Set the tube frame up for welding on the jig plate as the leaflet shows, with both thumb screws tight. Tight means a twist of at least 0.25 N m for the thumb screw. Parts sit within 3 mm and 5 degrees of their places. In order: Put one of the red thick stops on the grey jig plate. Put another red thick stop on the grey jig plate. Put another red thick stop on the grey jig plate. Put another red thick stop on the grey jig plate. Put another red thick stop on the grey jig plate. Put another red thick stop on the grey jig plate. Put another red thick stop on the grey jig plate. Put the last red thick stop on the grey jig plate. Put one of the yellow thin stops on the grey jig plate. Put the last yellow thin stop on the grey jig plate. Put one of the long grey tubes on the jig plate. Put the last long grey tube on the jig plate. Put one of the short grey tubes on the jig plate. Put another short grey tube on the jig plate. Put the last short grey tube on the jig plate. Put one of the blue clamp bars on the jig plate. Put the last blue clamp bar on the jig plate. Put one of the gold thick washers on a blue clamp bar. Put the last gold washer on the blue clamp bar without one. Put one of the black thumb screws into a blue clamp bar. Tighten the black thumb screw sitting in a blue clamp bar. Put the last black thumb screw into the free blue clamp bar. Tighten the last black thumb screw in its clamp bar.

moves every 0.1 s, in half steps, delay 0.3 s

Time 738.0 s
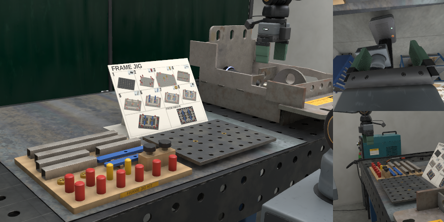C515 R577542554500600500569500572094e606489475

hold
B500500505
B500500518
B500500535
R499500499 B500500550
B500500561
R499500499 B500500566
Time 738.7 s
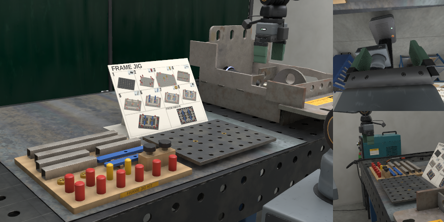C515 R572542552500600500565500576094e605489474

B500500565
B500500560
B500500551
B500500537
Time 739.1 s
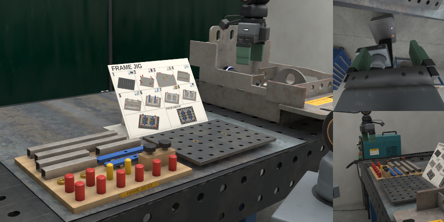C515 R555542541500600500550500587094e602489471

B500500519
R500500503 B503500503
B513500493
R500500503 B527500486
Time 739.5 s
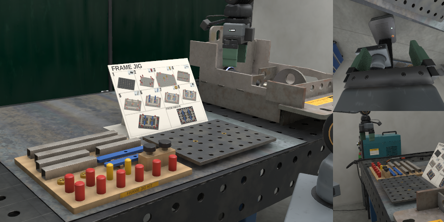C515 R545542533500600500539500592094e600489468

B539499480
B549499475
B556499473
B560498473
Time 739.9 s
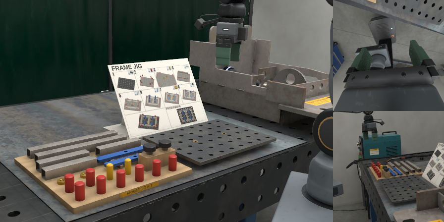C515 R539542540499600500543500590094e591489474

B560498471
B556499475
B549499479
B539499482
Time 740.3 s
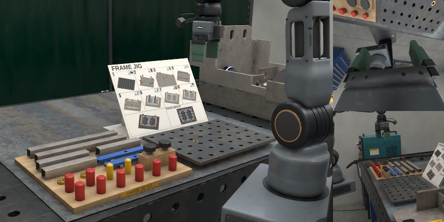C515 R523542558500600500550500586094e570489487

B526499487
B512500496
hold
hold
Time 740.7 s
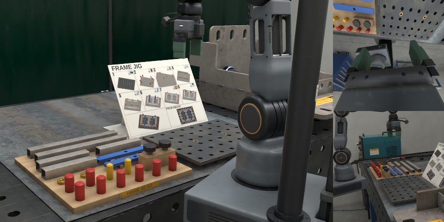C515 R513542571500600500555500583094e556489497

hold
hold
hold
R498508487500502500460
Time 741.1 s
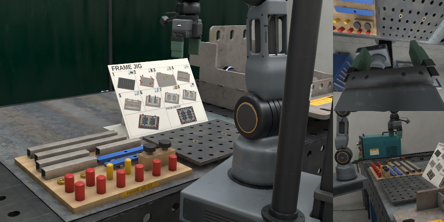C515 R513542571500600500555500584094e555489498

R493520472500504500460
R488536448500506500460
R485550428500508500460
R484562420500512500463
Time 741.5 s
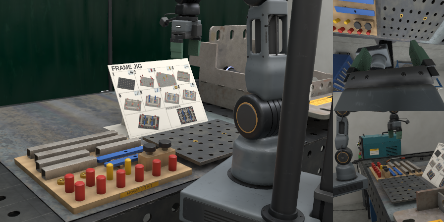C515 R512544568500600500556500583088e556489496

R484570420500512500500
R484576423500512500500
R485580428497514500500
R486584435497514500500
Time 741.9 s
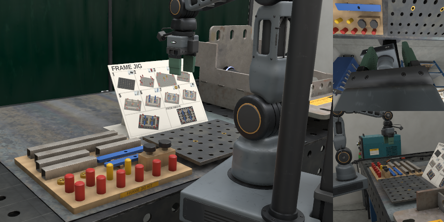C515 R509557551500600501563499578052e562489488

R488590442499514501500
R490596449500514500500
R493600458500514500500
R493602469499510501500
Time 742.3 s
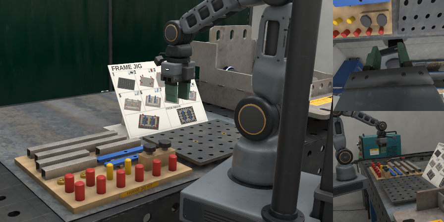C515 R506576537500600500571500571042e563489487

R495598476499506501500
R497580486
R498560493
R500538500
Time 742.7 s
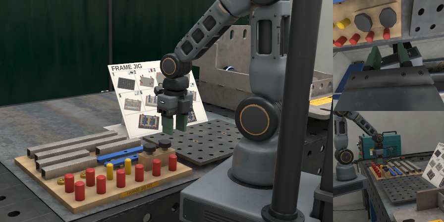C515 R504598529500600500576500565042e554489495

R499520501
R500508500
hold
hold
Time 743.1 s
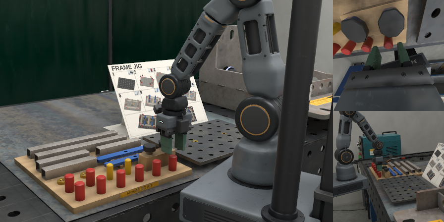C515 R504608528500600500576500565042e546491500

hold
R500510500
R500522500
R500534500
R500540500
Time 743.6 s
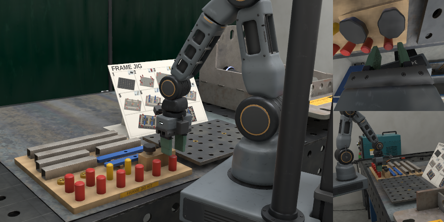C515 R504608528500600500576500565042e545491500

R500534500
R500524500
hold
hold
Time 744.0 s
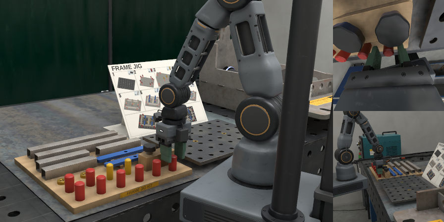C515 R504616528500600500576500565042e539493505

R500500500
R500500500500502500460
R500500500500502500460
R500500500500500500460
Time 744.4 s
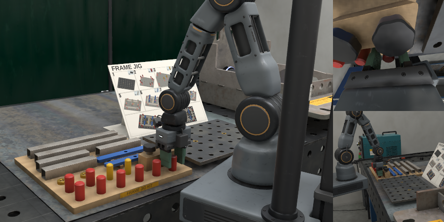C515 R504618528500600500576500565042e537494506

hold
R500500500500500500467
hold
hold
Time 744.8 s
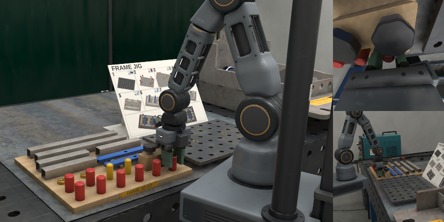C515 R504618528500600500576500564025e537494506

hold
R500492500
R500478500
R504452507
R506426520
R513416539
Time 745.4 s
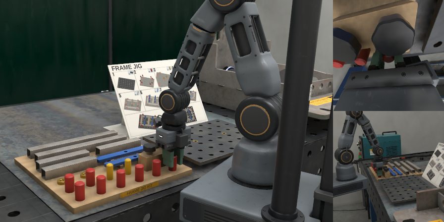C515 R504617528500600500576500564025e539493505

R521424563
R527440583
R532456595
R535472601
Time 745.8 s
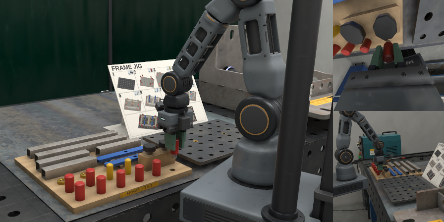C515 R506602534499600500576501564025e552490497

R538486603
R536494605
R536498605
R536500605
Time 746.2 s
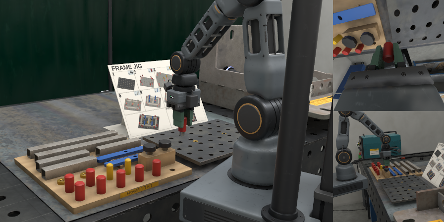C515 R513593555500600499577501564025e551490503

R536502605
R536502605
R538502606
R538500606
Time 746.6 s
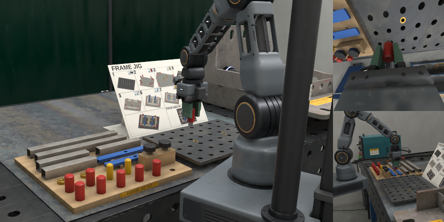C515 R521592578500600499576501564025e549494517

R536500605
R536504605
R536506605
R536510605
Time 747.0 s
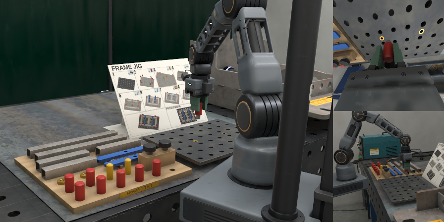C515 R529592601500600499576501564025e549502532

R535518603
R533532599
R532546592
R524554568
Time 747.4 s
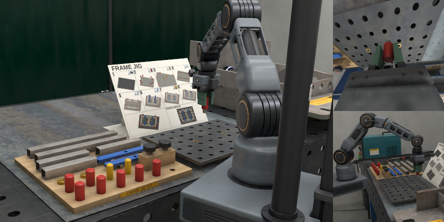C515 R537594623500600499576500564025e551515548

R513554536
R505544513
R499528504
R499516501
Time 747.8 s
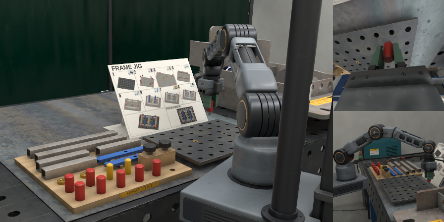C515 R543604640500600499576500564025e552531560

hold
R501500499
hold
hold
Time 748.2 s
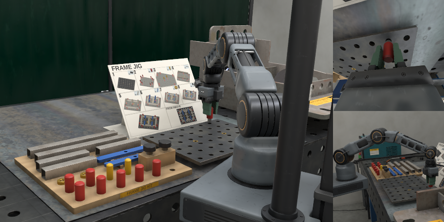C515 R543609641500600500576500564025e552534561

R500506500
R500512500
R500516500
R500516500
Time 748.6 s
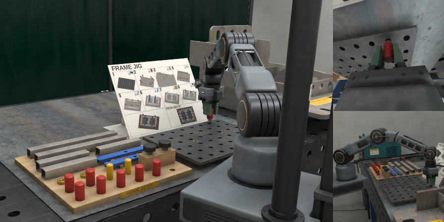C515 R543610641500600500576500564025e552534561

R500516500
R500514500
hold
hold
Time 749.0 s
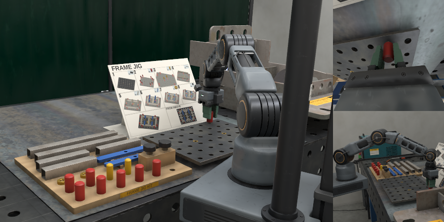C515 R543614641500600500576500564025e552535562

R500502500500498500517
hold
R500502500500500500500
hold
hold
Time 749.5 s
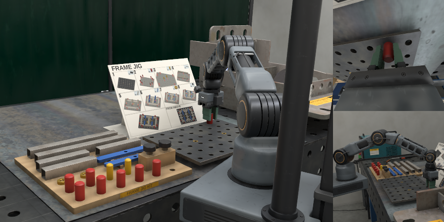C515 R543614641500600500576500565025e552536562

hold
R500496500
R500484500
R500470497
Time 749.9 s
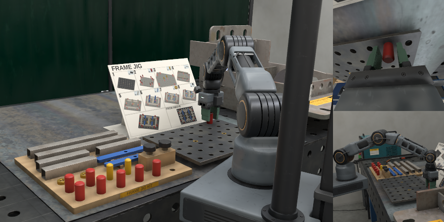C515 R543615641500600500576500565042e552536562

R495454490
R489448476
R477452448
R467460421
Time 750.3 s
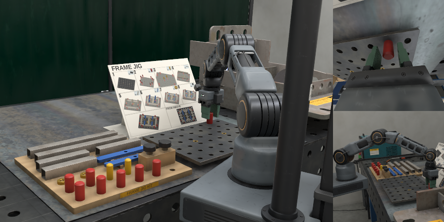C515 R543610640500600500576500565042e552532560

R460470405
R457482400
R460492400
R460496400
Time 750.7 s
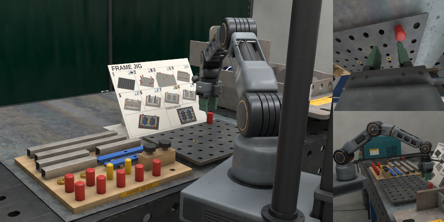C515 R538600627500600501576500565042e550515548

R458498398
R455500398
R457500400
R457500400
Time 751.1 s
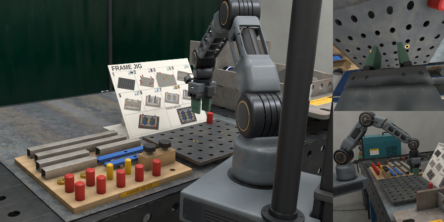C515 R529599605500600501576500565042e547503534

R458500398
R458500398
R457500400
R457500400
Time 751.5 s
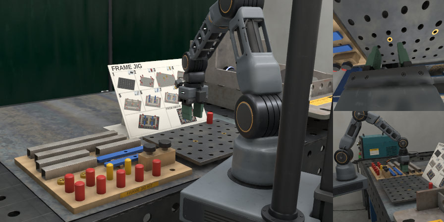C515 R519599583500600501576500565042e546496520

R457500400
R455500398
R455502398
R457502400
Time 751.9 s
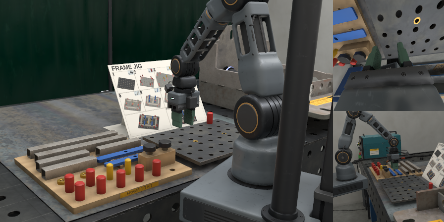C515 R510599561500600501576499565042e547492508

R457506400
R455510401
R459516410
R466520422
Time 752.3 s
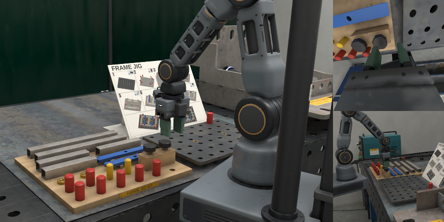C515 R500599535500600501576500565042e548490499

R478528450
R489532476
R496526493
R499518499
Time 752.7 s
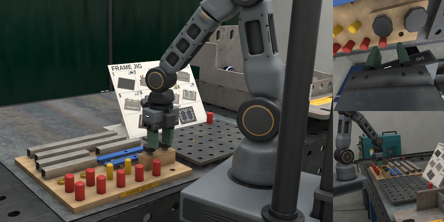C515 R493603520500600500576500565042e544491497

hold
R499502501
hold
hold
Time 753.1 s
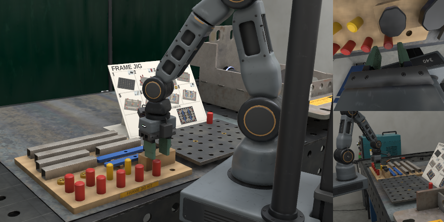C515 R493608518500600500576500565042e541492498

R500510500
R499522501
R499534501
R500540500
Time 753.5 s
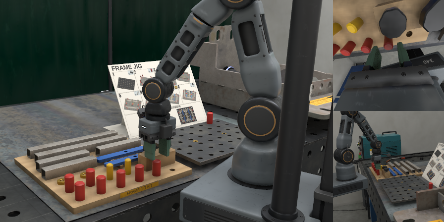C515 R492609518500600500576500565042e540492499

R500534500
R500524500
R500512500
hold
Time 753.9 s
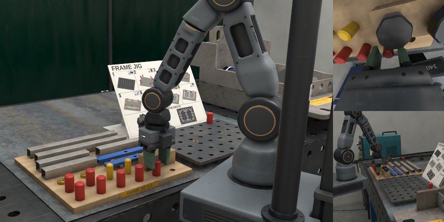C515 R492617518500600500576500565042e533494502

hold
R500498500500500500460
R500500500500500500460
R500500500500500500460
R500500500500500500460
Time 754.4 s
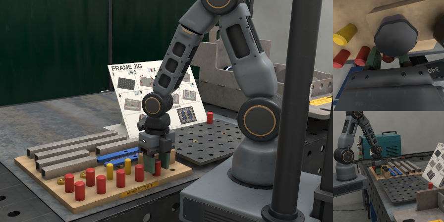C515 R492618518500600500576500565042e532495502

hold
hold
R500496500
R499484501
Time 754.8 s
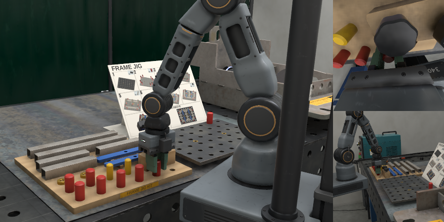C515 R492618518500600500576500565025e531495502

R500466503
R505440510
R512418522
R524414542
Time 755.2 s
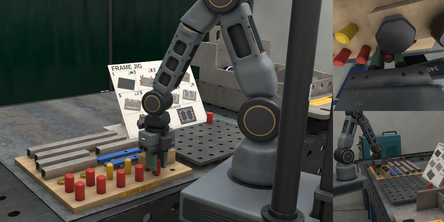C515 R492615519500600500576500565025e535494501

R535424560
R544442576
R548456586
R551472592
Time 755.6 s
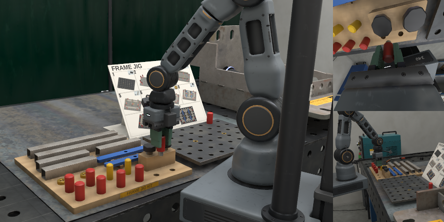C515 R497597527499600499576501565025e551490496

R554486594
R556496596
R556498596
R554500594
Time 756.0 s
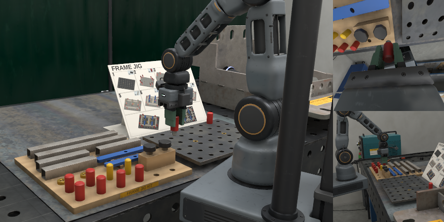C515 R508590546499600499576501565025e554489497

R554502594
R556502596
R556500596
R556500596
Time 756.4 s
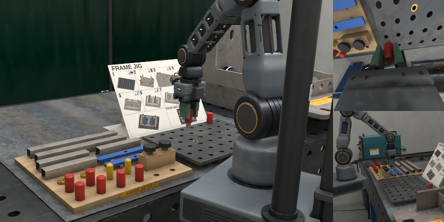C515 R520590567500600499576501565025e551491506

R556502596
R554502597
R554502597
R556502596
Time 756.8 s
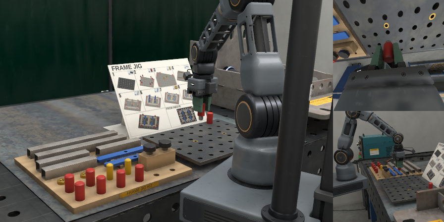C515 R532590588500600500576500565025e551495520

R556502596
R554504594
R554510594
R554520594
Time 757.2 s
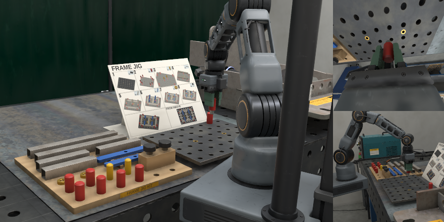C515 R544590609500600500576500565025e554502534

R551530592
R547546582
R539560569
R526562543
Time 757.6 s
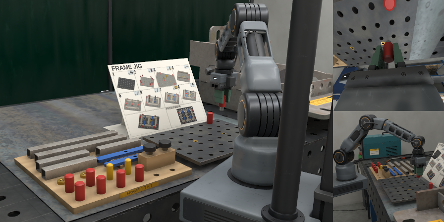C515 R555594629500600499576500565025e558516550

R512554519
R503536506
R499520501
R499510499
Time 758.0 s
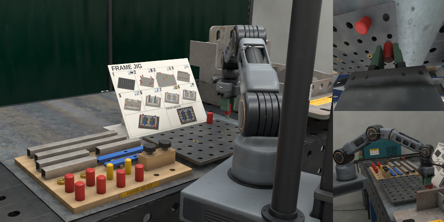C515 R561606639500600500576500565025e560529559

R501502499
hold
hold
hold
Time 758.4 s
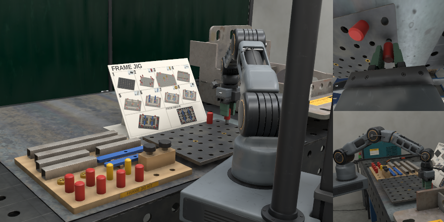C515 R561609639500600500576500565025e560530560

hold
hold
R497500500
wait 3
R500504500
R501512501
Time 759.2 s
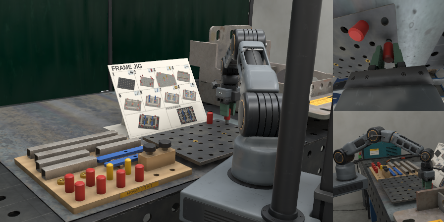C515 R561609639500600500576500565025e560531560

R501516501
R500516500
R499518499
R500516500
R500508500
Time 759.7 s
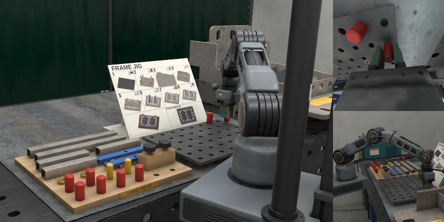C515 R561612640500600500576500565025e560532561

R497500500
hold
hold
R499502499500500500517
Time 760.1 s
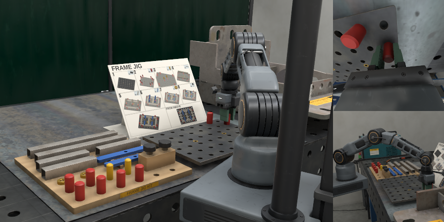C515 R561614640500600500576500565025e560533561

hold
hold
hold
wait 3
R501498501
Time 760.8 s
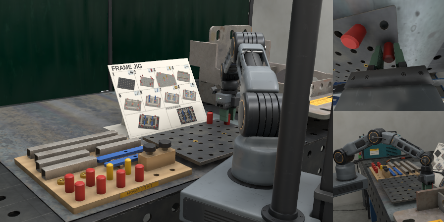C515 R560615639500600500576500565041e560533561

R501490501
R501478501
R498464496
R492456488
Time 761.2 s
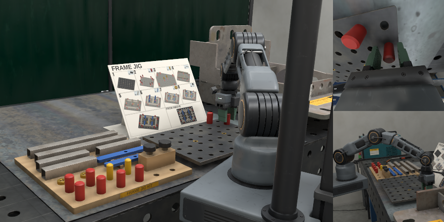C515 R561614640500600500576500565042e560533561

R480458468
R464466442
R450472421
R443480411
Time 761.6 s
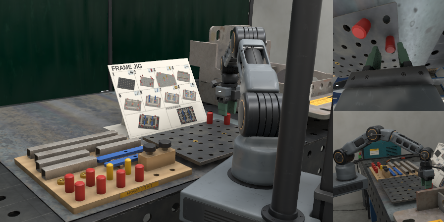C515 R559606636500600500576500565042e559526557

R443488409
R441494407
R443498406
R443500406
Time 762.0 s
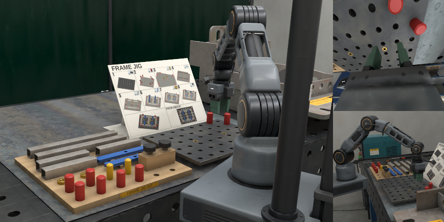C515 R547601618501600501576499565042e554510544

R441500407
R441500407
R443500409
R443500409
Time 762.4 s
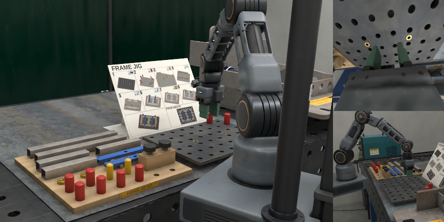C515 R535601597501600501576499565042e550501531

R441500407
R441500407
R441500407
R441500407
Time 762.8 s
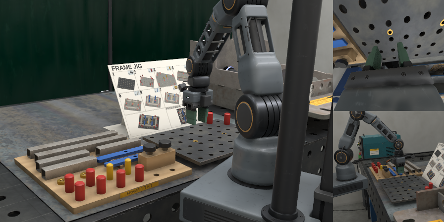C515 R522601577501600501576499565042e547495518

R441500407
R441500407
R441500407
R441500407
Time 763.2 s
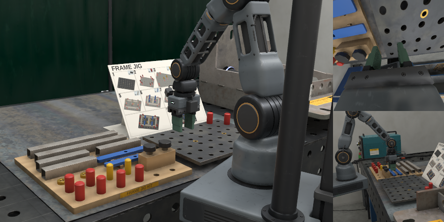C515 R510601556501600501576499565042e546492508

R441502407
R440502409
R440502409
R441504407
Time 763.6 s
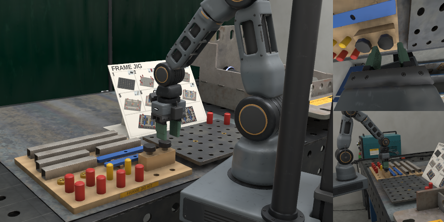C515 R497601536501600501576499565042e545491501

R444508413
R449512425
R464518448
R482522472
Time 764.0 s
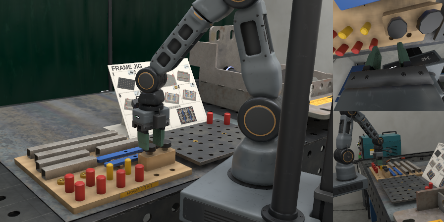C515 R485602516501600500576499565042e541491497

R493522490
R496520499
R497514500
hold
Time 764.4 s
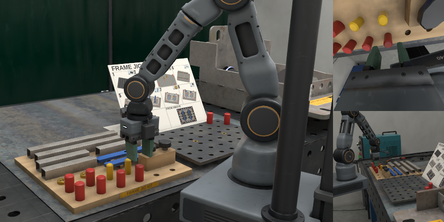C515 R480606508500600500576500565042e535493496

R500500500
hold
hold
R501510501
R503522500
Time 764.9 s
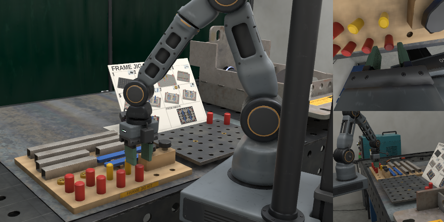C515 R480608508500600500576500565042e533494496

R503534500
R500540500
R500534500
R500524500
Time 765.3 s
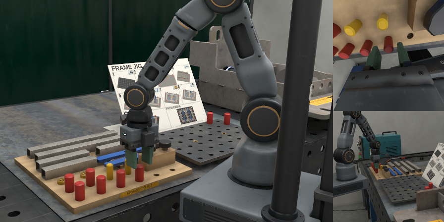C515 R480613508500600500576500565042e530495497

hold
R500502500
hold
R500500500500500500460
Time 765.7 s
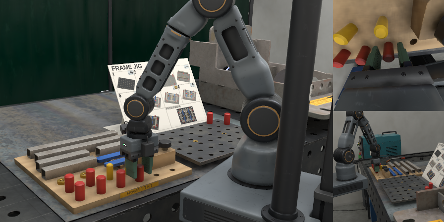C515 R480618508500600500576500565042e525497498

R500500500500500500460
R500500500500500500460
R500500500500500500460
hold
hold
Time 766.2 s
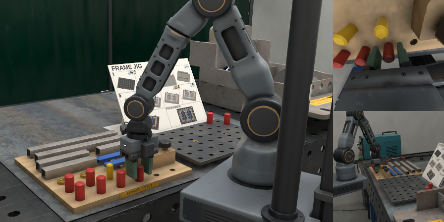C515 R480618508500600500576500565031e525497498

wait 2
R500492500
R500478500
R507456507
R521438519
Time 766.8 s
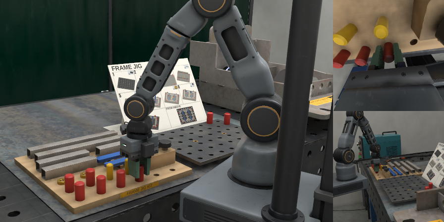C515 R480618508500600500576500565025e526497498

R540434537
R557444556
R569460570
R575474575
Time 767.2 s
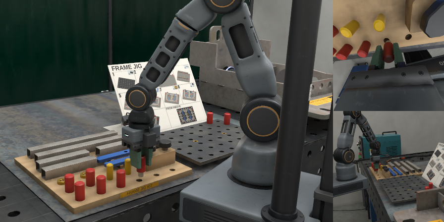C515 R483608511500600500576500565025e538492497

R578486575
R579494576
R579498576
R579500576
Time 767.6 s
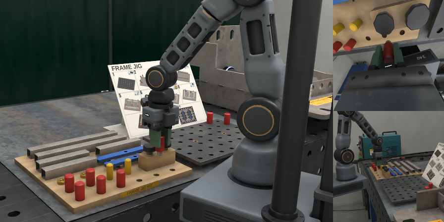C515 R499600526500600499576501565025e551490496

R579500576
R579500579
R579498579
R579500576
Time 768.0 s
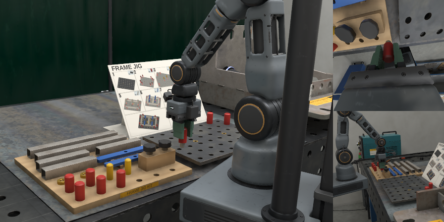C515 R516599543500600499576501565025e554489498

R579500576
R579500576
R579500579
R579500579
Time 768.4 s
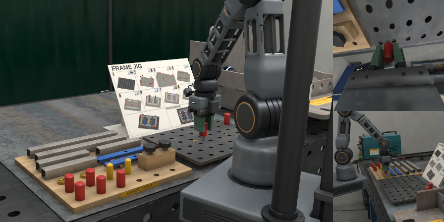C515 R533599560500600499576501565025e555490505

R581500578
R581500578
R578500578
R578502578
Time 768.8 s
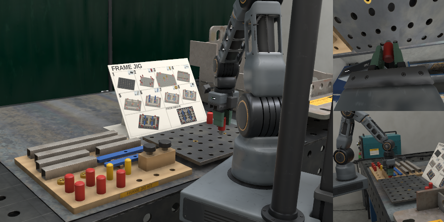C515 R550599577500600500576500565025e558493516

R578504578
R581508578
R576514574
R569520567
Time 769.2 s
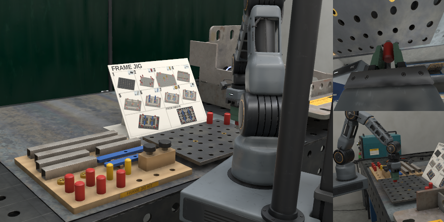C515 R567600594500600500576500565025e563499529

R549526551
R526530527
R512528511
R502522504
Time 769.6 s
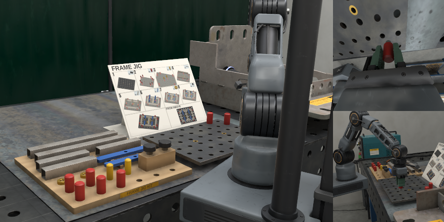C515 R583603609500600500576500565025e570508540

R499514501
hold
hold
hold
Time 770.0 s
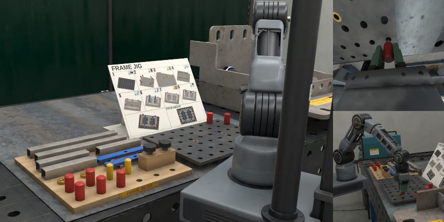C515 R585609611500600500576500565025e571510543

R500506500
R501514499
R501518499
R500516500
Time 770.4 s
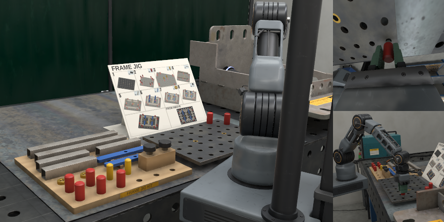C515 R585609611501600500576499565025e571511543

R500516500
R500514500
R500508500
R500502500
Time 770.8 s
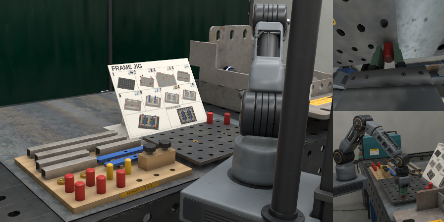C515 R585613611501600500576500565025e571512545

hold
hold
R500502500500500500517
hold
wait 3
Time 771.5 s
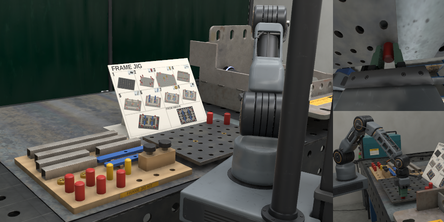C515 R585615611501600500576500565025e571513546

hold
R500492500
R500478500
R497464497
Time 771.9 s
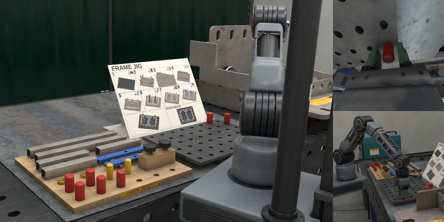C515 R585615611501600500576500565042e571513546

R491456492
R475458477
R453464454
R435472437
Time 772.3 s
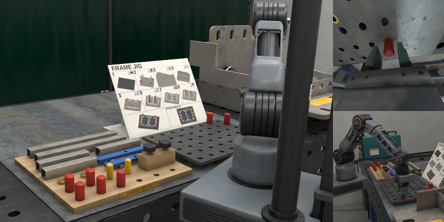C515 R584607610501600500576499565042e570509542

R425482431
R424490429
R424494426
R422498425
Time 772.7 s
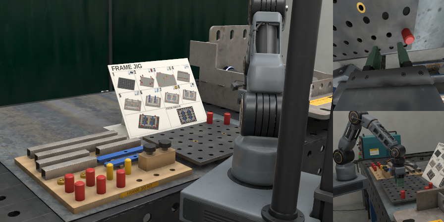C515 R571602598501600501576499565042e564500531

R422500425
R422500425
R422500425
R421500426
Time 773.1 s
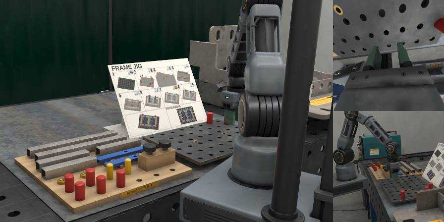C515 R555601582501600500576499565042e558494519

R422500428
R422500425
R422500425
R421500426
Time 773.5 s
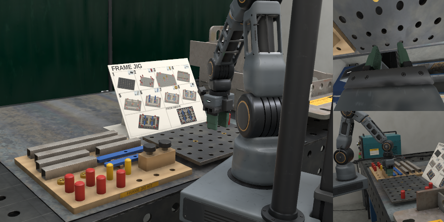C515 R538601565501600500576499565042e554491508

R421502426
R422502425
R422500425
R421500426
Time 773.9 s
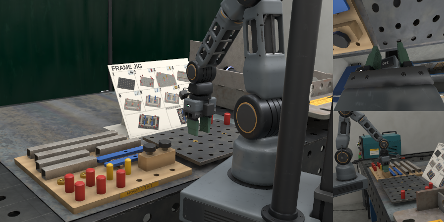C515 R521601549501600500576499565042e553490500

R421500426
R421500426
R419500425
R419500425
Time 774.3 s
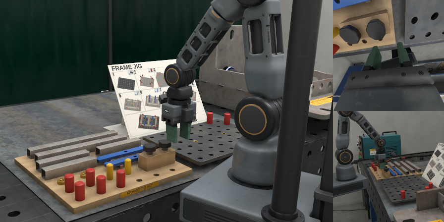C515 R504601532501600500576499565042e550490497

R421502426
R421504426
R419506425
R427510429
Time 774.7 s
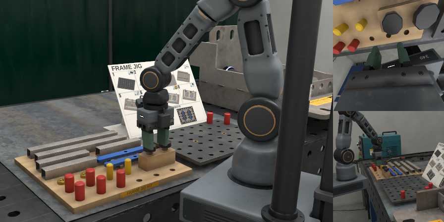C515 R487601516501600500576499565042e543491496

R438512440
R456516459
R477524481
R490524493
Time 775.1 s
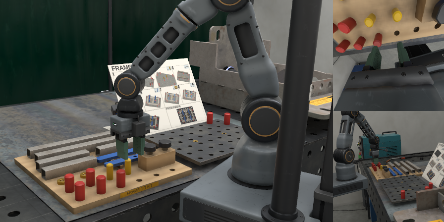C515 R472603501501600500576499565042e532494494

R497520497
R500512500
hold
hold
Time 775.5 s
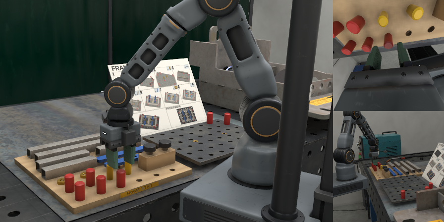C515 R468608498500600500576500565042e526496493

hold
R500510500
R500522500
R500534500
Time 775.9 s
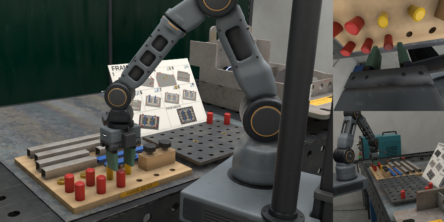C515 R469608498500600500576500565042e526496494

R500540500
R500536500
R500524500
R500510500
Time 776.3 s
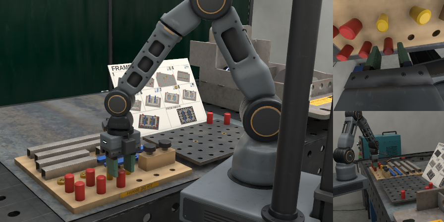C515 R469615498500600500576500565042e521499494

hold
R500500500
R500500500501500501460
R500500500501500501460
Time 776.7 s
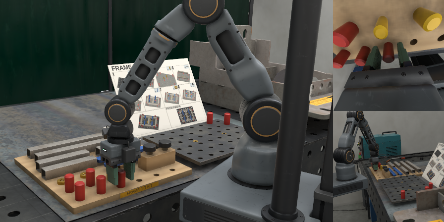C515 R469618498500600500576500565042e519500494

R500500500500500500460
hold
hold
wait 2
R500500500500500500464
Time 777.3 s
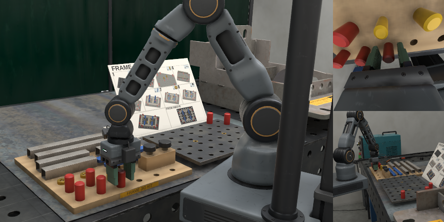C515 R469618498500600500576500565042e519500494

hold
hold
R500490500
R500476500
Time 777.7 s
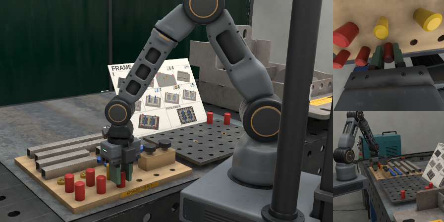C515 R469618498500600500576500565025e519500494

R509456505
R522438518
R542434537
R563444553
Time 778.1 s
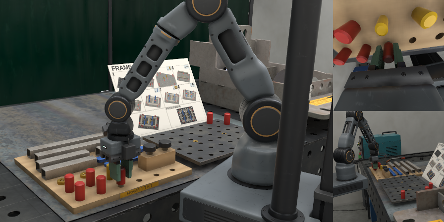C515 R469613499500600500576500565025e523498494

R576460562
R583474566
R585486571
R586494572
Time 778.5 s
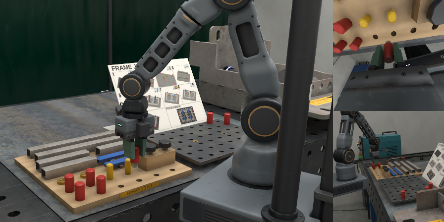C515 R482601509499600500576501565025e540491495

R587498570
R586498569
R585500571
R586500572
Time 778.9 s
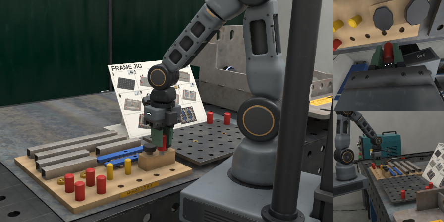C515 R500599525499600499576501565025e552489495

R586500572
R587500570
R587500570
R586500572
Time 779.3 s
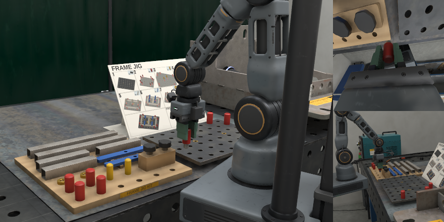C515 R519599540499600500576501565025e557489494

R586500572
R586500572
R587500570
R586500572
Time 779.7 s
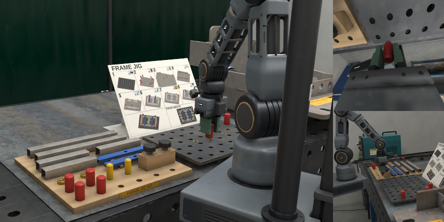C515 R538599555499600500576501565025e557489499

R586500572
R588500573
R589500572
R587500570
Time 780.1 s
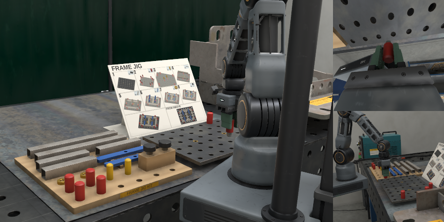C515 R556599571499600500576500565025e559491509

R583508569
R579518565
R560530550
R534538529
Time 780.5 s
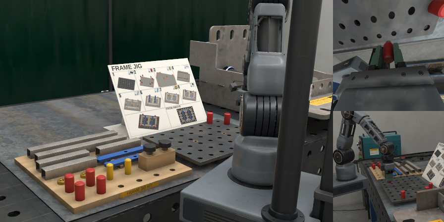C515 R575600586500600500576500565025e565496522

R512534511
R503524503
R500514500
R500506500
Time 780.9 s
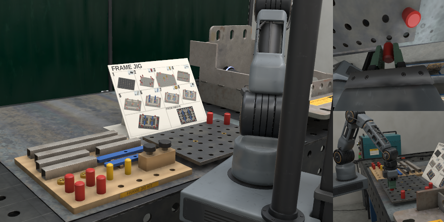C515 R584607593500600500576500565025e569501531

hold
hold
R500506500
R499514501
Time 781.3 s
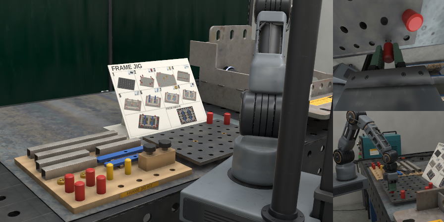C515 R584609593500600500576500565025e570502532

R499518501
R500518500
R500516500
R500514500
R500508500
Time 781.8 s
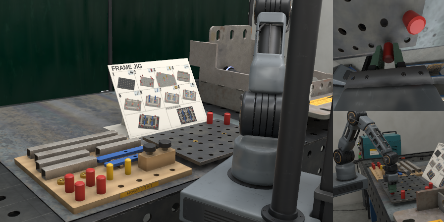C515 R584612593500600500576500565025e570503535

hold
hold
R500502500499502501517
hold
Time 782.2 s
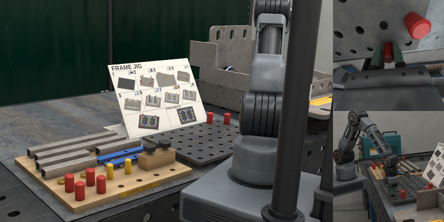C515 R584615593500600501576499565025e570504536

R500502500500500500500
hold
hold
hold
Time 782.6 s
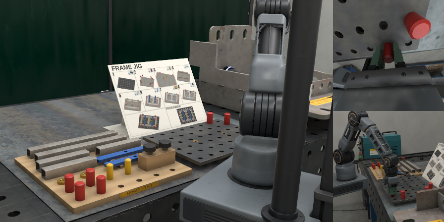C515 R584615594500600500577500564031e570504536

R500490500
R500476500
R497464497
R491456492
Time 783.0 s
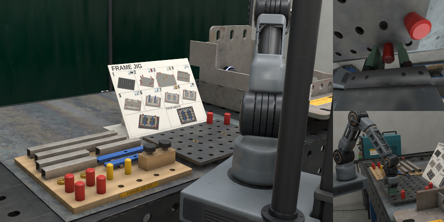C515 R584614594500600500576500564042e570504536

R474458478
R449464458
R430472443
R420480436
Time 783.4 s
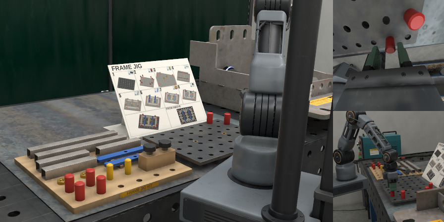C515 R581606591500600500577500564042e568500529

R415490432
R415496429
R417498431
R415498432
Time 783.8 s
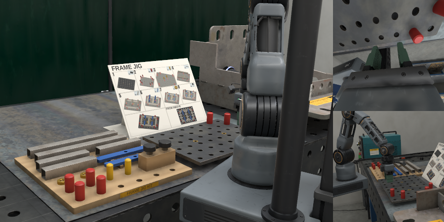C515 R564601578500600501576500564042e561493516

R414500431
R415500429
R417500431
R415500432
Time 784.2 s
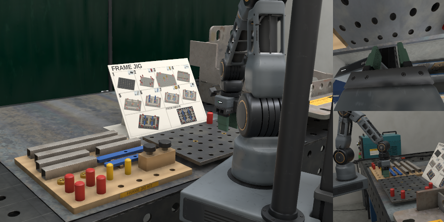C515 R546601562500600501576499564042e557490504

R414502431
R414500431
R414500431
R414500431
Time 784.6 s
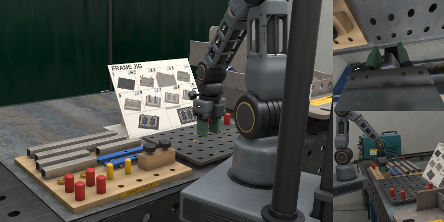C515 R527601547500600501577499564042e556489496

R414500431
R414500431
R414500431
R414500431
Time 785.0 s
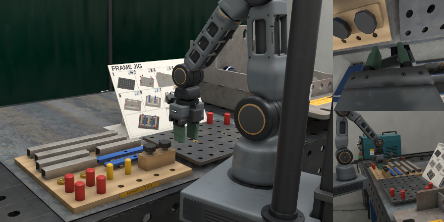C515 R509601532500600501577499564042e554489495

R414500431
R414502431
R414502431
R414502431
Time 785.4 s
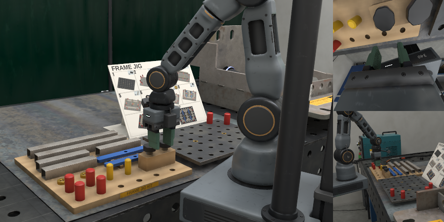C515 R491601516500600500577500564042e546490496

R414502431
R414506431
R421510435
R430512443
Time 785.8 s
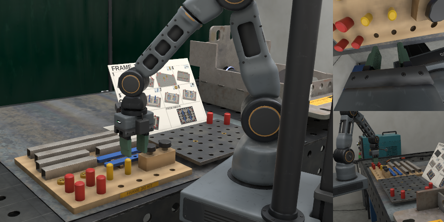C515 R472601501500600500576500564042e534493494

R450516459
R474524481
R490524493
R497520497
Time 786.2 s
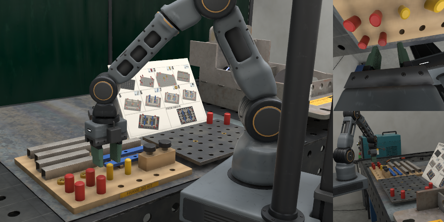C515 R458603489500600500577500564042e522498490

R499512499
hold
hold
hold
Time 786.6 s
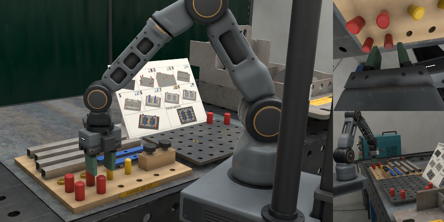C515 R457608488500600500576501564042e519500490

R500512500
R501524501
R499534501
R500540500
R500534500
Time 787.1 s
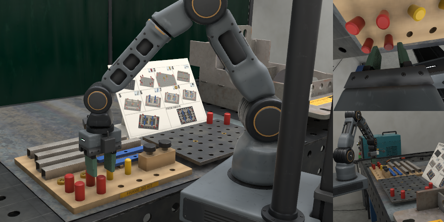C515 R457610488499600500576501564042e517501490

R500524500
hold
R500504500
hold
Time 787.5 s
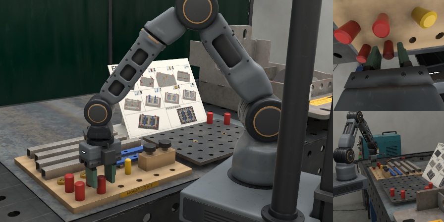C515 R457617488500600500576501564042e513504490

R501500501500500500460
R500498500500500500460
R500498500500500500460
R500500500
hold
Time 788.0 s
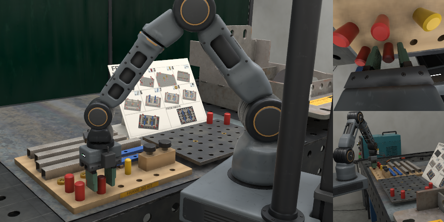C515 R457618488499600500577501564042e513504490

R500500500500500500468
hold
hold
R500492500
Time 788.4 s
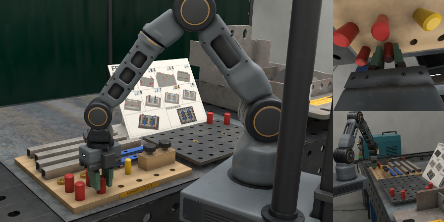C515 R457618488499600500576501564025e513504490

R500478500
R503456508
R509434522
R517428546
R525436570
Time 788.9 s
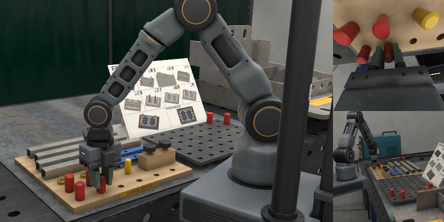C515 R457615488500600500576501564025e516502490

R529452587
R533468596
R536482599501500499500
R535490601
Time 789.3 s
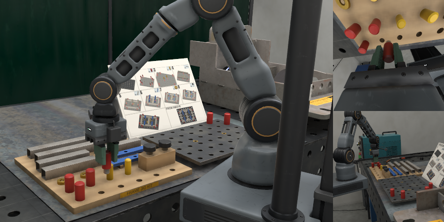C515 R461601500499600499576501564025e527496495

R533496602
R535498603
R536500602
R536500602
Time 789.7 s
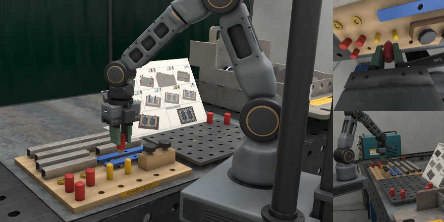C515 R468597522500600499576501564025e532495501

R535500603
R535500603
R536500602
R536500602
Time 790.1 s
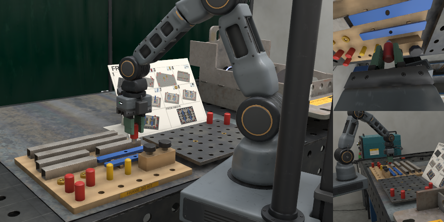C515 R476597544500600500576501564025e533496509

R535502603
R535504603
R535506601
R535512601
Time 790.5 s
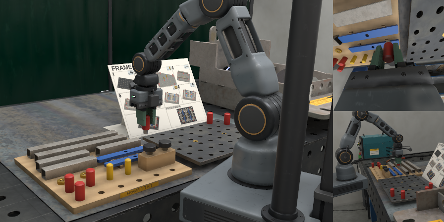C515 R484597567500600500576501564025e533499519

R533520596
R532528589
R522534567
R513538536
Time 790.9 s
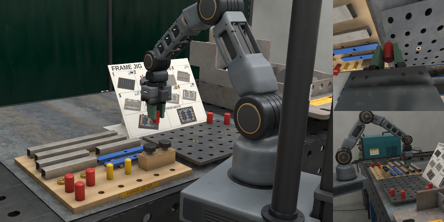C515 R491599589500600500576500564025e533506531

R503534514
R500524503
R499512499
R499504499
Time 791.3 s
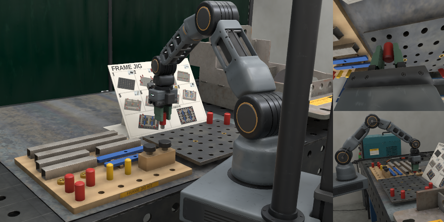C515 R496606601500600500576500564025e532512539

R500500500
hold
hold
R500506500
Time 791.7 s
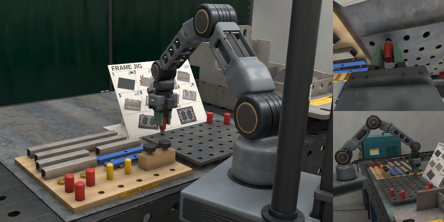C515 R495609601500600500576500565025e531513539

R500514503
R500516503
R500516500
R500522500
R500526500
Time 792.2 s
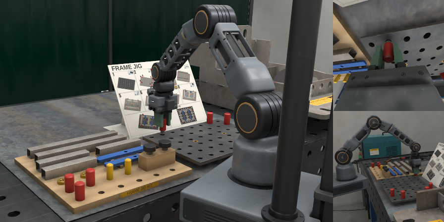C515 R495611601500600500576500564025e531514540

R500510500
hold
hold
R500502500500500500517
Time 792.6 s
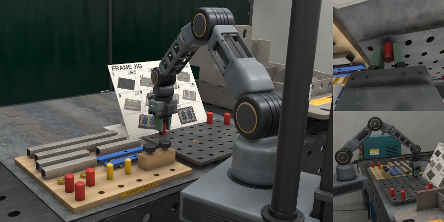C515 R495614601500600500576500564025e530515541

hold
hold
hold
hold
hold
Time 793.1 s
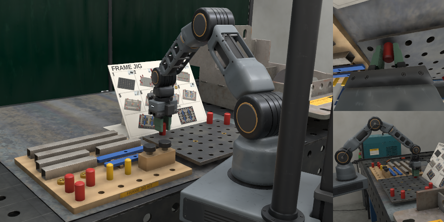C515 R495615601500600500576500564035e530515541

R500492500
R500478500
R497460494
R494448486
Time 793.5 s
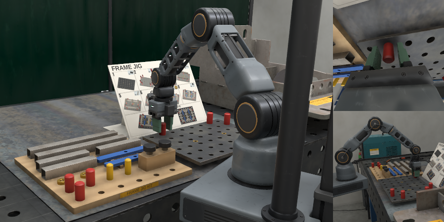C515 R495614601500600500576500564042e530515541

R485450464
R472456433
R463466411
R460478402
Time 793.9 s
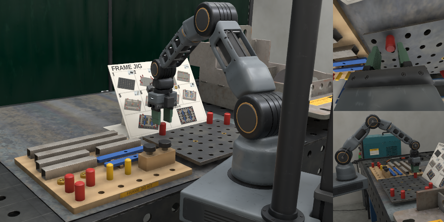C515 R494604597500600500577500564042e532510536

R458488401
R458494401
R458498398
R458500398
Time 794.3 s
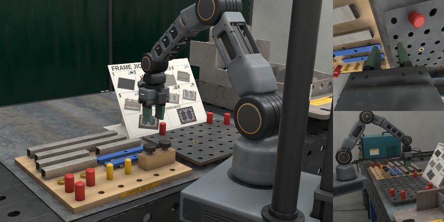C515 R485599576500600501576500564042e531502523

R457500400
R457500400
R457500400
R458500398
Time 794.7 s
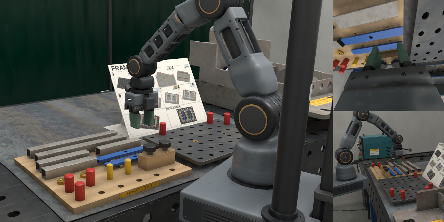C515 R476599554500600501576500564042e530498513

R458500398
R457500400
R455500398
R455500398
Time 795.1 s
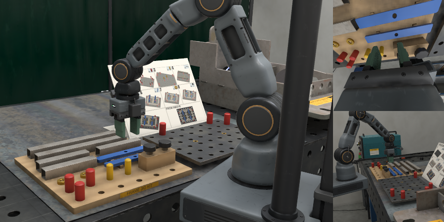C515 R467599532500600501577500564042e528497504

R457502400
R458502398
R457504397
R455508398
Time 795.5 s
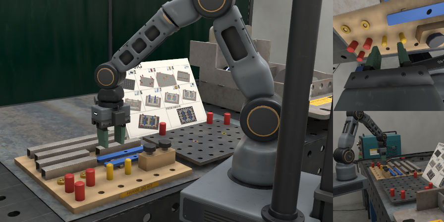C515 R458599510500600501576500564042e524498497

R458514404
R463520414
R472526436
R483532465
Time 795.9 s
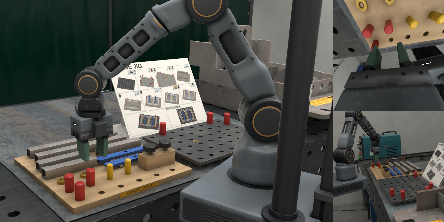C515 R449600488500600500576500564042e518501489

R492530488
R498522496
R501514499
hold
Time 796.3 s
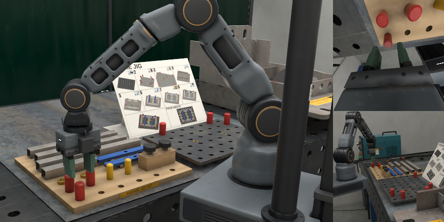C515 R445606478500600500577500564042e512505486

hold
hold
R499510501
R499522501
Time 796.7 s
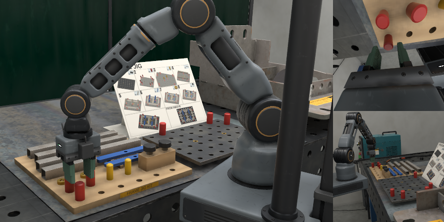C515 R445608478500600500576500564042e511506485

R500534500
R501540499
R500534500
R500524500
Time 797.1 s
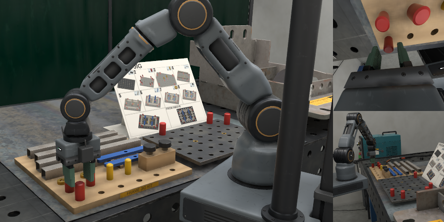C515 R445613478500600500576500564042e509508485

R501512501
hold
hold
R500498500500500500460
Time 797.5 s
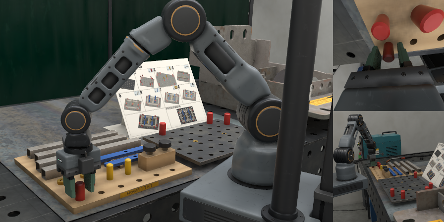C515 R445618478500600500576500564042e506510485

R500500500500500500460
R500500500500500500460
hold
R500500500500500500460
hold
R500500500
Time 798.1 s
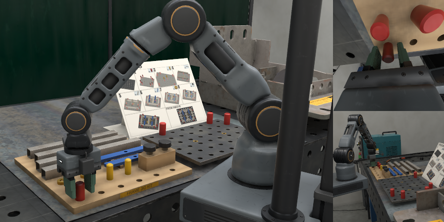C515 R445618478500600500576500564036e506510485

hold
R500498500
R500486500
R500468503
R505442513
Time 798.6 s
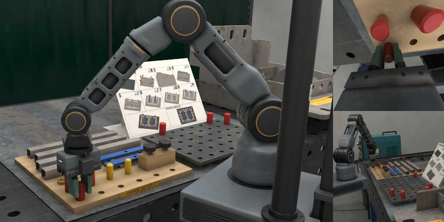C515 R445618478500600500576500564025e506510485

R514422526
R524424550
R532438571
R538454585
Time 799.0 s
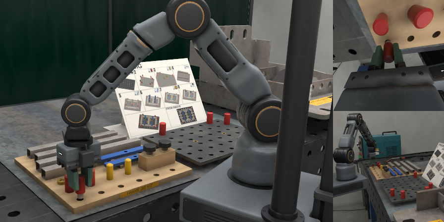C515 R446609480500600500576500565025e513504487

R544466590
R546480595
R545490596
R545496596
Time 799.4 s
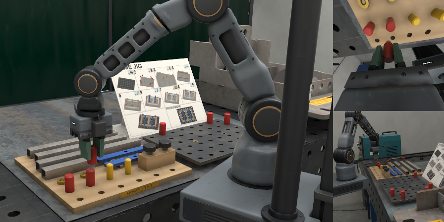C515 R453597496499600500576501564025e524498493

R546500595
R546500597
R546500597
R546500597
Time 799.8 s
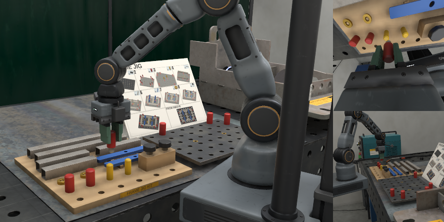C515 R463595517499600500576501564025e530495500

R546500597
R545500596
R545500596
R546502597
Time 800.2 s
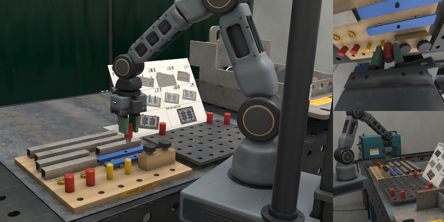C515 R473595538500600500576501564025e533495506

R546504597
R545512596
R543520595
R540530589
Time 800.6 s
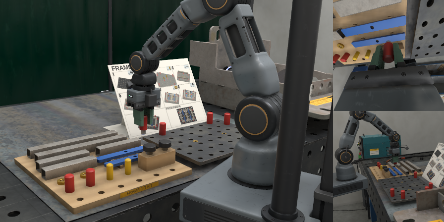C515 R483595559500600500576501564025e535497514

R535538577
R523544549
R511542521
R503532506
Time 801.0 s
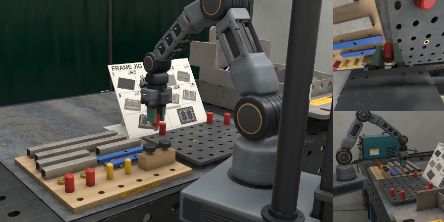C515 R493601580500600500576500564025e534502525

R500520500
hold
R500500500
hold
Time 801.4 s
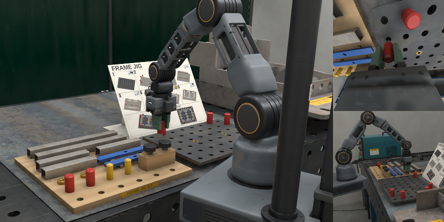C515 R494608583500600500576500564025e532505530

hold
R500506500
R500510500
R500512500
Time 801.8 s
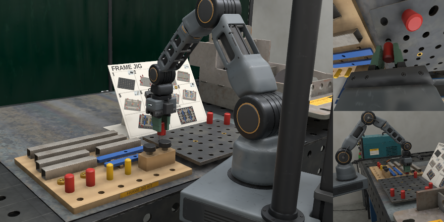C515 R494609583500600500576500564025e532505530

R501514499
R501514499
R500514500
R500512500
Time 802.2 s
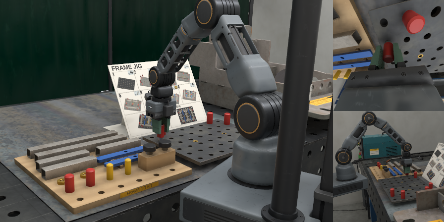C515 R494612583500600500576500564025e531506531

R500510500
R500506500
hold
hold
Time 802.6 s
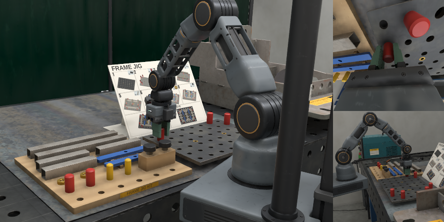C515 R494615583500600500576500564025e530508532

R500502500499500499517
hold
hold
hold
hold
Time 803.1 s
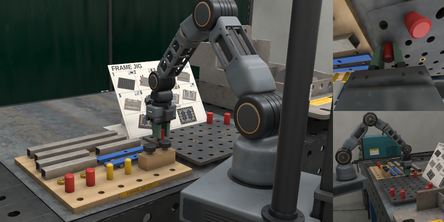C515 R494615583500600500576500564025e530508532

hold
hold
hold
R500492500
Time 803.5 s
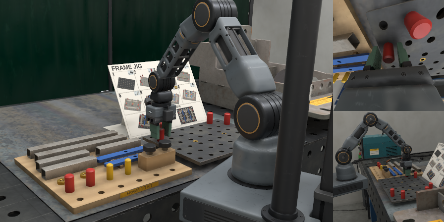C515 R494615583500600500576500564042e530508532

R500478500
R498462496
R494450489
R482448467
R465454438
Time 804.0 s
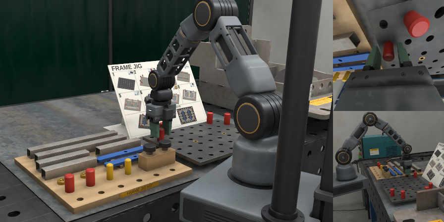C515 R494612583500600500576500564042e531506530

R453466418
R449478408
R447486407
R447492404
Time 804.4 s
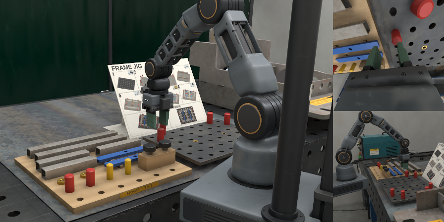C515 R489601573500600500576500564042e533500520

R447498404
R447502404
R446502406
R444500404
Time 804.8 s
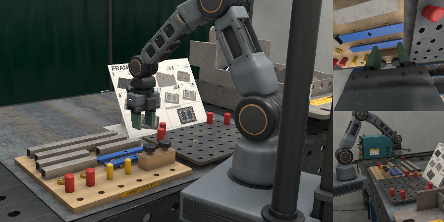C515 R477598552500600500576500564042e531497511

R446500403
R447502404
R447506404
R444510404
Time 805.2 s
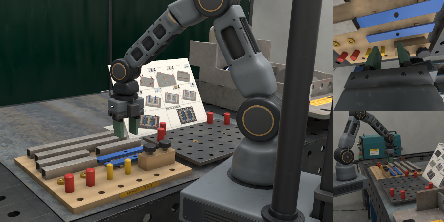C515 R465598531501600500576500564042e526497504

R447514410
R453520418
R467526439
R482532467
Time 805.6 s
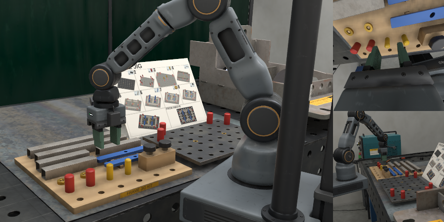C515 R454600510501600500576500564042e520500497

R492530488
R497522497
R497512500
R500506500
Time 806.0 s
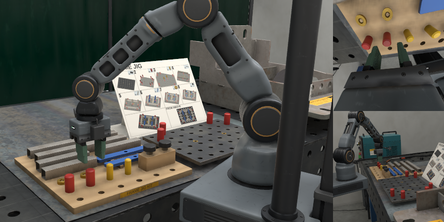C515 R448606499501600500576500564042e514504494

hold
hold
hold
R500510503
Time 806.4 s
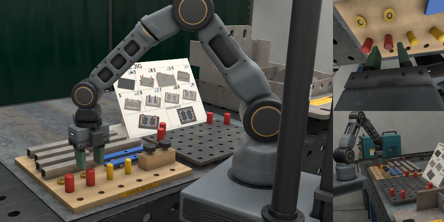C515 R448608499500600499576500564042e513504494

R501522501501500501500
R500534500
R500540500
R500536500
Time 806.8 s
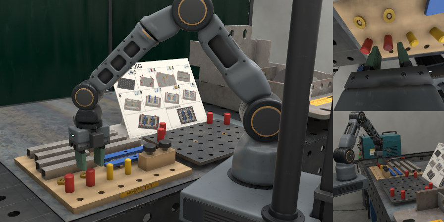C515 R448610499500600500576500564042e512505494

R500524500
R500510500
hold
R500500500500500500460
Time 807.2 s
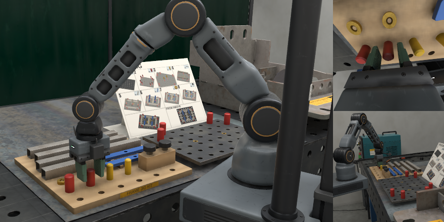C515 R448618499500600500576500564042e508508495

R500500500500500500460
R500500500500500500460
hold
R501500501500500500462
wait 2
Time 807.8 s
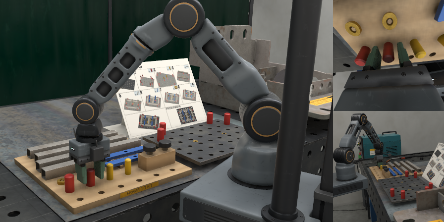C515 R448618499500600500576500564034e508509495

R500500500
R500498500
R500486500
R501466501
R509438505
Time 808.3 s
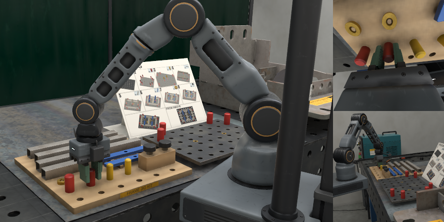C515 R448618499500600500576500564025e508508495

R519418515
R536414528
R554422542
R567438554
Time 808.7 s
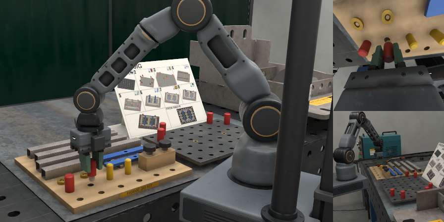C515 R450606500499600500576500565025e515503495

R576454560
R580472564
R583484564
R584492565
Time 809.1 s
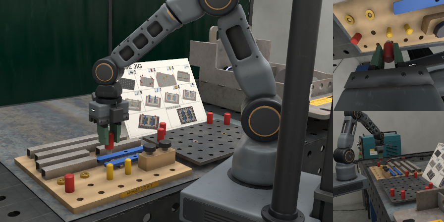C515 R464592511499600500576501564025e532494497

R586498566
R585500568
R585500568
R585504568
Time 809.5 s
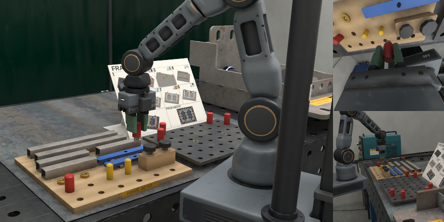C515 R482590526499600500576501564025e545491497

R586510566
R584518565
R580528564
R574544558
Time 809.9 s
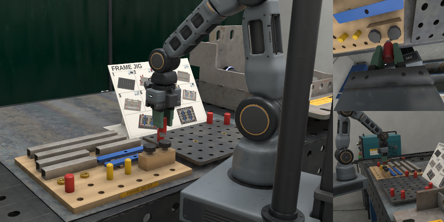C515 R501591540499600500576501564025e552490497

R561556549
R538558530
R516550512
R504534504
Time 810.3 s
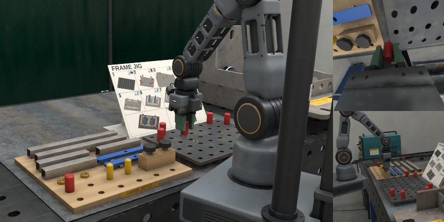C515 R516600553499600500576501564025e551491504

R501520501
R500508500
hold
hold
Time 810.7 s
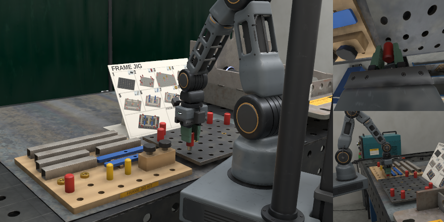C515 R518609555500600500576500564025e547492510

hold
R500506500
R499514499
R499518499
R500518500
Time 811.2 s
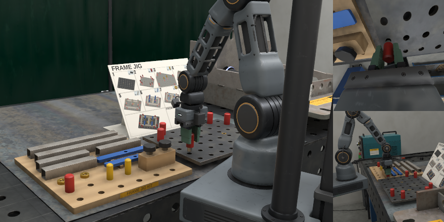C515 R518609554500600501576500564025e547493511

R500518500
R500516500
R500508500
R500502500
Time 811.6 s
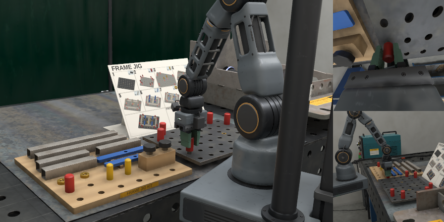C515 R518613554500600501576500564025e544494514

hold
hold
R500502500499500499517
hold
hold
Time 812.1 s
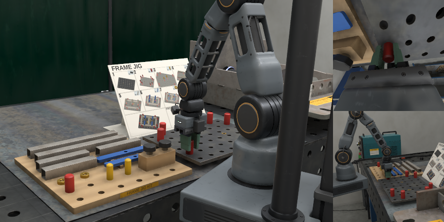C515 R518615554500600500576500564025e544494515

hold
hold
hold
R500492500
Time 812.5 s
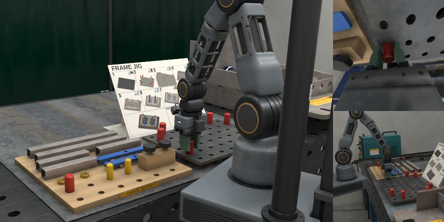C515 R518615554500600500576500564040e544495515

R500478500
R497462497
R490450493
R471450478
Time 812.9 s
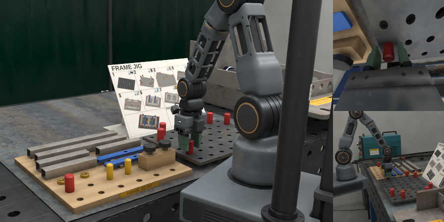C515 R518613554500600500576500564042e545494513

R446456458
R427466443
R420476436
R417486436
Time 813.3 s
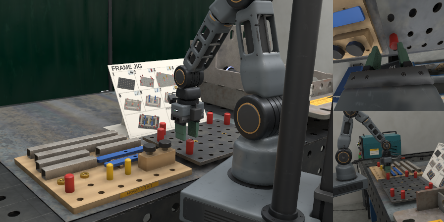C515 R512602549500600500576500564042e548491504

R416494435
R414498434
R415500432
R415500432
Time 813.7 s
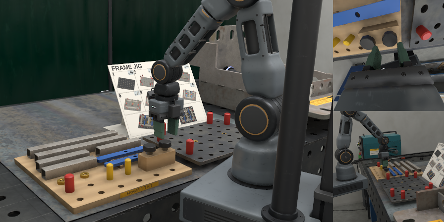C515 R494599535501600500576499565042e545491500

R414502434
R414502434
R414502434
R415502432
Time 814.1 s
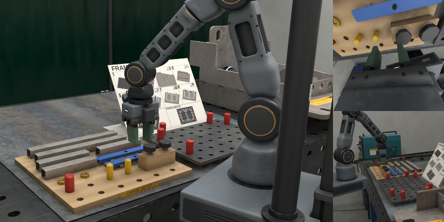C515 R475598520501600500576499565042e535493499

R415504432
R414506434
R414510434
R420516436
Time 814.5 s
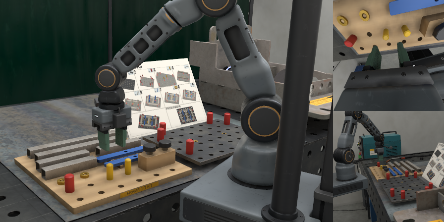C515 R457598505501600500576499565042e524498496

R427522443
R446526458500500503500
R471532478
R490530493
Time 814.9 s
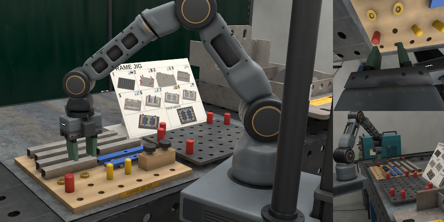C515 R440601492501600500576500564042e511506491

R496522499
R500514500
hold
hold
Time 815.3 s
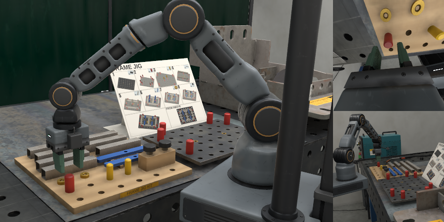C515 R436607489500600500576500564042e506510490

hold
R500510500
R500522500
R500534500
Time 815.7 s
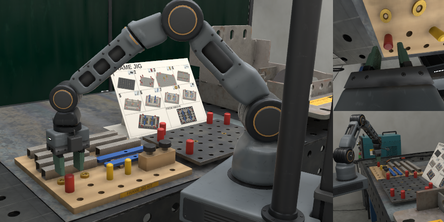C515 R436608489500600500576500564042e506510490

R500540500
R500536500
R500524500
R500510500
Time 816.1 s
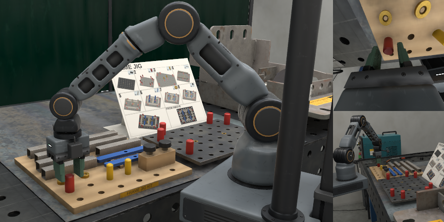C515 R436615489500600500576500564042e503513490

hold
R501500501
R501500501500498500460
R499500501500498500460
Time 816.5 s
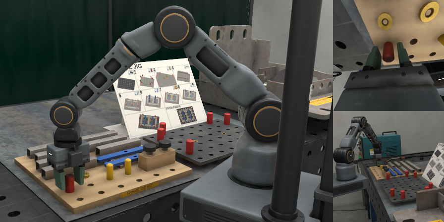C515 R436618489500600500576500564042e502514490

R500500500500500500460
R500500500
R500500500500500500461
hold
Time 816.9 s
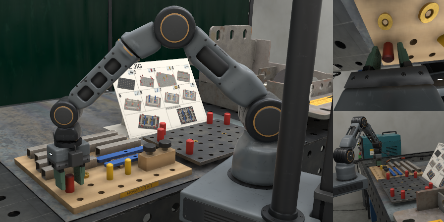C515 R436618489500600500576500565039e502514490

R500500500
hold
R500492500
R500478500
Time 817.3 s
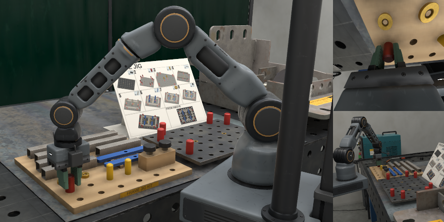C515 R436618489500600500576500565025e502514490

R507454504
R519428512
R539420525
R559430539
R575446548
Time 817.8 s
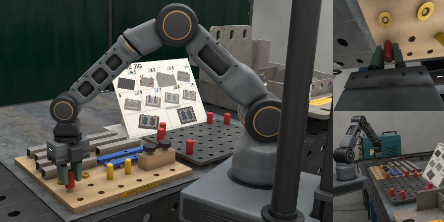C515 R437611489500600500576500565025e507509490

R583460552
R587476556
R590488559
R593494559
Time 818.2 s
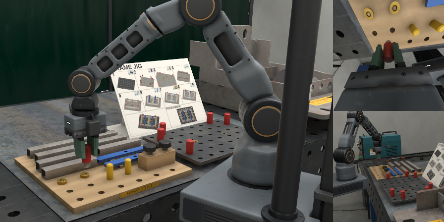C515 R451597498499600500576501565025e523498494

R591498558
R591500558
R591500558
R593498559
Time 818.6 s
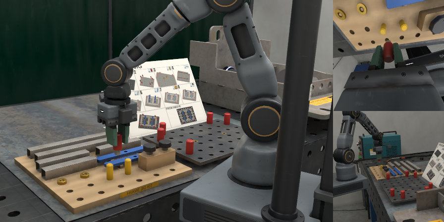C515 R470595511499600500576501565025e537492496

R593500559
R593500559
R593500559
R591500558
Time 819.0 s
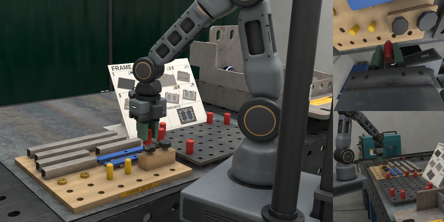C515 R490595524499600500576501565025e550490496

R591502558
R593508559
R590514559
R587522556
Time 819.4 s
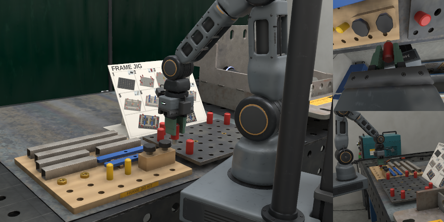C515 R510595536499600500576501565025e557489493

R581534551
R562542539
R533544523
R512538508
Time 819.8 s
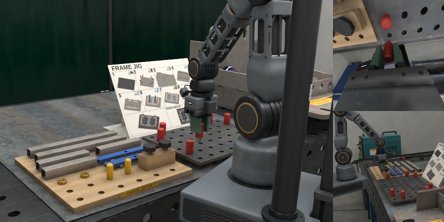C515 R529599549499600500576501565025e557489497

R503526503
R500512500
R500504500
hold
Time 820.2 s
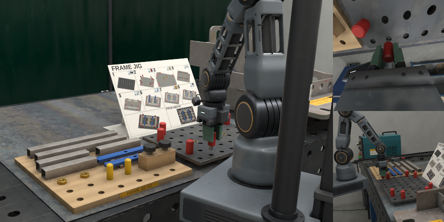C515 R536608553500600500576500565025e554491506

hold
R501506499
R501512499500502500500
R500516500
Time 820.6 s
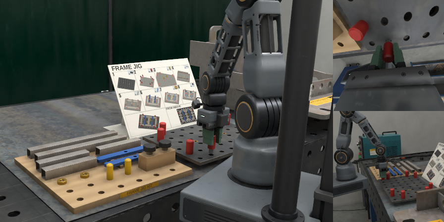C515 R536609553500600500576500565025e554491506

R500518500
R500518500
R500516500
R500508500
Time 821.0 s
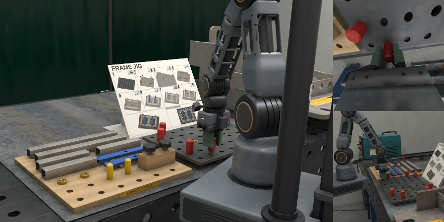C515 R536612553500600500577500564025e552492510

hold
hold
R500502500499500499517
hold
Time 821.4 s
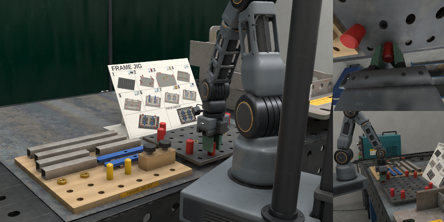C515 R536615553500600500577500564025e552492512

hold
hold
hold
hold
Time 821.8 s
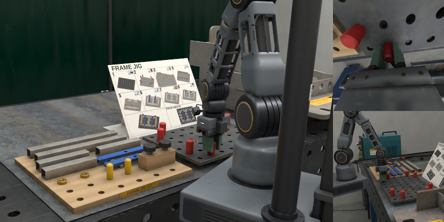C515 R536615553500600500577500564025e551492512

hold
hold
R500490500
R500476500
R494462497
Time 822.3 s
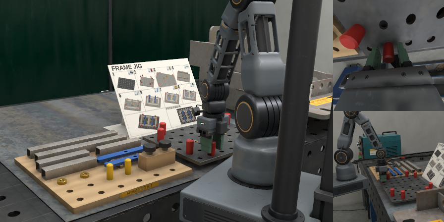C515 R536615553500600500577500564042e551492512

R487450493
R465448481
R435456467
R415468456
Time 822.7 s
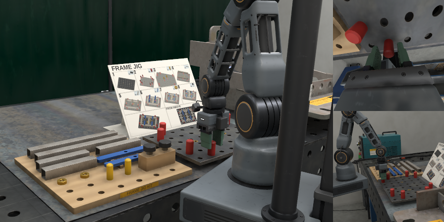C515 R535609552500600500577500564042e554490504

R405480453
R402488450
R400494448
R402498450
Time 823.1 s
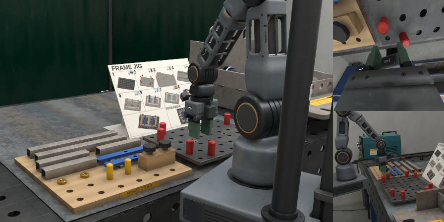C515 R520600545501600500577499564042e554489497

R402502450
R400506448
R400510448
R406514451
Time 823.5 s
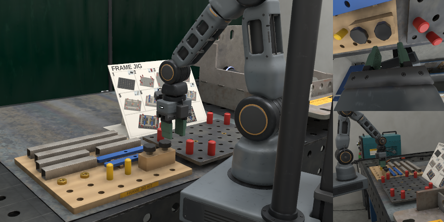C515 R499598534501600500577499564042e547490499

R415520456
R435528467
R464534480
R486530492
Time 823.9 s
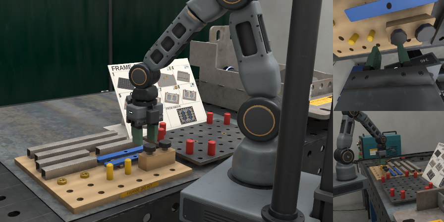C515 R479601522501600500576499564042e534494500

R496522499
R500514500
hold
hold
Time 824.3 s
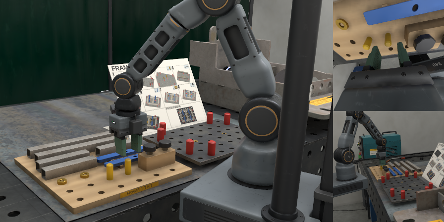C515 R471607519501600500577500564042e527497501

hold
R499510501
R499522501501498501500
R501534501
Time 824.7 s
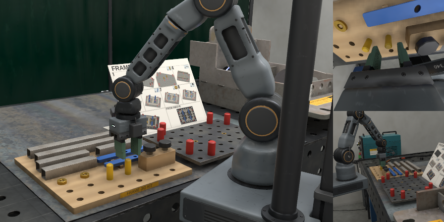C515 R472608519500600499577500564042e527497501

R503540500500500500500
R500534500
R499524501
R500512500
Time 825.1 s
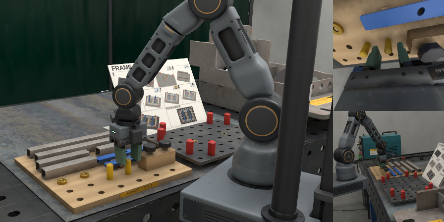C515 R472615519500600500576500565042e523499503

hold
hold
R500500500500500500460
R500500500500500500460
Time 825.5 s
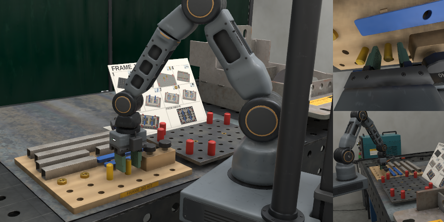C515 R472618519500600500576500565042e520501503

R500500500500500500460
R500500500500500500463
hold
hold
R500496500
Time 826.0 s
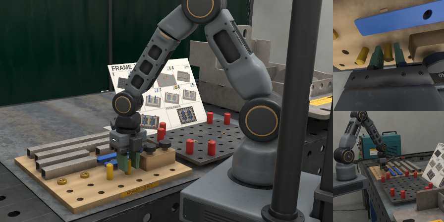C515 R472618519500600500576500565020e520501503

R500484500
R501466501
R504438507
R512414517
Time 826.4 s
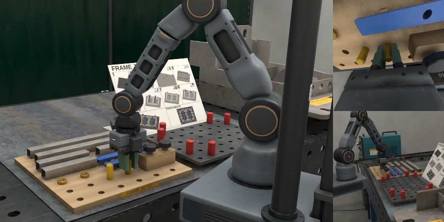C515 R471617519500600500576500565018e521500503

R525408532
R537414545
R547428561
R556442572
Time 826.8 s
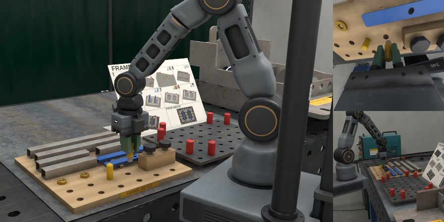C515 R474600523500600500576500565018e534494500

R564460578
R567476584
R568490585
R567498587
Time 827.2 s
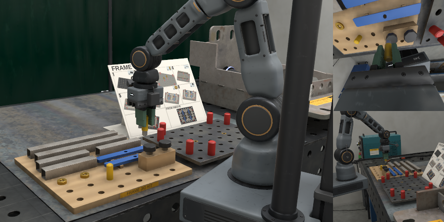C515 R486587538499600500576501565018e546491499

R570500587
R570500587
R570502587
R570502587
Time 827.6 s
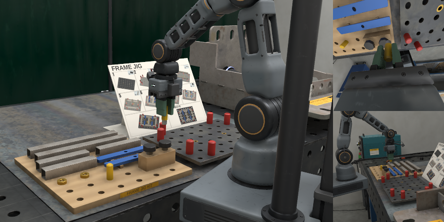C515 R501586556500600500576501565018e549491503

R570502587
R570502587
R568508588
R568518585
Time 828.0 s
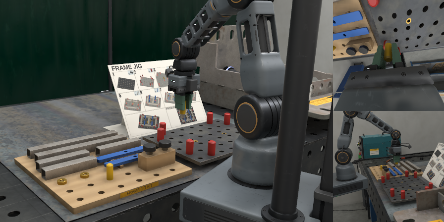C515 R516586575500600500576500565018e549492511

R567530584
R564544578
R555562567
R543574554
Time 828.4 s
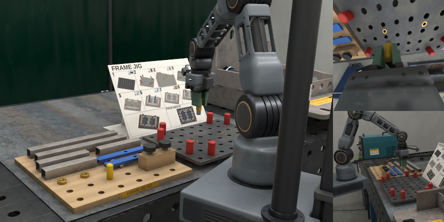C515 R531589594500600500576500565018e551497523

R524570533
R510558515
R503538503
R501522499
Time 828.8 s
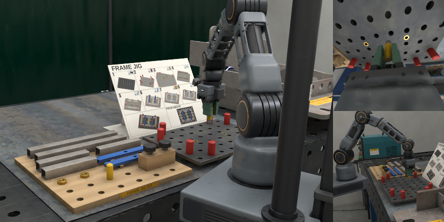C515 R540603605500600500576500565018e552505537

R500510500
hold
hold
hold
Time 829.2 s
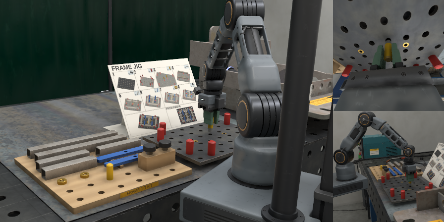C515 R540609606500600500576500565018e552507540

R500506497
R500514497
R499518499
R500518500
R500518500
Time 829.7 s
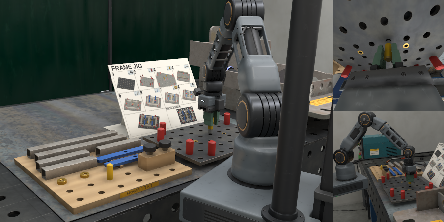C515 R540610606500600500576500565018e551508541

R500516500
hold
hold
R500502500500500500524
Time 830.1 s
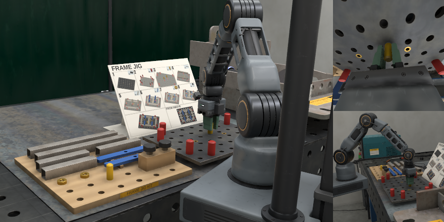C515 R540615606500600500576500565018e551509543

hold
hold
hold
hold
hold
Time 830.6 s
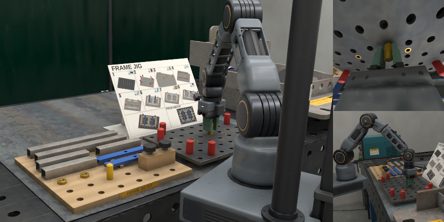C515 R540615606500600500576500565029e551509543

R500496500
R500484500
R499472499
R496462493
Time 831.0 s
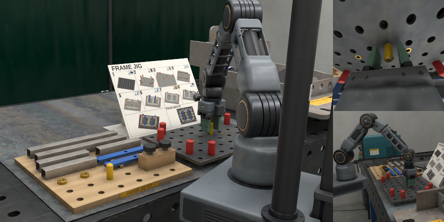C515 R540615606500600500576500565042e551509543

R488456486
R469460463
R448468441
R437476427
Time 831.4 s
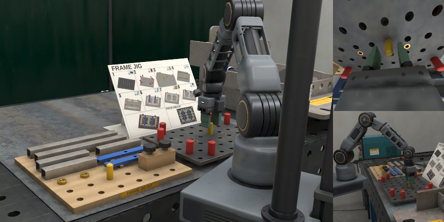C515 R540608605500600500576500565042e551505538

R433484422
R433492419
R432496418
R429498418
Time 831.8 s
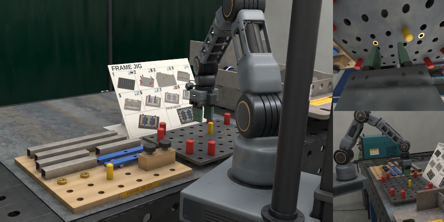C515 R528602591500600501576499565042e548499526

R429500418
R431502419
R432500418
R432500418
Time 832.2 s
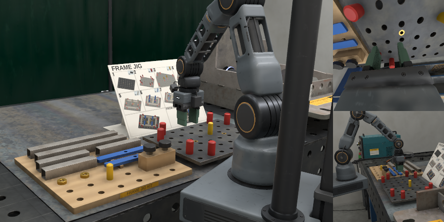C515 R513601573500600501576499565042e544495516

R431500419
R431502419
R429500418
R429500418
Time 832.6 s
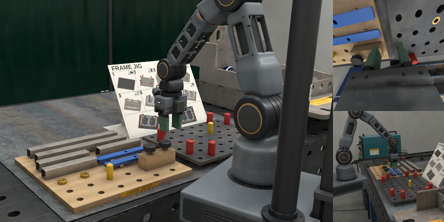C515 R498601555500600501576499565042e541494509

R431502419
R429502420
R429502418
R429504418
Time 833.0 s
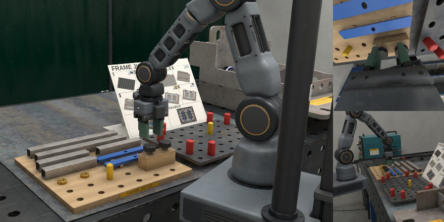C515 R483601537500600501576499565042e536494504

R432508420
R439512430
R451516444
R471520467
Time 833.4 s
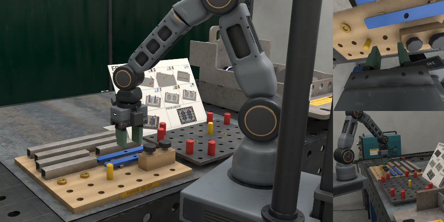C515 R468601519500600500576499565042e528496500

R487524488
R497522497
R500516500
R500508500
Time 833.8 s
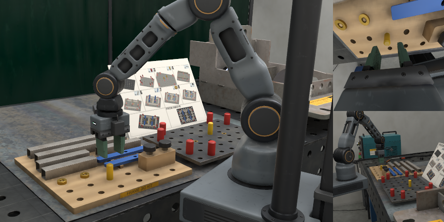C515 R460605509500600500576500565042e521499498

R500504500
hold
hold
R500510500
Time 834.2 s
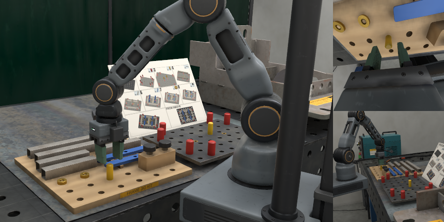C515 R459608509500600500576500565042e520500498

R500522500
R500534500
R500540500
R500534500
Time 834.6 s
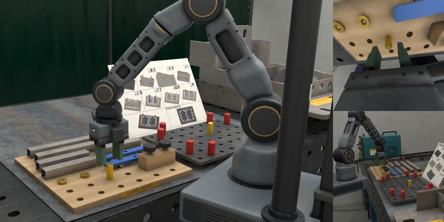C515 R459610509500600500576500565042e518501498

R500522500
R503510500
hold
R500500500
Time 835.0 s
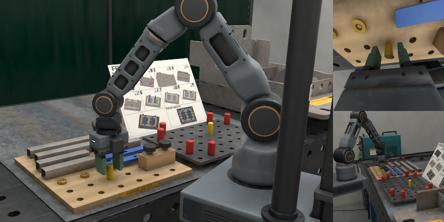C515 R459617509500600500576500565042e514504499

R499500501500500500460
R500500500500500500460
R500500500500500500460
hold
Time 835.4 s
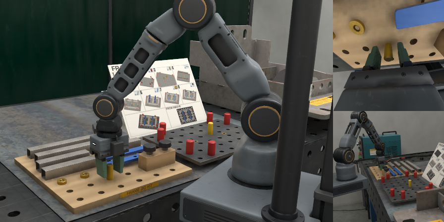C515 R460618509500600500576500565042e514504499

R500500500500500500462
R500500500
hold
hold
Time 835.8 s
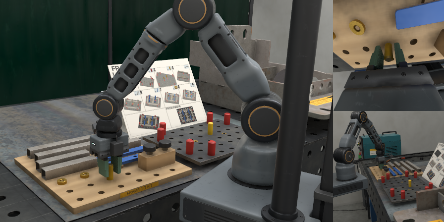C515 R460618509500600500576500565020e514504499

R500498500
R500486500
R501468501
R509442508
R516422518
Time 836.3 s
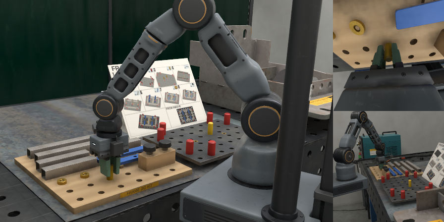C515 R460618509500600500576500565018e515504499

R534422534
R550432549
R562446563
R568460568
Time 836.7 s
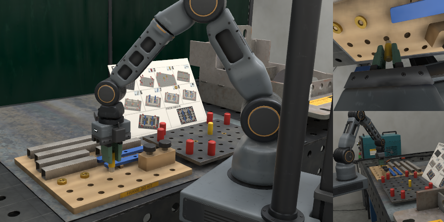C515 R462604512500600500576500565018e526497499

R571476571
R573488574
R575494575
R576498574
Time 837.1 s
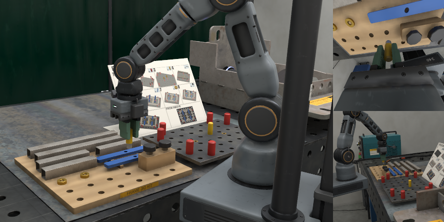C515 R476593525499600500576501565018e539492500

R576500574
R575500575
R575502575
R575502575
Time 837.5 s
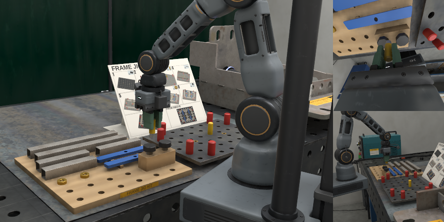C515 R492592541499600500576501565018e546491501

R575500575
R575500575
R575504575
R575510575
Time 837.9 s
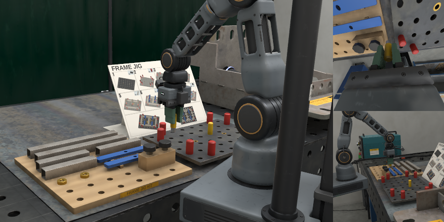C515 R510592560500600500576501565018e549491505

R573516574
R572524572
R567538565
R557550556
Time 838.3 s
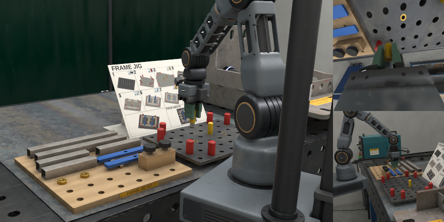C515 R525594574500600500576500565018e551493514

R534552534
R513546515
R504534504
R501520501
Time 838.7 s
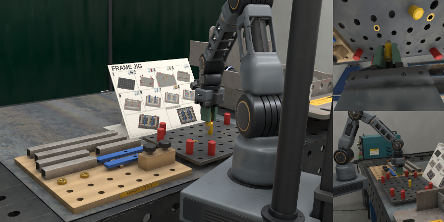C515 R538602587500600500576500565018e552498526

R500508500
hold
hold
hold
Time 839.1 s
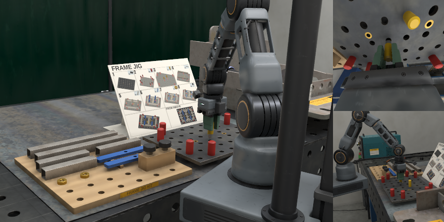C515 R539609588500600500576500565018e551500529

R500506500
R501510499
R501514499
R500514500
R500514500
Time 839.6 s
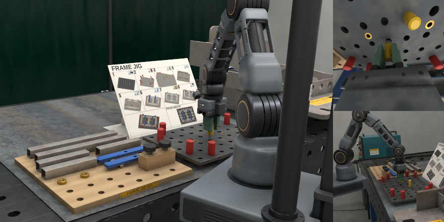C515 R539610588500600500576500565018e551500530

R500514500
R500514500
R500512500
hold
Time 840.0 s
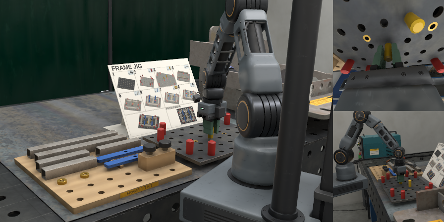C515 R539613588500600500576500565018e551501532

R500502500
hold
hold
R500504500500500500524
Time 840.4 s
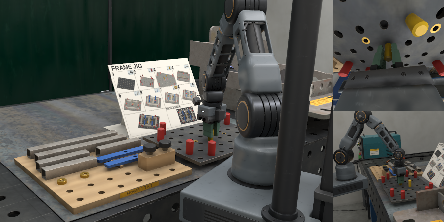C515 R539615588500600500576500565018e551502533

hold
hold
R500502500
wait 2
R500492500
R500478500
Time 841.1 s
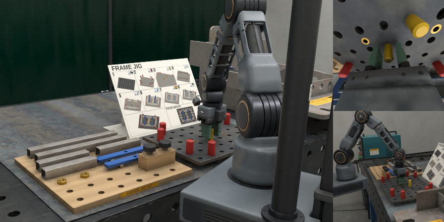C515 R539615588500600500576500565042e551502533

R496464499
R489454498500496500500
R469454493500486500500
R440462485500476500500
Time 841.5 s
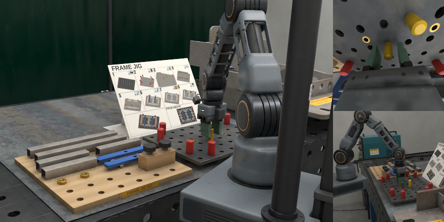C515 R539612588500600500576500565042e551500530

R421474479500468500500
R414482478499464501500
R411488478499462501500
R411492478500462500500
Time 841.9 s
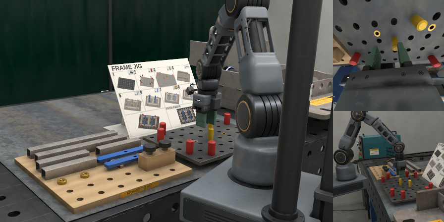C515 R529603586500600501567499574042e548497524

R411496475500464500500
R413500476499464501500
R411502478499464501500
R411500478500464500500
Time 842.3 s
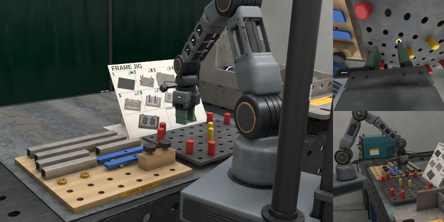C515 R510600580500600500543499590042e541498522

R413500476500462500500
R413500476499462501500
R411500478499464501500
R411500478500464503500
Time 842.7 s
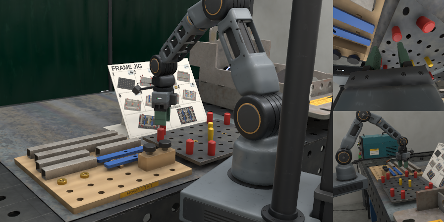C515 R490600575501600500517500599042e533501522

R413500476501464501500
R413500476500464500500
R413502476499464501500
R413504476499464501500
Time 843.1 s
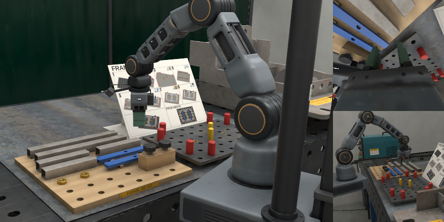C515 R471600570500600500488500599042e523506522

R413508476500462500500
R411512478501462501500
R416518479500466503500
R421526479499468501500
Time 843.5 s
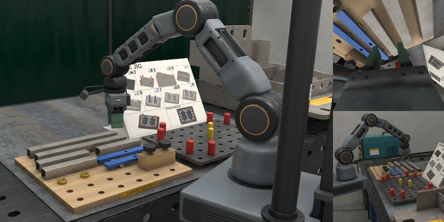C515 R452601564500600500461500592042e512513522

R439534484500474500500
R466538490500486500500
R489534498
R499524501500498503500
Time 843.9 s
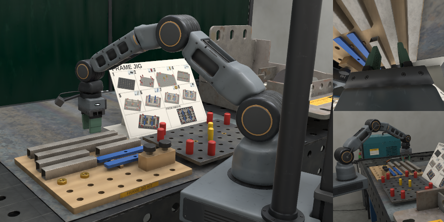C515 R434605559500600500439501579042e502525522

R500514500
hold
hold
hold
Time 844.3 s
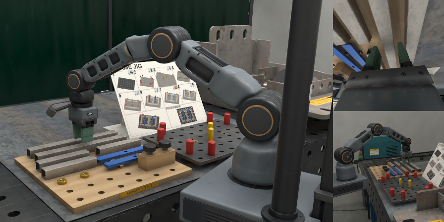C515 R431612559500600500435500576042e500528523

R501508501
R501518501
R500530500
R500536500
R500532500
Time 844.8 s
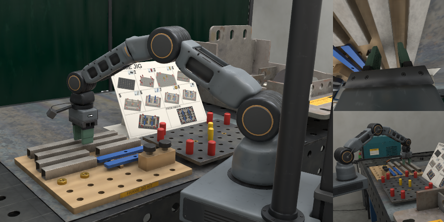C515 R431613559500600500435500576042e499529523

R500522500
R500510500
hold
hold
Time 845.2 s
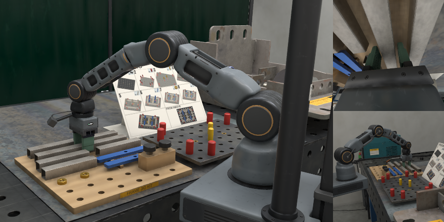C515 R431620559500600500435500576042e498532524

R500500500500500500460
R500500500500500500460
R500500500500500500460
R500500500500500500463
hold
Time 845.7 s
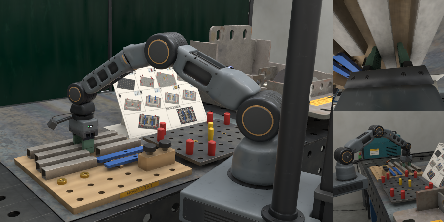C515 R431621559500600500435500576037e498532524

hold
R501492501
R501476501
R510452507
R529428516
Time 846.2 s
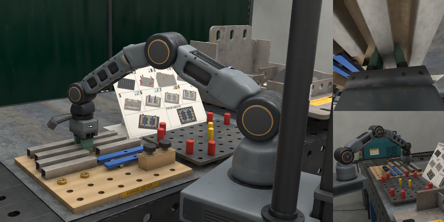C515 R431621559500600500435500576030e498532524

R549420529
R568428541
R580446549
R587462553
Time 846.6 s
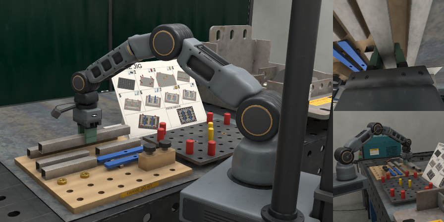C515 R437608562499600500435500576030e504523524

R591476555
R594488555
R594494557
R594496557
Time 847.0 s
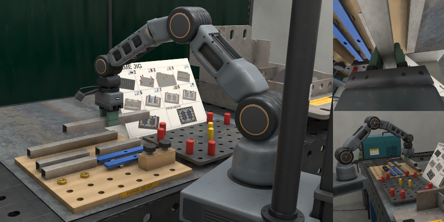C515 R455600574499600500435500576030e515513526

R593496556
R594496555
R593496556
R593498556
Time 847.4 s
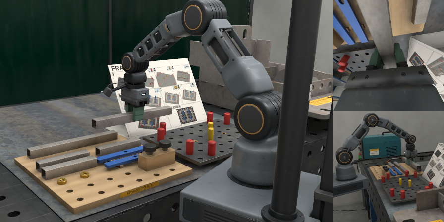C515 R476600586499600500435500576030e525509530

R593498556
R593496556
R593496556
R593498556
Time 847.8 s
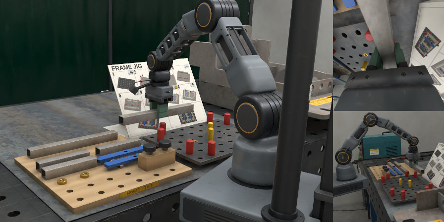C515 R497600599499600500435500576030e534508535

R587500551
R574500544
R551504531
R526514516
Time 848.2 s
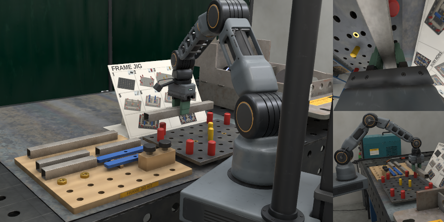C515 R517600611499600500435500576030e542510541

R507518504
R500514500
R500508500
hold
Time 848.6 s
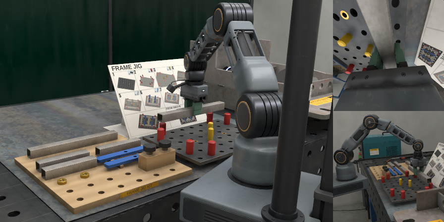C515 R524603615500600500435500576030e545512544

hold
R501496499
hold
R501502499
R500508500500502500500
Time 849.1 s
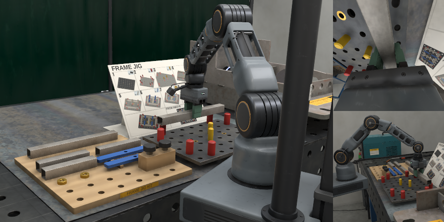C515 R524605615500600500435500576030e544513545

R500516500
R500522500
R501524499
R501524499
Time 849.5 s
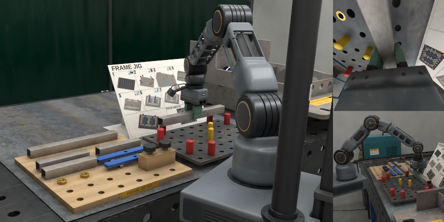C515 R524607615500600500436500577030e544514546

R500522500
R499524499
R499522499
R500516500
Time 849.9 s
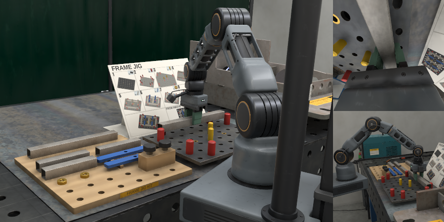C515 R524613615500600500436500577030e544516548

R500508500
R499502501
hold
R499500501
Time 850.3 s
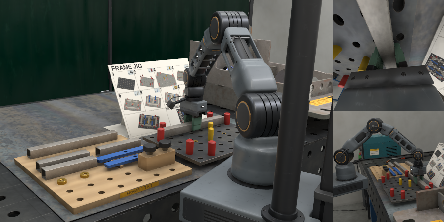C515 R524618615500600500436500577030e543518549

hold
hold
R500502500500500500514
hold
hold
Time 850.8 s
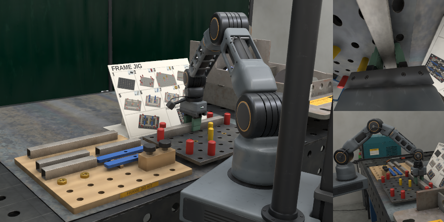C515 R524618616500600500436500577030e543518549

hold
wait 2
R500498500
R500484500
R499466499
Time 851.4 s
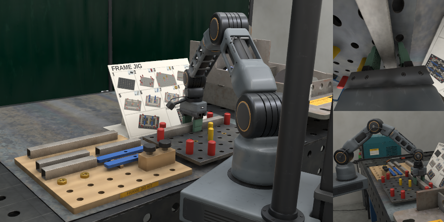C515 R524618616500600500436500577044e543519550

R487448493
R468438487
R441446475
R417464463
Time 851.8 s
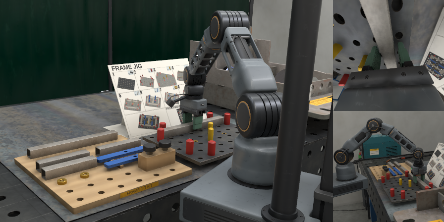C515 R523613615500600500436500577044e543515547

R402482458
R399494456
R399500456
R399502456
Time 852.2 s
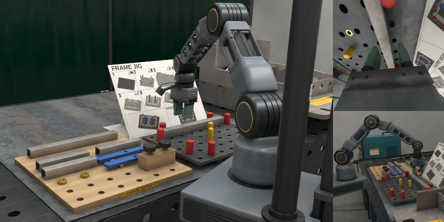C515 R509603609500600500436500577044e537511541

R399500456
R401500457
R401500457
R399500456
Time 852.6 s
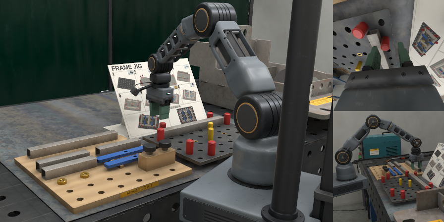C515 R487603599500600500436500577044e527513537

R399500456
R399500456
R401500457
R401500457
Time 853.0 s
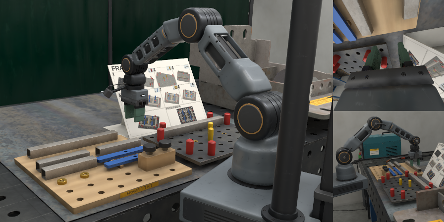C515 R464602589500600500436500577044e517518534

R399502456
R401504454
R408512458
R418524465
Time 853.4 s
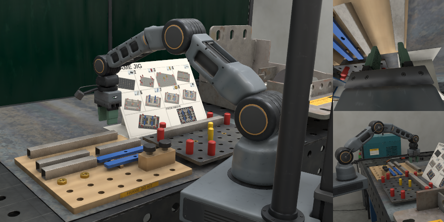C515 R442602579500600500436500577044e505528531

R447534478
R476538491
R493528499
R497520500
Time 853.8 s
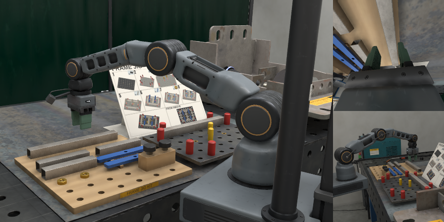C515 R423606570500600500435500576044e495544528

hold
hold
hold
hold
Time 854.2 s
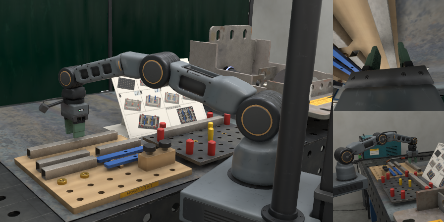C515 R421612570500600500436500577044e494547529

R501508501
R503520500
R503532500
R500536500
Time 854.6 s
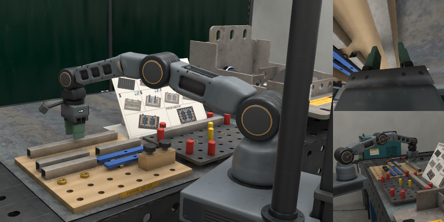C515 R422612570499600500436500576044e494547529

R500532500
R500522500
hold
R500502500
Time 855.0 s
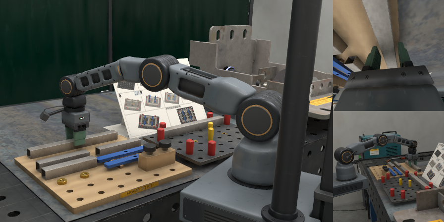C515 R422620570500600500436500576044e493550529

R500500500500500500460
R500500500500500500460
R500500500500500500460
hold
hold
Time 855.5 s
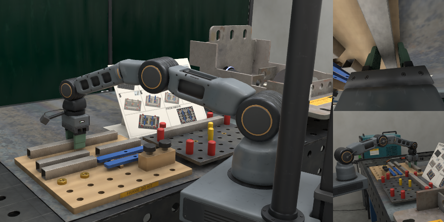C515 R422621570499600500436500576044e493550529

R500500500500500500465
hold
hold
R500498500
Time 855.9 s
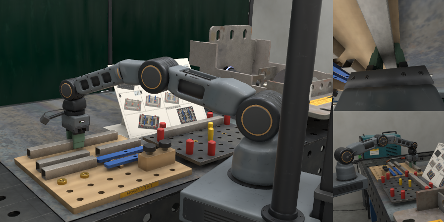C515 R422621570499600500435500576030e493551529

R500484500
R506466500
R523438502
R545418504
R570420505
R588438505
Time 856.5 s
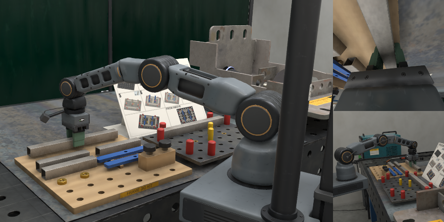C515 R423617570500600500436500576030e495544529

R601456506
R606468506
R609480506
R611490507
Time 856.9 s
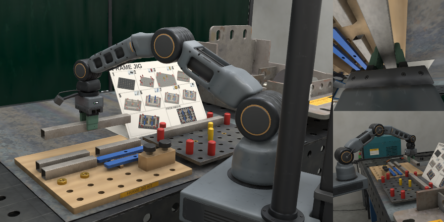C515 R439602571499600500435499576030e507521527

R611496507
R609496506
R609496506
R608496507
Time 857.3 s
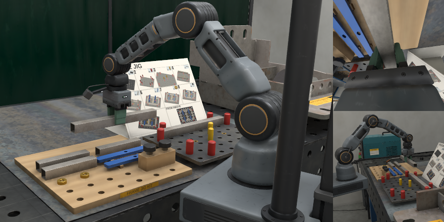C515 R463600573499600500436499576030e522508524

R609498509
R611498507
R611496507
R611496507
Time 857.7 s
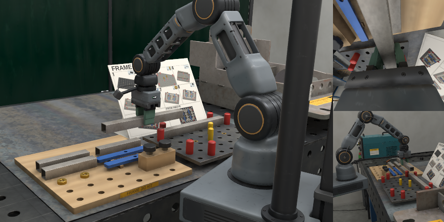C515 R487600574499600500435499576030e534500522

R609496506
R609498506
R609498509
R609498509
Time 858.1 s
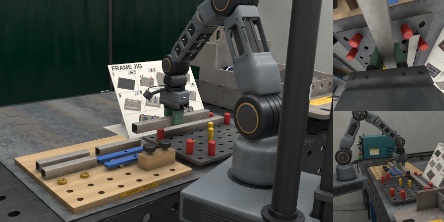C515 R511600576499600500436499576030e545496518

R611498507
R608498507
R595500506
R577502506
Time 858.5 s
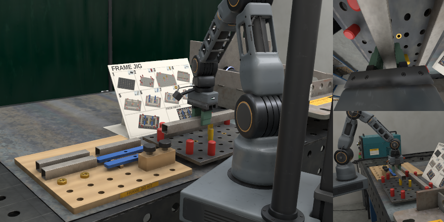C515 R535600577499600500435499576030e553493516

R548508504
R523516502
R507518501
R501512501
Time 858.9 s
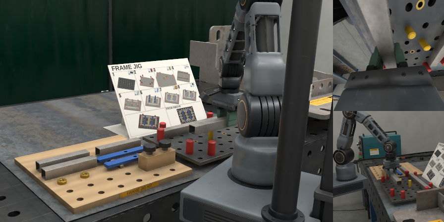C515 R554601578499600500436499577030e558493517

R500504500
hold
hold
hold
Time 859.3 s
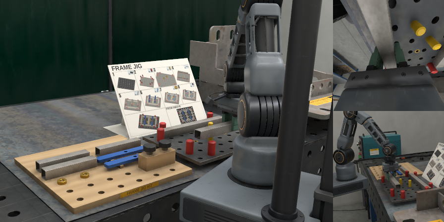C515 R555605578500600500436500577030e558494519

R500504503
R502514504
R503520503
R501522501
R500524500
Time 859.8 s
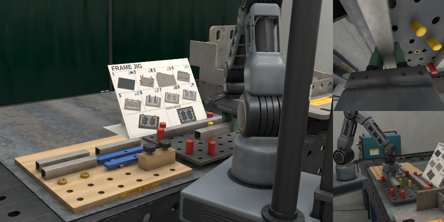C515 R555606579500600500436500577030e558495521

R499524499
R500524497
R500522500
R500518500
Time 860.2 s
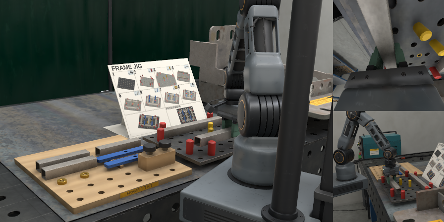C515 R555612579500600500436500577030e558497526

R500512500
R501506499
R503500497
hold
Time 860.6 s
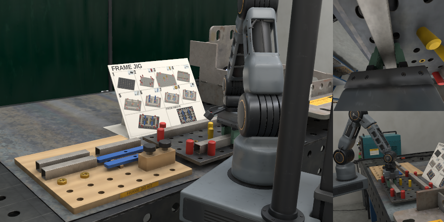C515 R555617579500600500436500577030e558499529

hold
hold
R501502499500500500514
hold
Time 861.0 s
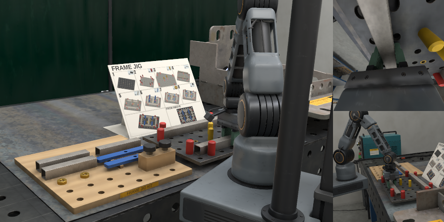C515 R556617579500600500436500576030e558499529

hold
hold
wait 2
R499498501
R499486501
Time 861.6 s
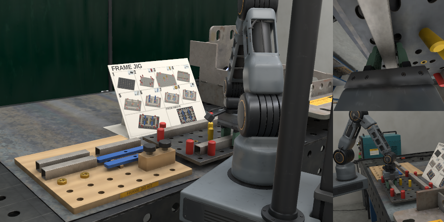C515 R556618579500600500436500577044e558499529

R497470500
R484456496
R467450494
R437454491
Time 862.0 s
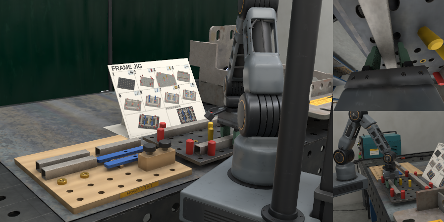C515 R556615579500600500436500577044e558498527

R412464486
R399476485
R393484485
R392492487
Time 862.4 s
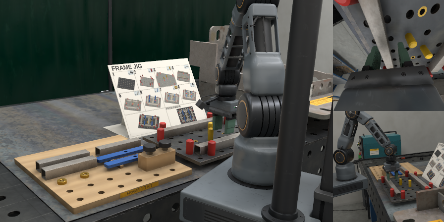C515 R543605577500600501436500576044e554494518

R392498484
R392500484
R392502484
R392502484
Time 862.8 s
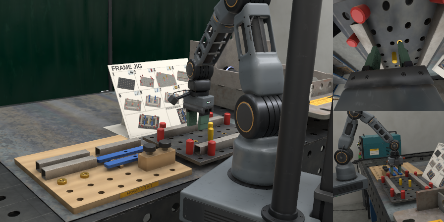C515 R519602573500600500436500577044e546495517

R391500486
R391502486
R392504484
R392508484
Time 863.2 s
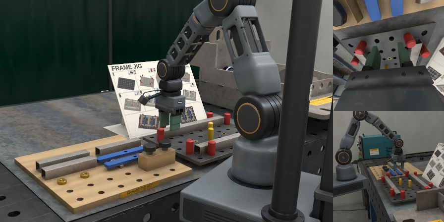C515 R496602569500600500436500577044e536498519

R393512485
R402518488
R416524487
R446530493
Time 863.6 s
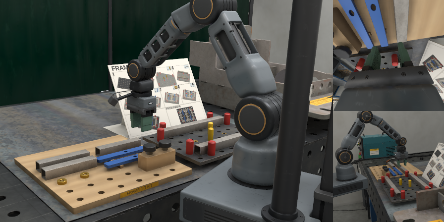C515 R472604566500600500436500576044e524504521

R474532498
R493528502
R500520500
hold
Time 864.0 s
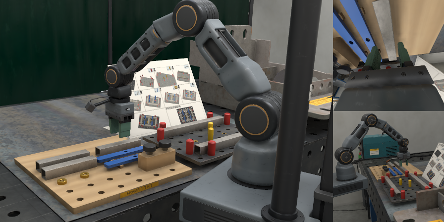C515 R459609564500600500436500576044e516511523

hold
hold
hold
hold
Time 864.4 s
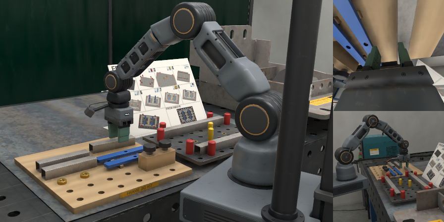C515 R459612564500600500436500576044e515512524

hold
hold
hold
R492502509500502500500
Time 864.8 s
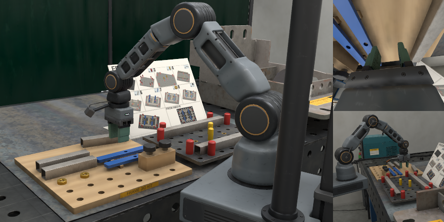C515 R459612564499600500436500577044e515512524

R484502520500506500500
R472500536500512500500
R459498550500516500500
R454500555500518500500
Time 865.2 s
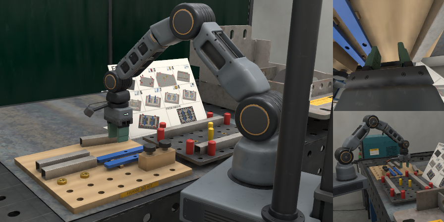C515 R458612566500600500437500578044e514514525

R455500554500518500500
R463500545501514501500
R474500533501510501500
R484500520500508500500
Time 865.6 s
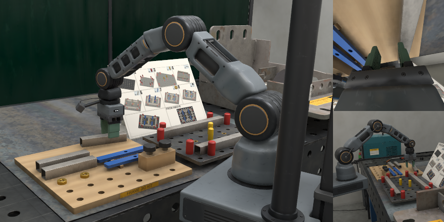C515 R448612577500600500448500585044e508524531

R489500512
R495500506501502501500
hold
hold
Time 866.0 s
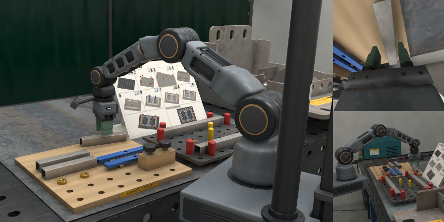C515 R444612583500600500453500588044e506530534

hold
hold
R500508500
R500520500
R500532500
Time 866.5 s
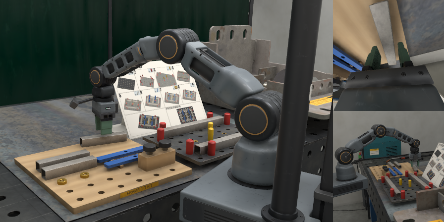C515 R444612583499600500453499588044e506530534

R500536500
R500532500
R500522500
hold
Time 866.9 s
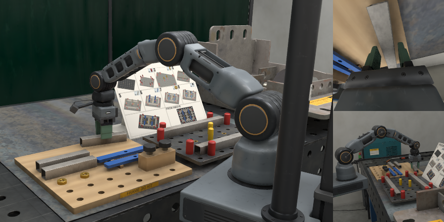C515 R444618583499600500453499588044e505533535

R500502500
R500500500500500500460
R500500500500500500460
R500500500500500500460
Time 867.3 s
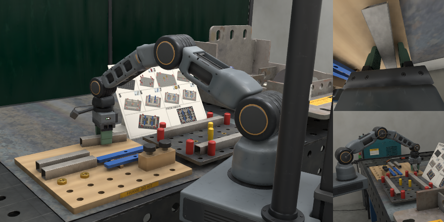C515 R444621583499600500453499588044e504534535

hold
R500500500500500500464
hold
R500498500
R500486500
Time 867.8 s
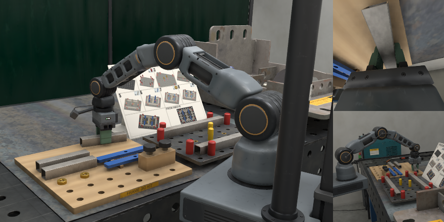C515 R444621583499600500453499588030e504535535

R504468501500502500500
R521442506500506500500
R543424513500512500500
R564426519500520500500
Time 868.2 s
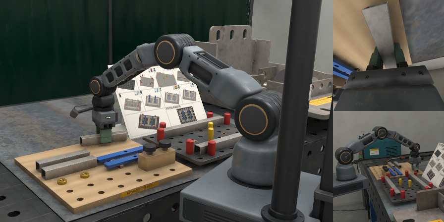C515 R444618583499600500454499589030e505533535

R580442525499526499500
R592458528499528499500
R599470529500530500500
R600482530500532500500
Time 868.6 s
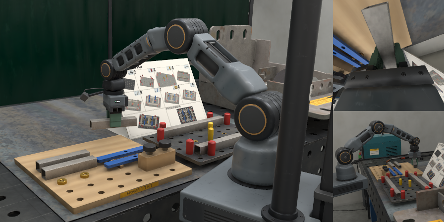C515 R457604587499600500467499594030e514520534

R600492530499532499500
R602498532499532499500
R603498530501532499500
R603498530501532499500
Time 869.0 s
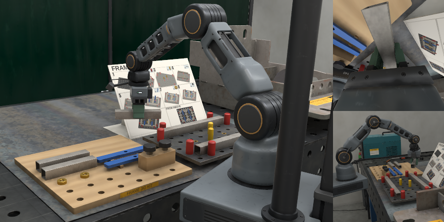C515 R479599594499600500490500599030e526511534

R603498530500532500500
R602500532500532500500
R602498532500532500500
R600498530499532499500
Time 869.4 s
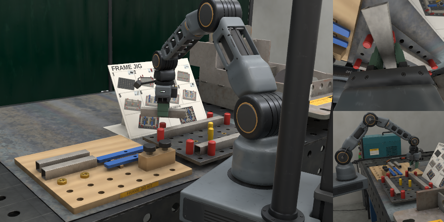C515 R501600600499600500514500599030e536507535

R602498529499532499500
R602498529501532499500
R602498532501532499500
R602498532500530500500
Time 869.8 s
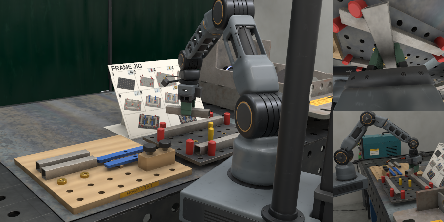C515 R524600607499600500538501592030e545506538

R602500532500532500500
R602500529501532499500
R599502529501530499500
R584502527500526500500
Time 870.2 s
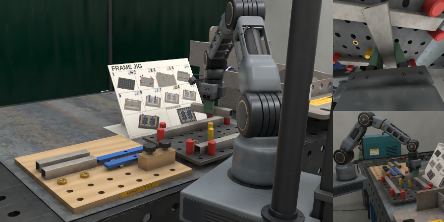C515 R546600614499600500560500580030e555508541

R569504520500522500500
R541510511500514500500
R516518504
R501518501
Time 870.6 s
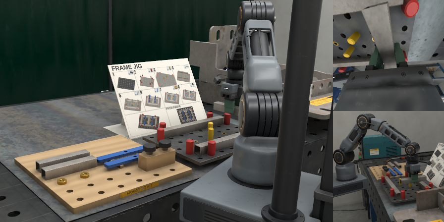C515 R565600620499600501575500566030e562511545

R499514501
R500506500
hold
hold
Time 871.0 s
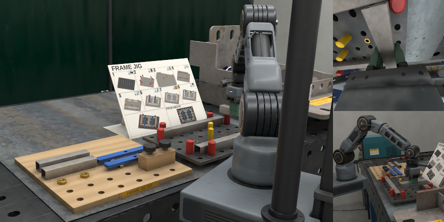C515 R567604621499600500576500565030e563513547

R501506499499500499500
R501516499
R500522500
R499524499
R499524499
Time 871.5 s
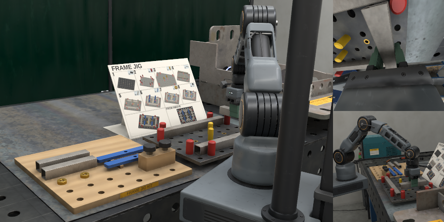C515 R568606621500600500576500565030e563514548

R500524500
R500524500
R500524500
R500520500
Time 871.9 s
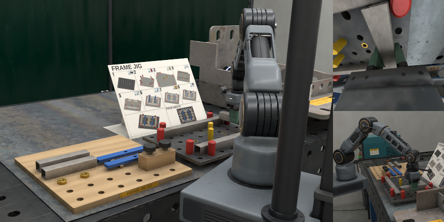C515 R568612621500600500576500565030e564516550

R500516500
hold
R501500501
hold
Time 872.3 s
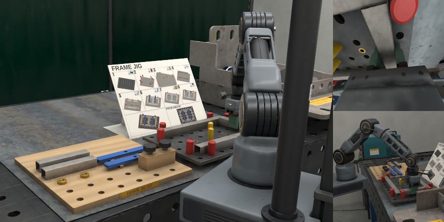C515 R568617621500600500576500565030e564519552

R501500499
hold
hold
R500502500500500500514
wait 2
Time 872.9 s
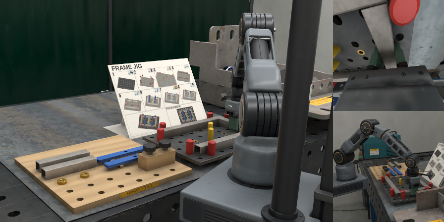C515 R568617621500600500576500565030e564518552

hold
hold
hold
R500496500
R500484500
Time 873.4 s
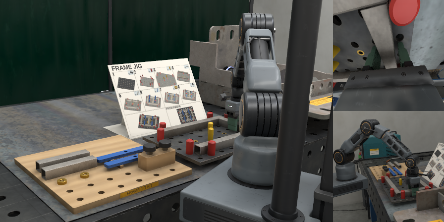C515 R568618621500600500576500565044e564519552

R499470499
R488456492500498500500
R474444481500494500500
R451446465500486500500
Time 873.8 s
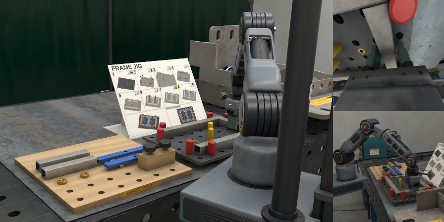C515 R568614621500600500576500565044e564517550

R432456450500478500500
R420470442499476499500
R417480439499476499500
R417490439500474500500
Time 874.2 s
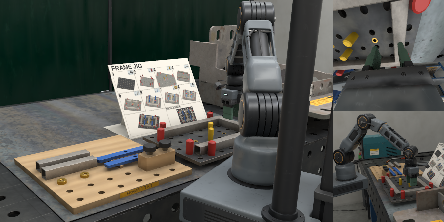C515 R558603613500600501569500572044e559508542

R416496438499474501500
R414498437499474501500
R414500439500474500500
R414500439500474500500
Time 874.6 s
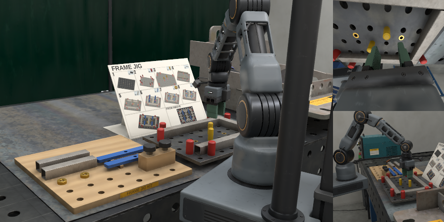C515 R540600600500600500554499584044e552501532

R416500438499474501500
R416500438499474501500
R413500438499474501500
R413502438499474501500
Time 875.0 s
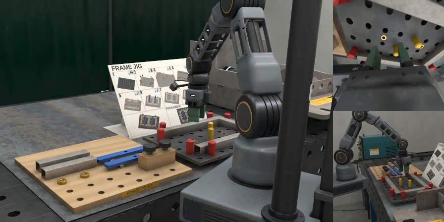C515 R521600586500600501536499593044e546498524

R416500438500476500500
R416500438500476500500
R413500438499474501500
R413500438499474501500
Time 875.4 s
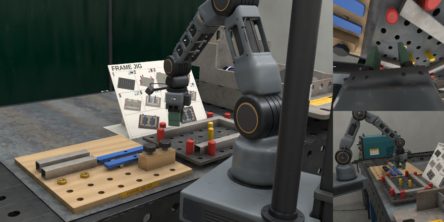C515 R502600572500600501518499598044e540497518

R414500439499474501500
R414500439499474501500
R413502438499474501500
R413502438500474500500
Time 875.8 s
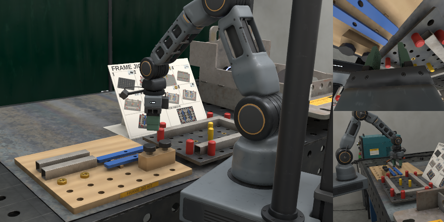C515 R484600558500600500498500600044e533497514

R413500438500474500500
R414500439499476501500
R416500438499476501500
R413500438499474501500
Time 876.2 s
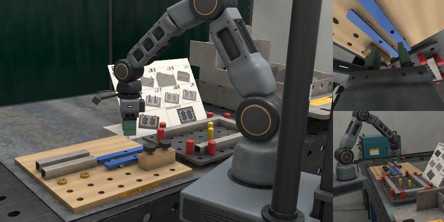C515 R465600544500600501478500598044e524500511

R413502438499474501500
R414504439500474500500
R416504438500474500500
R416508438500474503500
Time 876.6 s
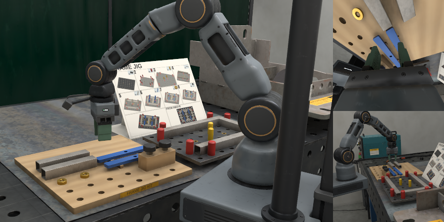C515 R446600530500600500460500592044e514506507

R417516439500476503500
R424524446499478501500
R435532453500480500500
R458536472500488500500
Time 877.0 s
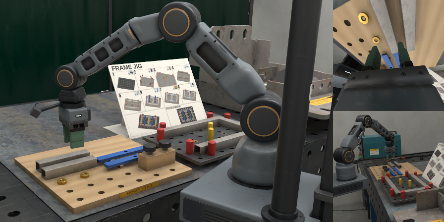C515 R428602517500600500443499582044e502515502

R483536489499496501500
R496528499
R500518500
R500508500
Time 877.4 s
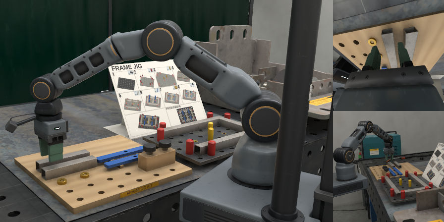C515 R418609510500600500435500576044e495524500

hold
hold
hold
R500510503
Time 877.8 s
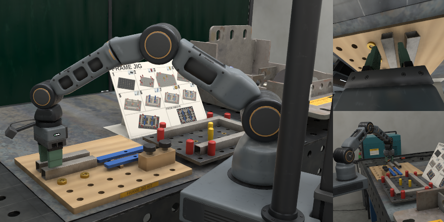C515 R418612510500600500435500576044e494525500

R500520503
R499530501
R500536500
R500532500
R500522500
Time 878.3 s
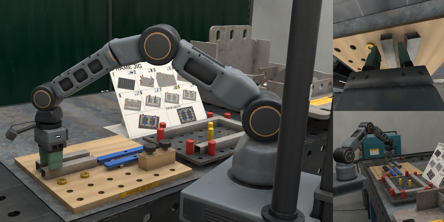C515 R418615510500600500435500576044e493527500

R500508500
R500502500
hold
R500500500500500500460
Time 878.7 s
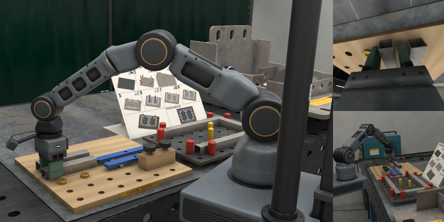C515 R418621510500600500435500576044e491530500

R500500500500500500460
R500500500500500500460
R500500500500500500460
hold
hold
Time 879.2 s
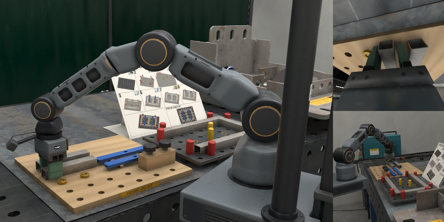C515 R418621510500600500435500576032e491530500

R501498501
R501486501
R503470503
R515444514500506500500
R531426526501512499500
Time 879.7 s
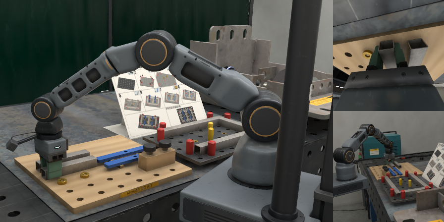C515 R418621510500600500435500576030e492529500

R550428541501518499500
R561440554501524499500
R570456563501528499500
R576470565501530499500
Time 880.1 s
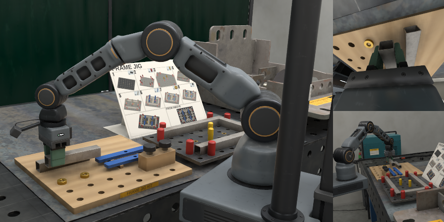C515 R423608514499600500440500580030e499519502

R579482568500532497500
R579490568500532497500
R580496569501532499500
R579498568501532499500
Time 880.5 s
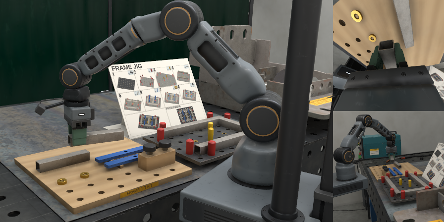C515 R438600528499600500459499591030e511508507

R579500568500532497500
R579500568500532497500
R580498569501532499500
R580498569501532499500
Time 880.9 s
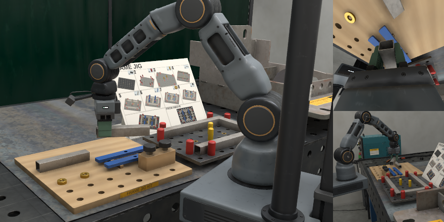C515 R455599543499600500482500598030e520503512

R580500569500532497500
R580500569500532497500
R579498568501532499500
R579498568501532499500
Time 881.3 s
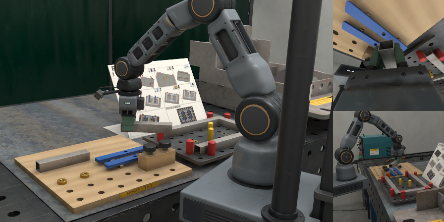C515 R473600558499600500507500600030e528500516

R579498571499532499500
R579498571499530499500
R578500569501530499500
R579500568501532499500
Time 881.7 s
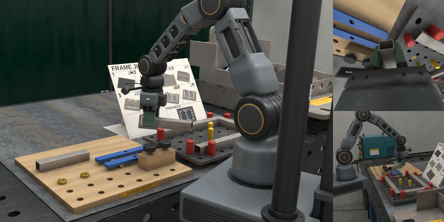C515 R490600573499600500531500595030e535500522

R579500568500532497500
R580500569500532497500
R579500568501532499500
R576500568500530500500
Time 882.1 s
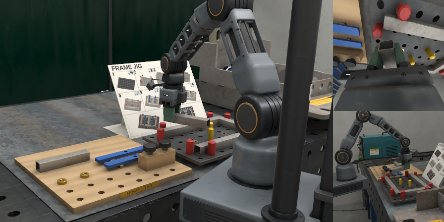C515 R508600589499600500552500585030e541501528

R566502558499526499500
R551504545500520497500
R529512524501512499500
R510518510500506500500
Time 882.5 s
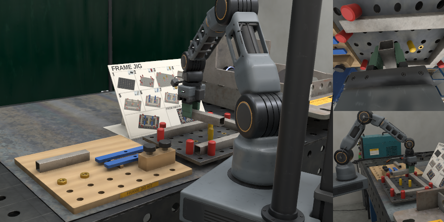C515 R525600603499600500571501571030e547505536

R500518503
R500512500
R501506499
R501500499499500499500
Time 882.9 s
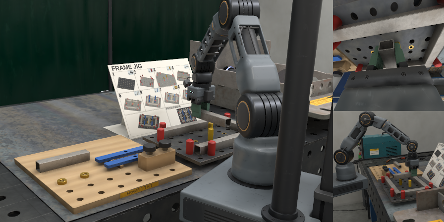C515 R530603608499600501576500565030e548507539

R500498500
hold
R500500500
R501506499
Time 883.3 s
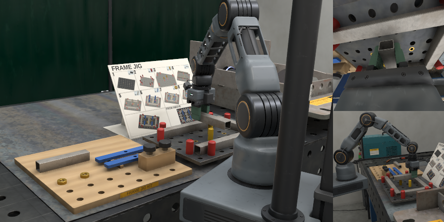C515 R530605608500600500576500565030e547508540

R501514499
R501522499
R501524499
R501526499
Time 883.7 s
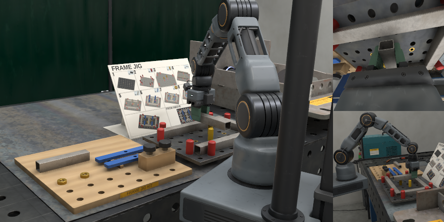C515 R530606608500600500576500565030e547508541

R500524500
R500524500
R500524500
R500520500
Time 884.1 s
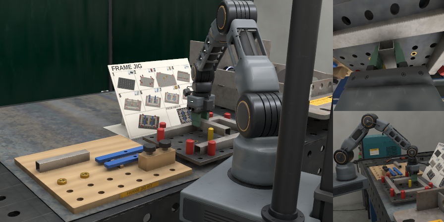C515 R530612608500600500576500565030e547511543

R501516499
R501508499
hold
hold
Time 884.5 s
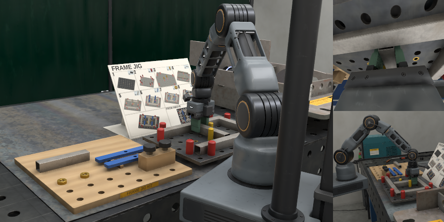C515 R530617608500600500576500565030e546513545

R500502500500500500514
hold
hold
hold
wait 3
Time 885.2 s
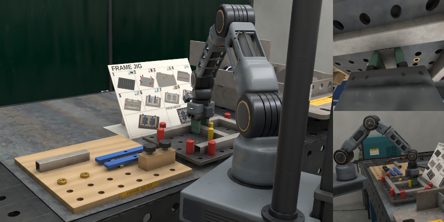C515 R530618608500600500576500564038e546513545

hold
R500492500
R500476500
R491460495500496500500
R480446487500492500500
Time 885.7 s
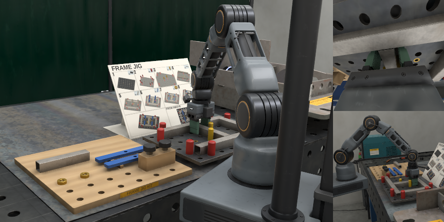C515 R530617608500600500576500564044e546513545

R461442472500484500500
R438450456499474499500
R419464446499468499500
R413478441500464500500
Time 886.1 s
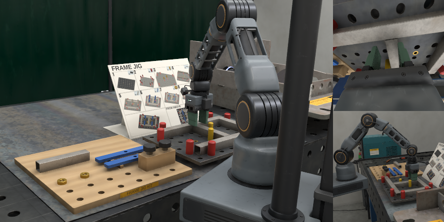C515 R526606605500600501572500570044e546507539

R414486439500464500500
R411492440499464501500
R410498438499462501500
R411500440500462500500
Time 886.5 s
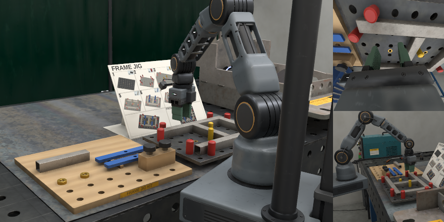C515 R508600592500600501551499586044e539503530

R411500440500464500500
R410500438499464501500
R410502438499464501500
R411502440499464501500
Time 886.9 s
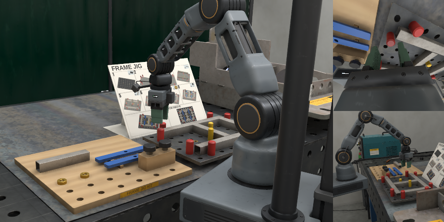C515 R486600577500600500522499598044e532502524

R411500440499462501500
R411500440500462500500
R411500440500464500500
R410500438499464501500
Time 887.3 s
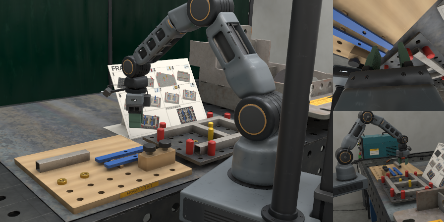C515 R468600565500600500497500600044e524504520

R411500440500464503500
R413502438499464501500
R411506440500464500500
R411512440500464500500
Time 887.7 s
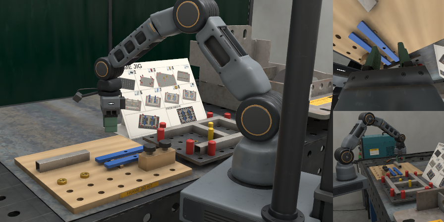C515 R449600551500600500470500595044e514509516

R416518441499466501500
R423526448499468501500
R443534461500476503500
R468540479501488501500
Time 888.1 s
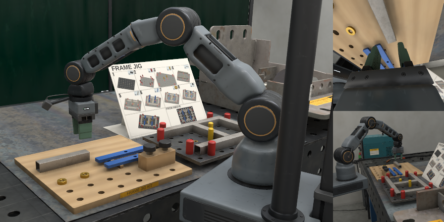C515 R430603537500600500445500583044e502518511

R490534493500496500500
R497524500
R501514501
hold
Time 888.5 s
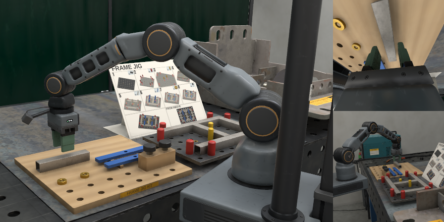C515 R421610531500600500435500576044e496526510

hold
hold
hold
R500508500
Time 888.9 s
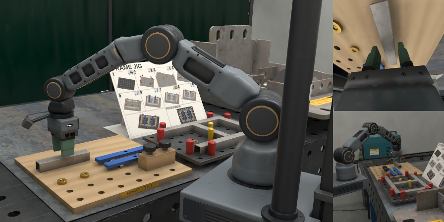C515 R421612531500600500435500576044e495527510

R499518501
R499530501
R500538500
R500532500
R500520500
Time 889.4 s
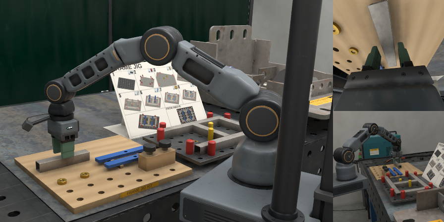C515 R421616532500600500435500576044e494529510

R500510500
hold
hold
R500500500500500500460
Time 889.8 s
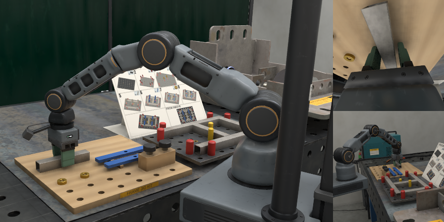C515 R421621532500600500435500576044e493531511

R500500500500500500460
R500500500500500500460
R500500500500500500460
R500500500500500500467
hold
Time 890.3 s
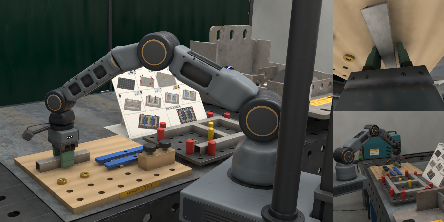C515 R421621532500600500435500576033e493531511

R501496501
R501486501
R504468501
R519444509500508500500
R536426517500518500500
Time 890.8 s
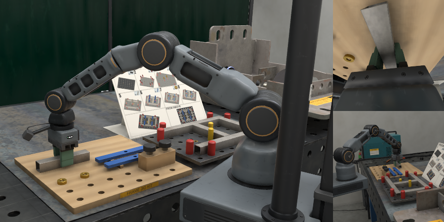C515 R421621532500600500435500576030e493531511

R556428525500528500500
R568444530500534500500
R572460534500536500500
R573470533500536500500
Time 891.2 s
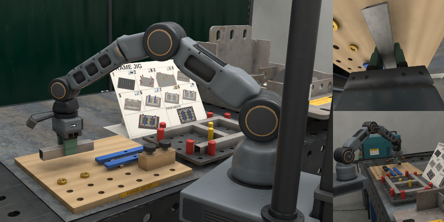C515 R427608534500600500443500582030e501519511

R573480533499536499500
R573488533499536499500
R572494534500536500500
R572498534501536499500
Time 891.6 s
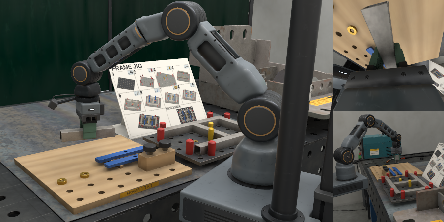C515 R443600541499600500467499594030e512509512

R573498533501536499500
R571498533500536500500
R572498531499536499500
R571498533499536499500
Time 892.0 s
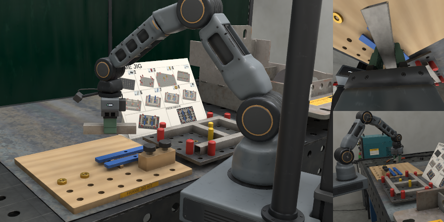C515 R459600549499600500494500600030e521503514

R572498534500536500500
R573498533501536499500
R572498531501536499500
R571500533500536500500
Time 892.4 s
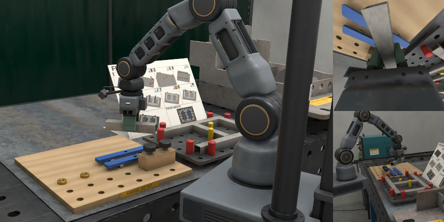C515 R474600556499600500522501598030e530499515

R572500534500536500500
R572498534500536500500
R572498531500534497500
R569500531500534497500
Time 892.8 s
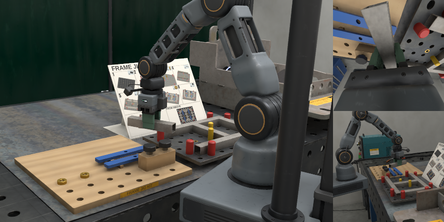C515 R490600564499600500548501588030e537497516

R560502529500530500500
R549504524500524500500
R529510513501514499500
R512518505501506499500
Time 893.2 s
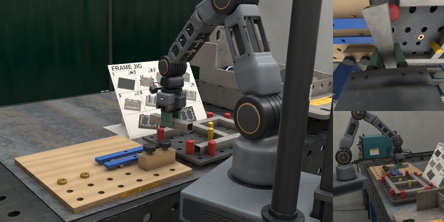C515 R506600571500600500570500572030e543496517

R503518500500502500500
R500512500
R500506500
hold
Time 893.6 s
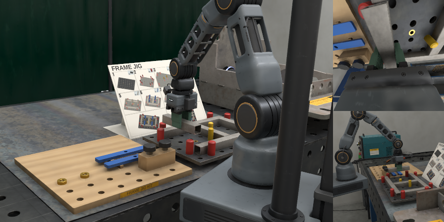C515 R511603573500600500576500565030e543496520

hold
hold
R500506500
R501516499
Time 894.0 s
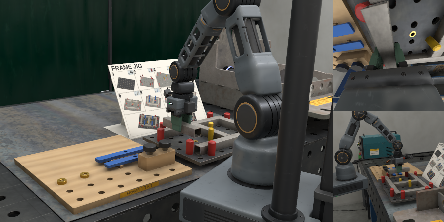C515 R511605574500600500576500565030e543497520

R501522499
R501524499
R501526499
R500526500
R500526500
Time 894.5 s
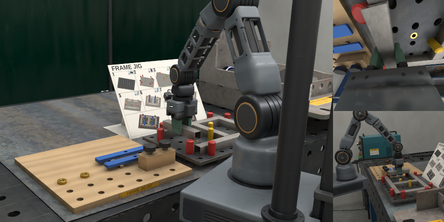C515 R512609573500600500576500565030e541498523

R500524500
R500520500
R499514499
R499506499
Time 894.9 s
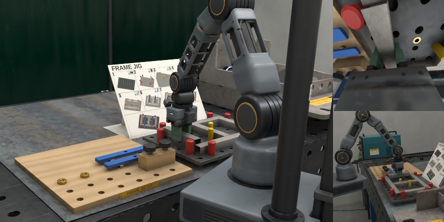C515 R512615573500600500576500565030e539501526

hold
R499500499
hold
hold
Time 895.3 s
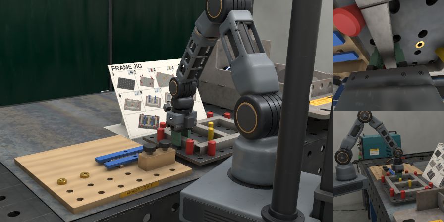C515 R511618573500600500576500565030e538502528

R500502500500500500514
hold
hold
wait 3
R500496500
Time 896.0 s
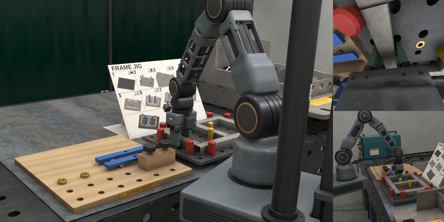C515 R511618573500600500576500565044e538502528

R500484500
R499470499500500500494
R494452497500494500500
R487438493500486500500
R476442488499476499500
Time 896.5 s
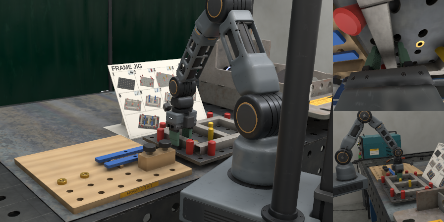C515 R511616573500600500576500565044e539500526

R468454484499468499500
R465466484500464500500
R464474483500464500500
R464480483500464500500
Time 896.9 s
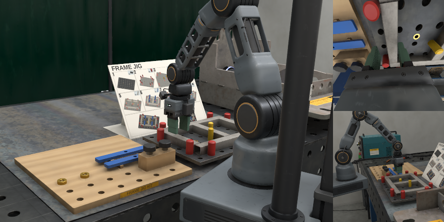C515 R507603571500600500567500575044e541496518

R464486483499464501500
R464490483499464501500
R464492483500464500500
R464494483500466500500
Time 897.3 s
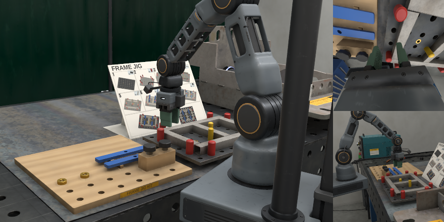C515 R500598567501600500543500590038e540495515

R464496483500466500500
R464498483500464500500
R464500483499464501500
R464502483499464501500
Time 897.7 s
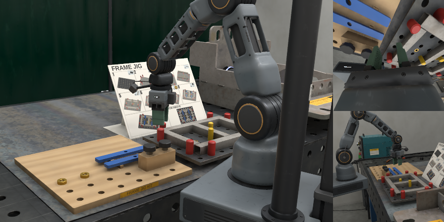C515 R491596563500600500514500599038e537496514

R464504483500464500500
R464506483501464501500
R464508483501464501500
R465510481500464500500
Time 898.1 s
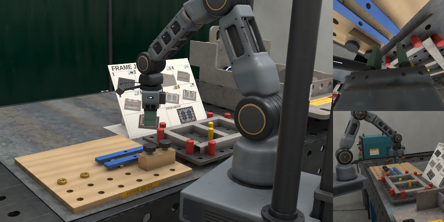C515 R484597559500600500490500599038e534497514

R465512481499466501500
R464516483499466501500
R465522484500464500500
R467530486500466500500
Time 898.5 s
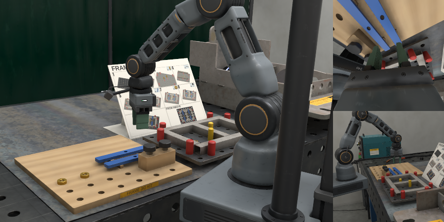C515 R476598555500600500463500593038e529499514

R471536484500472500500
R481540491500482500500
R490540496500490503500
R499532499
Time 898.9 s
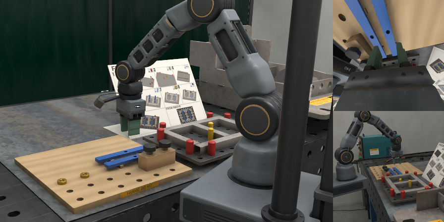C515 R468604552500600500440500580038e523503515

R501518499500500500500
R500508500
hold
hold
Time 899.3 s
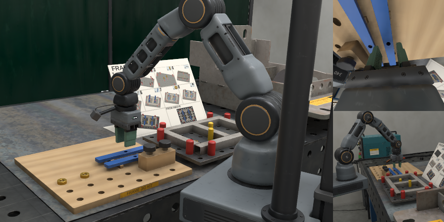C515 R466612551499600500435500576038e519505517

hold
R500506500
R501516501
R501526501
R499530501
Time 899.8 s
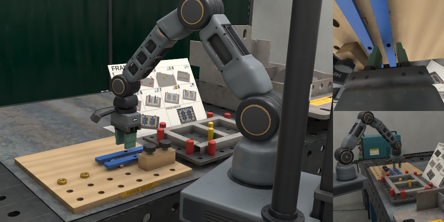C515 R466612551499600500435499576038e519506517

R500526500
R500518500
R500508500
hold
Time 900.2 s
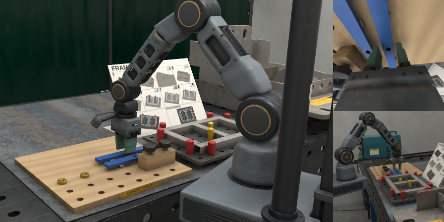C515 R466618551500600500435500576038e516508519

hold
R500500500500500500462
hold
hold
hold
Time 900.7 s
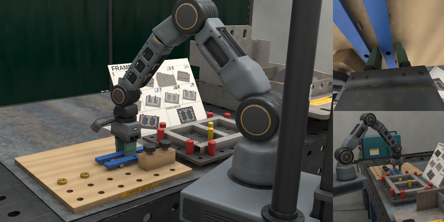C515 R466620551500600500435500576038e516509519

hold
hold
R500492500
R501478501500502500500
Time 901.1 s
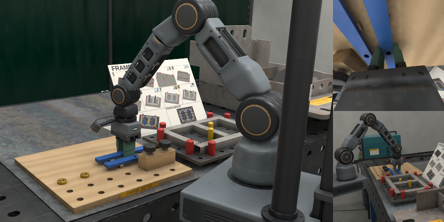C515 R466620551500600500435500576026e516509519

R513458509500508500500
R532438521500516500500
R549432532500524500500
R561444540500532500500
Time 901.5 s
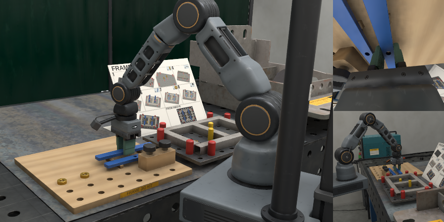C515 R467616552500600500437500578026e518507518

R568460544500536500500
R570472546500536500500
R570480546500536500500
R570488546501536499500
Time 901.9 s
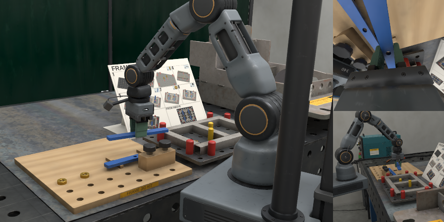C515 R480604560499600500456500590026e530500517

R571494547501536499500
R570496546500534500500
R570498546500536500500
R570498546499536499500
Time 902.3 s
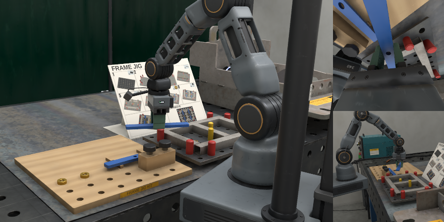C515 R495601570499600500482499598026e537498519

R570498546499536499500
R570498548501536499500
R570498548501536499500
R570498546500534500500
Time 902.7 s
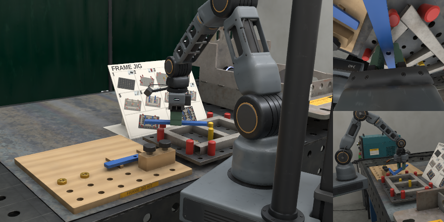C515 R513601582499600500513500599026e542498523

R570498546500534500500
R570498546501536499500
R568498547501536499500
R570500546500536500500
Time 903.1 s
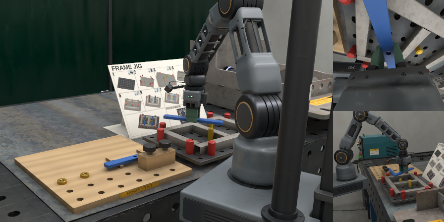C515 R526601591499600500536501593026e548499528

R570500546500536500500
R568500547501536499500
R562500542501532499500
R552500535500526500500
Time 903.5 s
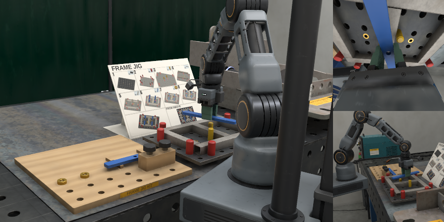C515 R541602601499600500560501580026e553502533

R538504524500518500500
R517514511500510500500
R504518504
R500514500
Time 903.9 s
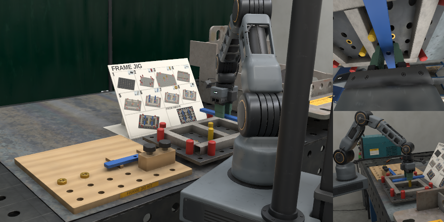C515 R553603609500600500575500566026e557505539

R500508500
hold
hold
hold
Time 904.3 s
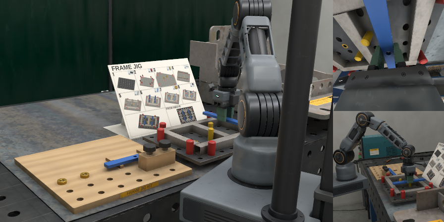C515 R554606609500600500576500565026e557507541

R501504499
R501510499
R501516499
R500516500
R500514500
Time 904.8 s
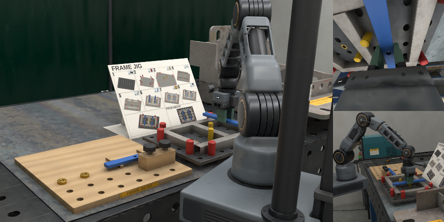C515 R554608609500600500576500565026e557508541

R499510499
hold
hold
R500500500500500500500
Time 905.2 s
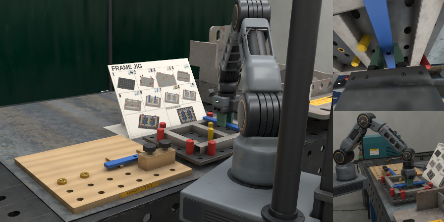C515 R554611609500600500576500565026e557509543

hold
R500502500500500500512
hold
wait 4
R500498500
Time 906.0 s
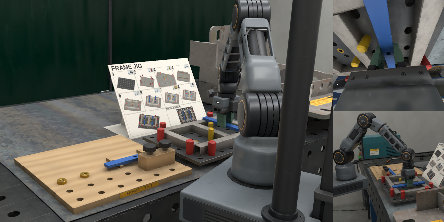C515 R554611609500600500576500565028e557509543

R499486499
R493470493500496500500
R474462475500484500500
R453458459500474500500
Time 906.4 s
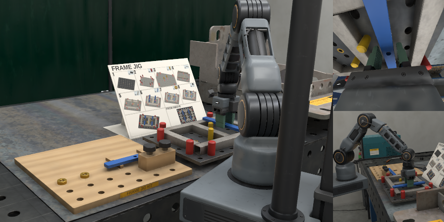C515 R554611609500600500576500565038e557508542

R440466450500466500500
R436476446500464500500
R434486444500462500500
R434490444500462500500
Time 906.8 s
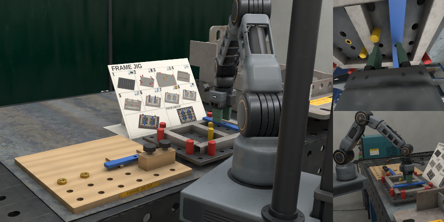C515 R547603603500600501566500575038e554502534

R434494444499462501500
R434498444499462501500
R434500444500464500500
R434500444500464500500
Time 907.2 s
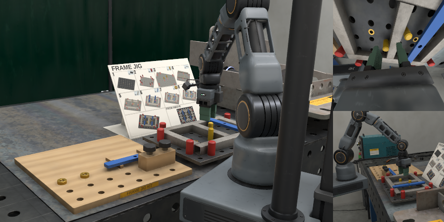C515 R532600590500600501542499591038e550498525

R434500444499462501500
R434500444499462501500
R434500444500464500500
R434500444500464500500
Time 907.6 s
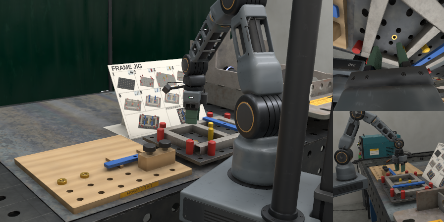C515 R518600578500600501515499599038e545495518

R434500444499462501500
R436500446499462501500
R436502446500462500500
R434506444500462500500
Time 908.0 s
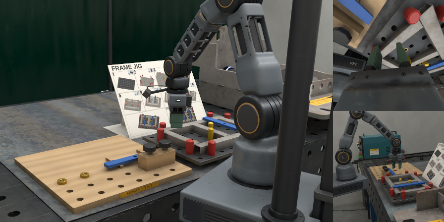C515 R503600565500600501486499599038e541495513

R433510446497464500500
R433514446499464501500
R437520447500464500500
R443528453500468500500
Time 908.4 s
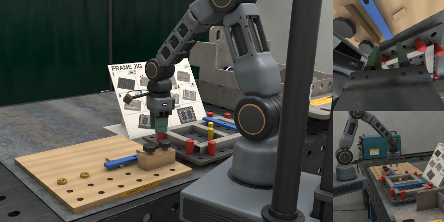C515 R489601553500600501458499591038e536495511

R462534470499480501500
R483538486499490501500
R494530497
R500520500
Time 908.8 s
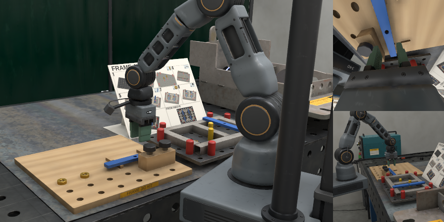C515 R476606542500600501437500578038e528498510

hold
R500502500
hold
hold
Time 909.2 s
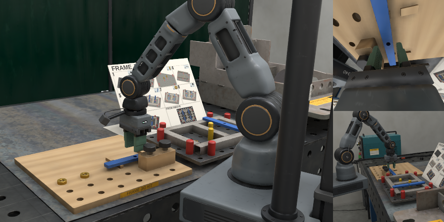C515 R475612541500600500435500576038e525500511

R500506500
R500516500
R500526500
R500530500
R500526500
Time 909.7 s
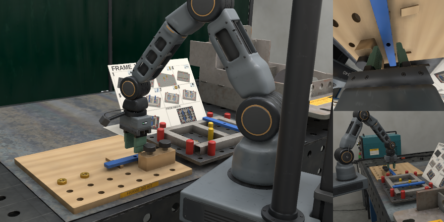C515 R475613541500600500435500576038e524501512

R500518500
hold
R500502500
R500500500500500500462
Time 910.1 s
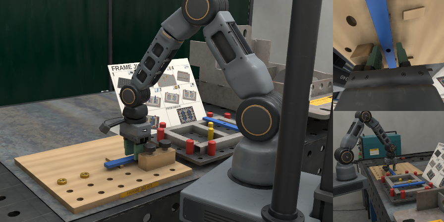C515 R475618541500600500435500576038e521503514

hold
hold
hold
hold
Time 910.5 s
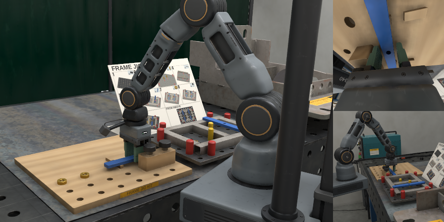C515 R475619541500600500435500576033e521503514

hold
R501498501
R501486501500502500500
R504470504500504500500
R515452514500512500500
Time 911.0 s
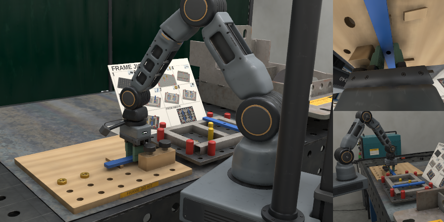C515 R475619541500600500435500576026e521503514

R526442522500524500500
R534446529500530500500
R538458533500534500500
R538470535500536500500
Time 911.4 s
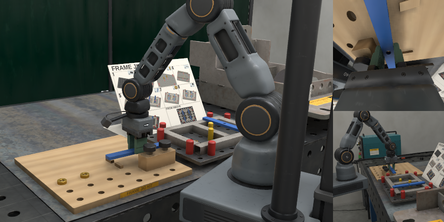C515 R478610544500600500443500582026e527499512

R539476534500536500500
R539482534500534500500
R539484534500534500500
R539488534501534499500
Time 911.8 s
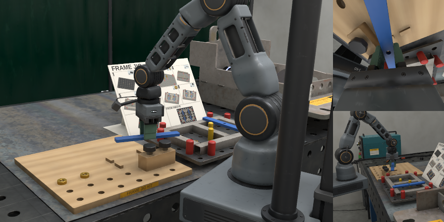C515 R486603551499600500467500595026e535496511

R539490534501534499500
R539492534500536500500
R539494534500536500500
R539498534500534500500
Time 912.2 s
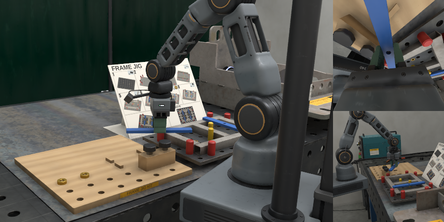C515 R495601559500600500493500600026e539495513

R539498534500534500500
R539498534500536500500
R539498534501534499500
R539498534501534499500
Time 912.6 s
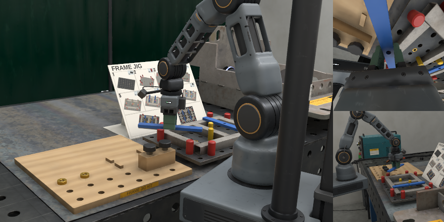C515 R505601567499600500524500597026e542495515

R539498534500536500500
R539498534500536500500
R539498534500534500500
R538498533500534500500
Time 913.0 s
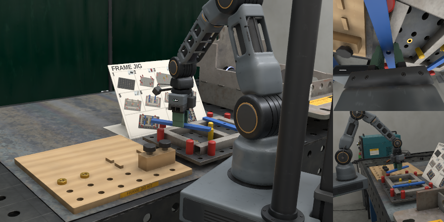C515 R513601574499600500547500589026e544496518

R538500533500534500500
R534500529500528500500
R526502522500522500500
R515508514501514499500
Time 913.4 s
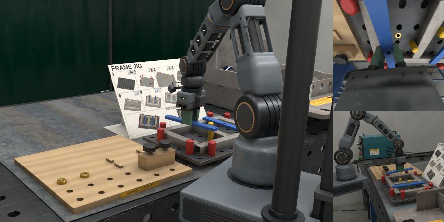C515 R521601582499600500568500573026e547497522

R506516505501506499500
R501516501
R500512500
R500504500
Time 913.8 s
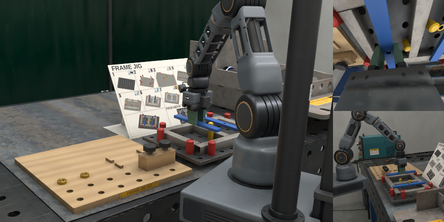C515 R525604585500600501576500565026e547498525

hold
hold
R500504497
R500512497
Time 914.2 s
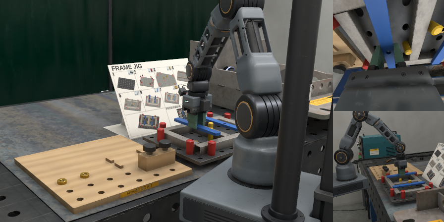C515 R525606585500600501576500565026e547499526

R501516499
R500518500
R500514500
R500510500
hold
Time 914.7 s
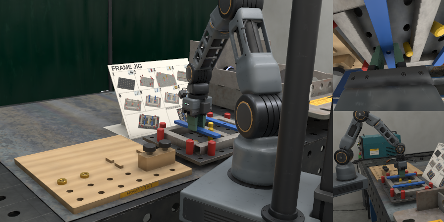C515 R525609585500600501576500565026e546500528

hold
R500502500500500500512
hold
hold
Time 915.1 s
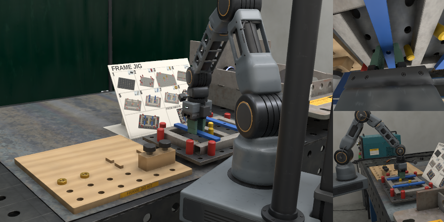C515 R525611585500600500576500565026e546500529

hold
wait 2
R500498497500500500504
R497488497
R491476492
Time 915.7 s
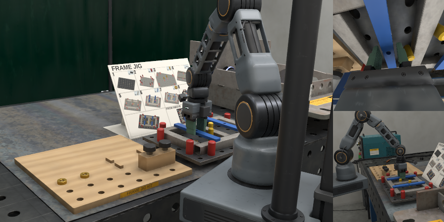C515 R525611585500600500576500565038e546501529

R469468474
R447466454
R430474440
R424482435
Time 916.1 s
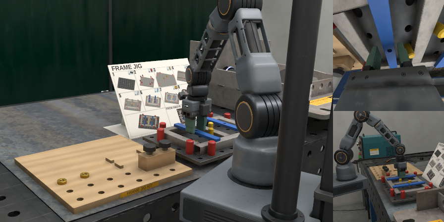C515 R524607583500600501576500565042e546498525

R423488433
R421494432
R421498432
R421500432
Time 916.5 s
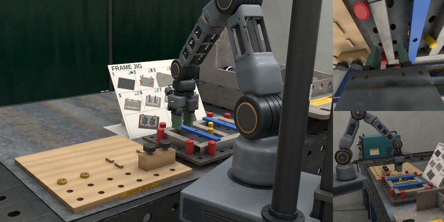C515 R508602570500600501576499565042e542495516

R421500432
R420500434
R420500434
R420500431
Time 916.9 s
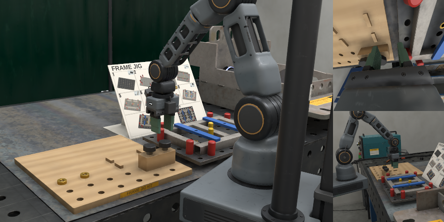C515 R491602555500600501576499565042e536495511

R420500431
R420502434
R420504434
R420506431
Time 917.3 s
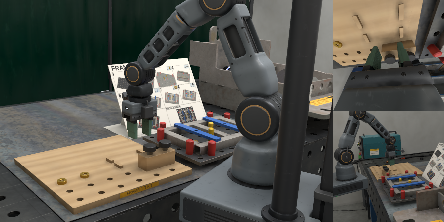C515 R474601540500600501576500565042e529497507

R420510431
R421518435
R429528442
R439538448
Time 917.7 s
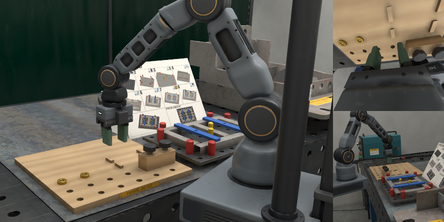C515 R456602525500600501576500565042e519502503

R462542467
R483540486
R494528497
R500518500
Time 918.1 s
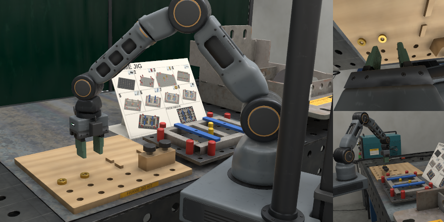C515 R442609512500600500576500565042e508509500

R500510500
hold
hold
hold
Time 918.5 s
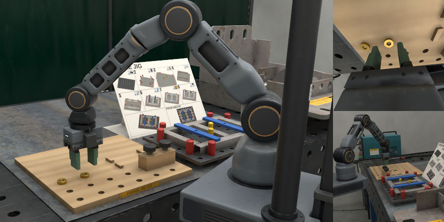C515 R441614511500600500576500565042e506511500

hold
R501506501
R501516501
R500526500
R499530501
R500526500
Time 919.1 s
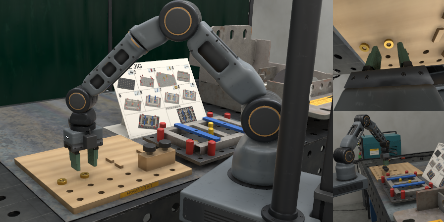C515 R441615512500600500576500565042e505512500

R500518500
hold
R500502500
R500500500500500500460
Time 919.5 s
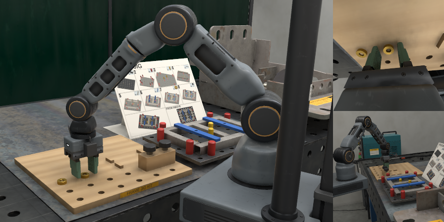C515 R441621512500600500576500565042e503514501

R500500500500500500460
R500500500500500500460
hold
R500498500500500500465
hold
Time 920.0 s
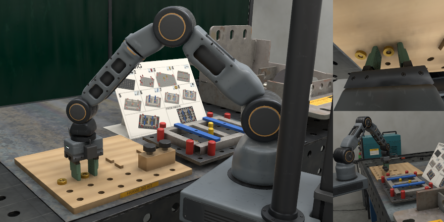C515 R441622512500600500576500565040e502515501

R501498501
R501486501
R504470504
R515448514
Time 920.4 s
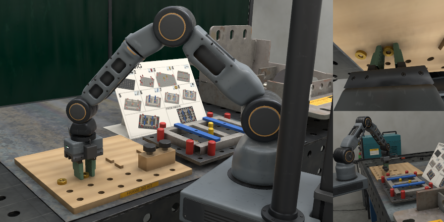C515 R441622512500600500576500565025e503514501

R531432526
R550432541
R563442553
R570458563
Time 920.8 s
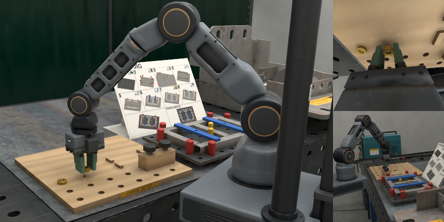C515 R443613514499600500576500565025e509508501

R576470565
R577484567
R579494568
R579500568
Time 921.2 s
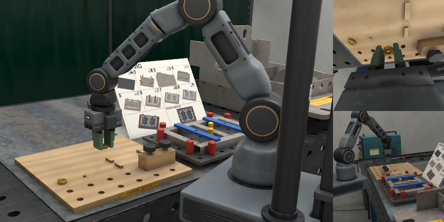C515 R457602526499600500576501565025e523500504

R580500569
R580500569
R579500568
R579502568
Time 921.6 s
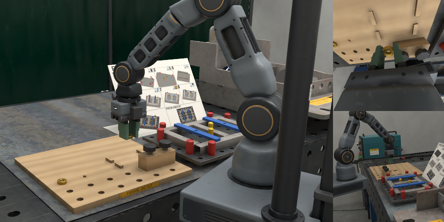C515 R475600541499600500576501565025e532496508

R580502569
R580502569
R580500569
R580500569
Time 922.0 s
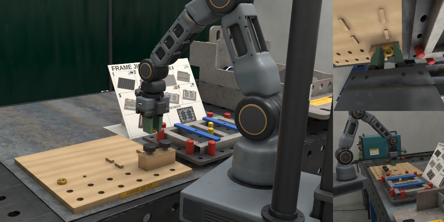C515 R492600555499600500576501565025e539495512

R579500571
R579502571
R580502569
R580502569
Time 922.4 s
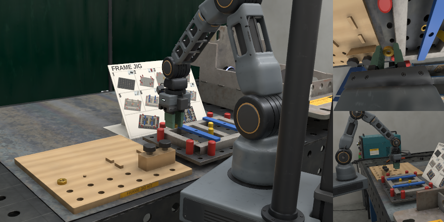C515 R509600571499600500576501565025e544495517

R580500569
R580502569
R580502569
R580504569
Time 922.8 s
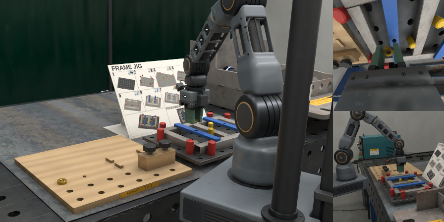C515 R527600586499600500576500565025e549497525

R579504568
R567504560
R553506546
R531514529
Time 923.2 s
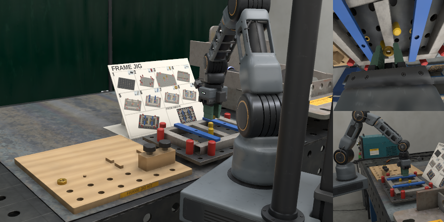C515 R544601600499600500576500565025e555502534

R512522511
R503520503
R500516500
R500508500
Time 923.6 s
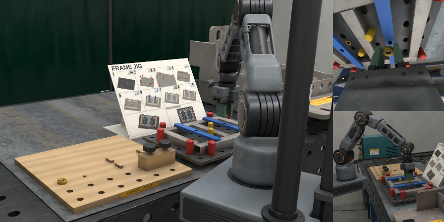C515 R554603609500600500576500565025e557506539

R500502500
hold
hold
R500506500
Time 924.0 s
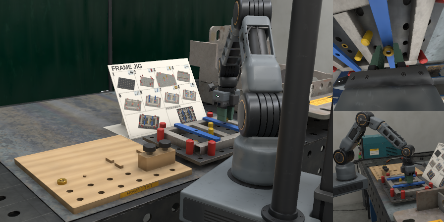C515 R554606609500600501576500565025e557507540

R500512500
R500514500
R500512500
hold
hold
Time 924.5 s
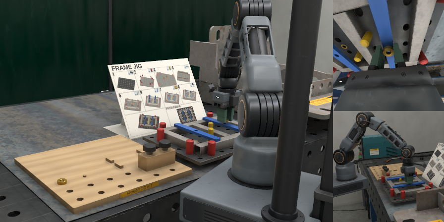C515 R554608609500600500576500565025e557507541

hold
R500500500500500500517
hold
hold
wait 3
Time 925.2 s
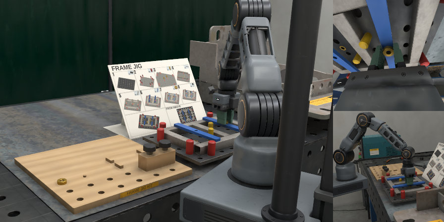C515 R554608609500600501576500565025e557508541

hold
hold
R499494499
R493484496
R477476481
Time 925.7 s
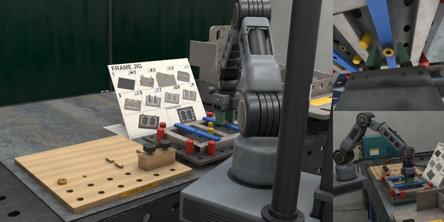C515 R554609609500600501576500565042e557508541

R453474459
R433478443
R424484435
R420490431
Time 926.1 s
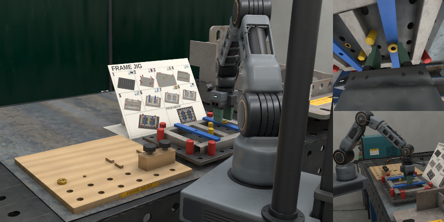C515 R548604604500600501576500565042e555504536

R415494429
R415498429
R418500429
R418500429
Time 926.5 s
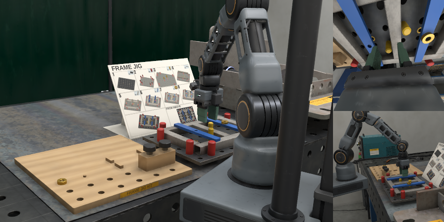C515 R531602590500600501576499565042e549498526

R417500428
R415500429
R415500429
R415500429
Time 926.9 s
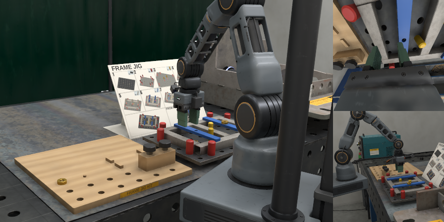C515 R513602574500600501576499565042e544496518

R417500431
R417500431
R415500429
R415498429
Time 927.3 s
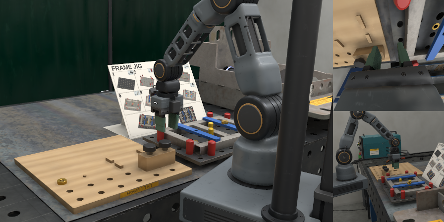C515 R495601558500600501576499565042e538495513

R415500429
R415500429
R415500429
R415500429
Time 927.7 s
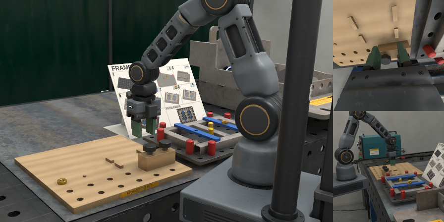C515 R477601542500600501576499565042e531496508

R415500429
R415502429
R415504429
R415506429
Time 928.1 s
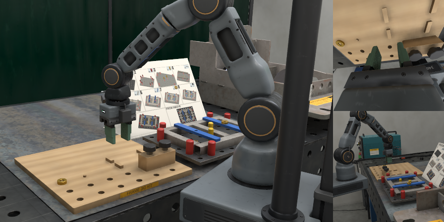C515 R458601527500600501576500565042e522500504

R415512429
R418522432
R424532438
R443538453
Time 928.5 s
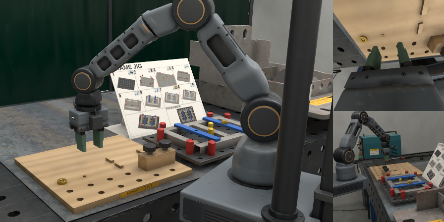C515 R440602511500600500576500565042e510507499

R469542474
R488538492
R496526499
R499514499
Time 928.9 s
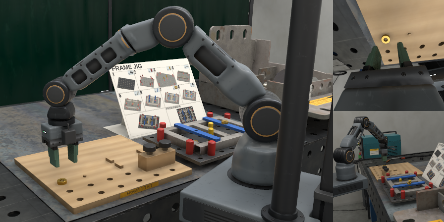C515 R428610501500600500576500565042e500516495

R500506500
hold
hold
hold
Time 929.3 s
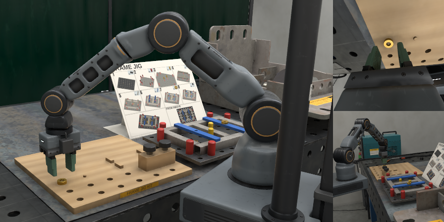C515 R428614500500600500576500565042e499518495

hold
R500508500
R500516500
R500526500
R501530501
R500528500
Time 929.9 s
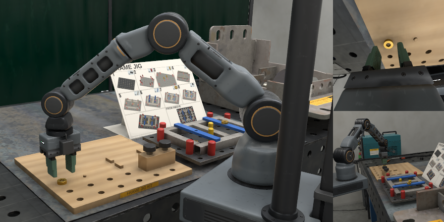C515 R428616500500600500576500565042e498519495

R500518500
R500508500
hold
hold
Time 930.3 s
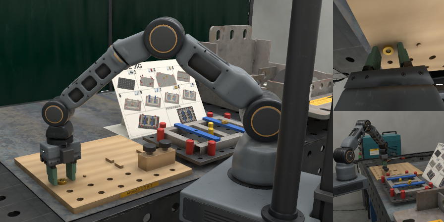C515 R428621500500600500576500565042e496522496

R500500500500500500460
R500500500500500500460
R500500500500500500460
hold
R500500500500500500460
hold
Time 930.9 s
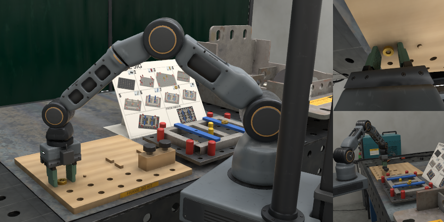C515 R428622500500600500576500565040e496522496

hold
hold
R500498500
R501486501
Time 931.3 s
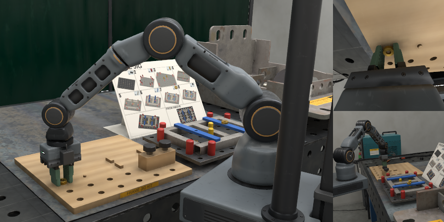C515 R428622500500600500576500565025e496522496

R504468504
R516446515
R532430527
R550430543
R564442554
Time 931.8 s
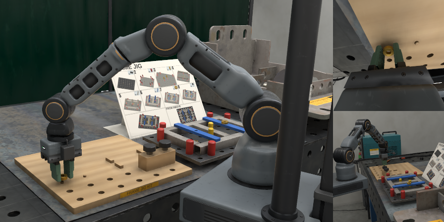C515 R429615502500600500576500565025e499517496

R573458562
R577472567
R579484568
R580494569
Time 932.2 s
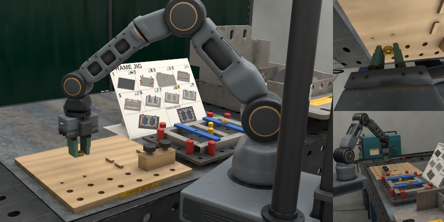C515 R442602513499600500576501565025e512506500

R580498569
R580500569
R582500571
R582502571
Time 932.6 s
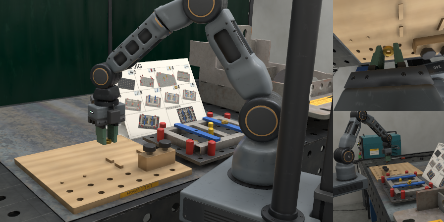C515 R460600528499600500576501565025e523499504

R582502571
R580500569
R580500569
R582502571
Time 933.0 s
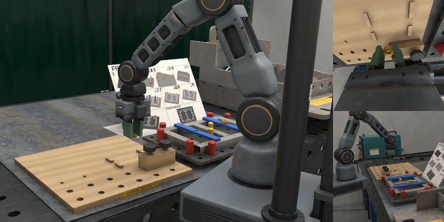C515 R478600544499600500576501565025e532496508

R582502571
R582500571
R582500571
R582502571
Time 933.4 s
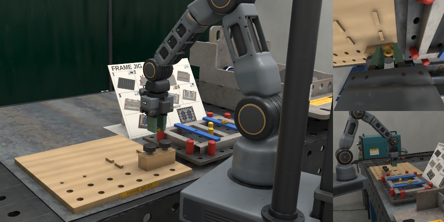C515 R495600559499600500576501565025e539495512

R580502569
R578502569
R569504561
R556508549
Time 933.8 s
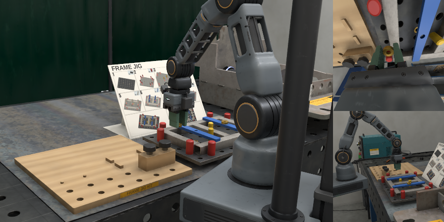C515 R513601574499600500576501565025e544495518

R532514530
R515520514
R504518504
R500514500
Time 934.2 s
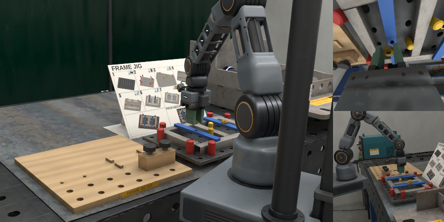C515 R525602584500600500576500565025e547497524

R499508501
hold
R500500500
hold
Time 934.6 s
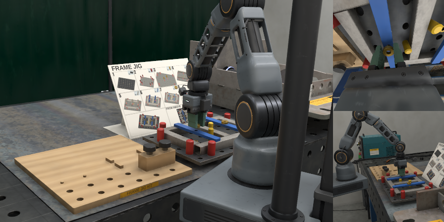C515 R525605585500600500576500565025e547499526

R500502500
R500506500
R500512500
R500514500
R500512500
hold
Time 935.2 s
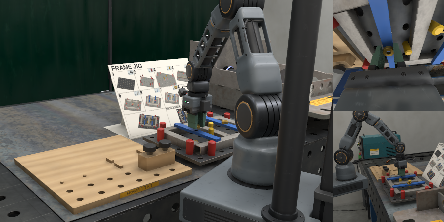C515 R525606585500600500576500565025e546499527

hold
R500500500500500500517
hold
hold
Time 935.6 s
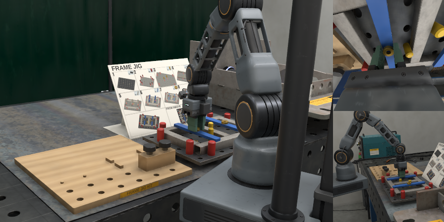C515 R525608585500600500576500565025e546500528

hold
hold
hold
R500498500500500500510
R500486497500498500500
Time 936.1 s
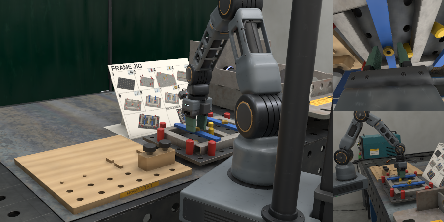C515 R525608585500600500576500565042e546500528

R497474494500494500500
R490468485500484500500
R482468472499472501500
R479472467500466500500
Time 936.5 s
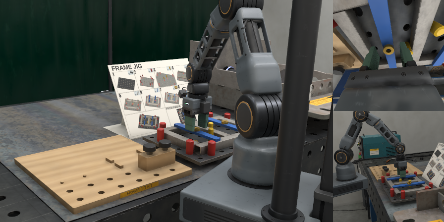C515 R525605584500600501575500566052e547498526

R478478465500464500500
R476484464500464500500
R476488464500462500500
R479490464500462500500
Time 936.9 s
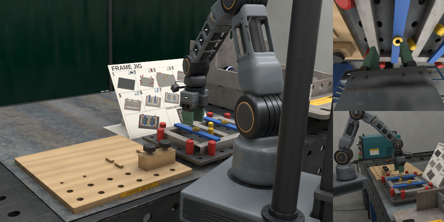C515 R521599577500600500557500582052e547495518

R478492465499464501500
R476494464499462501500
R476496464500462500500
R479498464500464500500
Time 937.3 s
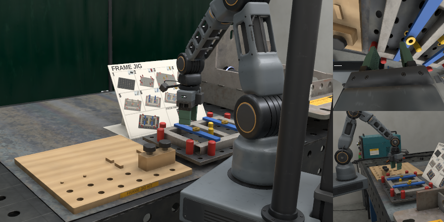C515 R515597569499600500528500596052e547493513

R478500465500464500500
R476500464500462500500
R476500464500462500500
R477500463500464500500
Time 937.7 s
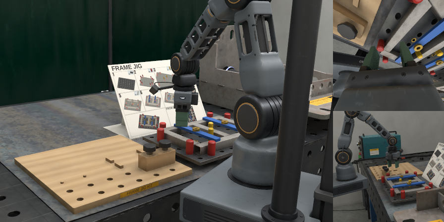C515 R511597561499600501503499600052e547492508

R479500464499464499500
R478500465497462500500
R476502464499462501500
R476502464500464500500
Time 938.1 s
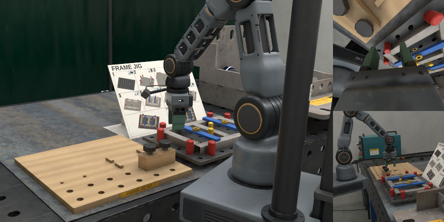C515 R505597553500600501474499597052e547491505

R478502465500464500500
R480502468500466500500
R483504474499472501500
R491512483499484501500
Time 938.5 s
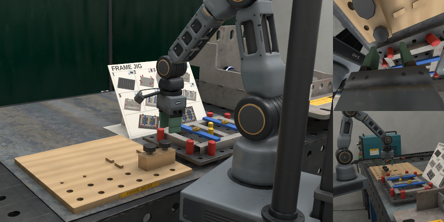C515 R500597545500600500448500585052e547491502

R496518493500494500500
R499518499500498500500
R500516500
hold
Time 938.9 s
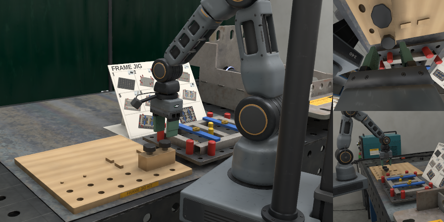C515 R498600541500600500436500577052e545491502

R500502500
hold
hold
R500508500
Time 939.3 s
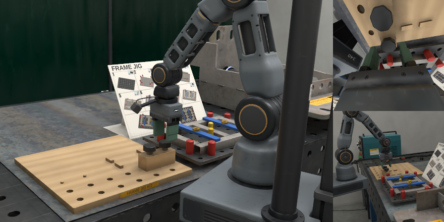C515 R498601541499600500436500577052e544492503

R500518500
R500528500500498500500
R500532500
R500528500
R500518500
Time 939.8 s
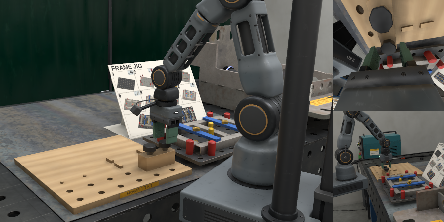C515 R498605541499600500436500577052e542492505

R500508500
hold
hold
R500500500500500500460
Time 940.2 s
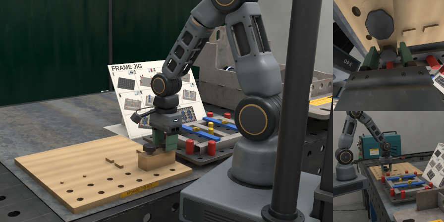C515 R498609541499600500436500577052e539494508

R500500500500500500460
R500500500500500500460
hold
R500500500500500500460
R500500500500500500490
R500498500500500500490
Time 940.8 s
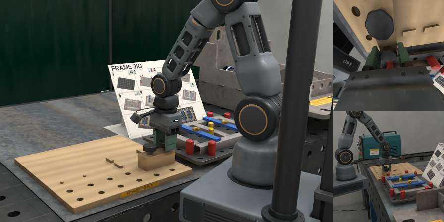C515 R498610541499600500436500577039e539494508

R500484500500500500490
R500466500
R500448500
R501432501
R503412503
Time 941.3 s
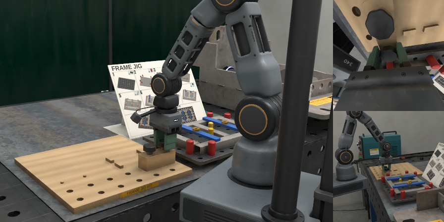C515 R498607541499600500436500577039e541493506

R506402508500498500500
R516410521500494500500
R528426534500490500500
R540458548499486499500
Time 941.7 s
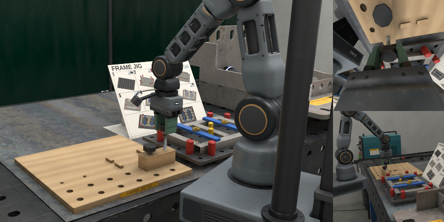C515 R498590542499600500436499576039e552490497

R550486560500482497500
R559500574501478499500
R568500582500474500500
R571500585500474500500
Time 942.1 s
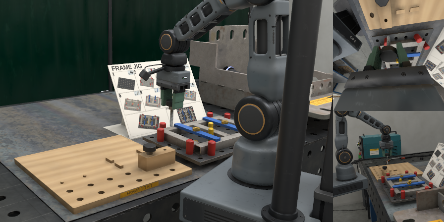C515 R505577550499600500429500571039e556489495

R571502585501474499500
R572502587501474499500
R572502587503474500500
R571502588503474500500
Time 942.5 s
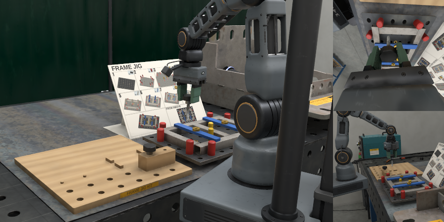C515 R520577568499600499417500556039e554490502

R571502585501472499500
R571506585501472499500
R571512585501474499500
R567524581501476499500
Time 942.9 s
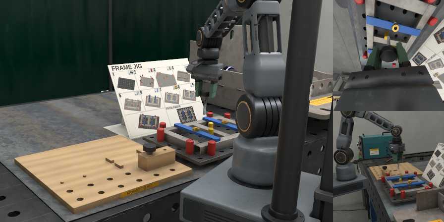C515 R535577587499600500408499539039e554493514

R559534571501478499500
R538542547500486500500
R518542522501494501500
R504534507
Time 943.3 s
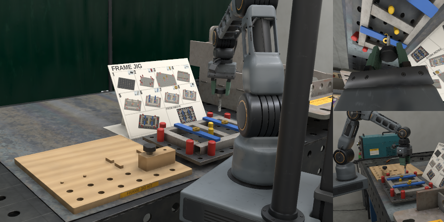C515 R550581604500600500402500520039e557499529

R500520500
R500510500
hold
hold
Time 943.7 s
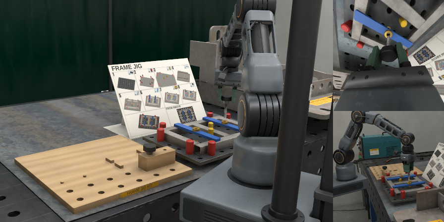C515 R554589609499600500401499516039e558502533

hold
R499504499
R499508499
R499514499499498499500
R500518500
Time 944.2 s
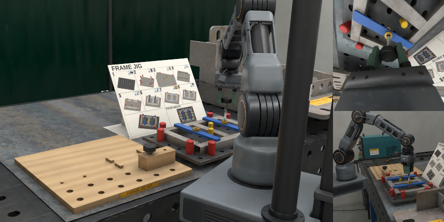C515 R554590609499600500401499516039e558502533

R500524500
R500530500
R500534500
R500532500
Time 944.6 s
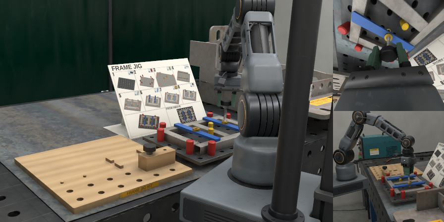C515 R554593609500600500401500515039e558503535

R501528499
R501522499
R500516500
R500512500
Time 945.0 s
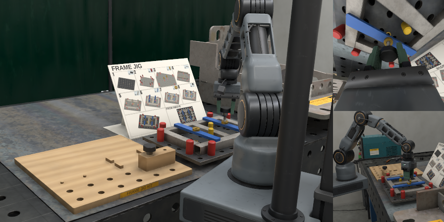C515 R554600609500600500401500515039e558505538

R500506500
hold
hold
R500504500500532500500
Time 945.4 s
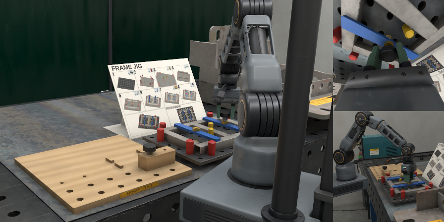C515 R554603609500600500401500515039e558506539

R500504500500566500500
R500504500500590500500
R500506500500602500500
R500506500500606500500
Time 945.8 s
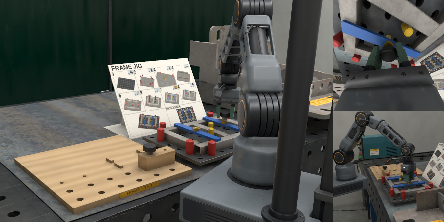C515 R554603609500600500408500538039e558506539

R500506500500608500500
R501506499500610500500
R501506499499610499500
R501506499499608499500
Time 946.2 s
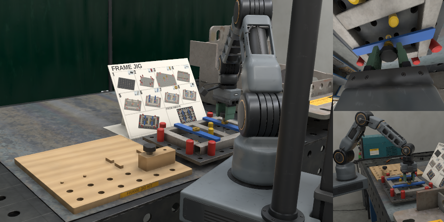C515 R554603609499600500461499592039e558506539

R501506499499608499500
R501506499499608499500
R501506499499608499500
R500506497499610499500
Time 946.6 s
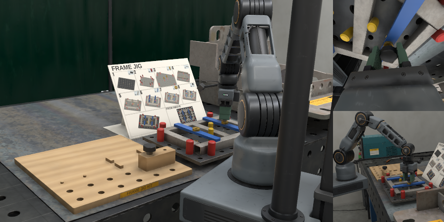C515 R554603609499600501541500591039e557506539

R500506497500610500500
R500506497499608501500
R500506497499608501500
R500506497499608501500
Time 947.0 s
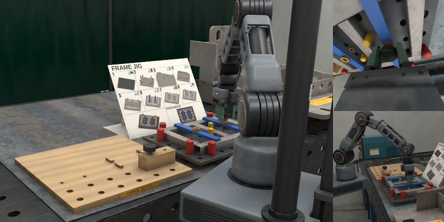C515 R554603609500600501595500532039e557506539

R498506496499608501500
R497506497499610501500
R497506497499610501500
R497506497499608501500
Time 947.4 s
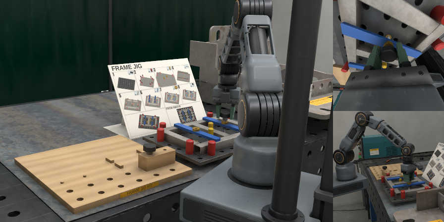C515 R554603609500600501589500454039e557506539

R497506497499608501500
R497506497499608501500
R497506497500608500500
R499506499500610500500
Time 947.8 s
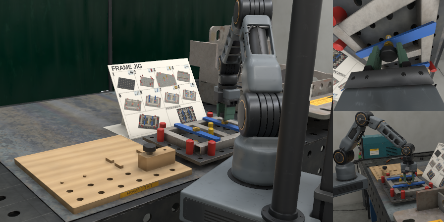C515 R554603609500600500527500404039e557506539

R499506499500610500500
R499506499500608500500
R497506500500606500500
R497506500500596500500
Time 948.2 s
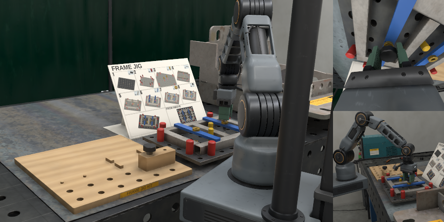C515 R554604609500600500448500415039e557506539

R499506499500578500510
R500506500500546500508
hold
hold
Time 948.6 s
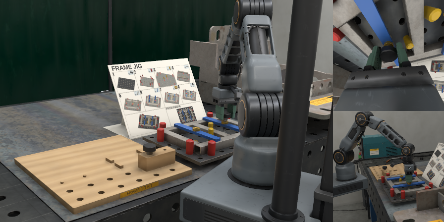C515 R554604609500600500405500469039e557506539

hold
hold
hold
hold
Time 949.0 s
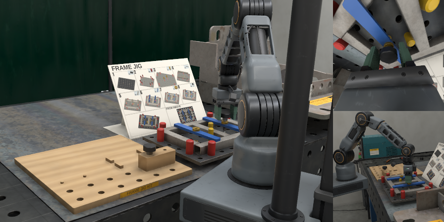C515 R554604609500600500403500475049e557506540

hold
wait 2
R500500500500468500500
R500500500500434500500
R500500500500412500500
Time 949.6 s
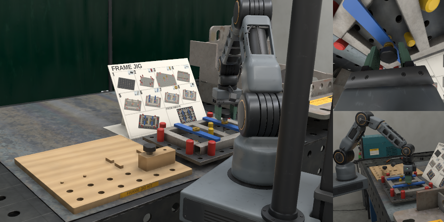C515 R554604609500600500403500475047e557506540

R500500500500400500500
R499500499500394500500
R499500499500392500500
R499500501499392501500
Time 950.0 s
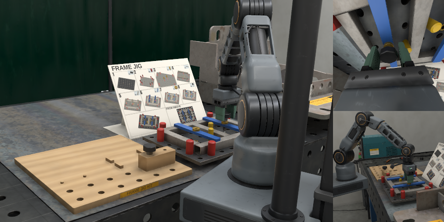C515 R554604609500600500436500423047e557506540

R500500500499392501500
R500500500500392500500
R500498500501394501500
R500500500500394500500
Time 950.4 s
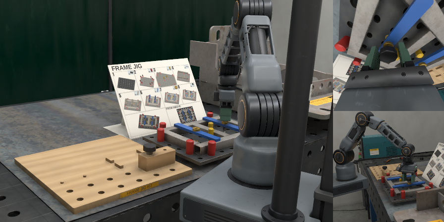C515 R554604609500600500523500403047e557506540

R500500500500392500500
R500500500500392500500
R501500501500392500500
R500500500500392500500
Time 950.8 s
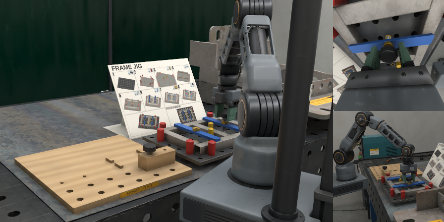C515 R554604609500600500581500441047e557506539

R500500500500394500500
R500500500500394500500
R500500500500392500500
R500500500500392500500
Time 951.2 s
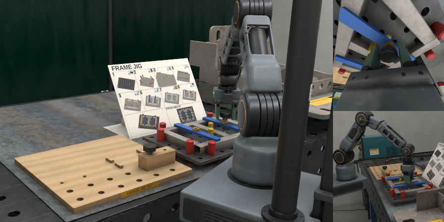C515 R554604609500600500598500519047e557506539

R500500500500392500500
R500500500500392500500
R500500500500392500500
R500500500500394500500
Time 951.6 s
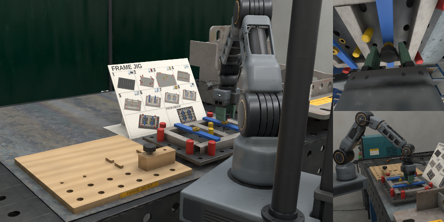C515 R554604609500600500553500585047e557506539

R500500500500394500500
R500500500500392500500
R500500500500394500500
R500500500500406500500
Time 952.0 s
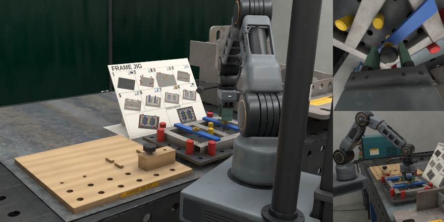C515 R554604609500600500474500597047e557506540

R500500500500424500500
R500500500500456500500
hold
R500500500500498500500
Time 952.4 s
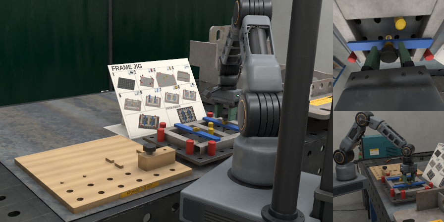C515 R554604609500600500418500557047e557506540

R500500500500500500460
R500500500500500500460
R500500500500500500460
hold
R500500500500500500460
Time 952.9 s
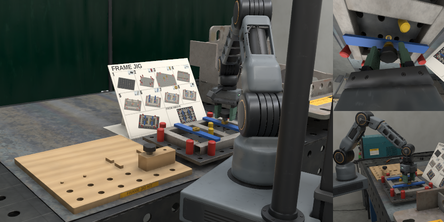C515 R554604609500600500414500551047e557506540

hold
R500500500500506500500
R500500500500532500500
R500500500500562500500
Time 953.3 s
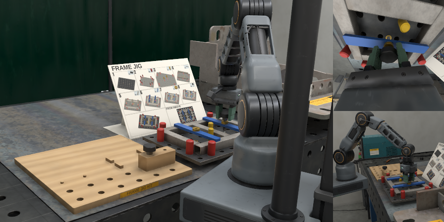C515 R554604609500600500414500551038e557506540

R500500500500586500500
R500500500500602500500
R500500500500608500500
R500500500500608500500
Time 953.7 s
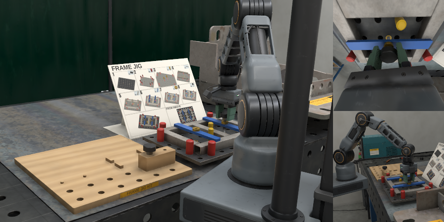C515 R554604609500600500435500576038e557506540

R501500499500608500500
R501500499500606500500
R501500499500606500500
R501500499500608500500
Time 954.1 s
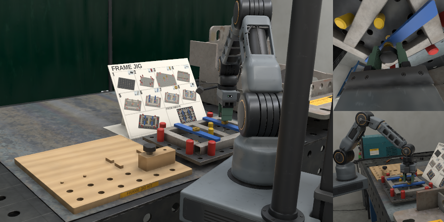C515 R554604609500600500511500599038e557506540

R500500497500608500500
R500500497499608499500
R500500497499608499500
R500500497500608500500
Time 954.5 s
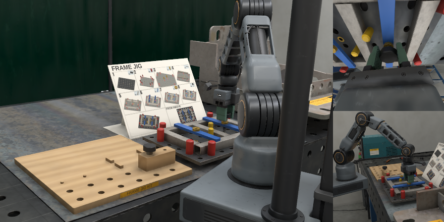C515 R554604609499600500580500560038e558506540

R500500497499608499500
R500500497499606499500
R499500499500606500500
R499500499500608500500
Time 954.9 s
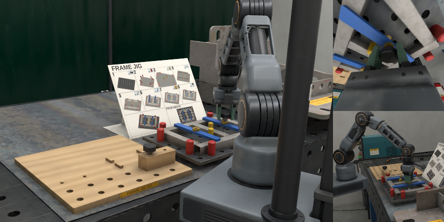C515 R554605609500600501598501482038e558506540

R499500499499608499500
R499500499499608501500
R499500499499608501500
R499500499499608501500
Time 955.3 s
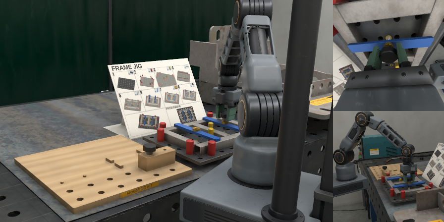C515 R554605609500600501555501416038e557506540

R499500499499608501500
R499500499499606501500
R499500499499606501500
R499500499499606501500
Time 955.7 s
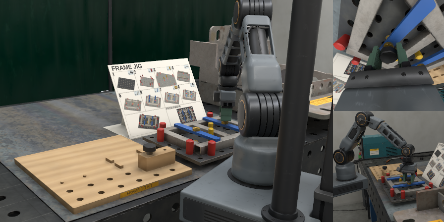C515 R554605609500600501476501403038e557506540

R499500499499596501500
R499500499499578501510
R499500499499544501500
R499500499499514501500
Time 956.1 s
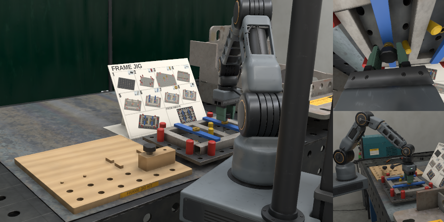C515 R554605609500600501414500449038e557506540

hold
R501500501500500500500
hold
hold
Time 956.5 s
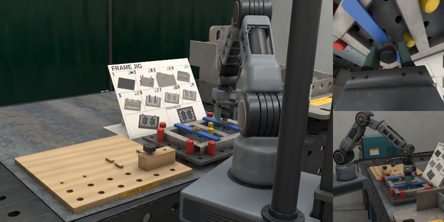C515 R554605609500600500403500475048e557506540

R500498500500468500500
R500498500500434500500
R500500500500412500500
R500500500500398500500
R500500500500394500500
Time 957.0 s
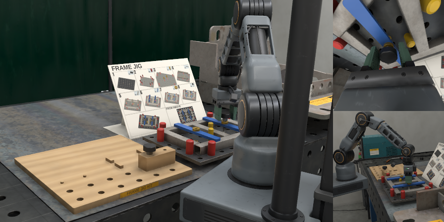C515 R554605609500600500409500459048e557506540

R500500500501392501500
R500500500500392500500
R500500500500392500500
R500500500499392501500
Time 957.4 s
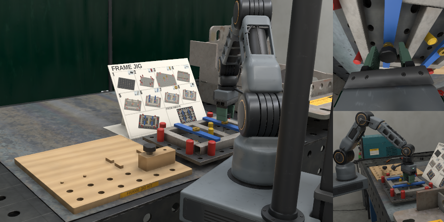C515 R554605609500600500462500407048e557506540

R500500500500394500500
R500500500500394500500
R499500499500392500500
R500500500500392500500
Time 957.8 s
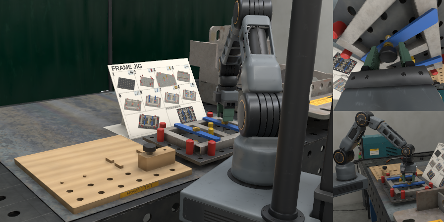C515 R554605609500600500542500409048e557506540

R500500500500392500500
R500500500500392500500
R500500500500392500500
R500500500500394500500
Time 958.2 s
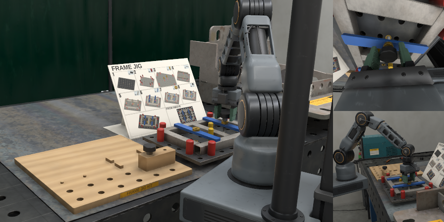C515 R554605609500600500595500469048e557506540

R500500500500394500500
R500500500500392500500
R500500500500392500500
R500500500500392500500
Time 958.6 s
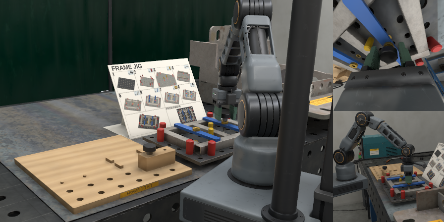C515 R554605609500600500588500548048e557506540

R500500500500392500500
R500500500500392500500
R500500500500394500500
R500498500500394500500
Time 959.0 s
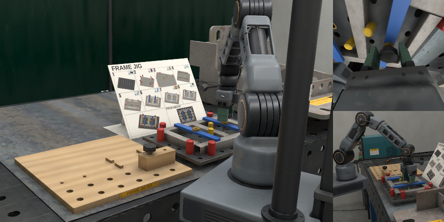C515 R554605609500600500514500599048e557506540

R500498500500394500500
R500500500501406501500
R500500500501424501500
R500500500500456500500
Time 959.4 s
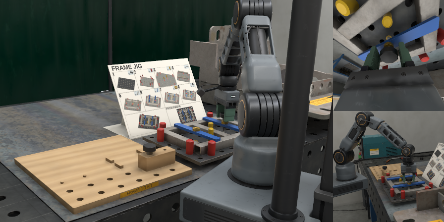C515 R554605609500600500446500584048e557506540

hold
R500500500500498500500
R500500500500500500460
R500500500500500500460
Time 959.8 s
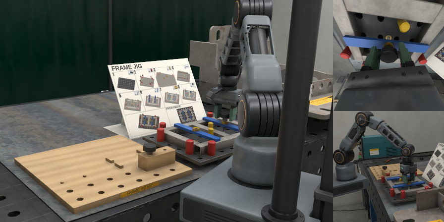C515 R554605609500600500414500551048e557506540

R500500500500500500460
hold
hold
R500500500500500500460
R500500500500500500490
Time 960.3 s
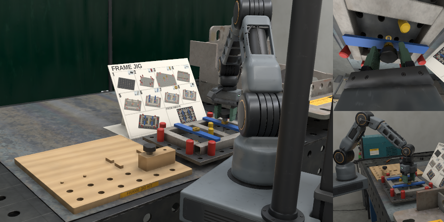C515 R554605609500600500414500551046e557506540

R500500500500500500490
R500500500500506500490
R500500500500532500500
R500500500500562500500
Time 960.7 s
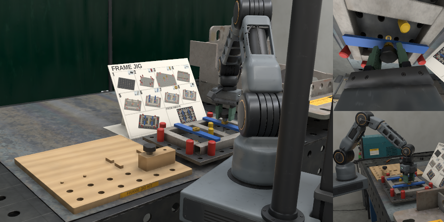C515 R554605609500600500414500551039e557506540

R500500500500586500500
R500500500500602500500
R501500499500606500500
R501500499500606500500
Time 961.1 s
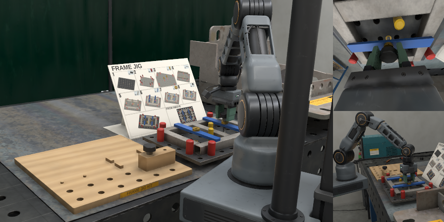C515 R554605609500600500442499582039e557506540

R501500499500608500500
R501500499500608500500
R501500499500608500500
R501500499500608500500
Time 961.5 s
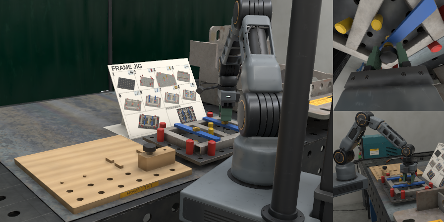C515 R554605609500600501520499598039e557506540

R500500497500608500500
R500500497500608500500
R500500497499608501500
R500500497499608501500
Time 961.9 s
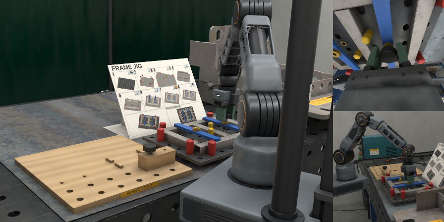C515 R554605609500600501585500552039e557506540

R500500497500606500500
R500500497499606501500
R498500496499608501500
R497500497500608500500
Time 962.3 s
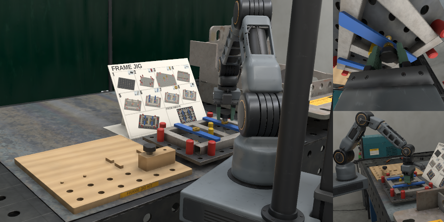C515 R554605609500600501596500474039e557506540

R497500497500608500500
R497500497500608500500
R497500497500608500500
R497500497500608500500
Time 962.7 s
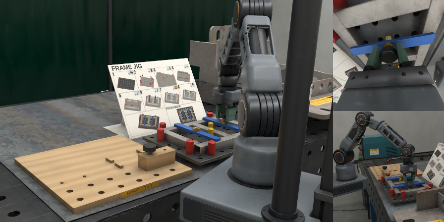C515 R554605609500600500546500411039e557506540

R499500499500608500500
R499500499500608500500
R499500499500608500500
R497500500500604500500
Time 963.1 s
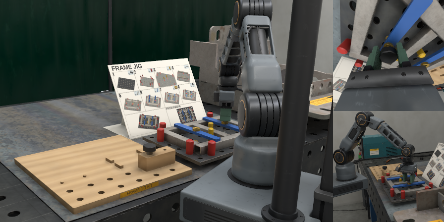C515 R554605609500600500467500406039e557506540

R497500500500594500500
R499500499500576500510
R500500500500544500508
R500500500500516500500
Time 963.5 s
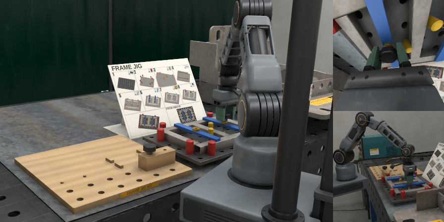C515 R554605609500600500410500456039e557506540

hold
hold
hold
hold
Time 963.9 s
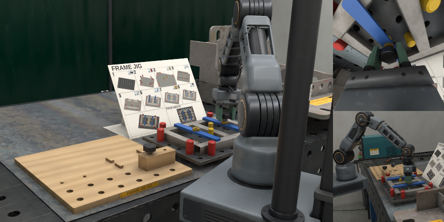C515 R554605609500600500403500475046e557506540

hold
R500500500500468500500
R500500500500434500500
R500500500500412500500
R500500500500398500500
R500500500500394500500
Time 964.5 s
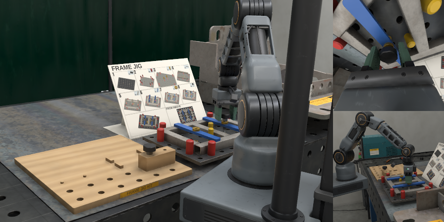C515 R554605609500600500409500459047e557506540

R500500500500392500500
R500500500500392500500
R500500500499392501500
R500500500499392501500
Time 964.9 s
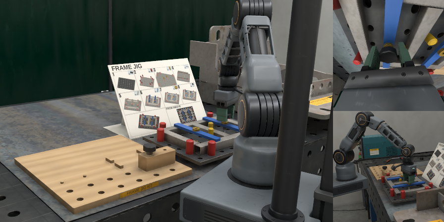C515 R554605609500600500463500407047e557506540

R500500500500394500500
R499500499501392501500
R497500500500392500500
R500500500500392500500
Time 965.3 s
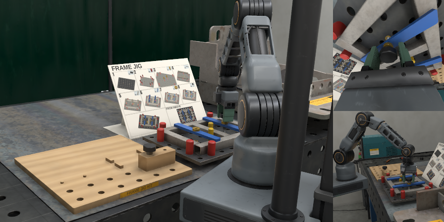C515 R554605609500600500543500410047e557506540

R500500500500392500500
R500498500500392500500
R500498500500394500500
R500500500500394500500
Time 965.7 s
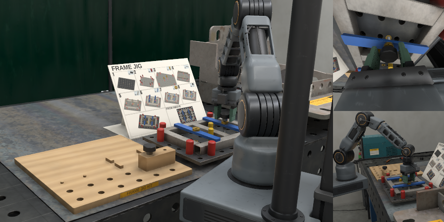C515 R554605609500600500595500470047e557506540

R501500499500392500500
R500500500500392500500
R500500500500392500500
R500500500500392500500
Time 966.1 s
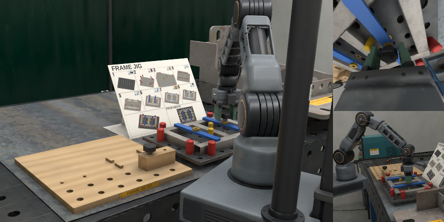C515 R554605609500600500587500549047e557506540

R500500500500394500500
R500500500500394500500
R500500500500392500500
R500500500500392500500
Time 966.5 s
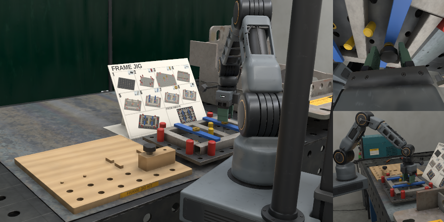C515 R554605609500600500514500599047e557506540

R500500500500394500500
R500500500500406500500
R500500500500424500500
R500500500500456500500
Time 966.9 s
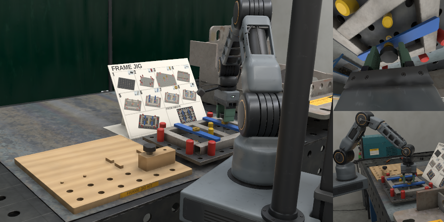C515 R554605609500600500445500584047e557506540

hold
R500500500500498500500
R500500500500500500460
R500500500500500500460
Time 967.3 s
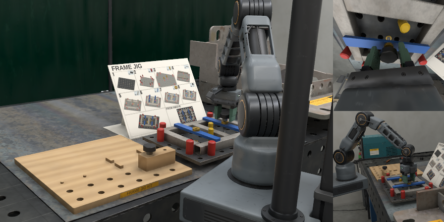C515 R554605609500600500414500550047e557506540

R500500500500500500460
hold
hold
R500500500500500500462
R500500500500506500500
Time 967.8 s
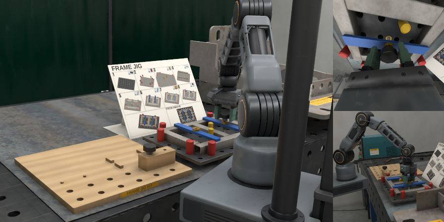C515 R554605609500600500413500550038e557506540

R500500500500532500500
R500500500500564500500
R500500500500588500500
R500500500500600500500
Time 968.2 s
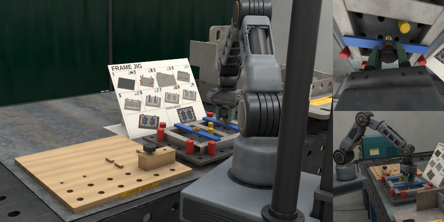C515 R554605609500600500419500559038e557506540

R500500500500606500500
R501500499500608500500
R501500499500608500500
R501500499500608500500
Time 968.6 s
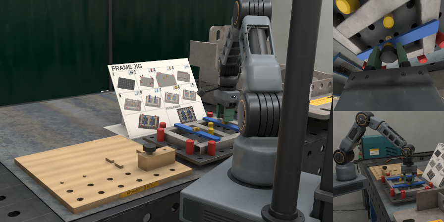C515 R554605609500600500479500598038e557506540

R501500499500608500500
R501500499500608500500
R501500499500606500500
R500500497500608500500
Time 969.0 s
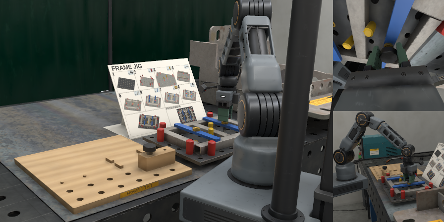C515 R554605609500600500557500582038e557507540

R500500497500608500500
R500500497500608500500
R500500497499608499500
R498500496499608499500
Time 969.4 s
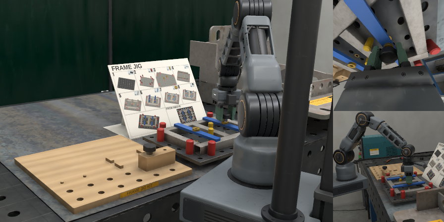C515 R554605609499600501599500514038e557506540

R498500496499606499500
R498500496499606499500
R497500497500608500500
R497500497499608501500
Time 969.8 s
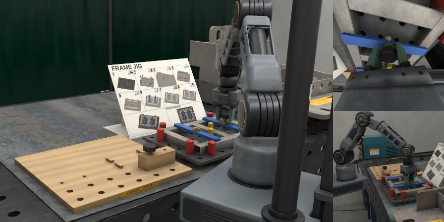C515 R554605609500600501578501437038e558506540

R497500497499608501500
R497500497499608501500
R497500497499608501500
R497500497499608501500
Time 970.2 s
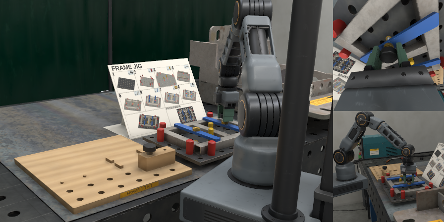C515 R554605609500600501507501400038e558506540

R497500500499608501500
R497500500499604501500
R497500500499594501500
R499500499499578501510
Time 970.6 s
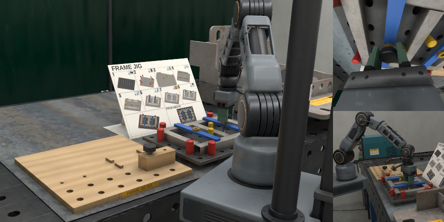C515 R554605609500600501432501427038e557506540

R500500500499544501500
R500500500499514501500
hold
hold
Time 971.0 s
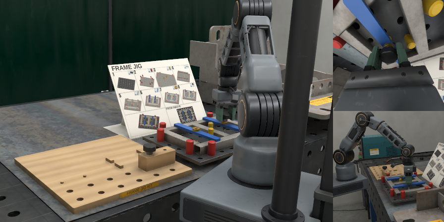C515 R554605609500600500404500474038e557506540

hold
R499500499500500500500
hold
hold
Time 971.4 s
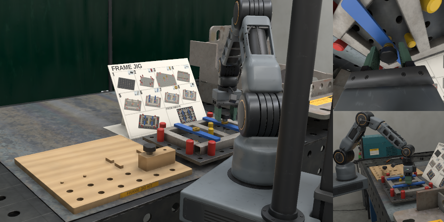C515 R554605609500600500403500475048e558507540

hold
R500500500500468500500
R500500500500434500500
R500500500500412500500
R500500500500400500500
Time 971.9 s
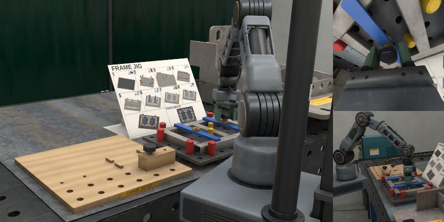C515 R554605609500600500404500472048e557506540

R500500500500394500500
R500500500500392500500
R499498501500392500500
R499498501499392501500
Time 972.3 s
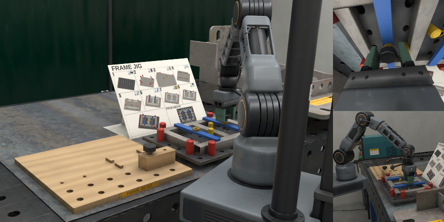C515 R554605609500600500444500417048e557506540

R500500500499392501500
R500502500500392500500
R500500500501392501500
R500500500500392500500
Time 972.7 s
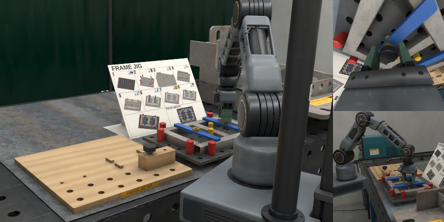C515 R554605609500600500523500403048e557507540

R503500500500394500500
R500500500500394500500
R500500500500392500500
R500500500500392500500
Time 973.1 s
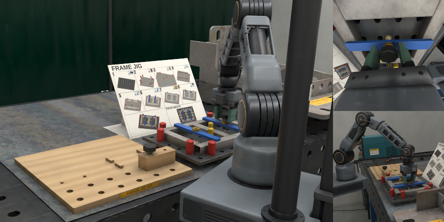C515 R554605609500600500587500451048e557507540

R500500500500392500500
R500500500500392500500
R500500500500392500500
R500500500500392500500
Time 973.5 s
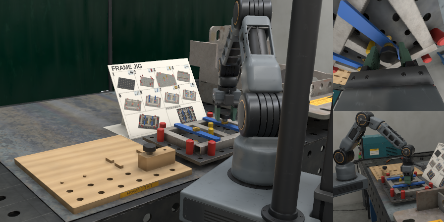C515 R554605609500600500595500530048e557507540

R500500500500394500500
R500498500500394500500
R500498500500392500500
R500500500500392500500
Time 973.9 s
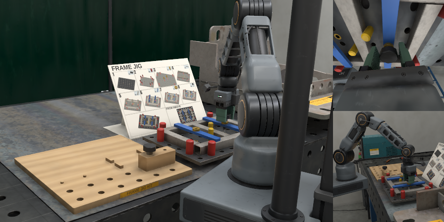C515 R554605609500600500543500590048e557507540

R500500500500392500500
R500500500500394500500
R500500500500406500500
R500500500500424500500
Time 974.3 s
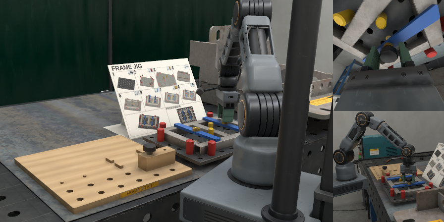C515 R554605609500600500463500593048e557507540

R500500500500456500500
hold
hold
R500500500500500500460
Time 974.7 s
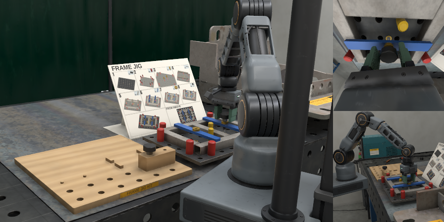C515 R554605609500600500415500552048e557507540

R500500500500500500460
R500500500500500500460
hold
R500500500500500500460
R500500500500502500461
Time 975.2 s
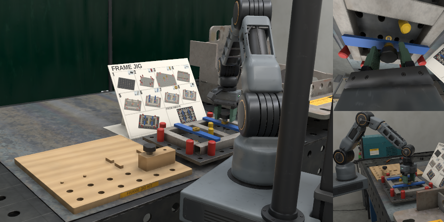C515 R554605609500600500413500550045e557507540

R500500500500506500500
R500500500500530500500
R500500500500560500500
R500500500500584500500
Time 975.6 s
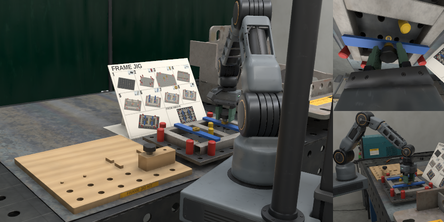C515 R554605609500600500414500552039e557507540

R500500500500598500500
R500500500500604500500
R500500500500604500500
R501500499500604500500
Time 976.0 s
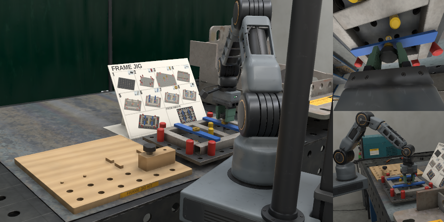C515 R554605609500600500457500590039e557507540

R501500499500604500500
R501500499500604500500
R501500499500604500500
R500500497500606500500
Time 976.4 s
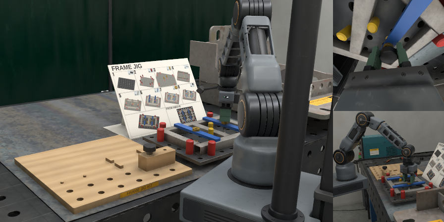C515 R554605609500600500535500594039e557507540

R500500497500606500500
R500500497500604500500
R500500497500602500500
R500500497500590500500
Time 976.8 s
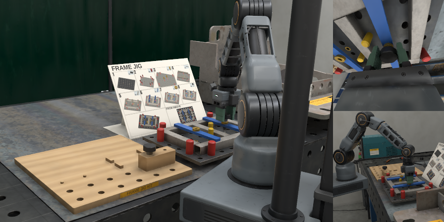C515 R554605609500600500592500540039e557507540

R500500497500576500500
R499500499500562500500
R499500499500552500500
R499500499500548500500
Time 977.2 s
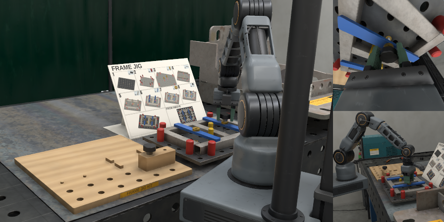C515 R554606609500600501596501474039e558507540

R499500499500548500500
R499500499500548500500
R499500499500544500500
R499500499499528501500
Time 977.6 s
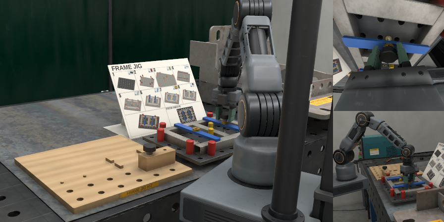C515 R554606609500600501580501441039e557507540

R500500500499512501500
R500500500
hold
R500500500500504500514
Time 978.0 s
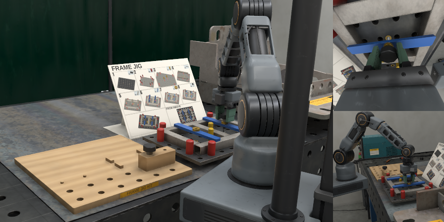C515 R554606609499600500567500426038e557507540

hold
hold
hold
hold
hold
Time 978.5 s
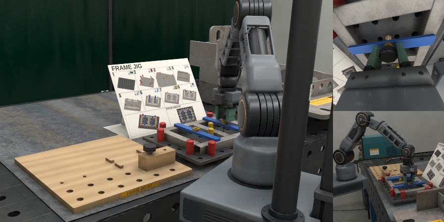C515 R554606609499600500566500425043e557507540

R500498500
R500486500
R499472499500498500500
R493466490500494500500
R484468479500488500500
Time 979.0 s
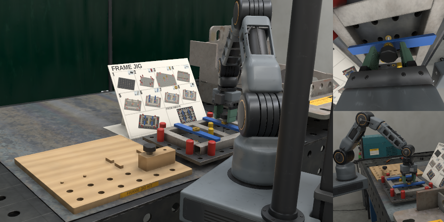C515 R554605609499600500566500425052e557506540

R466472463500478500500
R453478448500470500500
R445484438500466500500
R444490437500464500500
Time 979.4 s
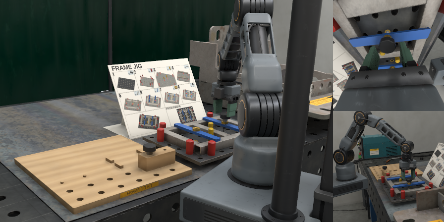C515 R551598606499600500571501429052e556502533

R444494437500464500500
R445496438500464500500
R447496437499464501500
R444498437499464501500
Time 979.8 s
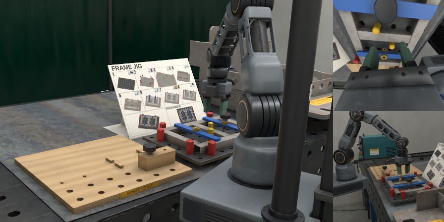C515 R538595591500600501588501453052e553496523

R444500437500464500500
R444500437499464499500
R445500438499464501500
R445500438499464501500
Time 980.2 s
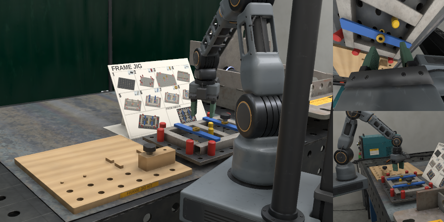C515 R527594578500600501597501476052e550493514

R444500437500464500500
R444500437500464500500
R444500437499464501500
R444500437499464501500
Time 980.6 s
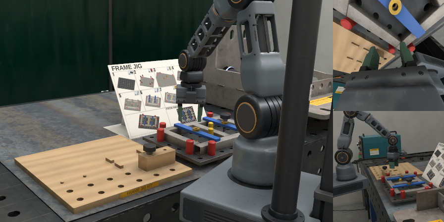C515 R515594564500600501600500504052e549491507

R444502437499464501500
R444504437499464501500
R444506440500464500500
R444506440500464500500
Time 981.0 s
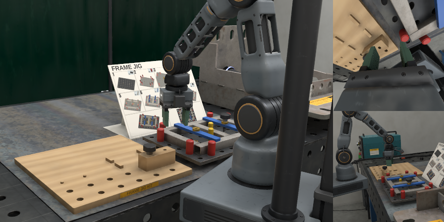C515 R503595550500600501595500531052e548491502

R451508447497468500500
R460512458497474500500
R476520475499486501500
R490524490500494500500
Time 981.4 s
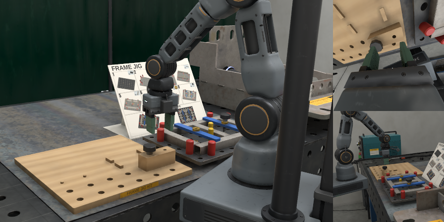C515 R491596536500600501583500556052e544491500

R497522497
R499516499
R500508500
hold
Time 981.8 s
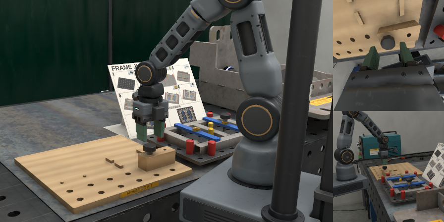C515 R487600532500600500577500564052e540492502

hold
hold
R500508500
R500518503499498501500
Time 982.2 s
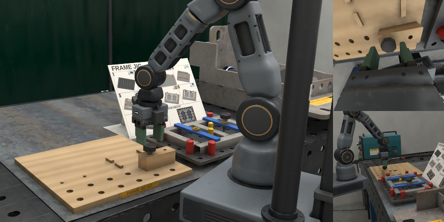C515 R486602532500600500577500564052e539492502

R500528503
R500532500
R500526500
R500518500
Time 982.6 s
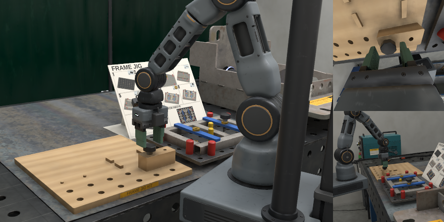C515 R486605532499600500577501564052e537493504

R500508500
hold
R500500500
R500500500500500500460
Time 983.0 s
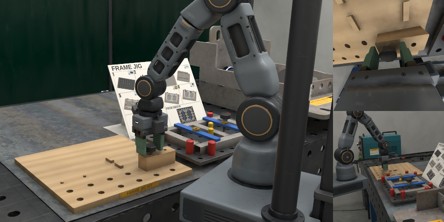C515 R486610532499600500577501564052e534495505

R500500500500500500460
R500500500500500500460
R500500500500500500460
R500500500500500500460
hold
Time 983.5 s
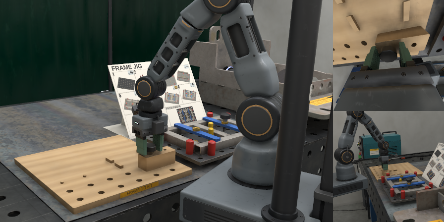C515 R486610532499600500577501564040e534495505

R500492500
R500478500
R500458500
R500438500
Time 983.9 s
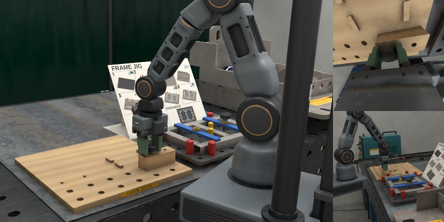C515 R486609532499600500577501564039e534495505

R501420501500498500500
R502406504501496499500
R506404511501490499500
R515412519500480500500
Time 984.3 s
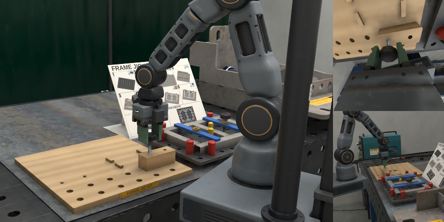C515 R487596532499600500576501565039e543491500

R521432528500470500500
R524462533499464499500
R524484536499464499500
R524496536500464500500
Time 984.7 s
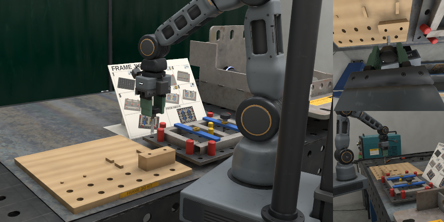C515 R490577536499600500566500575039e553489495

R525500534503462500500
R527500533501462499500
R524500533500462500500
R524500533500464500500
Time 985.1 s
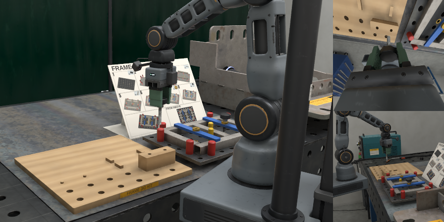C515 R495576544499600500542500591039e554489495

R525500534501464499500
R525500534501462499500
R525500534500462500500
R525498534500464500500
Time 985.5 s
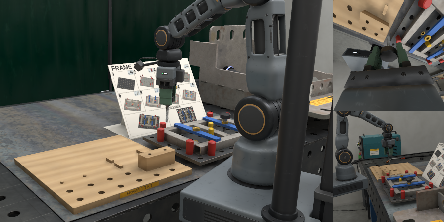C515 R500576551500600500515500599039e554489496

R525498534500464500500
R525500534500462500500
R525500534500462500500
R524500533501462499500
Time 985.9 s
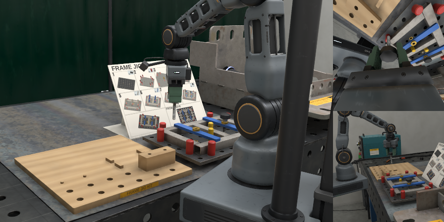C515 R506575559499600500486500599039e553490498

R524500533503462500500
R525502534501464501500
R525502534500464500500
R525504534500462500500
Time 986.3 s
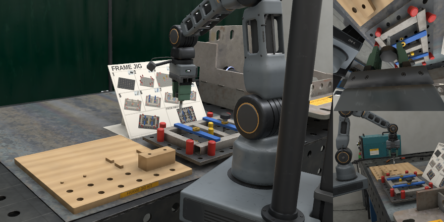C515 R511576566500600500458500591039e553490501

R525506534500462500500
R525508534501464499500
R525512534501464499500
R524516533500462500500
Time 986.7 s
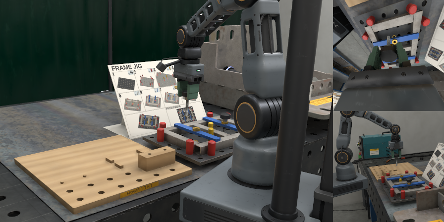C515 R517577574499600500434500575039e552491506

R524520533500464500500
R524524530500466500500
R518530522500474500500
R510538512501484501500
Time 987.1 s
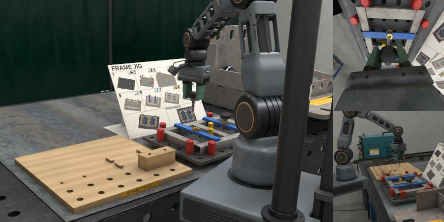C515 R522580582500600500416500554039e551492512

R504536507
R501526501501498499500
R500514500
hold
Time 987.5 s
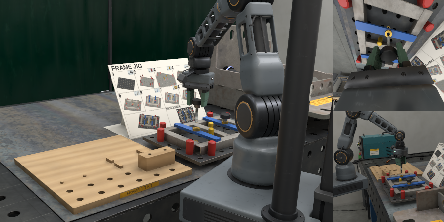C515 R525588585499600500409499542039e550494517

hold
hold
R499502499
R500506497
R500514497
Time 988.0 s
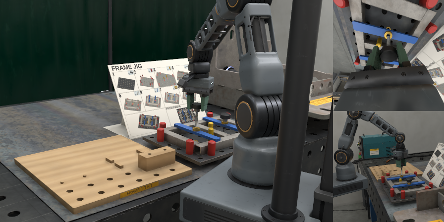C515 R525590585500600500409500542039e550494518

R500520500
R500524500
R500528500
R500532500
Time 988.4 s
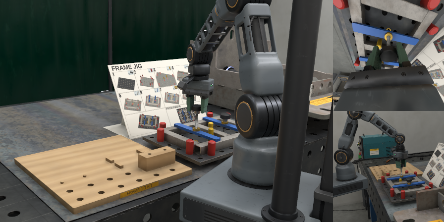C515 R525593585500600500409500542039e549495519

R500532500
R500528500
R500522500
R500516500
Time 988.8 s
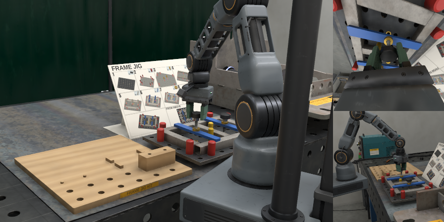C515 R525599585500600500409500542039e548497523

R500512500
R500506500
hold
hold
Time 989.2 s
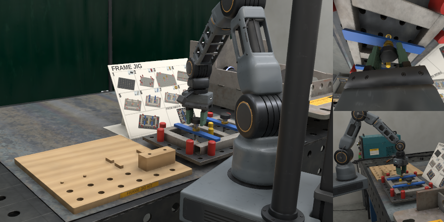C515 R525603585500600500409500542039e547498525

R500504500499530501500
R500504500499564501500
R500504500500586500500
R500504500500598500500
R500504500500604500500
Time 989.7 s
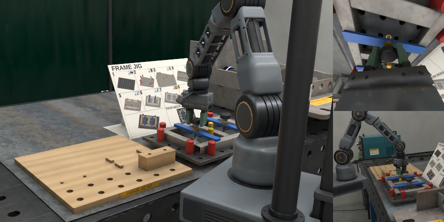C515 R525603585500600500417500555039e547498525

R500504500500606500500
R500504500500604500500
R500504500500604500500
R500504500500606500500
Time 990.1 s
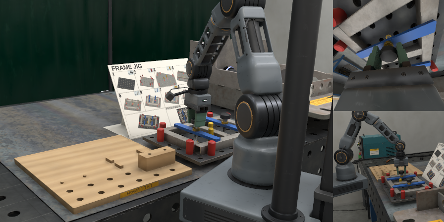C515 R525603585500600500476500597039e547498525

R500504500500606500500
R500504500500604500500
R501504499500604500500
R500504497500606500500
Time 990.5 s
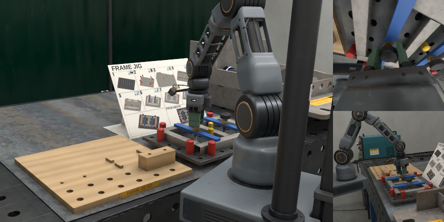C515 R525604585500600500552500586039e547498525

R500504497500606500500
R499504499500604500500
R499504499500604500500
R499504499500606500500
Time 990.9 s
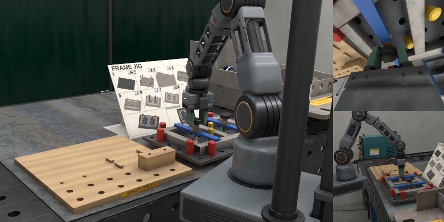C515 R525604585500600500597500524039e547498525

R499504499500606500500
R499504499499604501500
R499504499499604501500
R499504499500606500500
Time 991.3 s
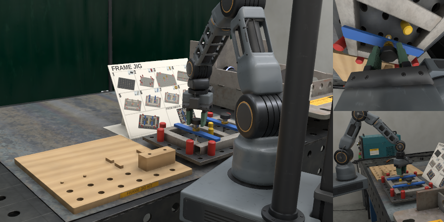C515 R525604585500600501585501448039e547498525

R499504499500606500500
R499504499500606500500
R499504499499604501500
R499504499499604501500
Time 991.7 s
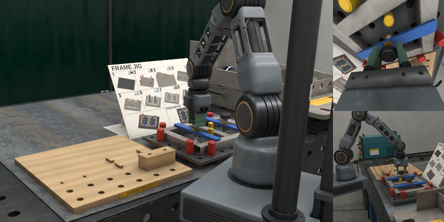C515 R525604585500600501523501403039e547498525

R499504499499604499500
R499504499499592499500
R499504499499576501510
R499504499499544501508
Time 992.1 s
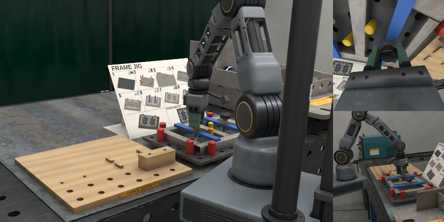C515 R525604585500600501447500415039e547498525

hold
hold
R499502501500502500500
hold
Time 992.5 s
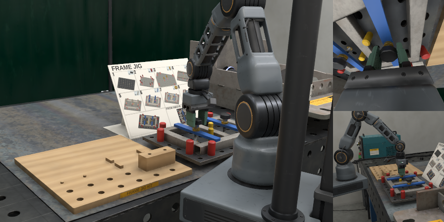C515 R525604585499600501416500446040e547498525

R500498500
hold
hold
hold
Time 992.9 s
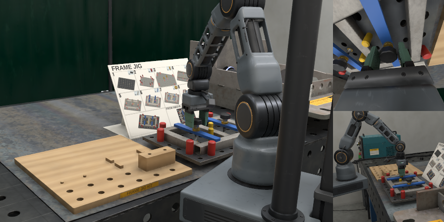C515 R525604585500600500415500447047e547498525

R500500500500468500500
R500500500500434500500
R500500500500412500500
R500500500500398500500
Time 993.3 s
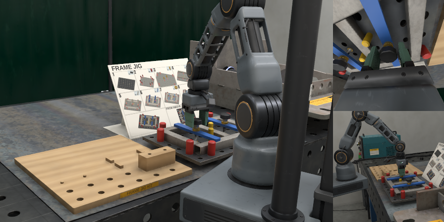C515 R525604585499600500425500434047e547498525

R500500500500394500500
R500500500500392500500
R500500500500392500500
R500500500500392500500
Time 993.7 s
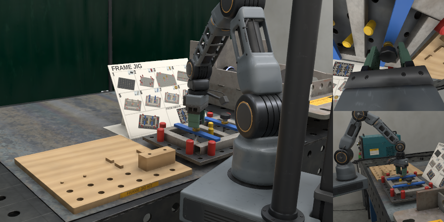C515 R525604585500600500492500400047e547498525

R500500500500392500500
R500500500500394500500
R500500500499394501500
R500500500499392501500
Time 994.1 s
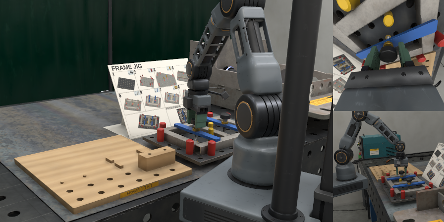C515 R525604585500600500560500420047e547498525

R500500500500392500500
R500500500500392500500
R500500500500392500500
R500500500501392501500
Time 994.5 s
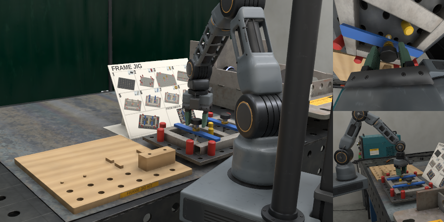C515 R525604585500600500599500489047e547498525

R500500500501392501500
R500500500500394500500
R500500500500394500500
R500500500500392500500
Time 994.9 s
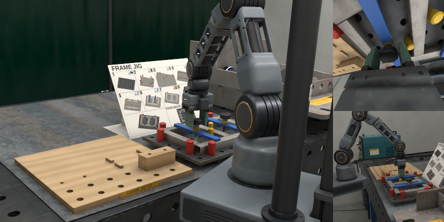C515 R525604585499600500576501565047e547498525

R500500500500392500500
R500500500500392500500
R500500500500392500500
R500500500501392501500
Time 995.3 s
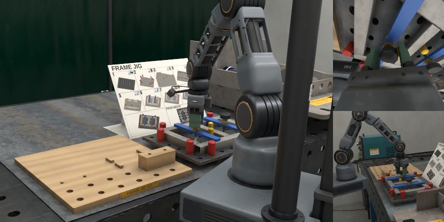C515 R525604585500600500504500600047e547498525

R500500500501394501500
R500500500500396500500
R500500500500406500500
R500500500500424500500
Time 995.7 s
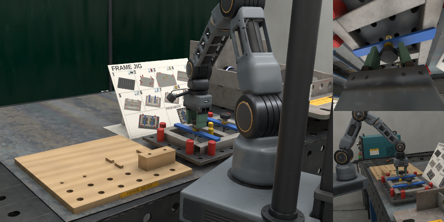C515 R525604585499600500430499571047e547498525

R500500500500456500500
hold
R500500500500498500500
R500500500500500500460
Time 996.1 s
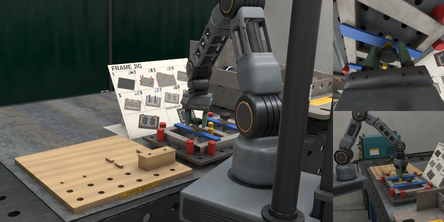C515 R525604585500600500403500523047e547498525

R500500500500500500460
R500500500500500500460
hold
R500500500500500500460
R500500500500500500462
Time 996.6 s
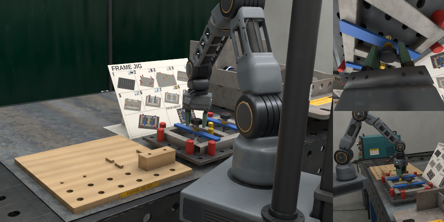C515 R525604585500600500402500522044e547498525

R500500500500506500500
R500500500500532500500
R500500500500562500500
R500500500500588500500
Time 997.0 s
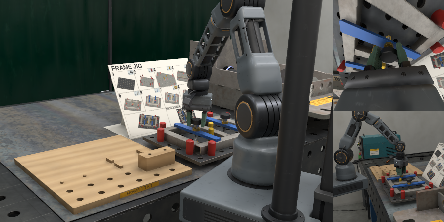C515 R525604585500600500403500524038e547498525

R500500500500602500500
R500500500500606500500
R500500500500608500500
R500500500500608500500
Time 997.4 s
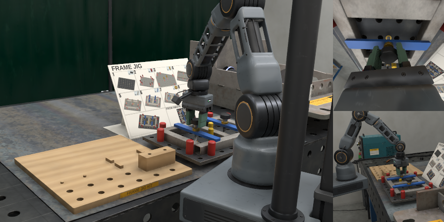C515 R525604585499600500434500575038e547498525

R500500500499608499500
R501500499499608499500
R501500499499608499500
R501500499499608499500
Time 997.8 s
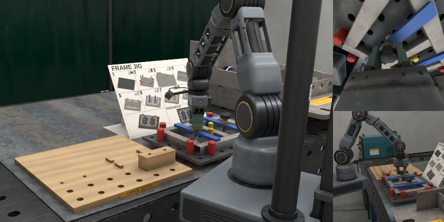C515 R525604585499600500510500599038e547498525

R501500499499608499500
R501500499499606499500
R500500497499606499500
R500500497497608500500
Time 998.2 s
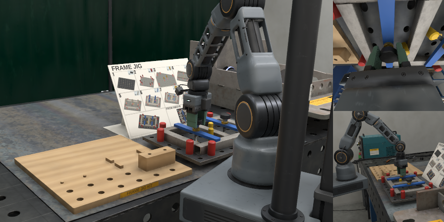C515 R525604585499600501580500560038e547498525

R500500497497608500500
R498500496499608499500
R498500496500608500500
R497500497499608501500
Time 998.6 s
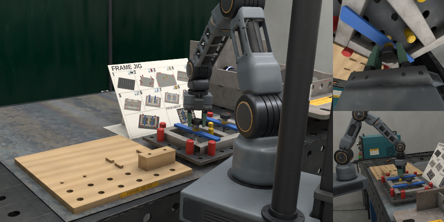C515 R525604585500600500599501483038e547498525

R497500497497608500500
R497500497500608500500
R497500497500608500500
R497500497499608501500
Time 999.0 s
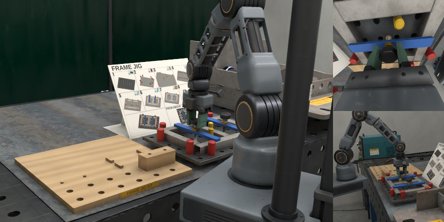C515 R525605585500600500555501416038e547498526

R497500497499608501500
R496500499499608501500
R496500499499606501500
R497500500499594501500
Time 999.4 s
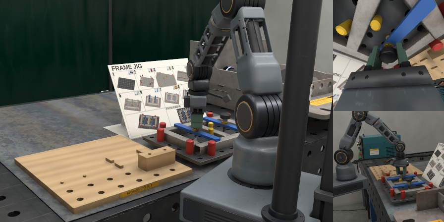C515 R525605585500600501476500403038e547498525

R497500500499576501510
R497500500499544501500
R497500500499516501500
hold
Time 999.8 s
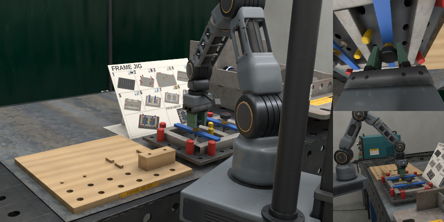C515 R525605585500600500419500441038e547498525

hold
hold
hold
hold
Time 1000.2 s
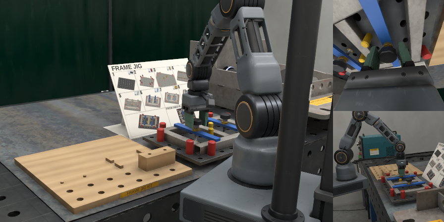C515 R525605585499600500415499448048e547498526

R500500500500468500500
R500500500500434500500
R500500500500412500500
R500500500500398500500
R500500500500392500500
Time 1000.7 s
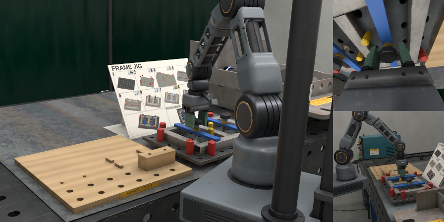C515 R525605585499600500430499428048e547498526

R500498500501392501500
R500498500501392501500
R500500500500392500500
R500500500500394500500
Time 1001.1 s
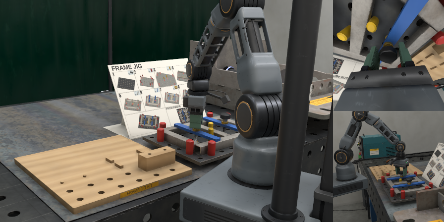C515 R525605585499600500502500400048e547498525

R500500500500394500500
R500500500500392500500
R500500500500392500500
R500500500500392500500
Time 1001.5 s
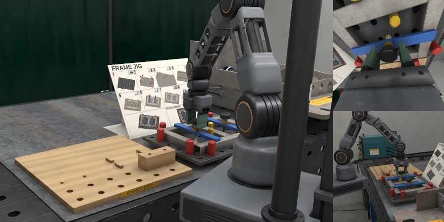C515 R525604585500600500574500433048e547498525

R500500500500392500500
R500500500500392500500
R500500500500392500500
R500500500500394500500
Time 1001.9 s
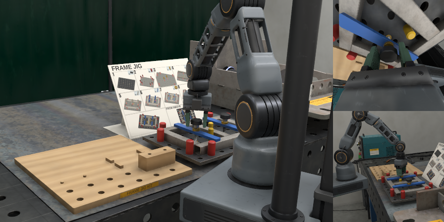C515 R525605585500600500600500509048e547498525

R500500500500394500500
R500500500500392500500
R500500500500392500500
R500500500500392500500
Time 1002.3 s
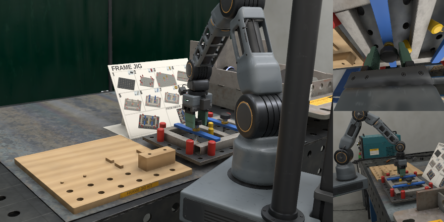C515 R525605585500600500561500579048e547498525

R500500500500392500500
R500500500500392500500
R500500500500394500500
R500500500500394500500
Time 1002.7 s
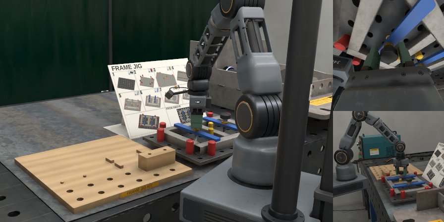C515 R525605585500600500484500599048e547498525

R500500500499394501500
R500500500499406501500
R501500501501424501500
R500500500501456501500
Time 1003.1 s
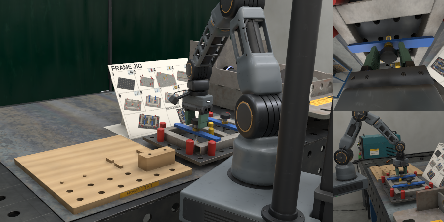C515 R525605585500600500417500556048e547498526

R500498500500484500500
hold
R500500500500502500460
R500500500500502500460
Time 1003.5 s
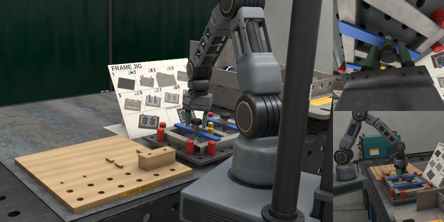C515 R525605585499600500402499522048e547498526

R500500500500500500460
hold
R500500500500500500461
hold
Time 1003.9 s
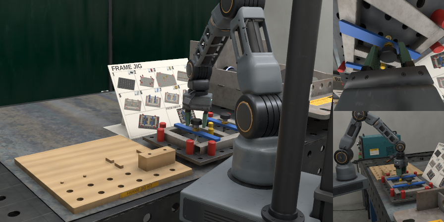C515 R525604585499600500403499522039e547498526

R500500500500506500500
R500500500500532500500
R500500500500562500500
R500500500500586500500
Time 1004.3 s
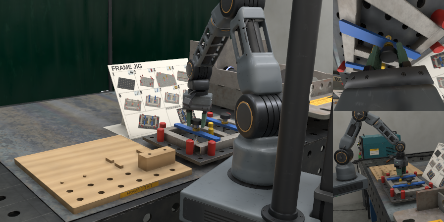C515 R525604585499600500403499524039e547498526

R500500500500602500500
R500500500499608499500
R500500500499608499500
R500500500499608499500
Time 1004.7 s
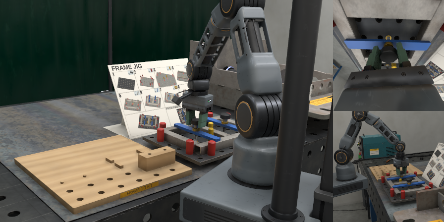C515 R525605585499600500434499575039e547498525

R500500500499608499500
R500500500499606499500
R500500500499606499500
R501500499499608499500
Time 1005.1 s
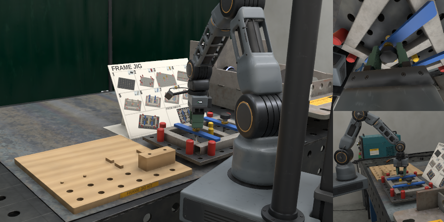C515 R525605585499600501511500599039e547498525

R500500497497608500500
R500500497499608501500
R500500497499608501500
R500500497499608501500
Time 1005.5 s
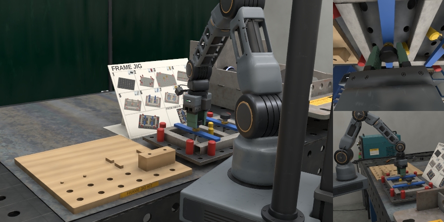C515 R525605585500600501580500560039e547498525

R499500499499608501500
R499500499499608501500
R499500499499608501500
R499500499499608501500
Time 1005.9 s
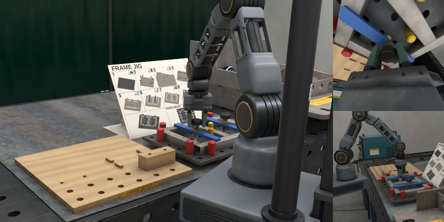C515 R525605585500600500599500483039e547498526

R499500499500608500500
R499500499500608500500
R499500499500608500500
R499500499500608500500
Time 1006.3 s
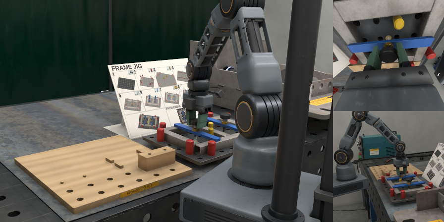C515 R525605585500600500546500411039e547498526

R499500499500608500500
R499500499500608500500
R499500499500606500500
R499500499500594500500
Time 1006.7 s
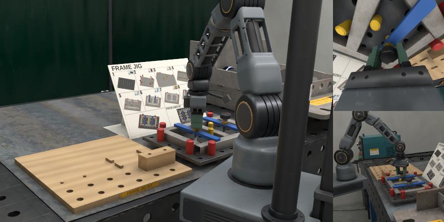C515 R525605585500600500476500403039e547498526

R499500499500576500510
R499500499500544500508
R499500499500516500500
hold
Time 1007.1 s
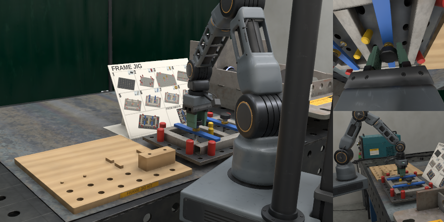C515 R525605585500600500419500442039e547498526

hold
hold
hold
hold
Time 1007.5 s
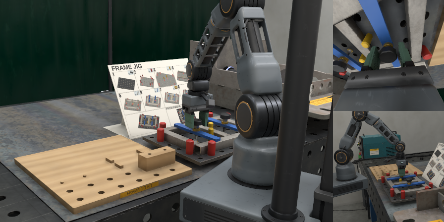C515 R525605585500600500415500448047e547498525

R501500501500468500500
R501500501500434500500
R500500500500412500500
R500500500500398500500
R500500500500392500500
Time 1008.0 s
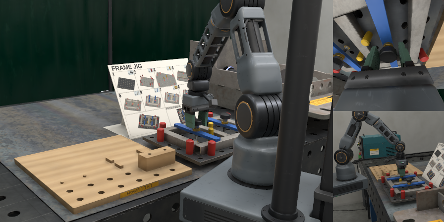C515 R525605585500600500430500429047e547498526

R500500500500392500500
R500500500500394500500
R500500500499394501500
R500500500499392501500
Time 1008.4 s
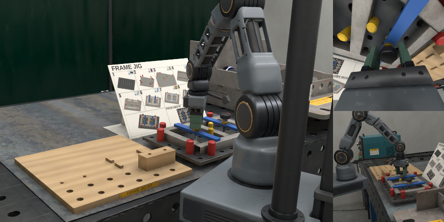C515 R525605585500600500502500400047e547498526

R499500501500392500500
R500500500500392500500
R500500500500392500500
R500500500501392501500
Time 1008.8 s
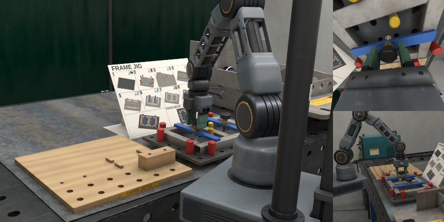C515 R525605585500600500574500433047e547498526

R500500500501392501500
R500500500500392500500
R500500500500394500500
R500500500500394500500
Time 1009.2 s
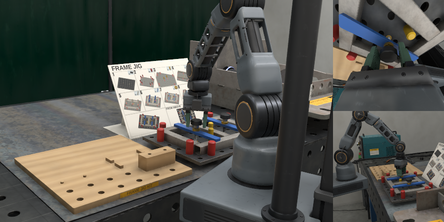C515 R525605585499600500598501519047e547498526

R500500500500392500500
R500500500500392500500
R500500500500392500500
R500500500500392500500
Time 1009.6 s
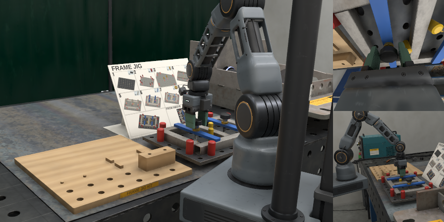C515 R525605585499600500561500579047e547498526

R500500500500394500500
R500500500501394501500
R500500500501392501500
R500500500500392500500
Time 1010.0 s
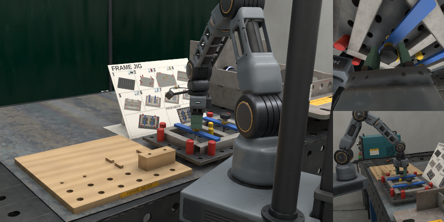C515 R525605585500600500484500599047e547498526

R500500500500394500500
R500500500500406500500
R500498500500424500500
R500500500500456500500
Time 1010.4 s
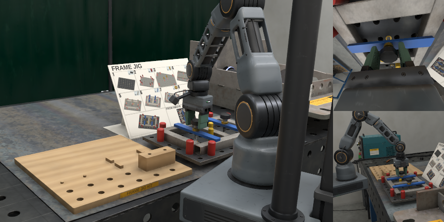C515 R525605585499600500417500556047e547498526

R500500500
R500500500500498500500
R500500500500500500460
R500500500500500500460
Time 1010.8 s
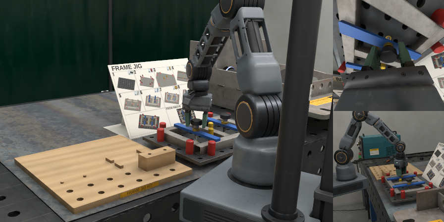C515 R525605585500600500403500523047e547498526

R500500500500500500460
hold
R500500500500500500460
R500500500500500500462
R500500500500506500500
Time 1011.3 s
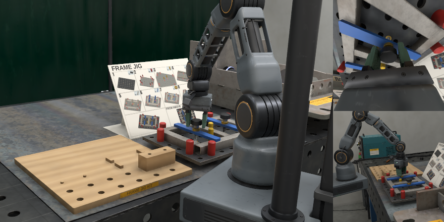C515 R525605585500600500403500522038e547498526

R500500500500532500500
R500500500500564500500
R500500500500588500500
R500500500500600500500
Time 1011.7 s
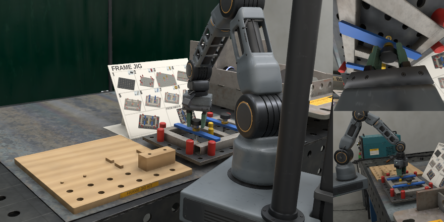C515 R525605585500600500405500532038e547498526

R500500500500606500500
R500500500500608500500
R500500500500608500500
R500500500500606500500
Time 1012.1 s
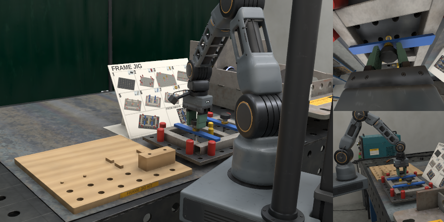C515 R525605585499600500451500587038e547498526

R500500500499606499500
R501500499499608499500
R501500499499608499500
R501500499499608499500
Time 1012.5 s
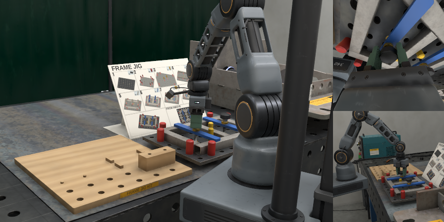C515 R525605585499600500530500595038e547498526

R500500497499608499500
R500500497499608499500
R500500497499608499500
R500500497499608499500
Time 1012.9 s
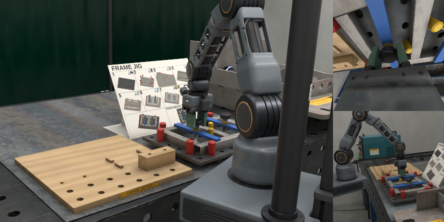C515 R525605585499600501590500543038e547498526

R499500499497608500500
R499500499499606501500
R499500499500606500500
R499500499500608500500
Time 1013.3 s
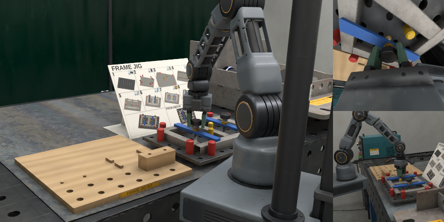C515 R525605585500600500593501463038e547498526

R497500497500608500500
R497500497500608500500
R499500499500608500500
R499500499500608500500
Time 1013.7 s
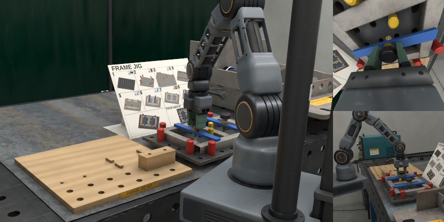C515 R525605585500600500537501407038e547498526

R499500499500608500500
R499500499499606501500
R497500500499594501500
R497500500499576501510
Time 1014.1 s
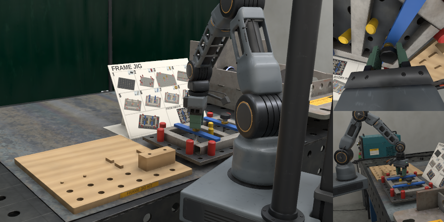C515 R525605585500600501457500410038e547498526

R499500499499544501500
R499500499499516501500
hold
hold
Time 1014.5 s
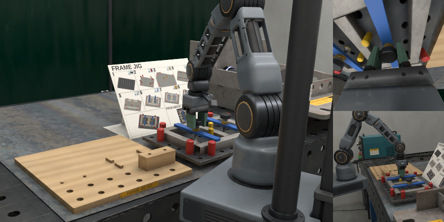C515 R525605585500600501416500446038e547498526

hold
hold
hold
R499500501500468500500
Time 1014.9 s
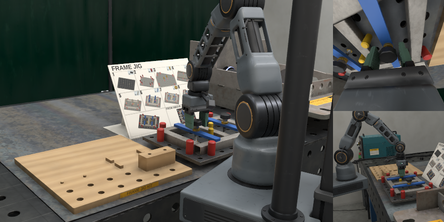C515 R525605585499600500415499447048e547498526

R499500501500432500500
R500500500500410500500
R500500500500398500500
R500500500500394500500
R500500500501392501500
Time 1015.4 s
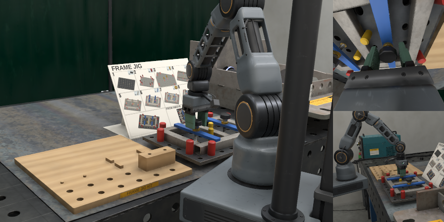C515 R525605585499600500437499422048e547499526

R500500500501392501500
R501500501500392500500
R500500500500392500500
R500500500500392500500
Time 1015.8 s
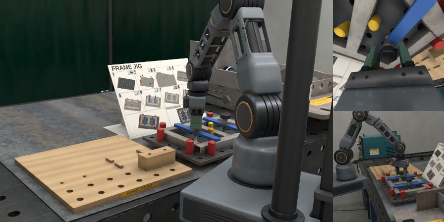C515 R525605585499600500513500401048e547498526

R500498500500392500500
R500500500500392500500
R500500500500390500500
R500500500500390500500
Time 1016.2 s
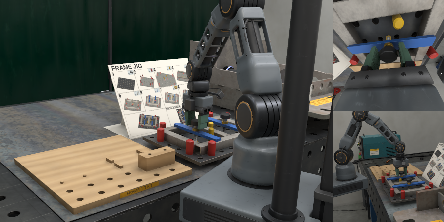C515 R525605585500600500587500451048e547499526

R500500500500392500500
R500500500500392500500
R500500500500392500500
R500500500500392500500
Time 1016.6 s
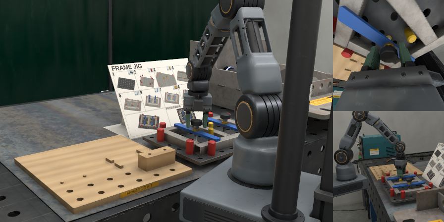C515 R525605585500600500598500522048e547499526

R500500500500392500500
R500500500500392500500
R500500500499392501500
R500500500499394501500
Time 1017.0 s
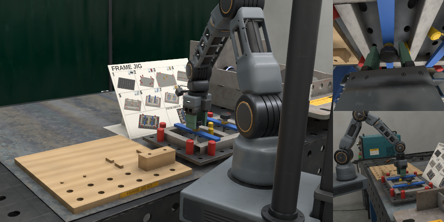C515 R525605585500600500550500587048e547499526

R500500500501406501500
R500500500501424501500
R500500500500456500500
R500500500500484500500
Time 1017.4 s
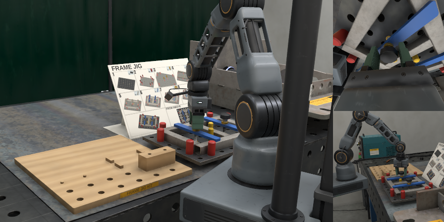C515 R525605585499600500472500596048e547499526

hold
R500498500500500500460
R500500500500502500460
R500500500500502500460
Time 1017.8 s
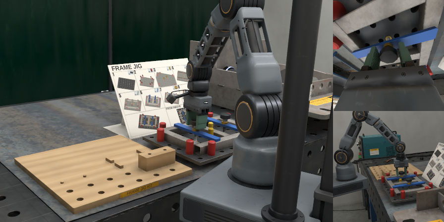C515 R525605585499600500446500584048e547499526

hold
R500500500500500500460
R500500500500500500490
R500500500500504500490
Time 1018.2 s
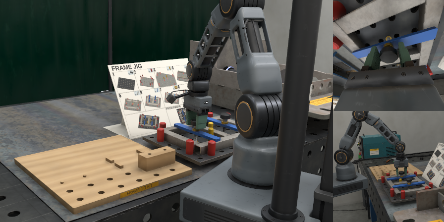C515 R525605585499600500447500585038e547499526

R500500500500528500490
R500500500500558500500
R500500500499580499500
R500500500499592499500
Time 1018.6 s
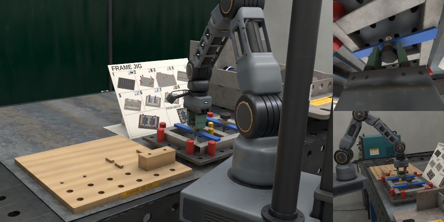C515 R525605585499600500451500587038e547499526

R501500499499596499500
R501500499499598499500
R501500499499598499500
R501500499499598499500
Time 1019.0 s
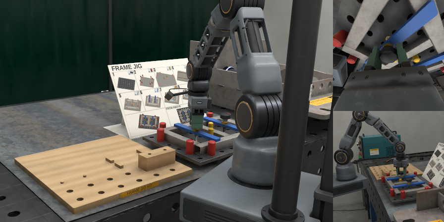C515 R525605585499600500511500599038e547498526

R501500499499598499500
R500500497499598499500
R500500497497598500500
R500500497497598500500
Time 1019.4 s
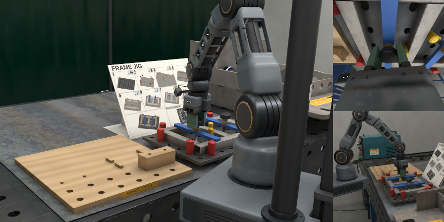C515 R525605585499600501575500566038e547499526

R500500497497600500500
R498500496497600500500
R498500496499598501500
R497500497500598500500
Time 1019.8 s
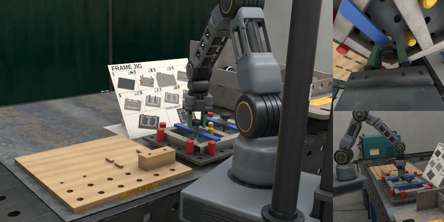C515 R525605585500600501600500497038e547499526

R497500497500598500500
R497500497499596501500
R497500497499586501500
R497500497499574501500
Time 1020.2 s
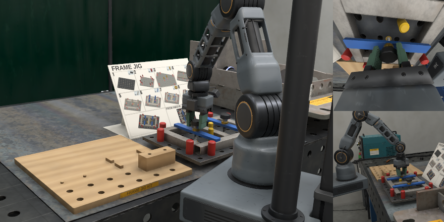C515 R525605585500600500571501430038e547499526

R497500497500560500500
R497500497500550500500
R496500499499548501500
R496500499499548501500
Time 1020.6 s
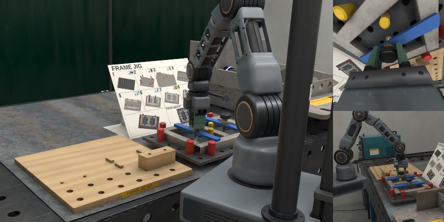C515 R525605585500600500518501402038e547499526

R496500499500548500500
R496500499500544500500
R497500500499530501500
hold
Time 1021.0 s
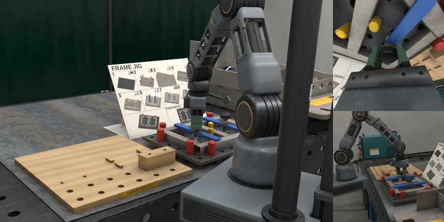C515 R525605585500600500483500401038e547499526

hold
R499500499500504500514
hold
hold
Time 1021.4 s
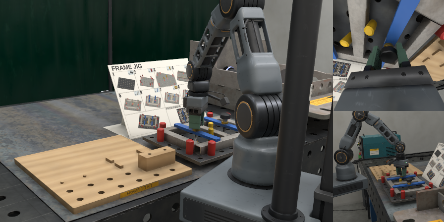C515 R525605585500600500468500405038e547499526

hold
hold
hold
R499498501
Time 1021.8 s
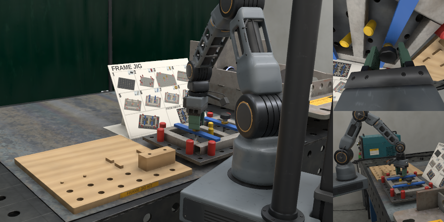C515 R525606585500600500467500406052e547499526

R500488500
R500474500
R500450500
R501430499
R503416494
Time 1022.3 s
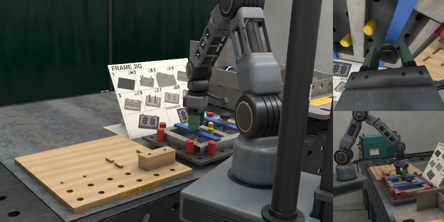C515 R525604585500600500466500406052e547498524

R504410490
R508410480
R512416470
R515432454
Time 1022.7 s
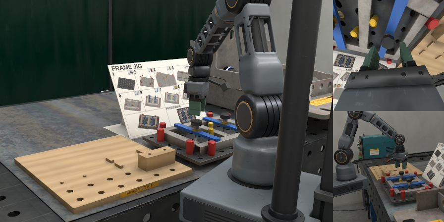C515 R526588584500600501467500406052e551493514

R518450446
R517472453
R513488466
R509498478
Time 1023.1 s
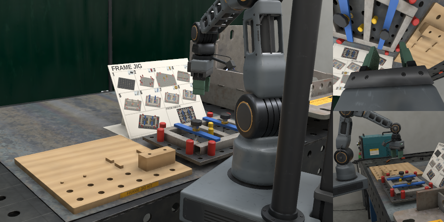C515 R528571576499600501467500406052e556489500

R507500487
R503500494
hold
R500500500
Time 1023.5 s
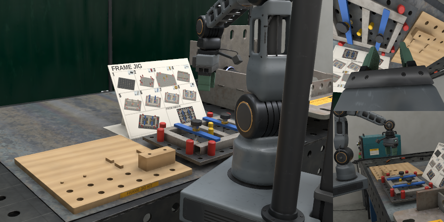C515 R531568569500600500467500406052e558489494

hold
hold
hold
hold
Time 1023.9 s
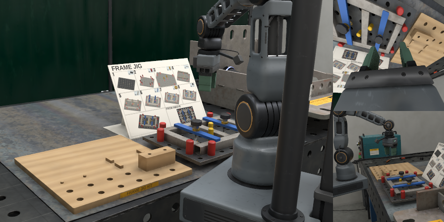C515 R531568568500600500467500406052e558489494

hold
hold
hold
hold
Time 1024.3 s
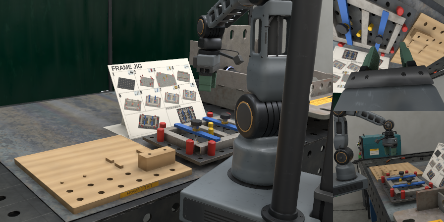C515 R531568568500600500467500406052e558489494

done
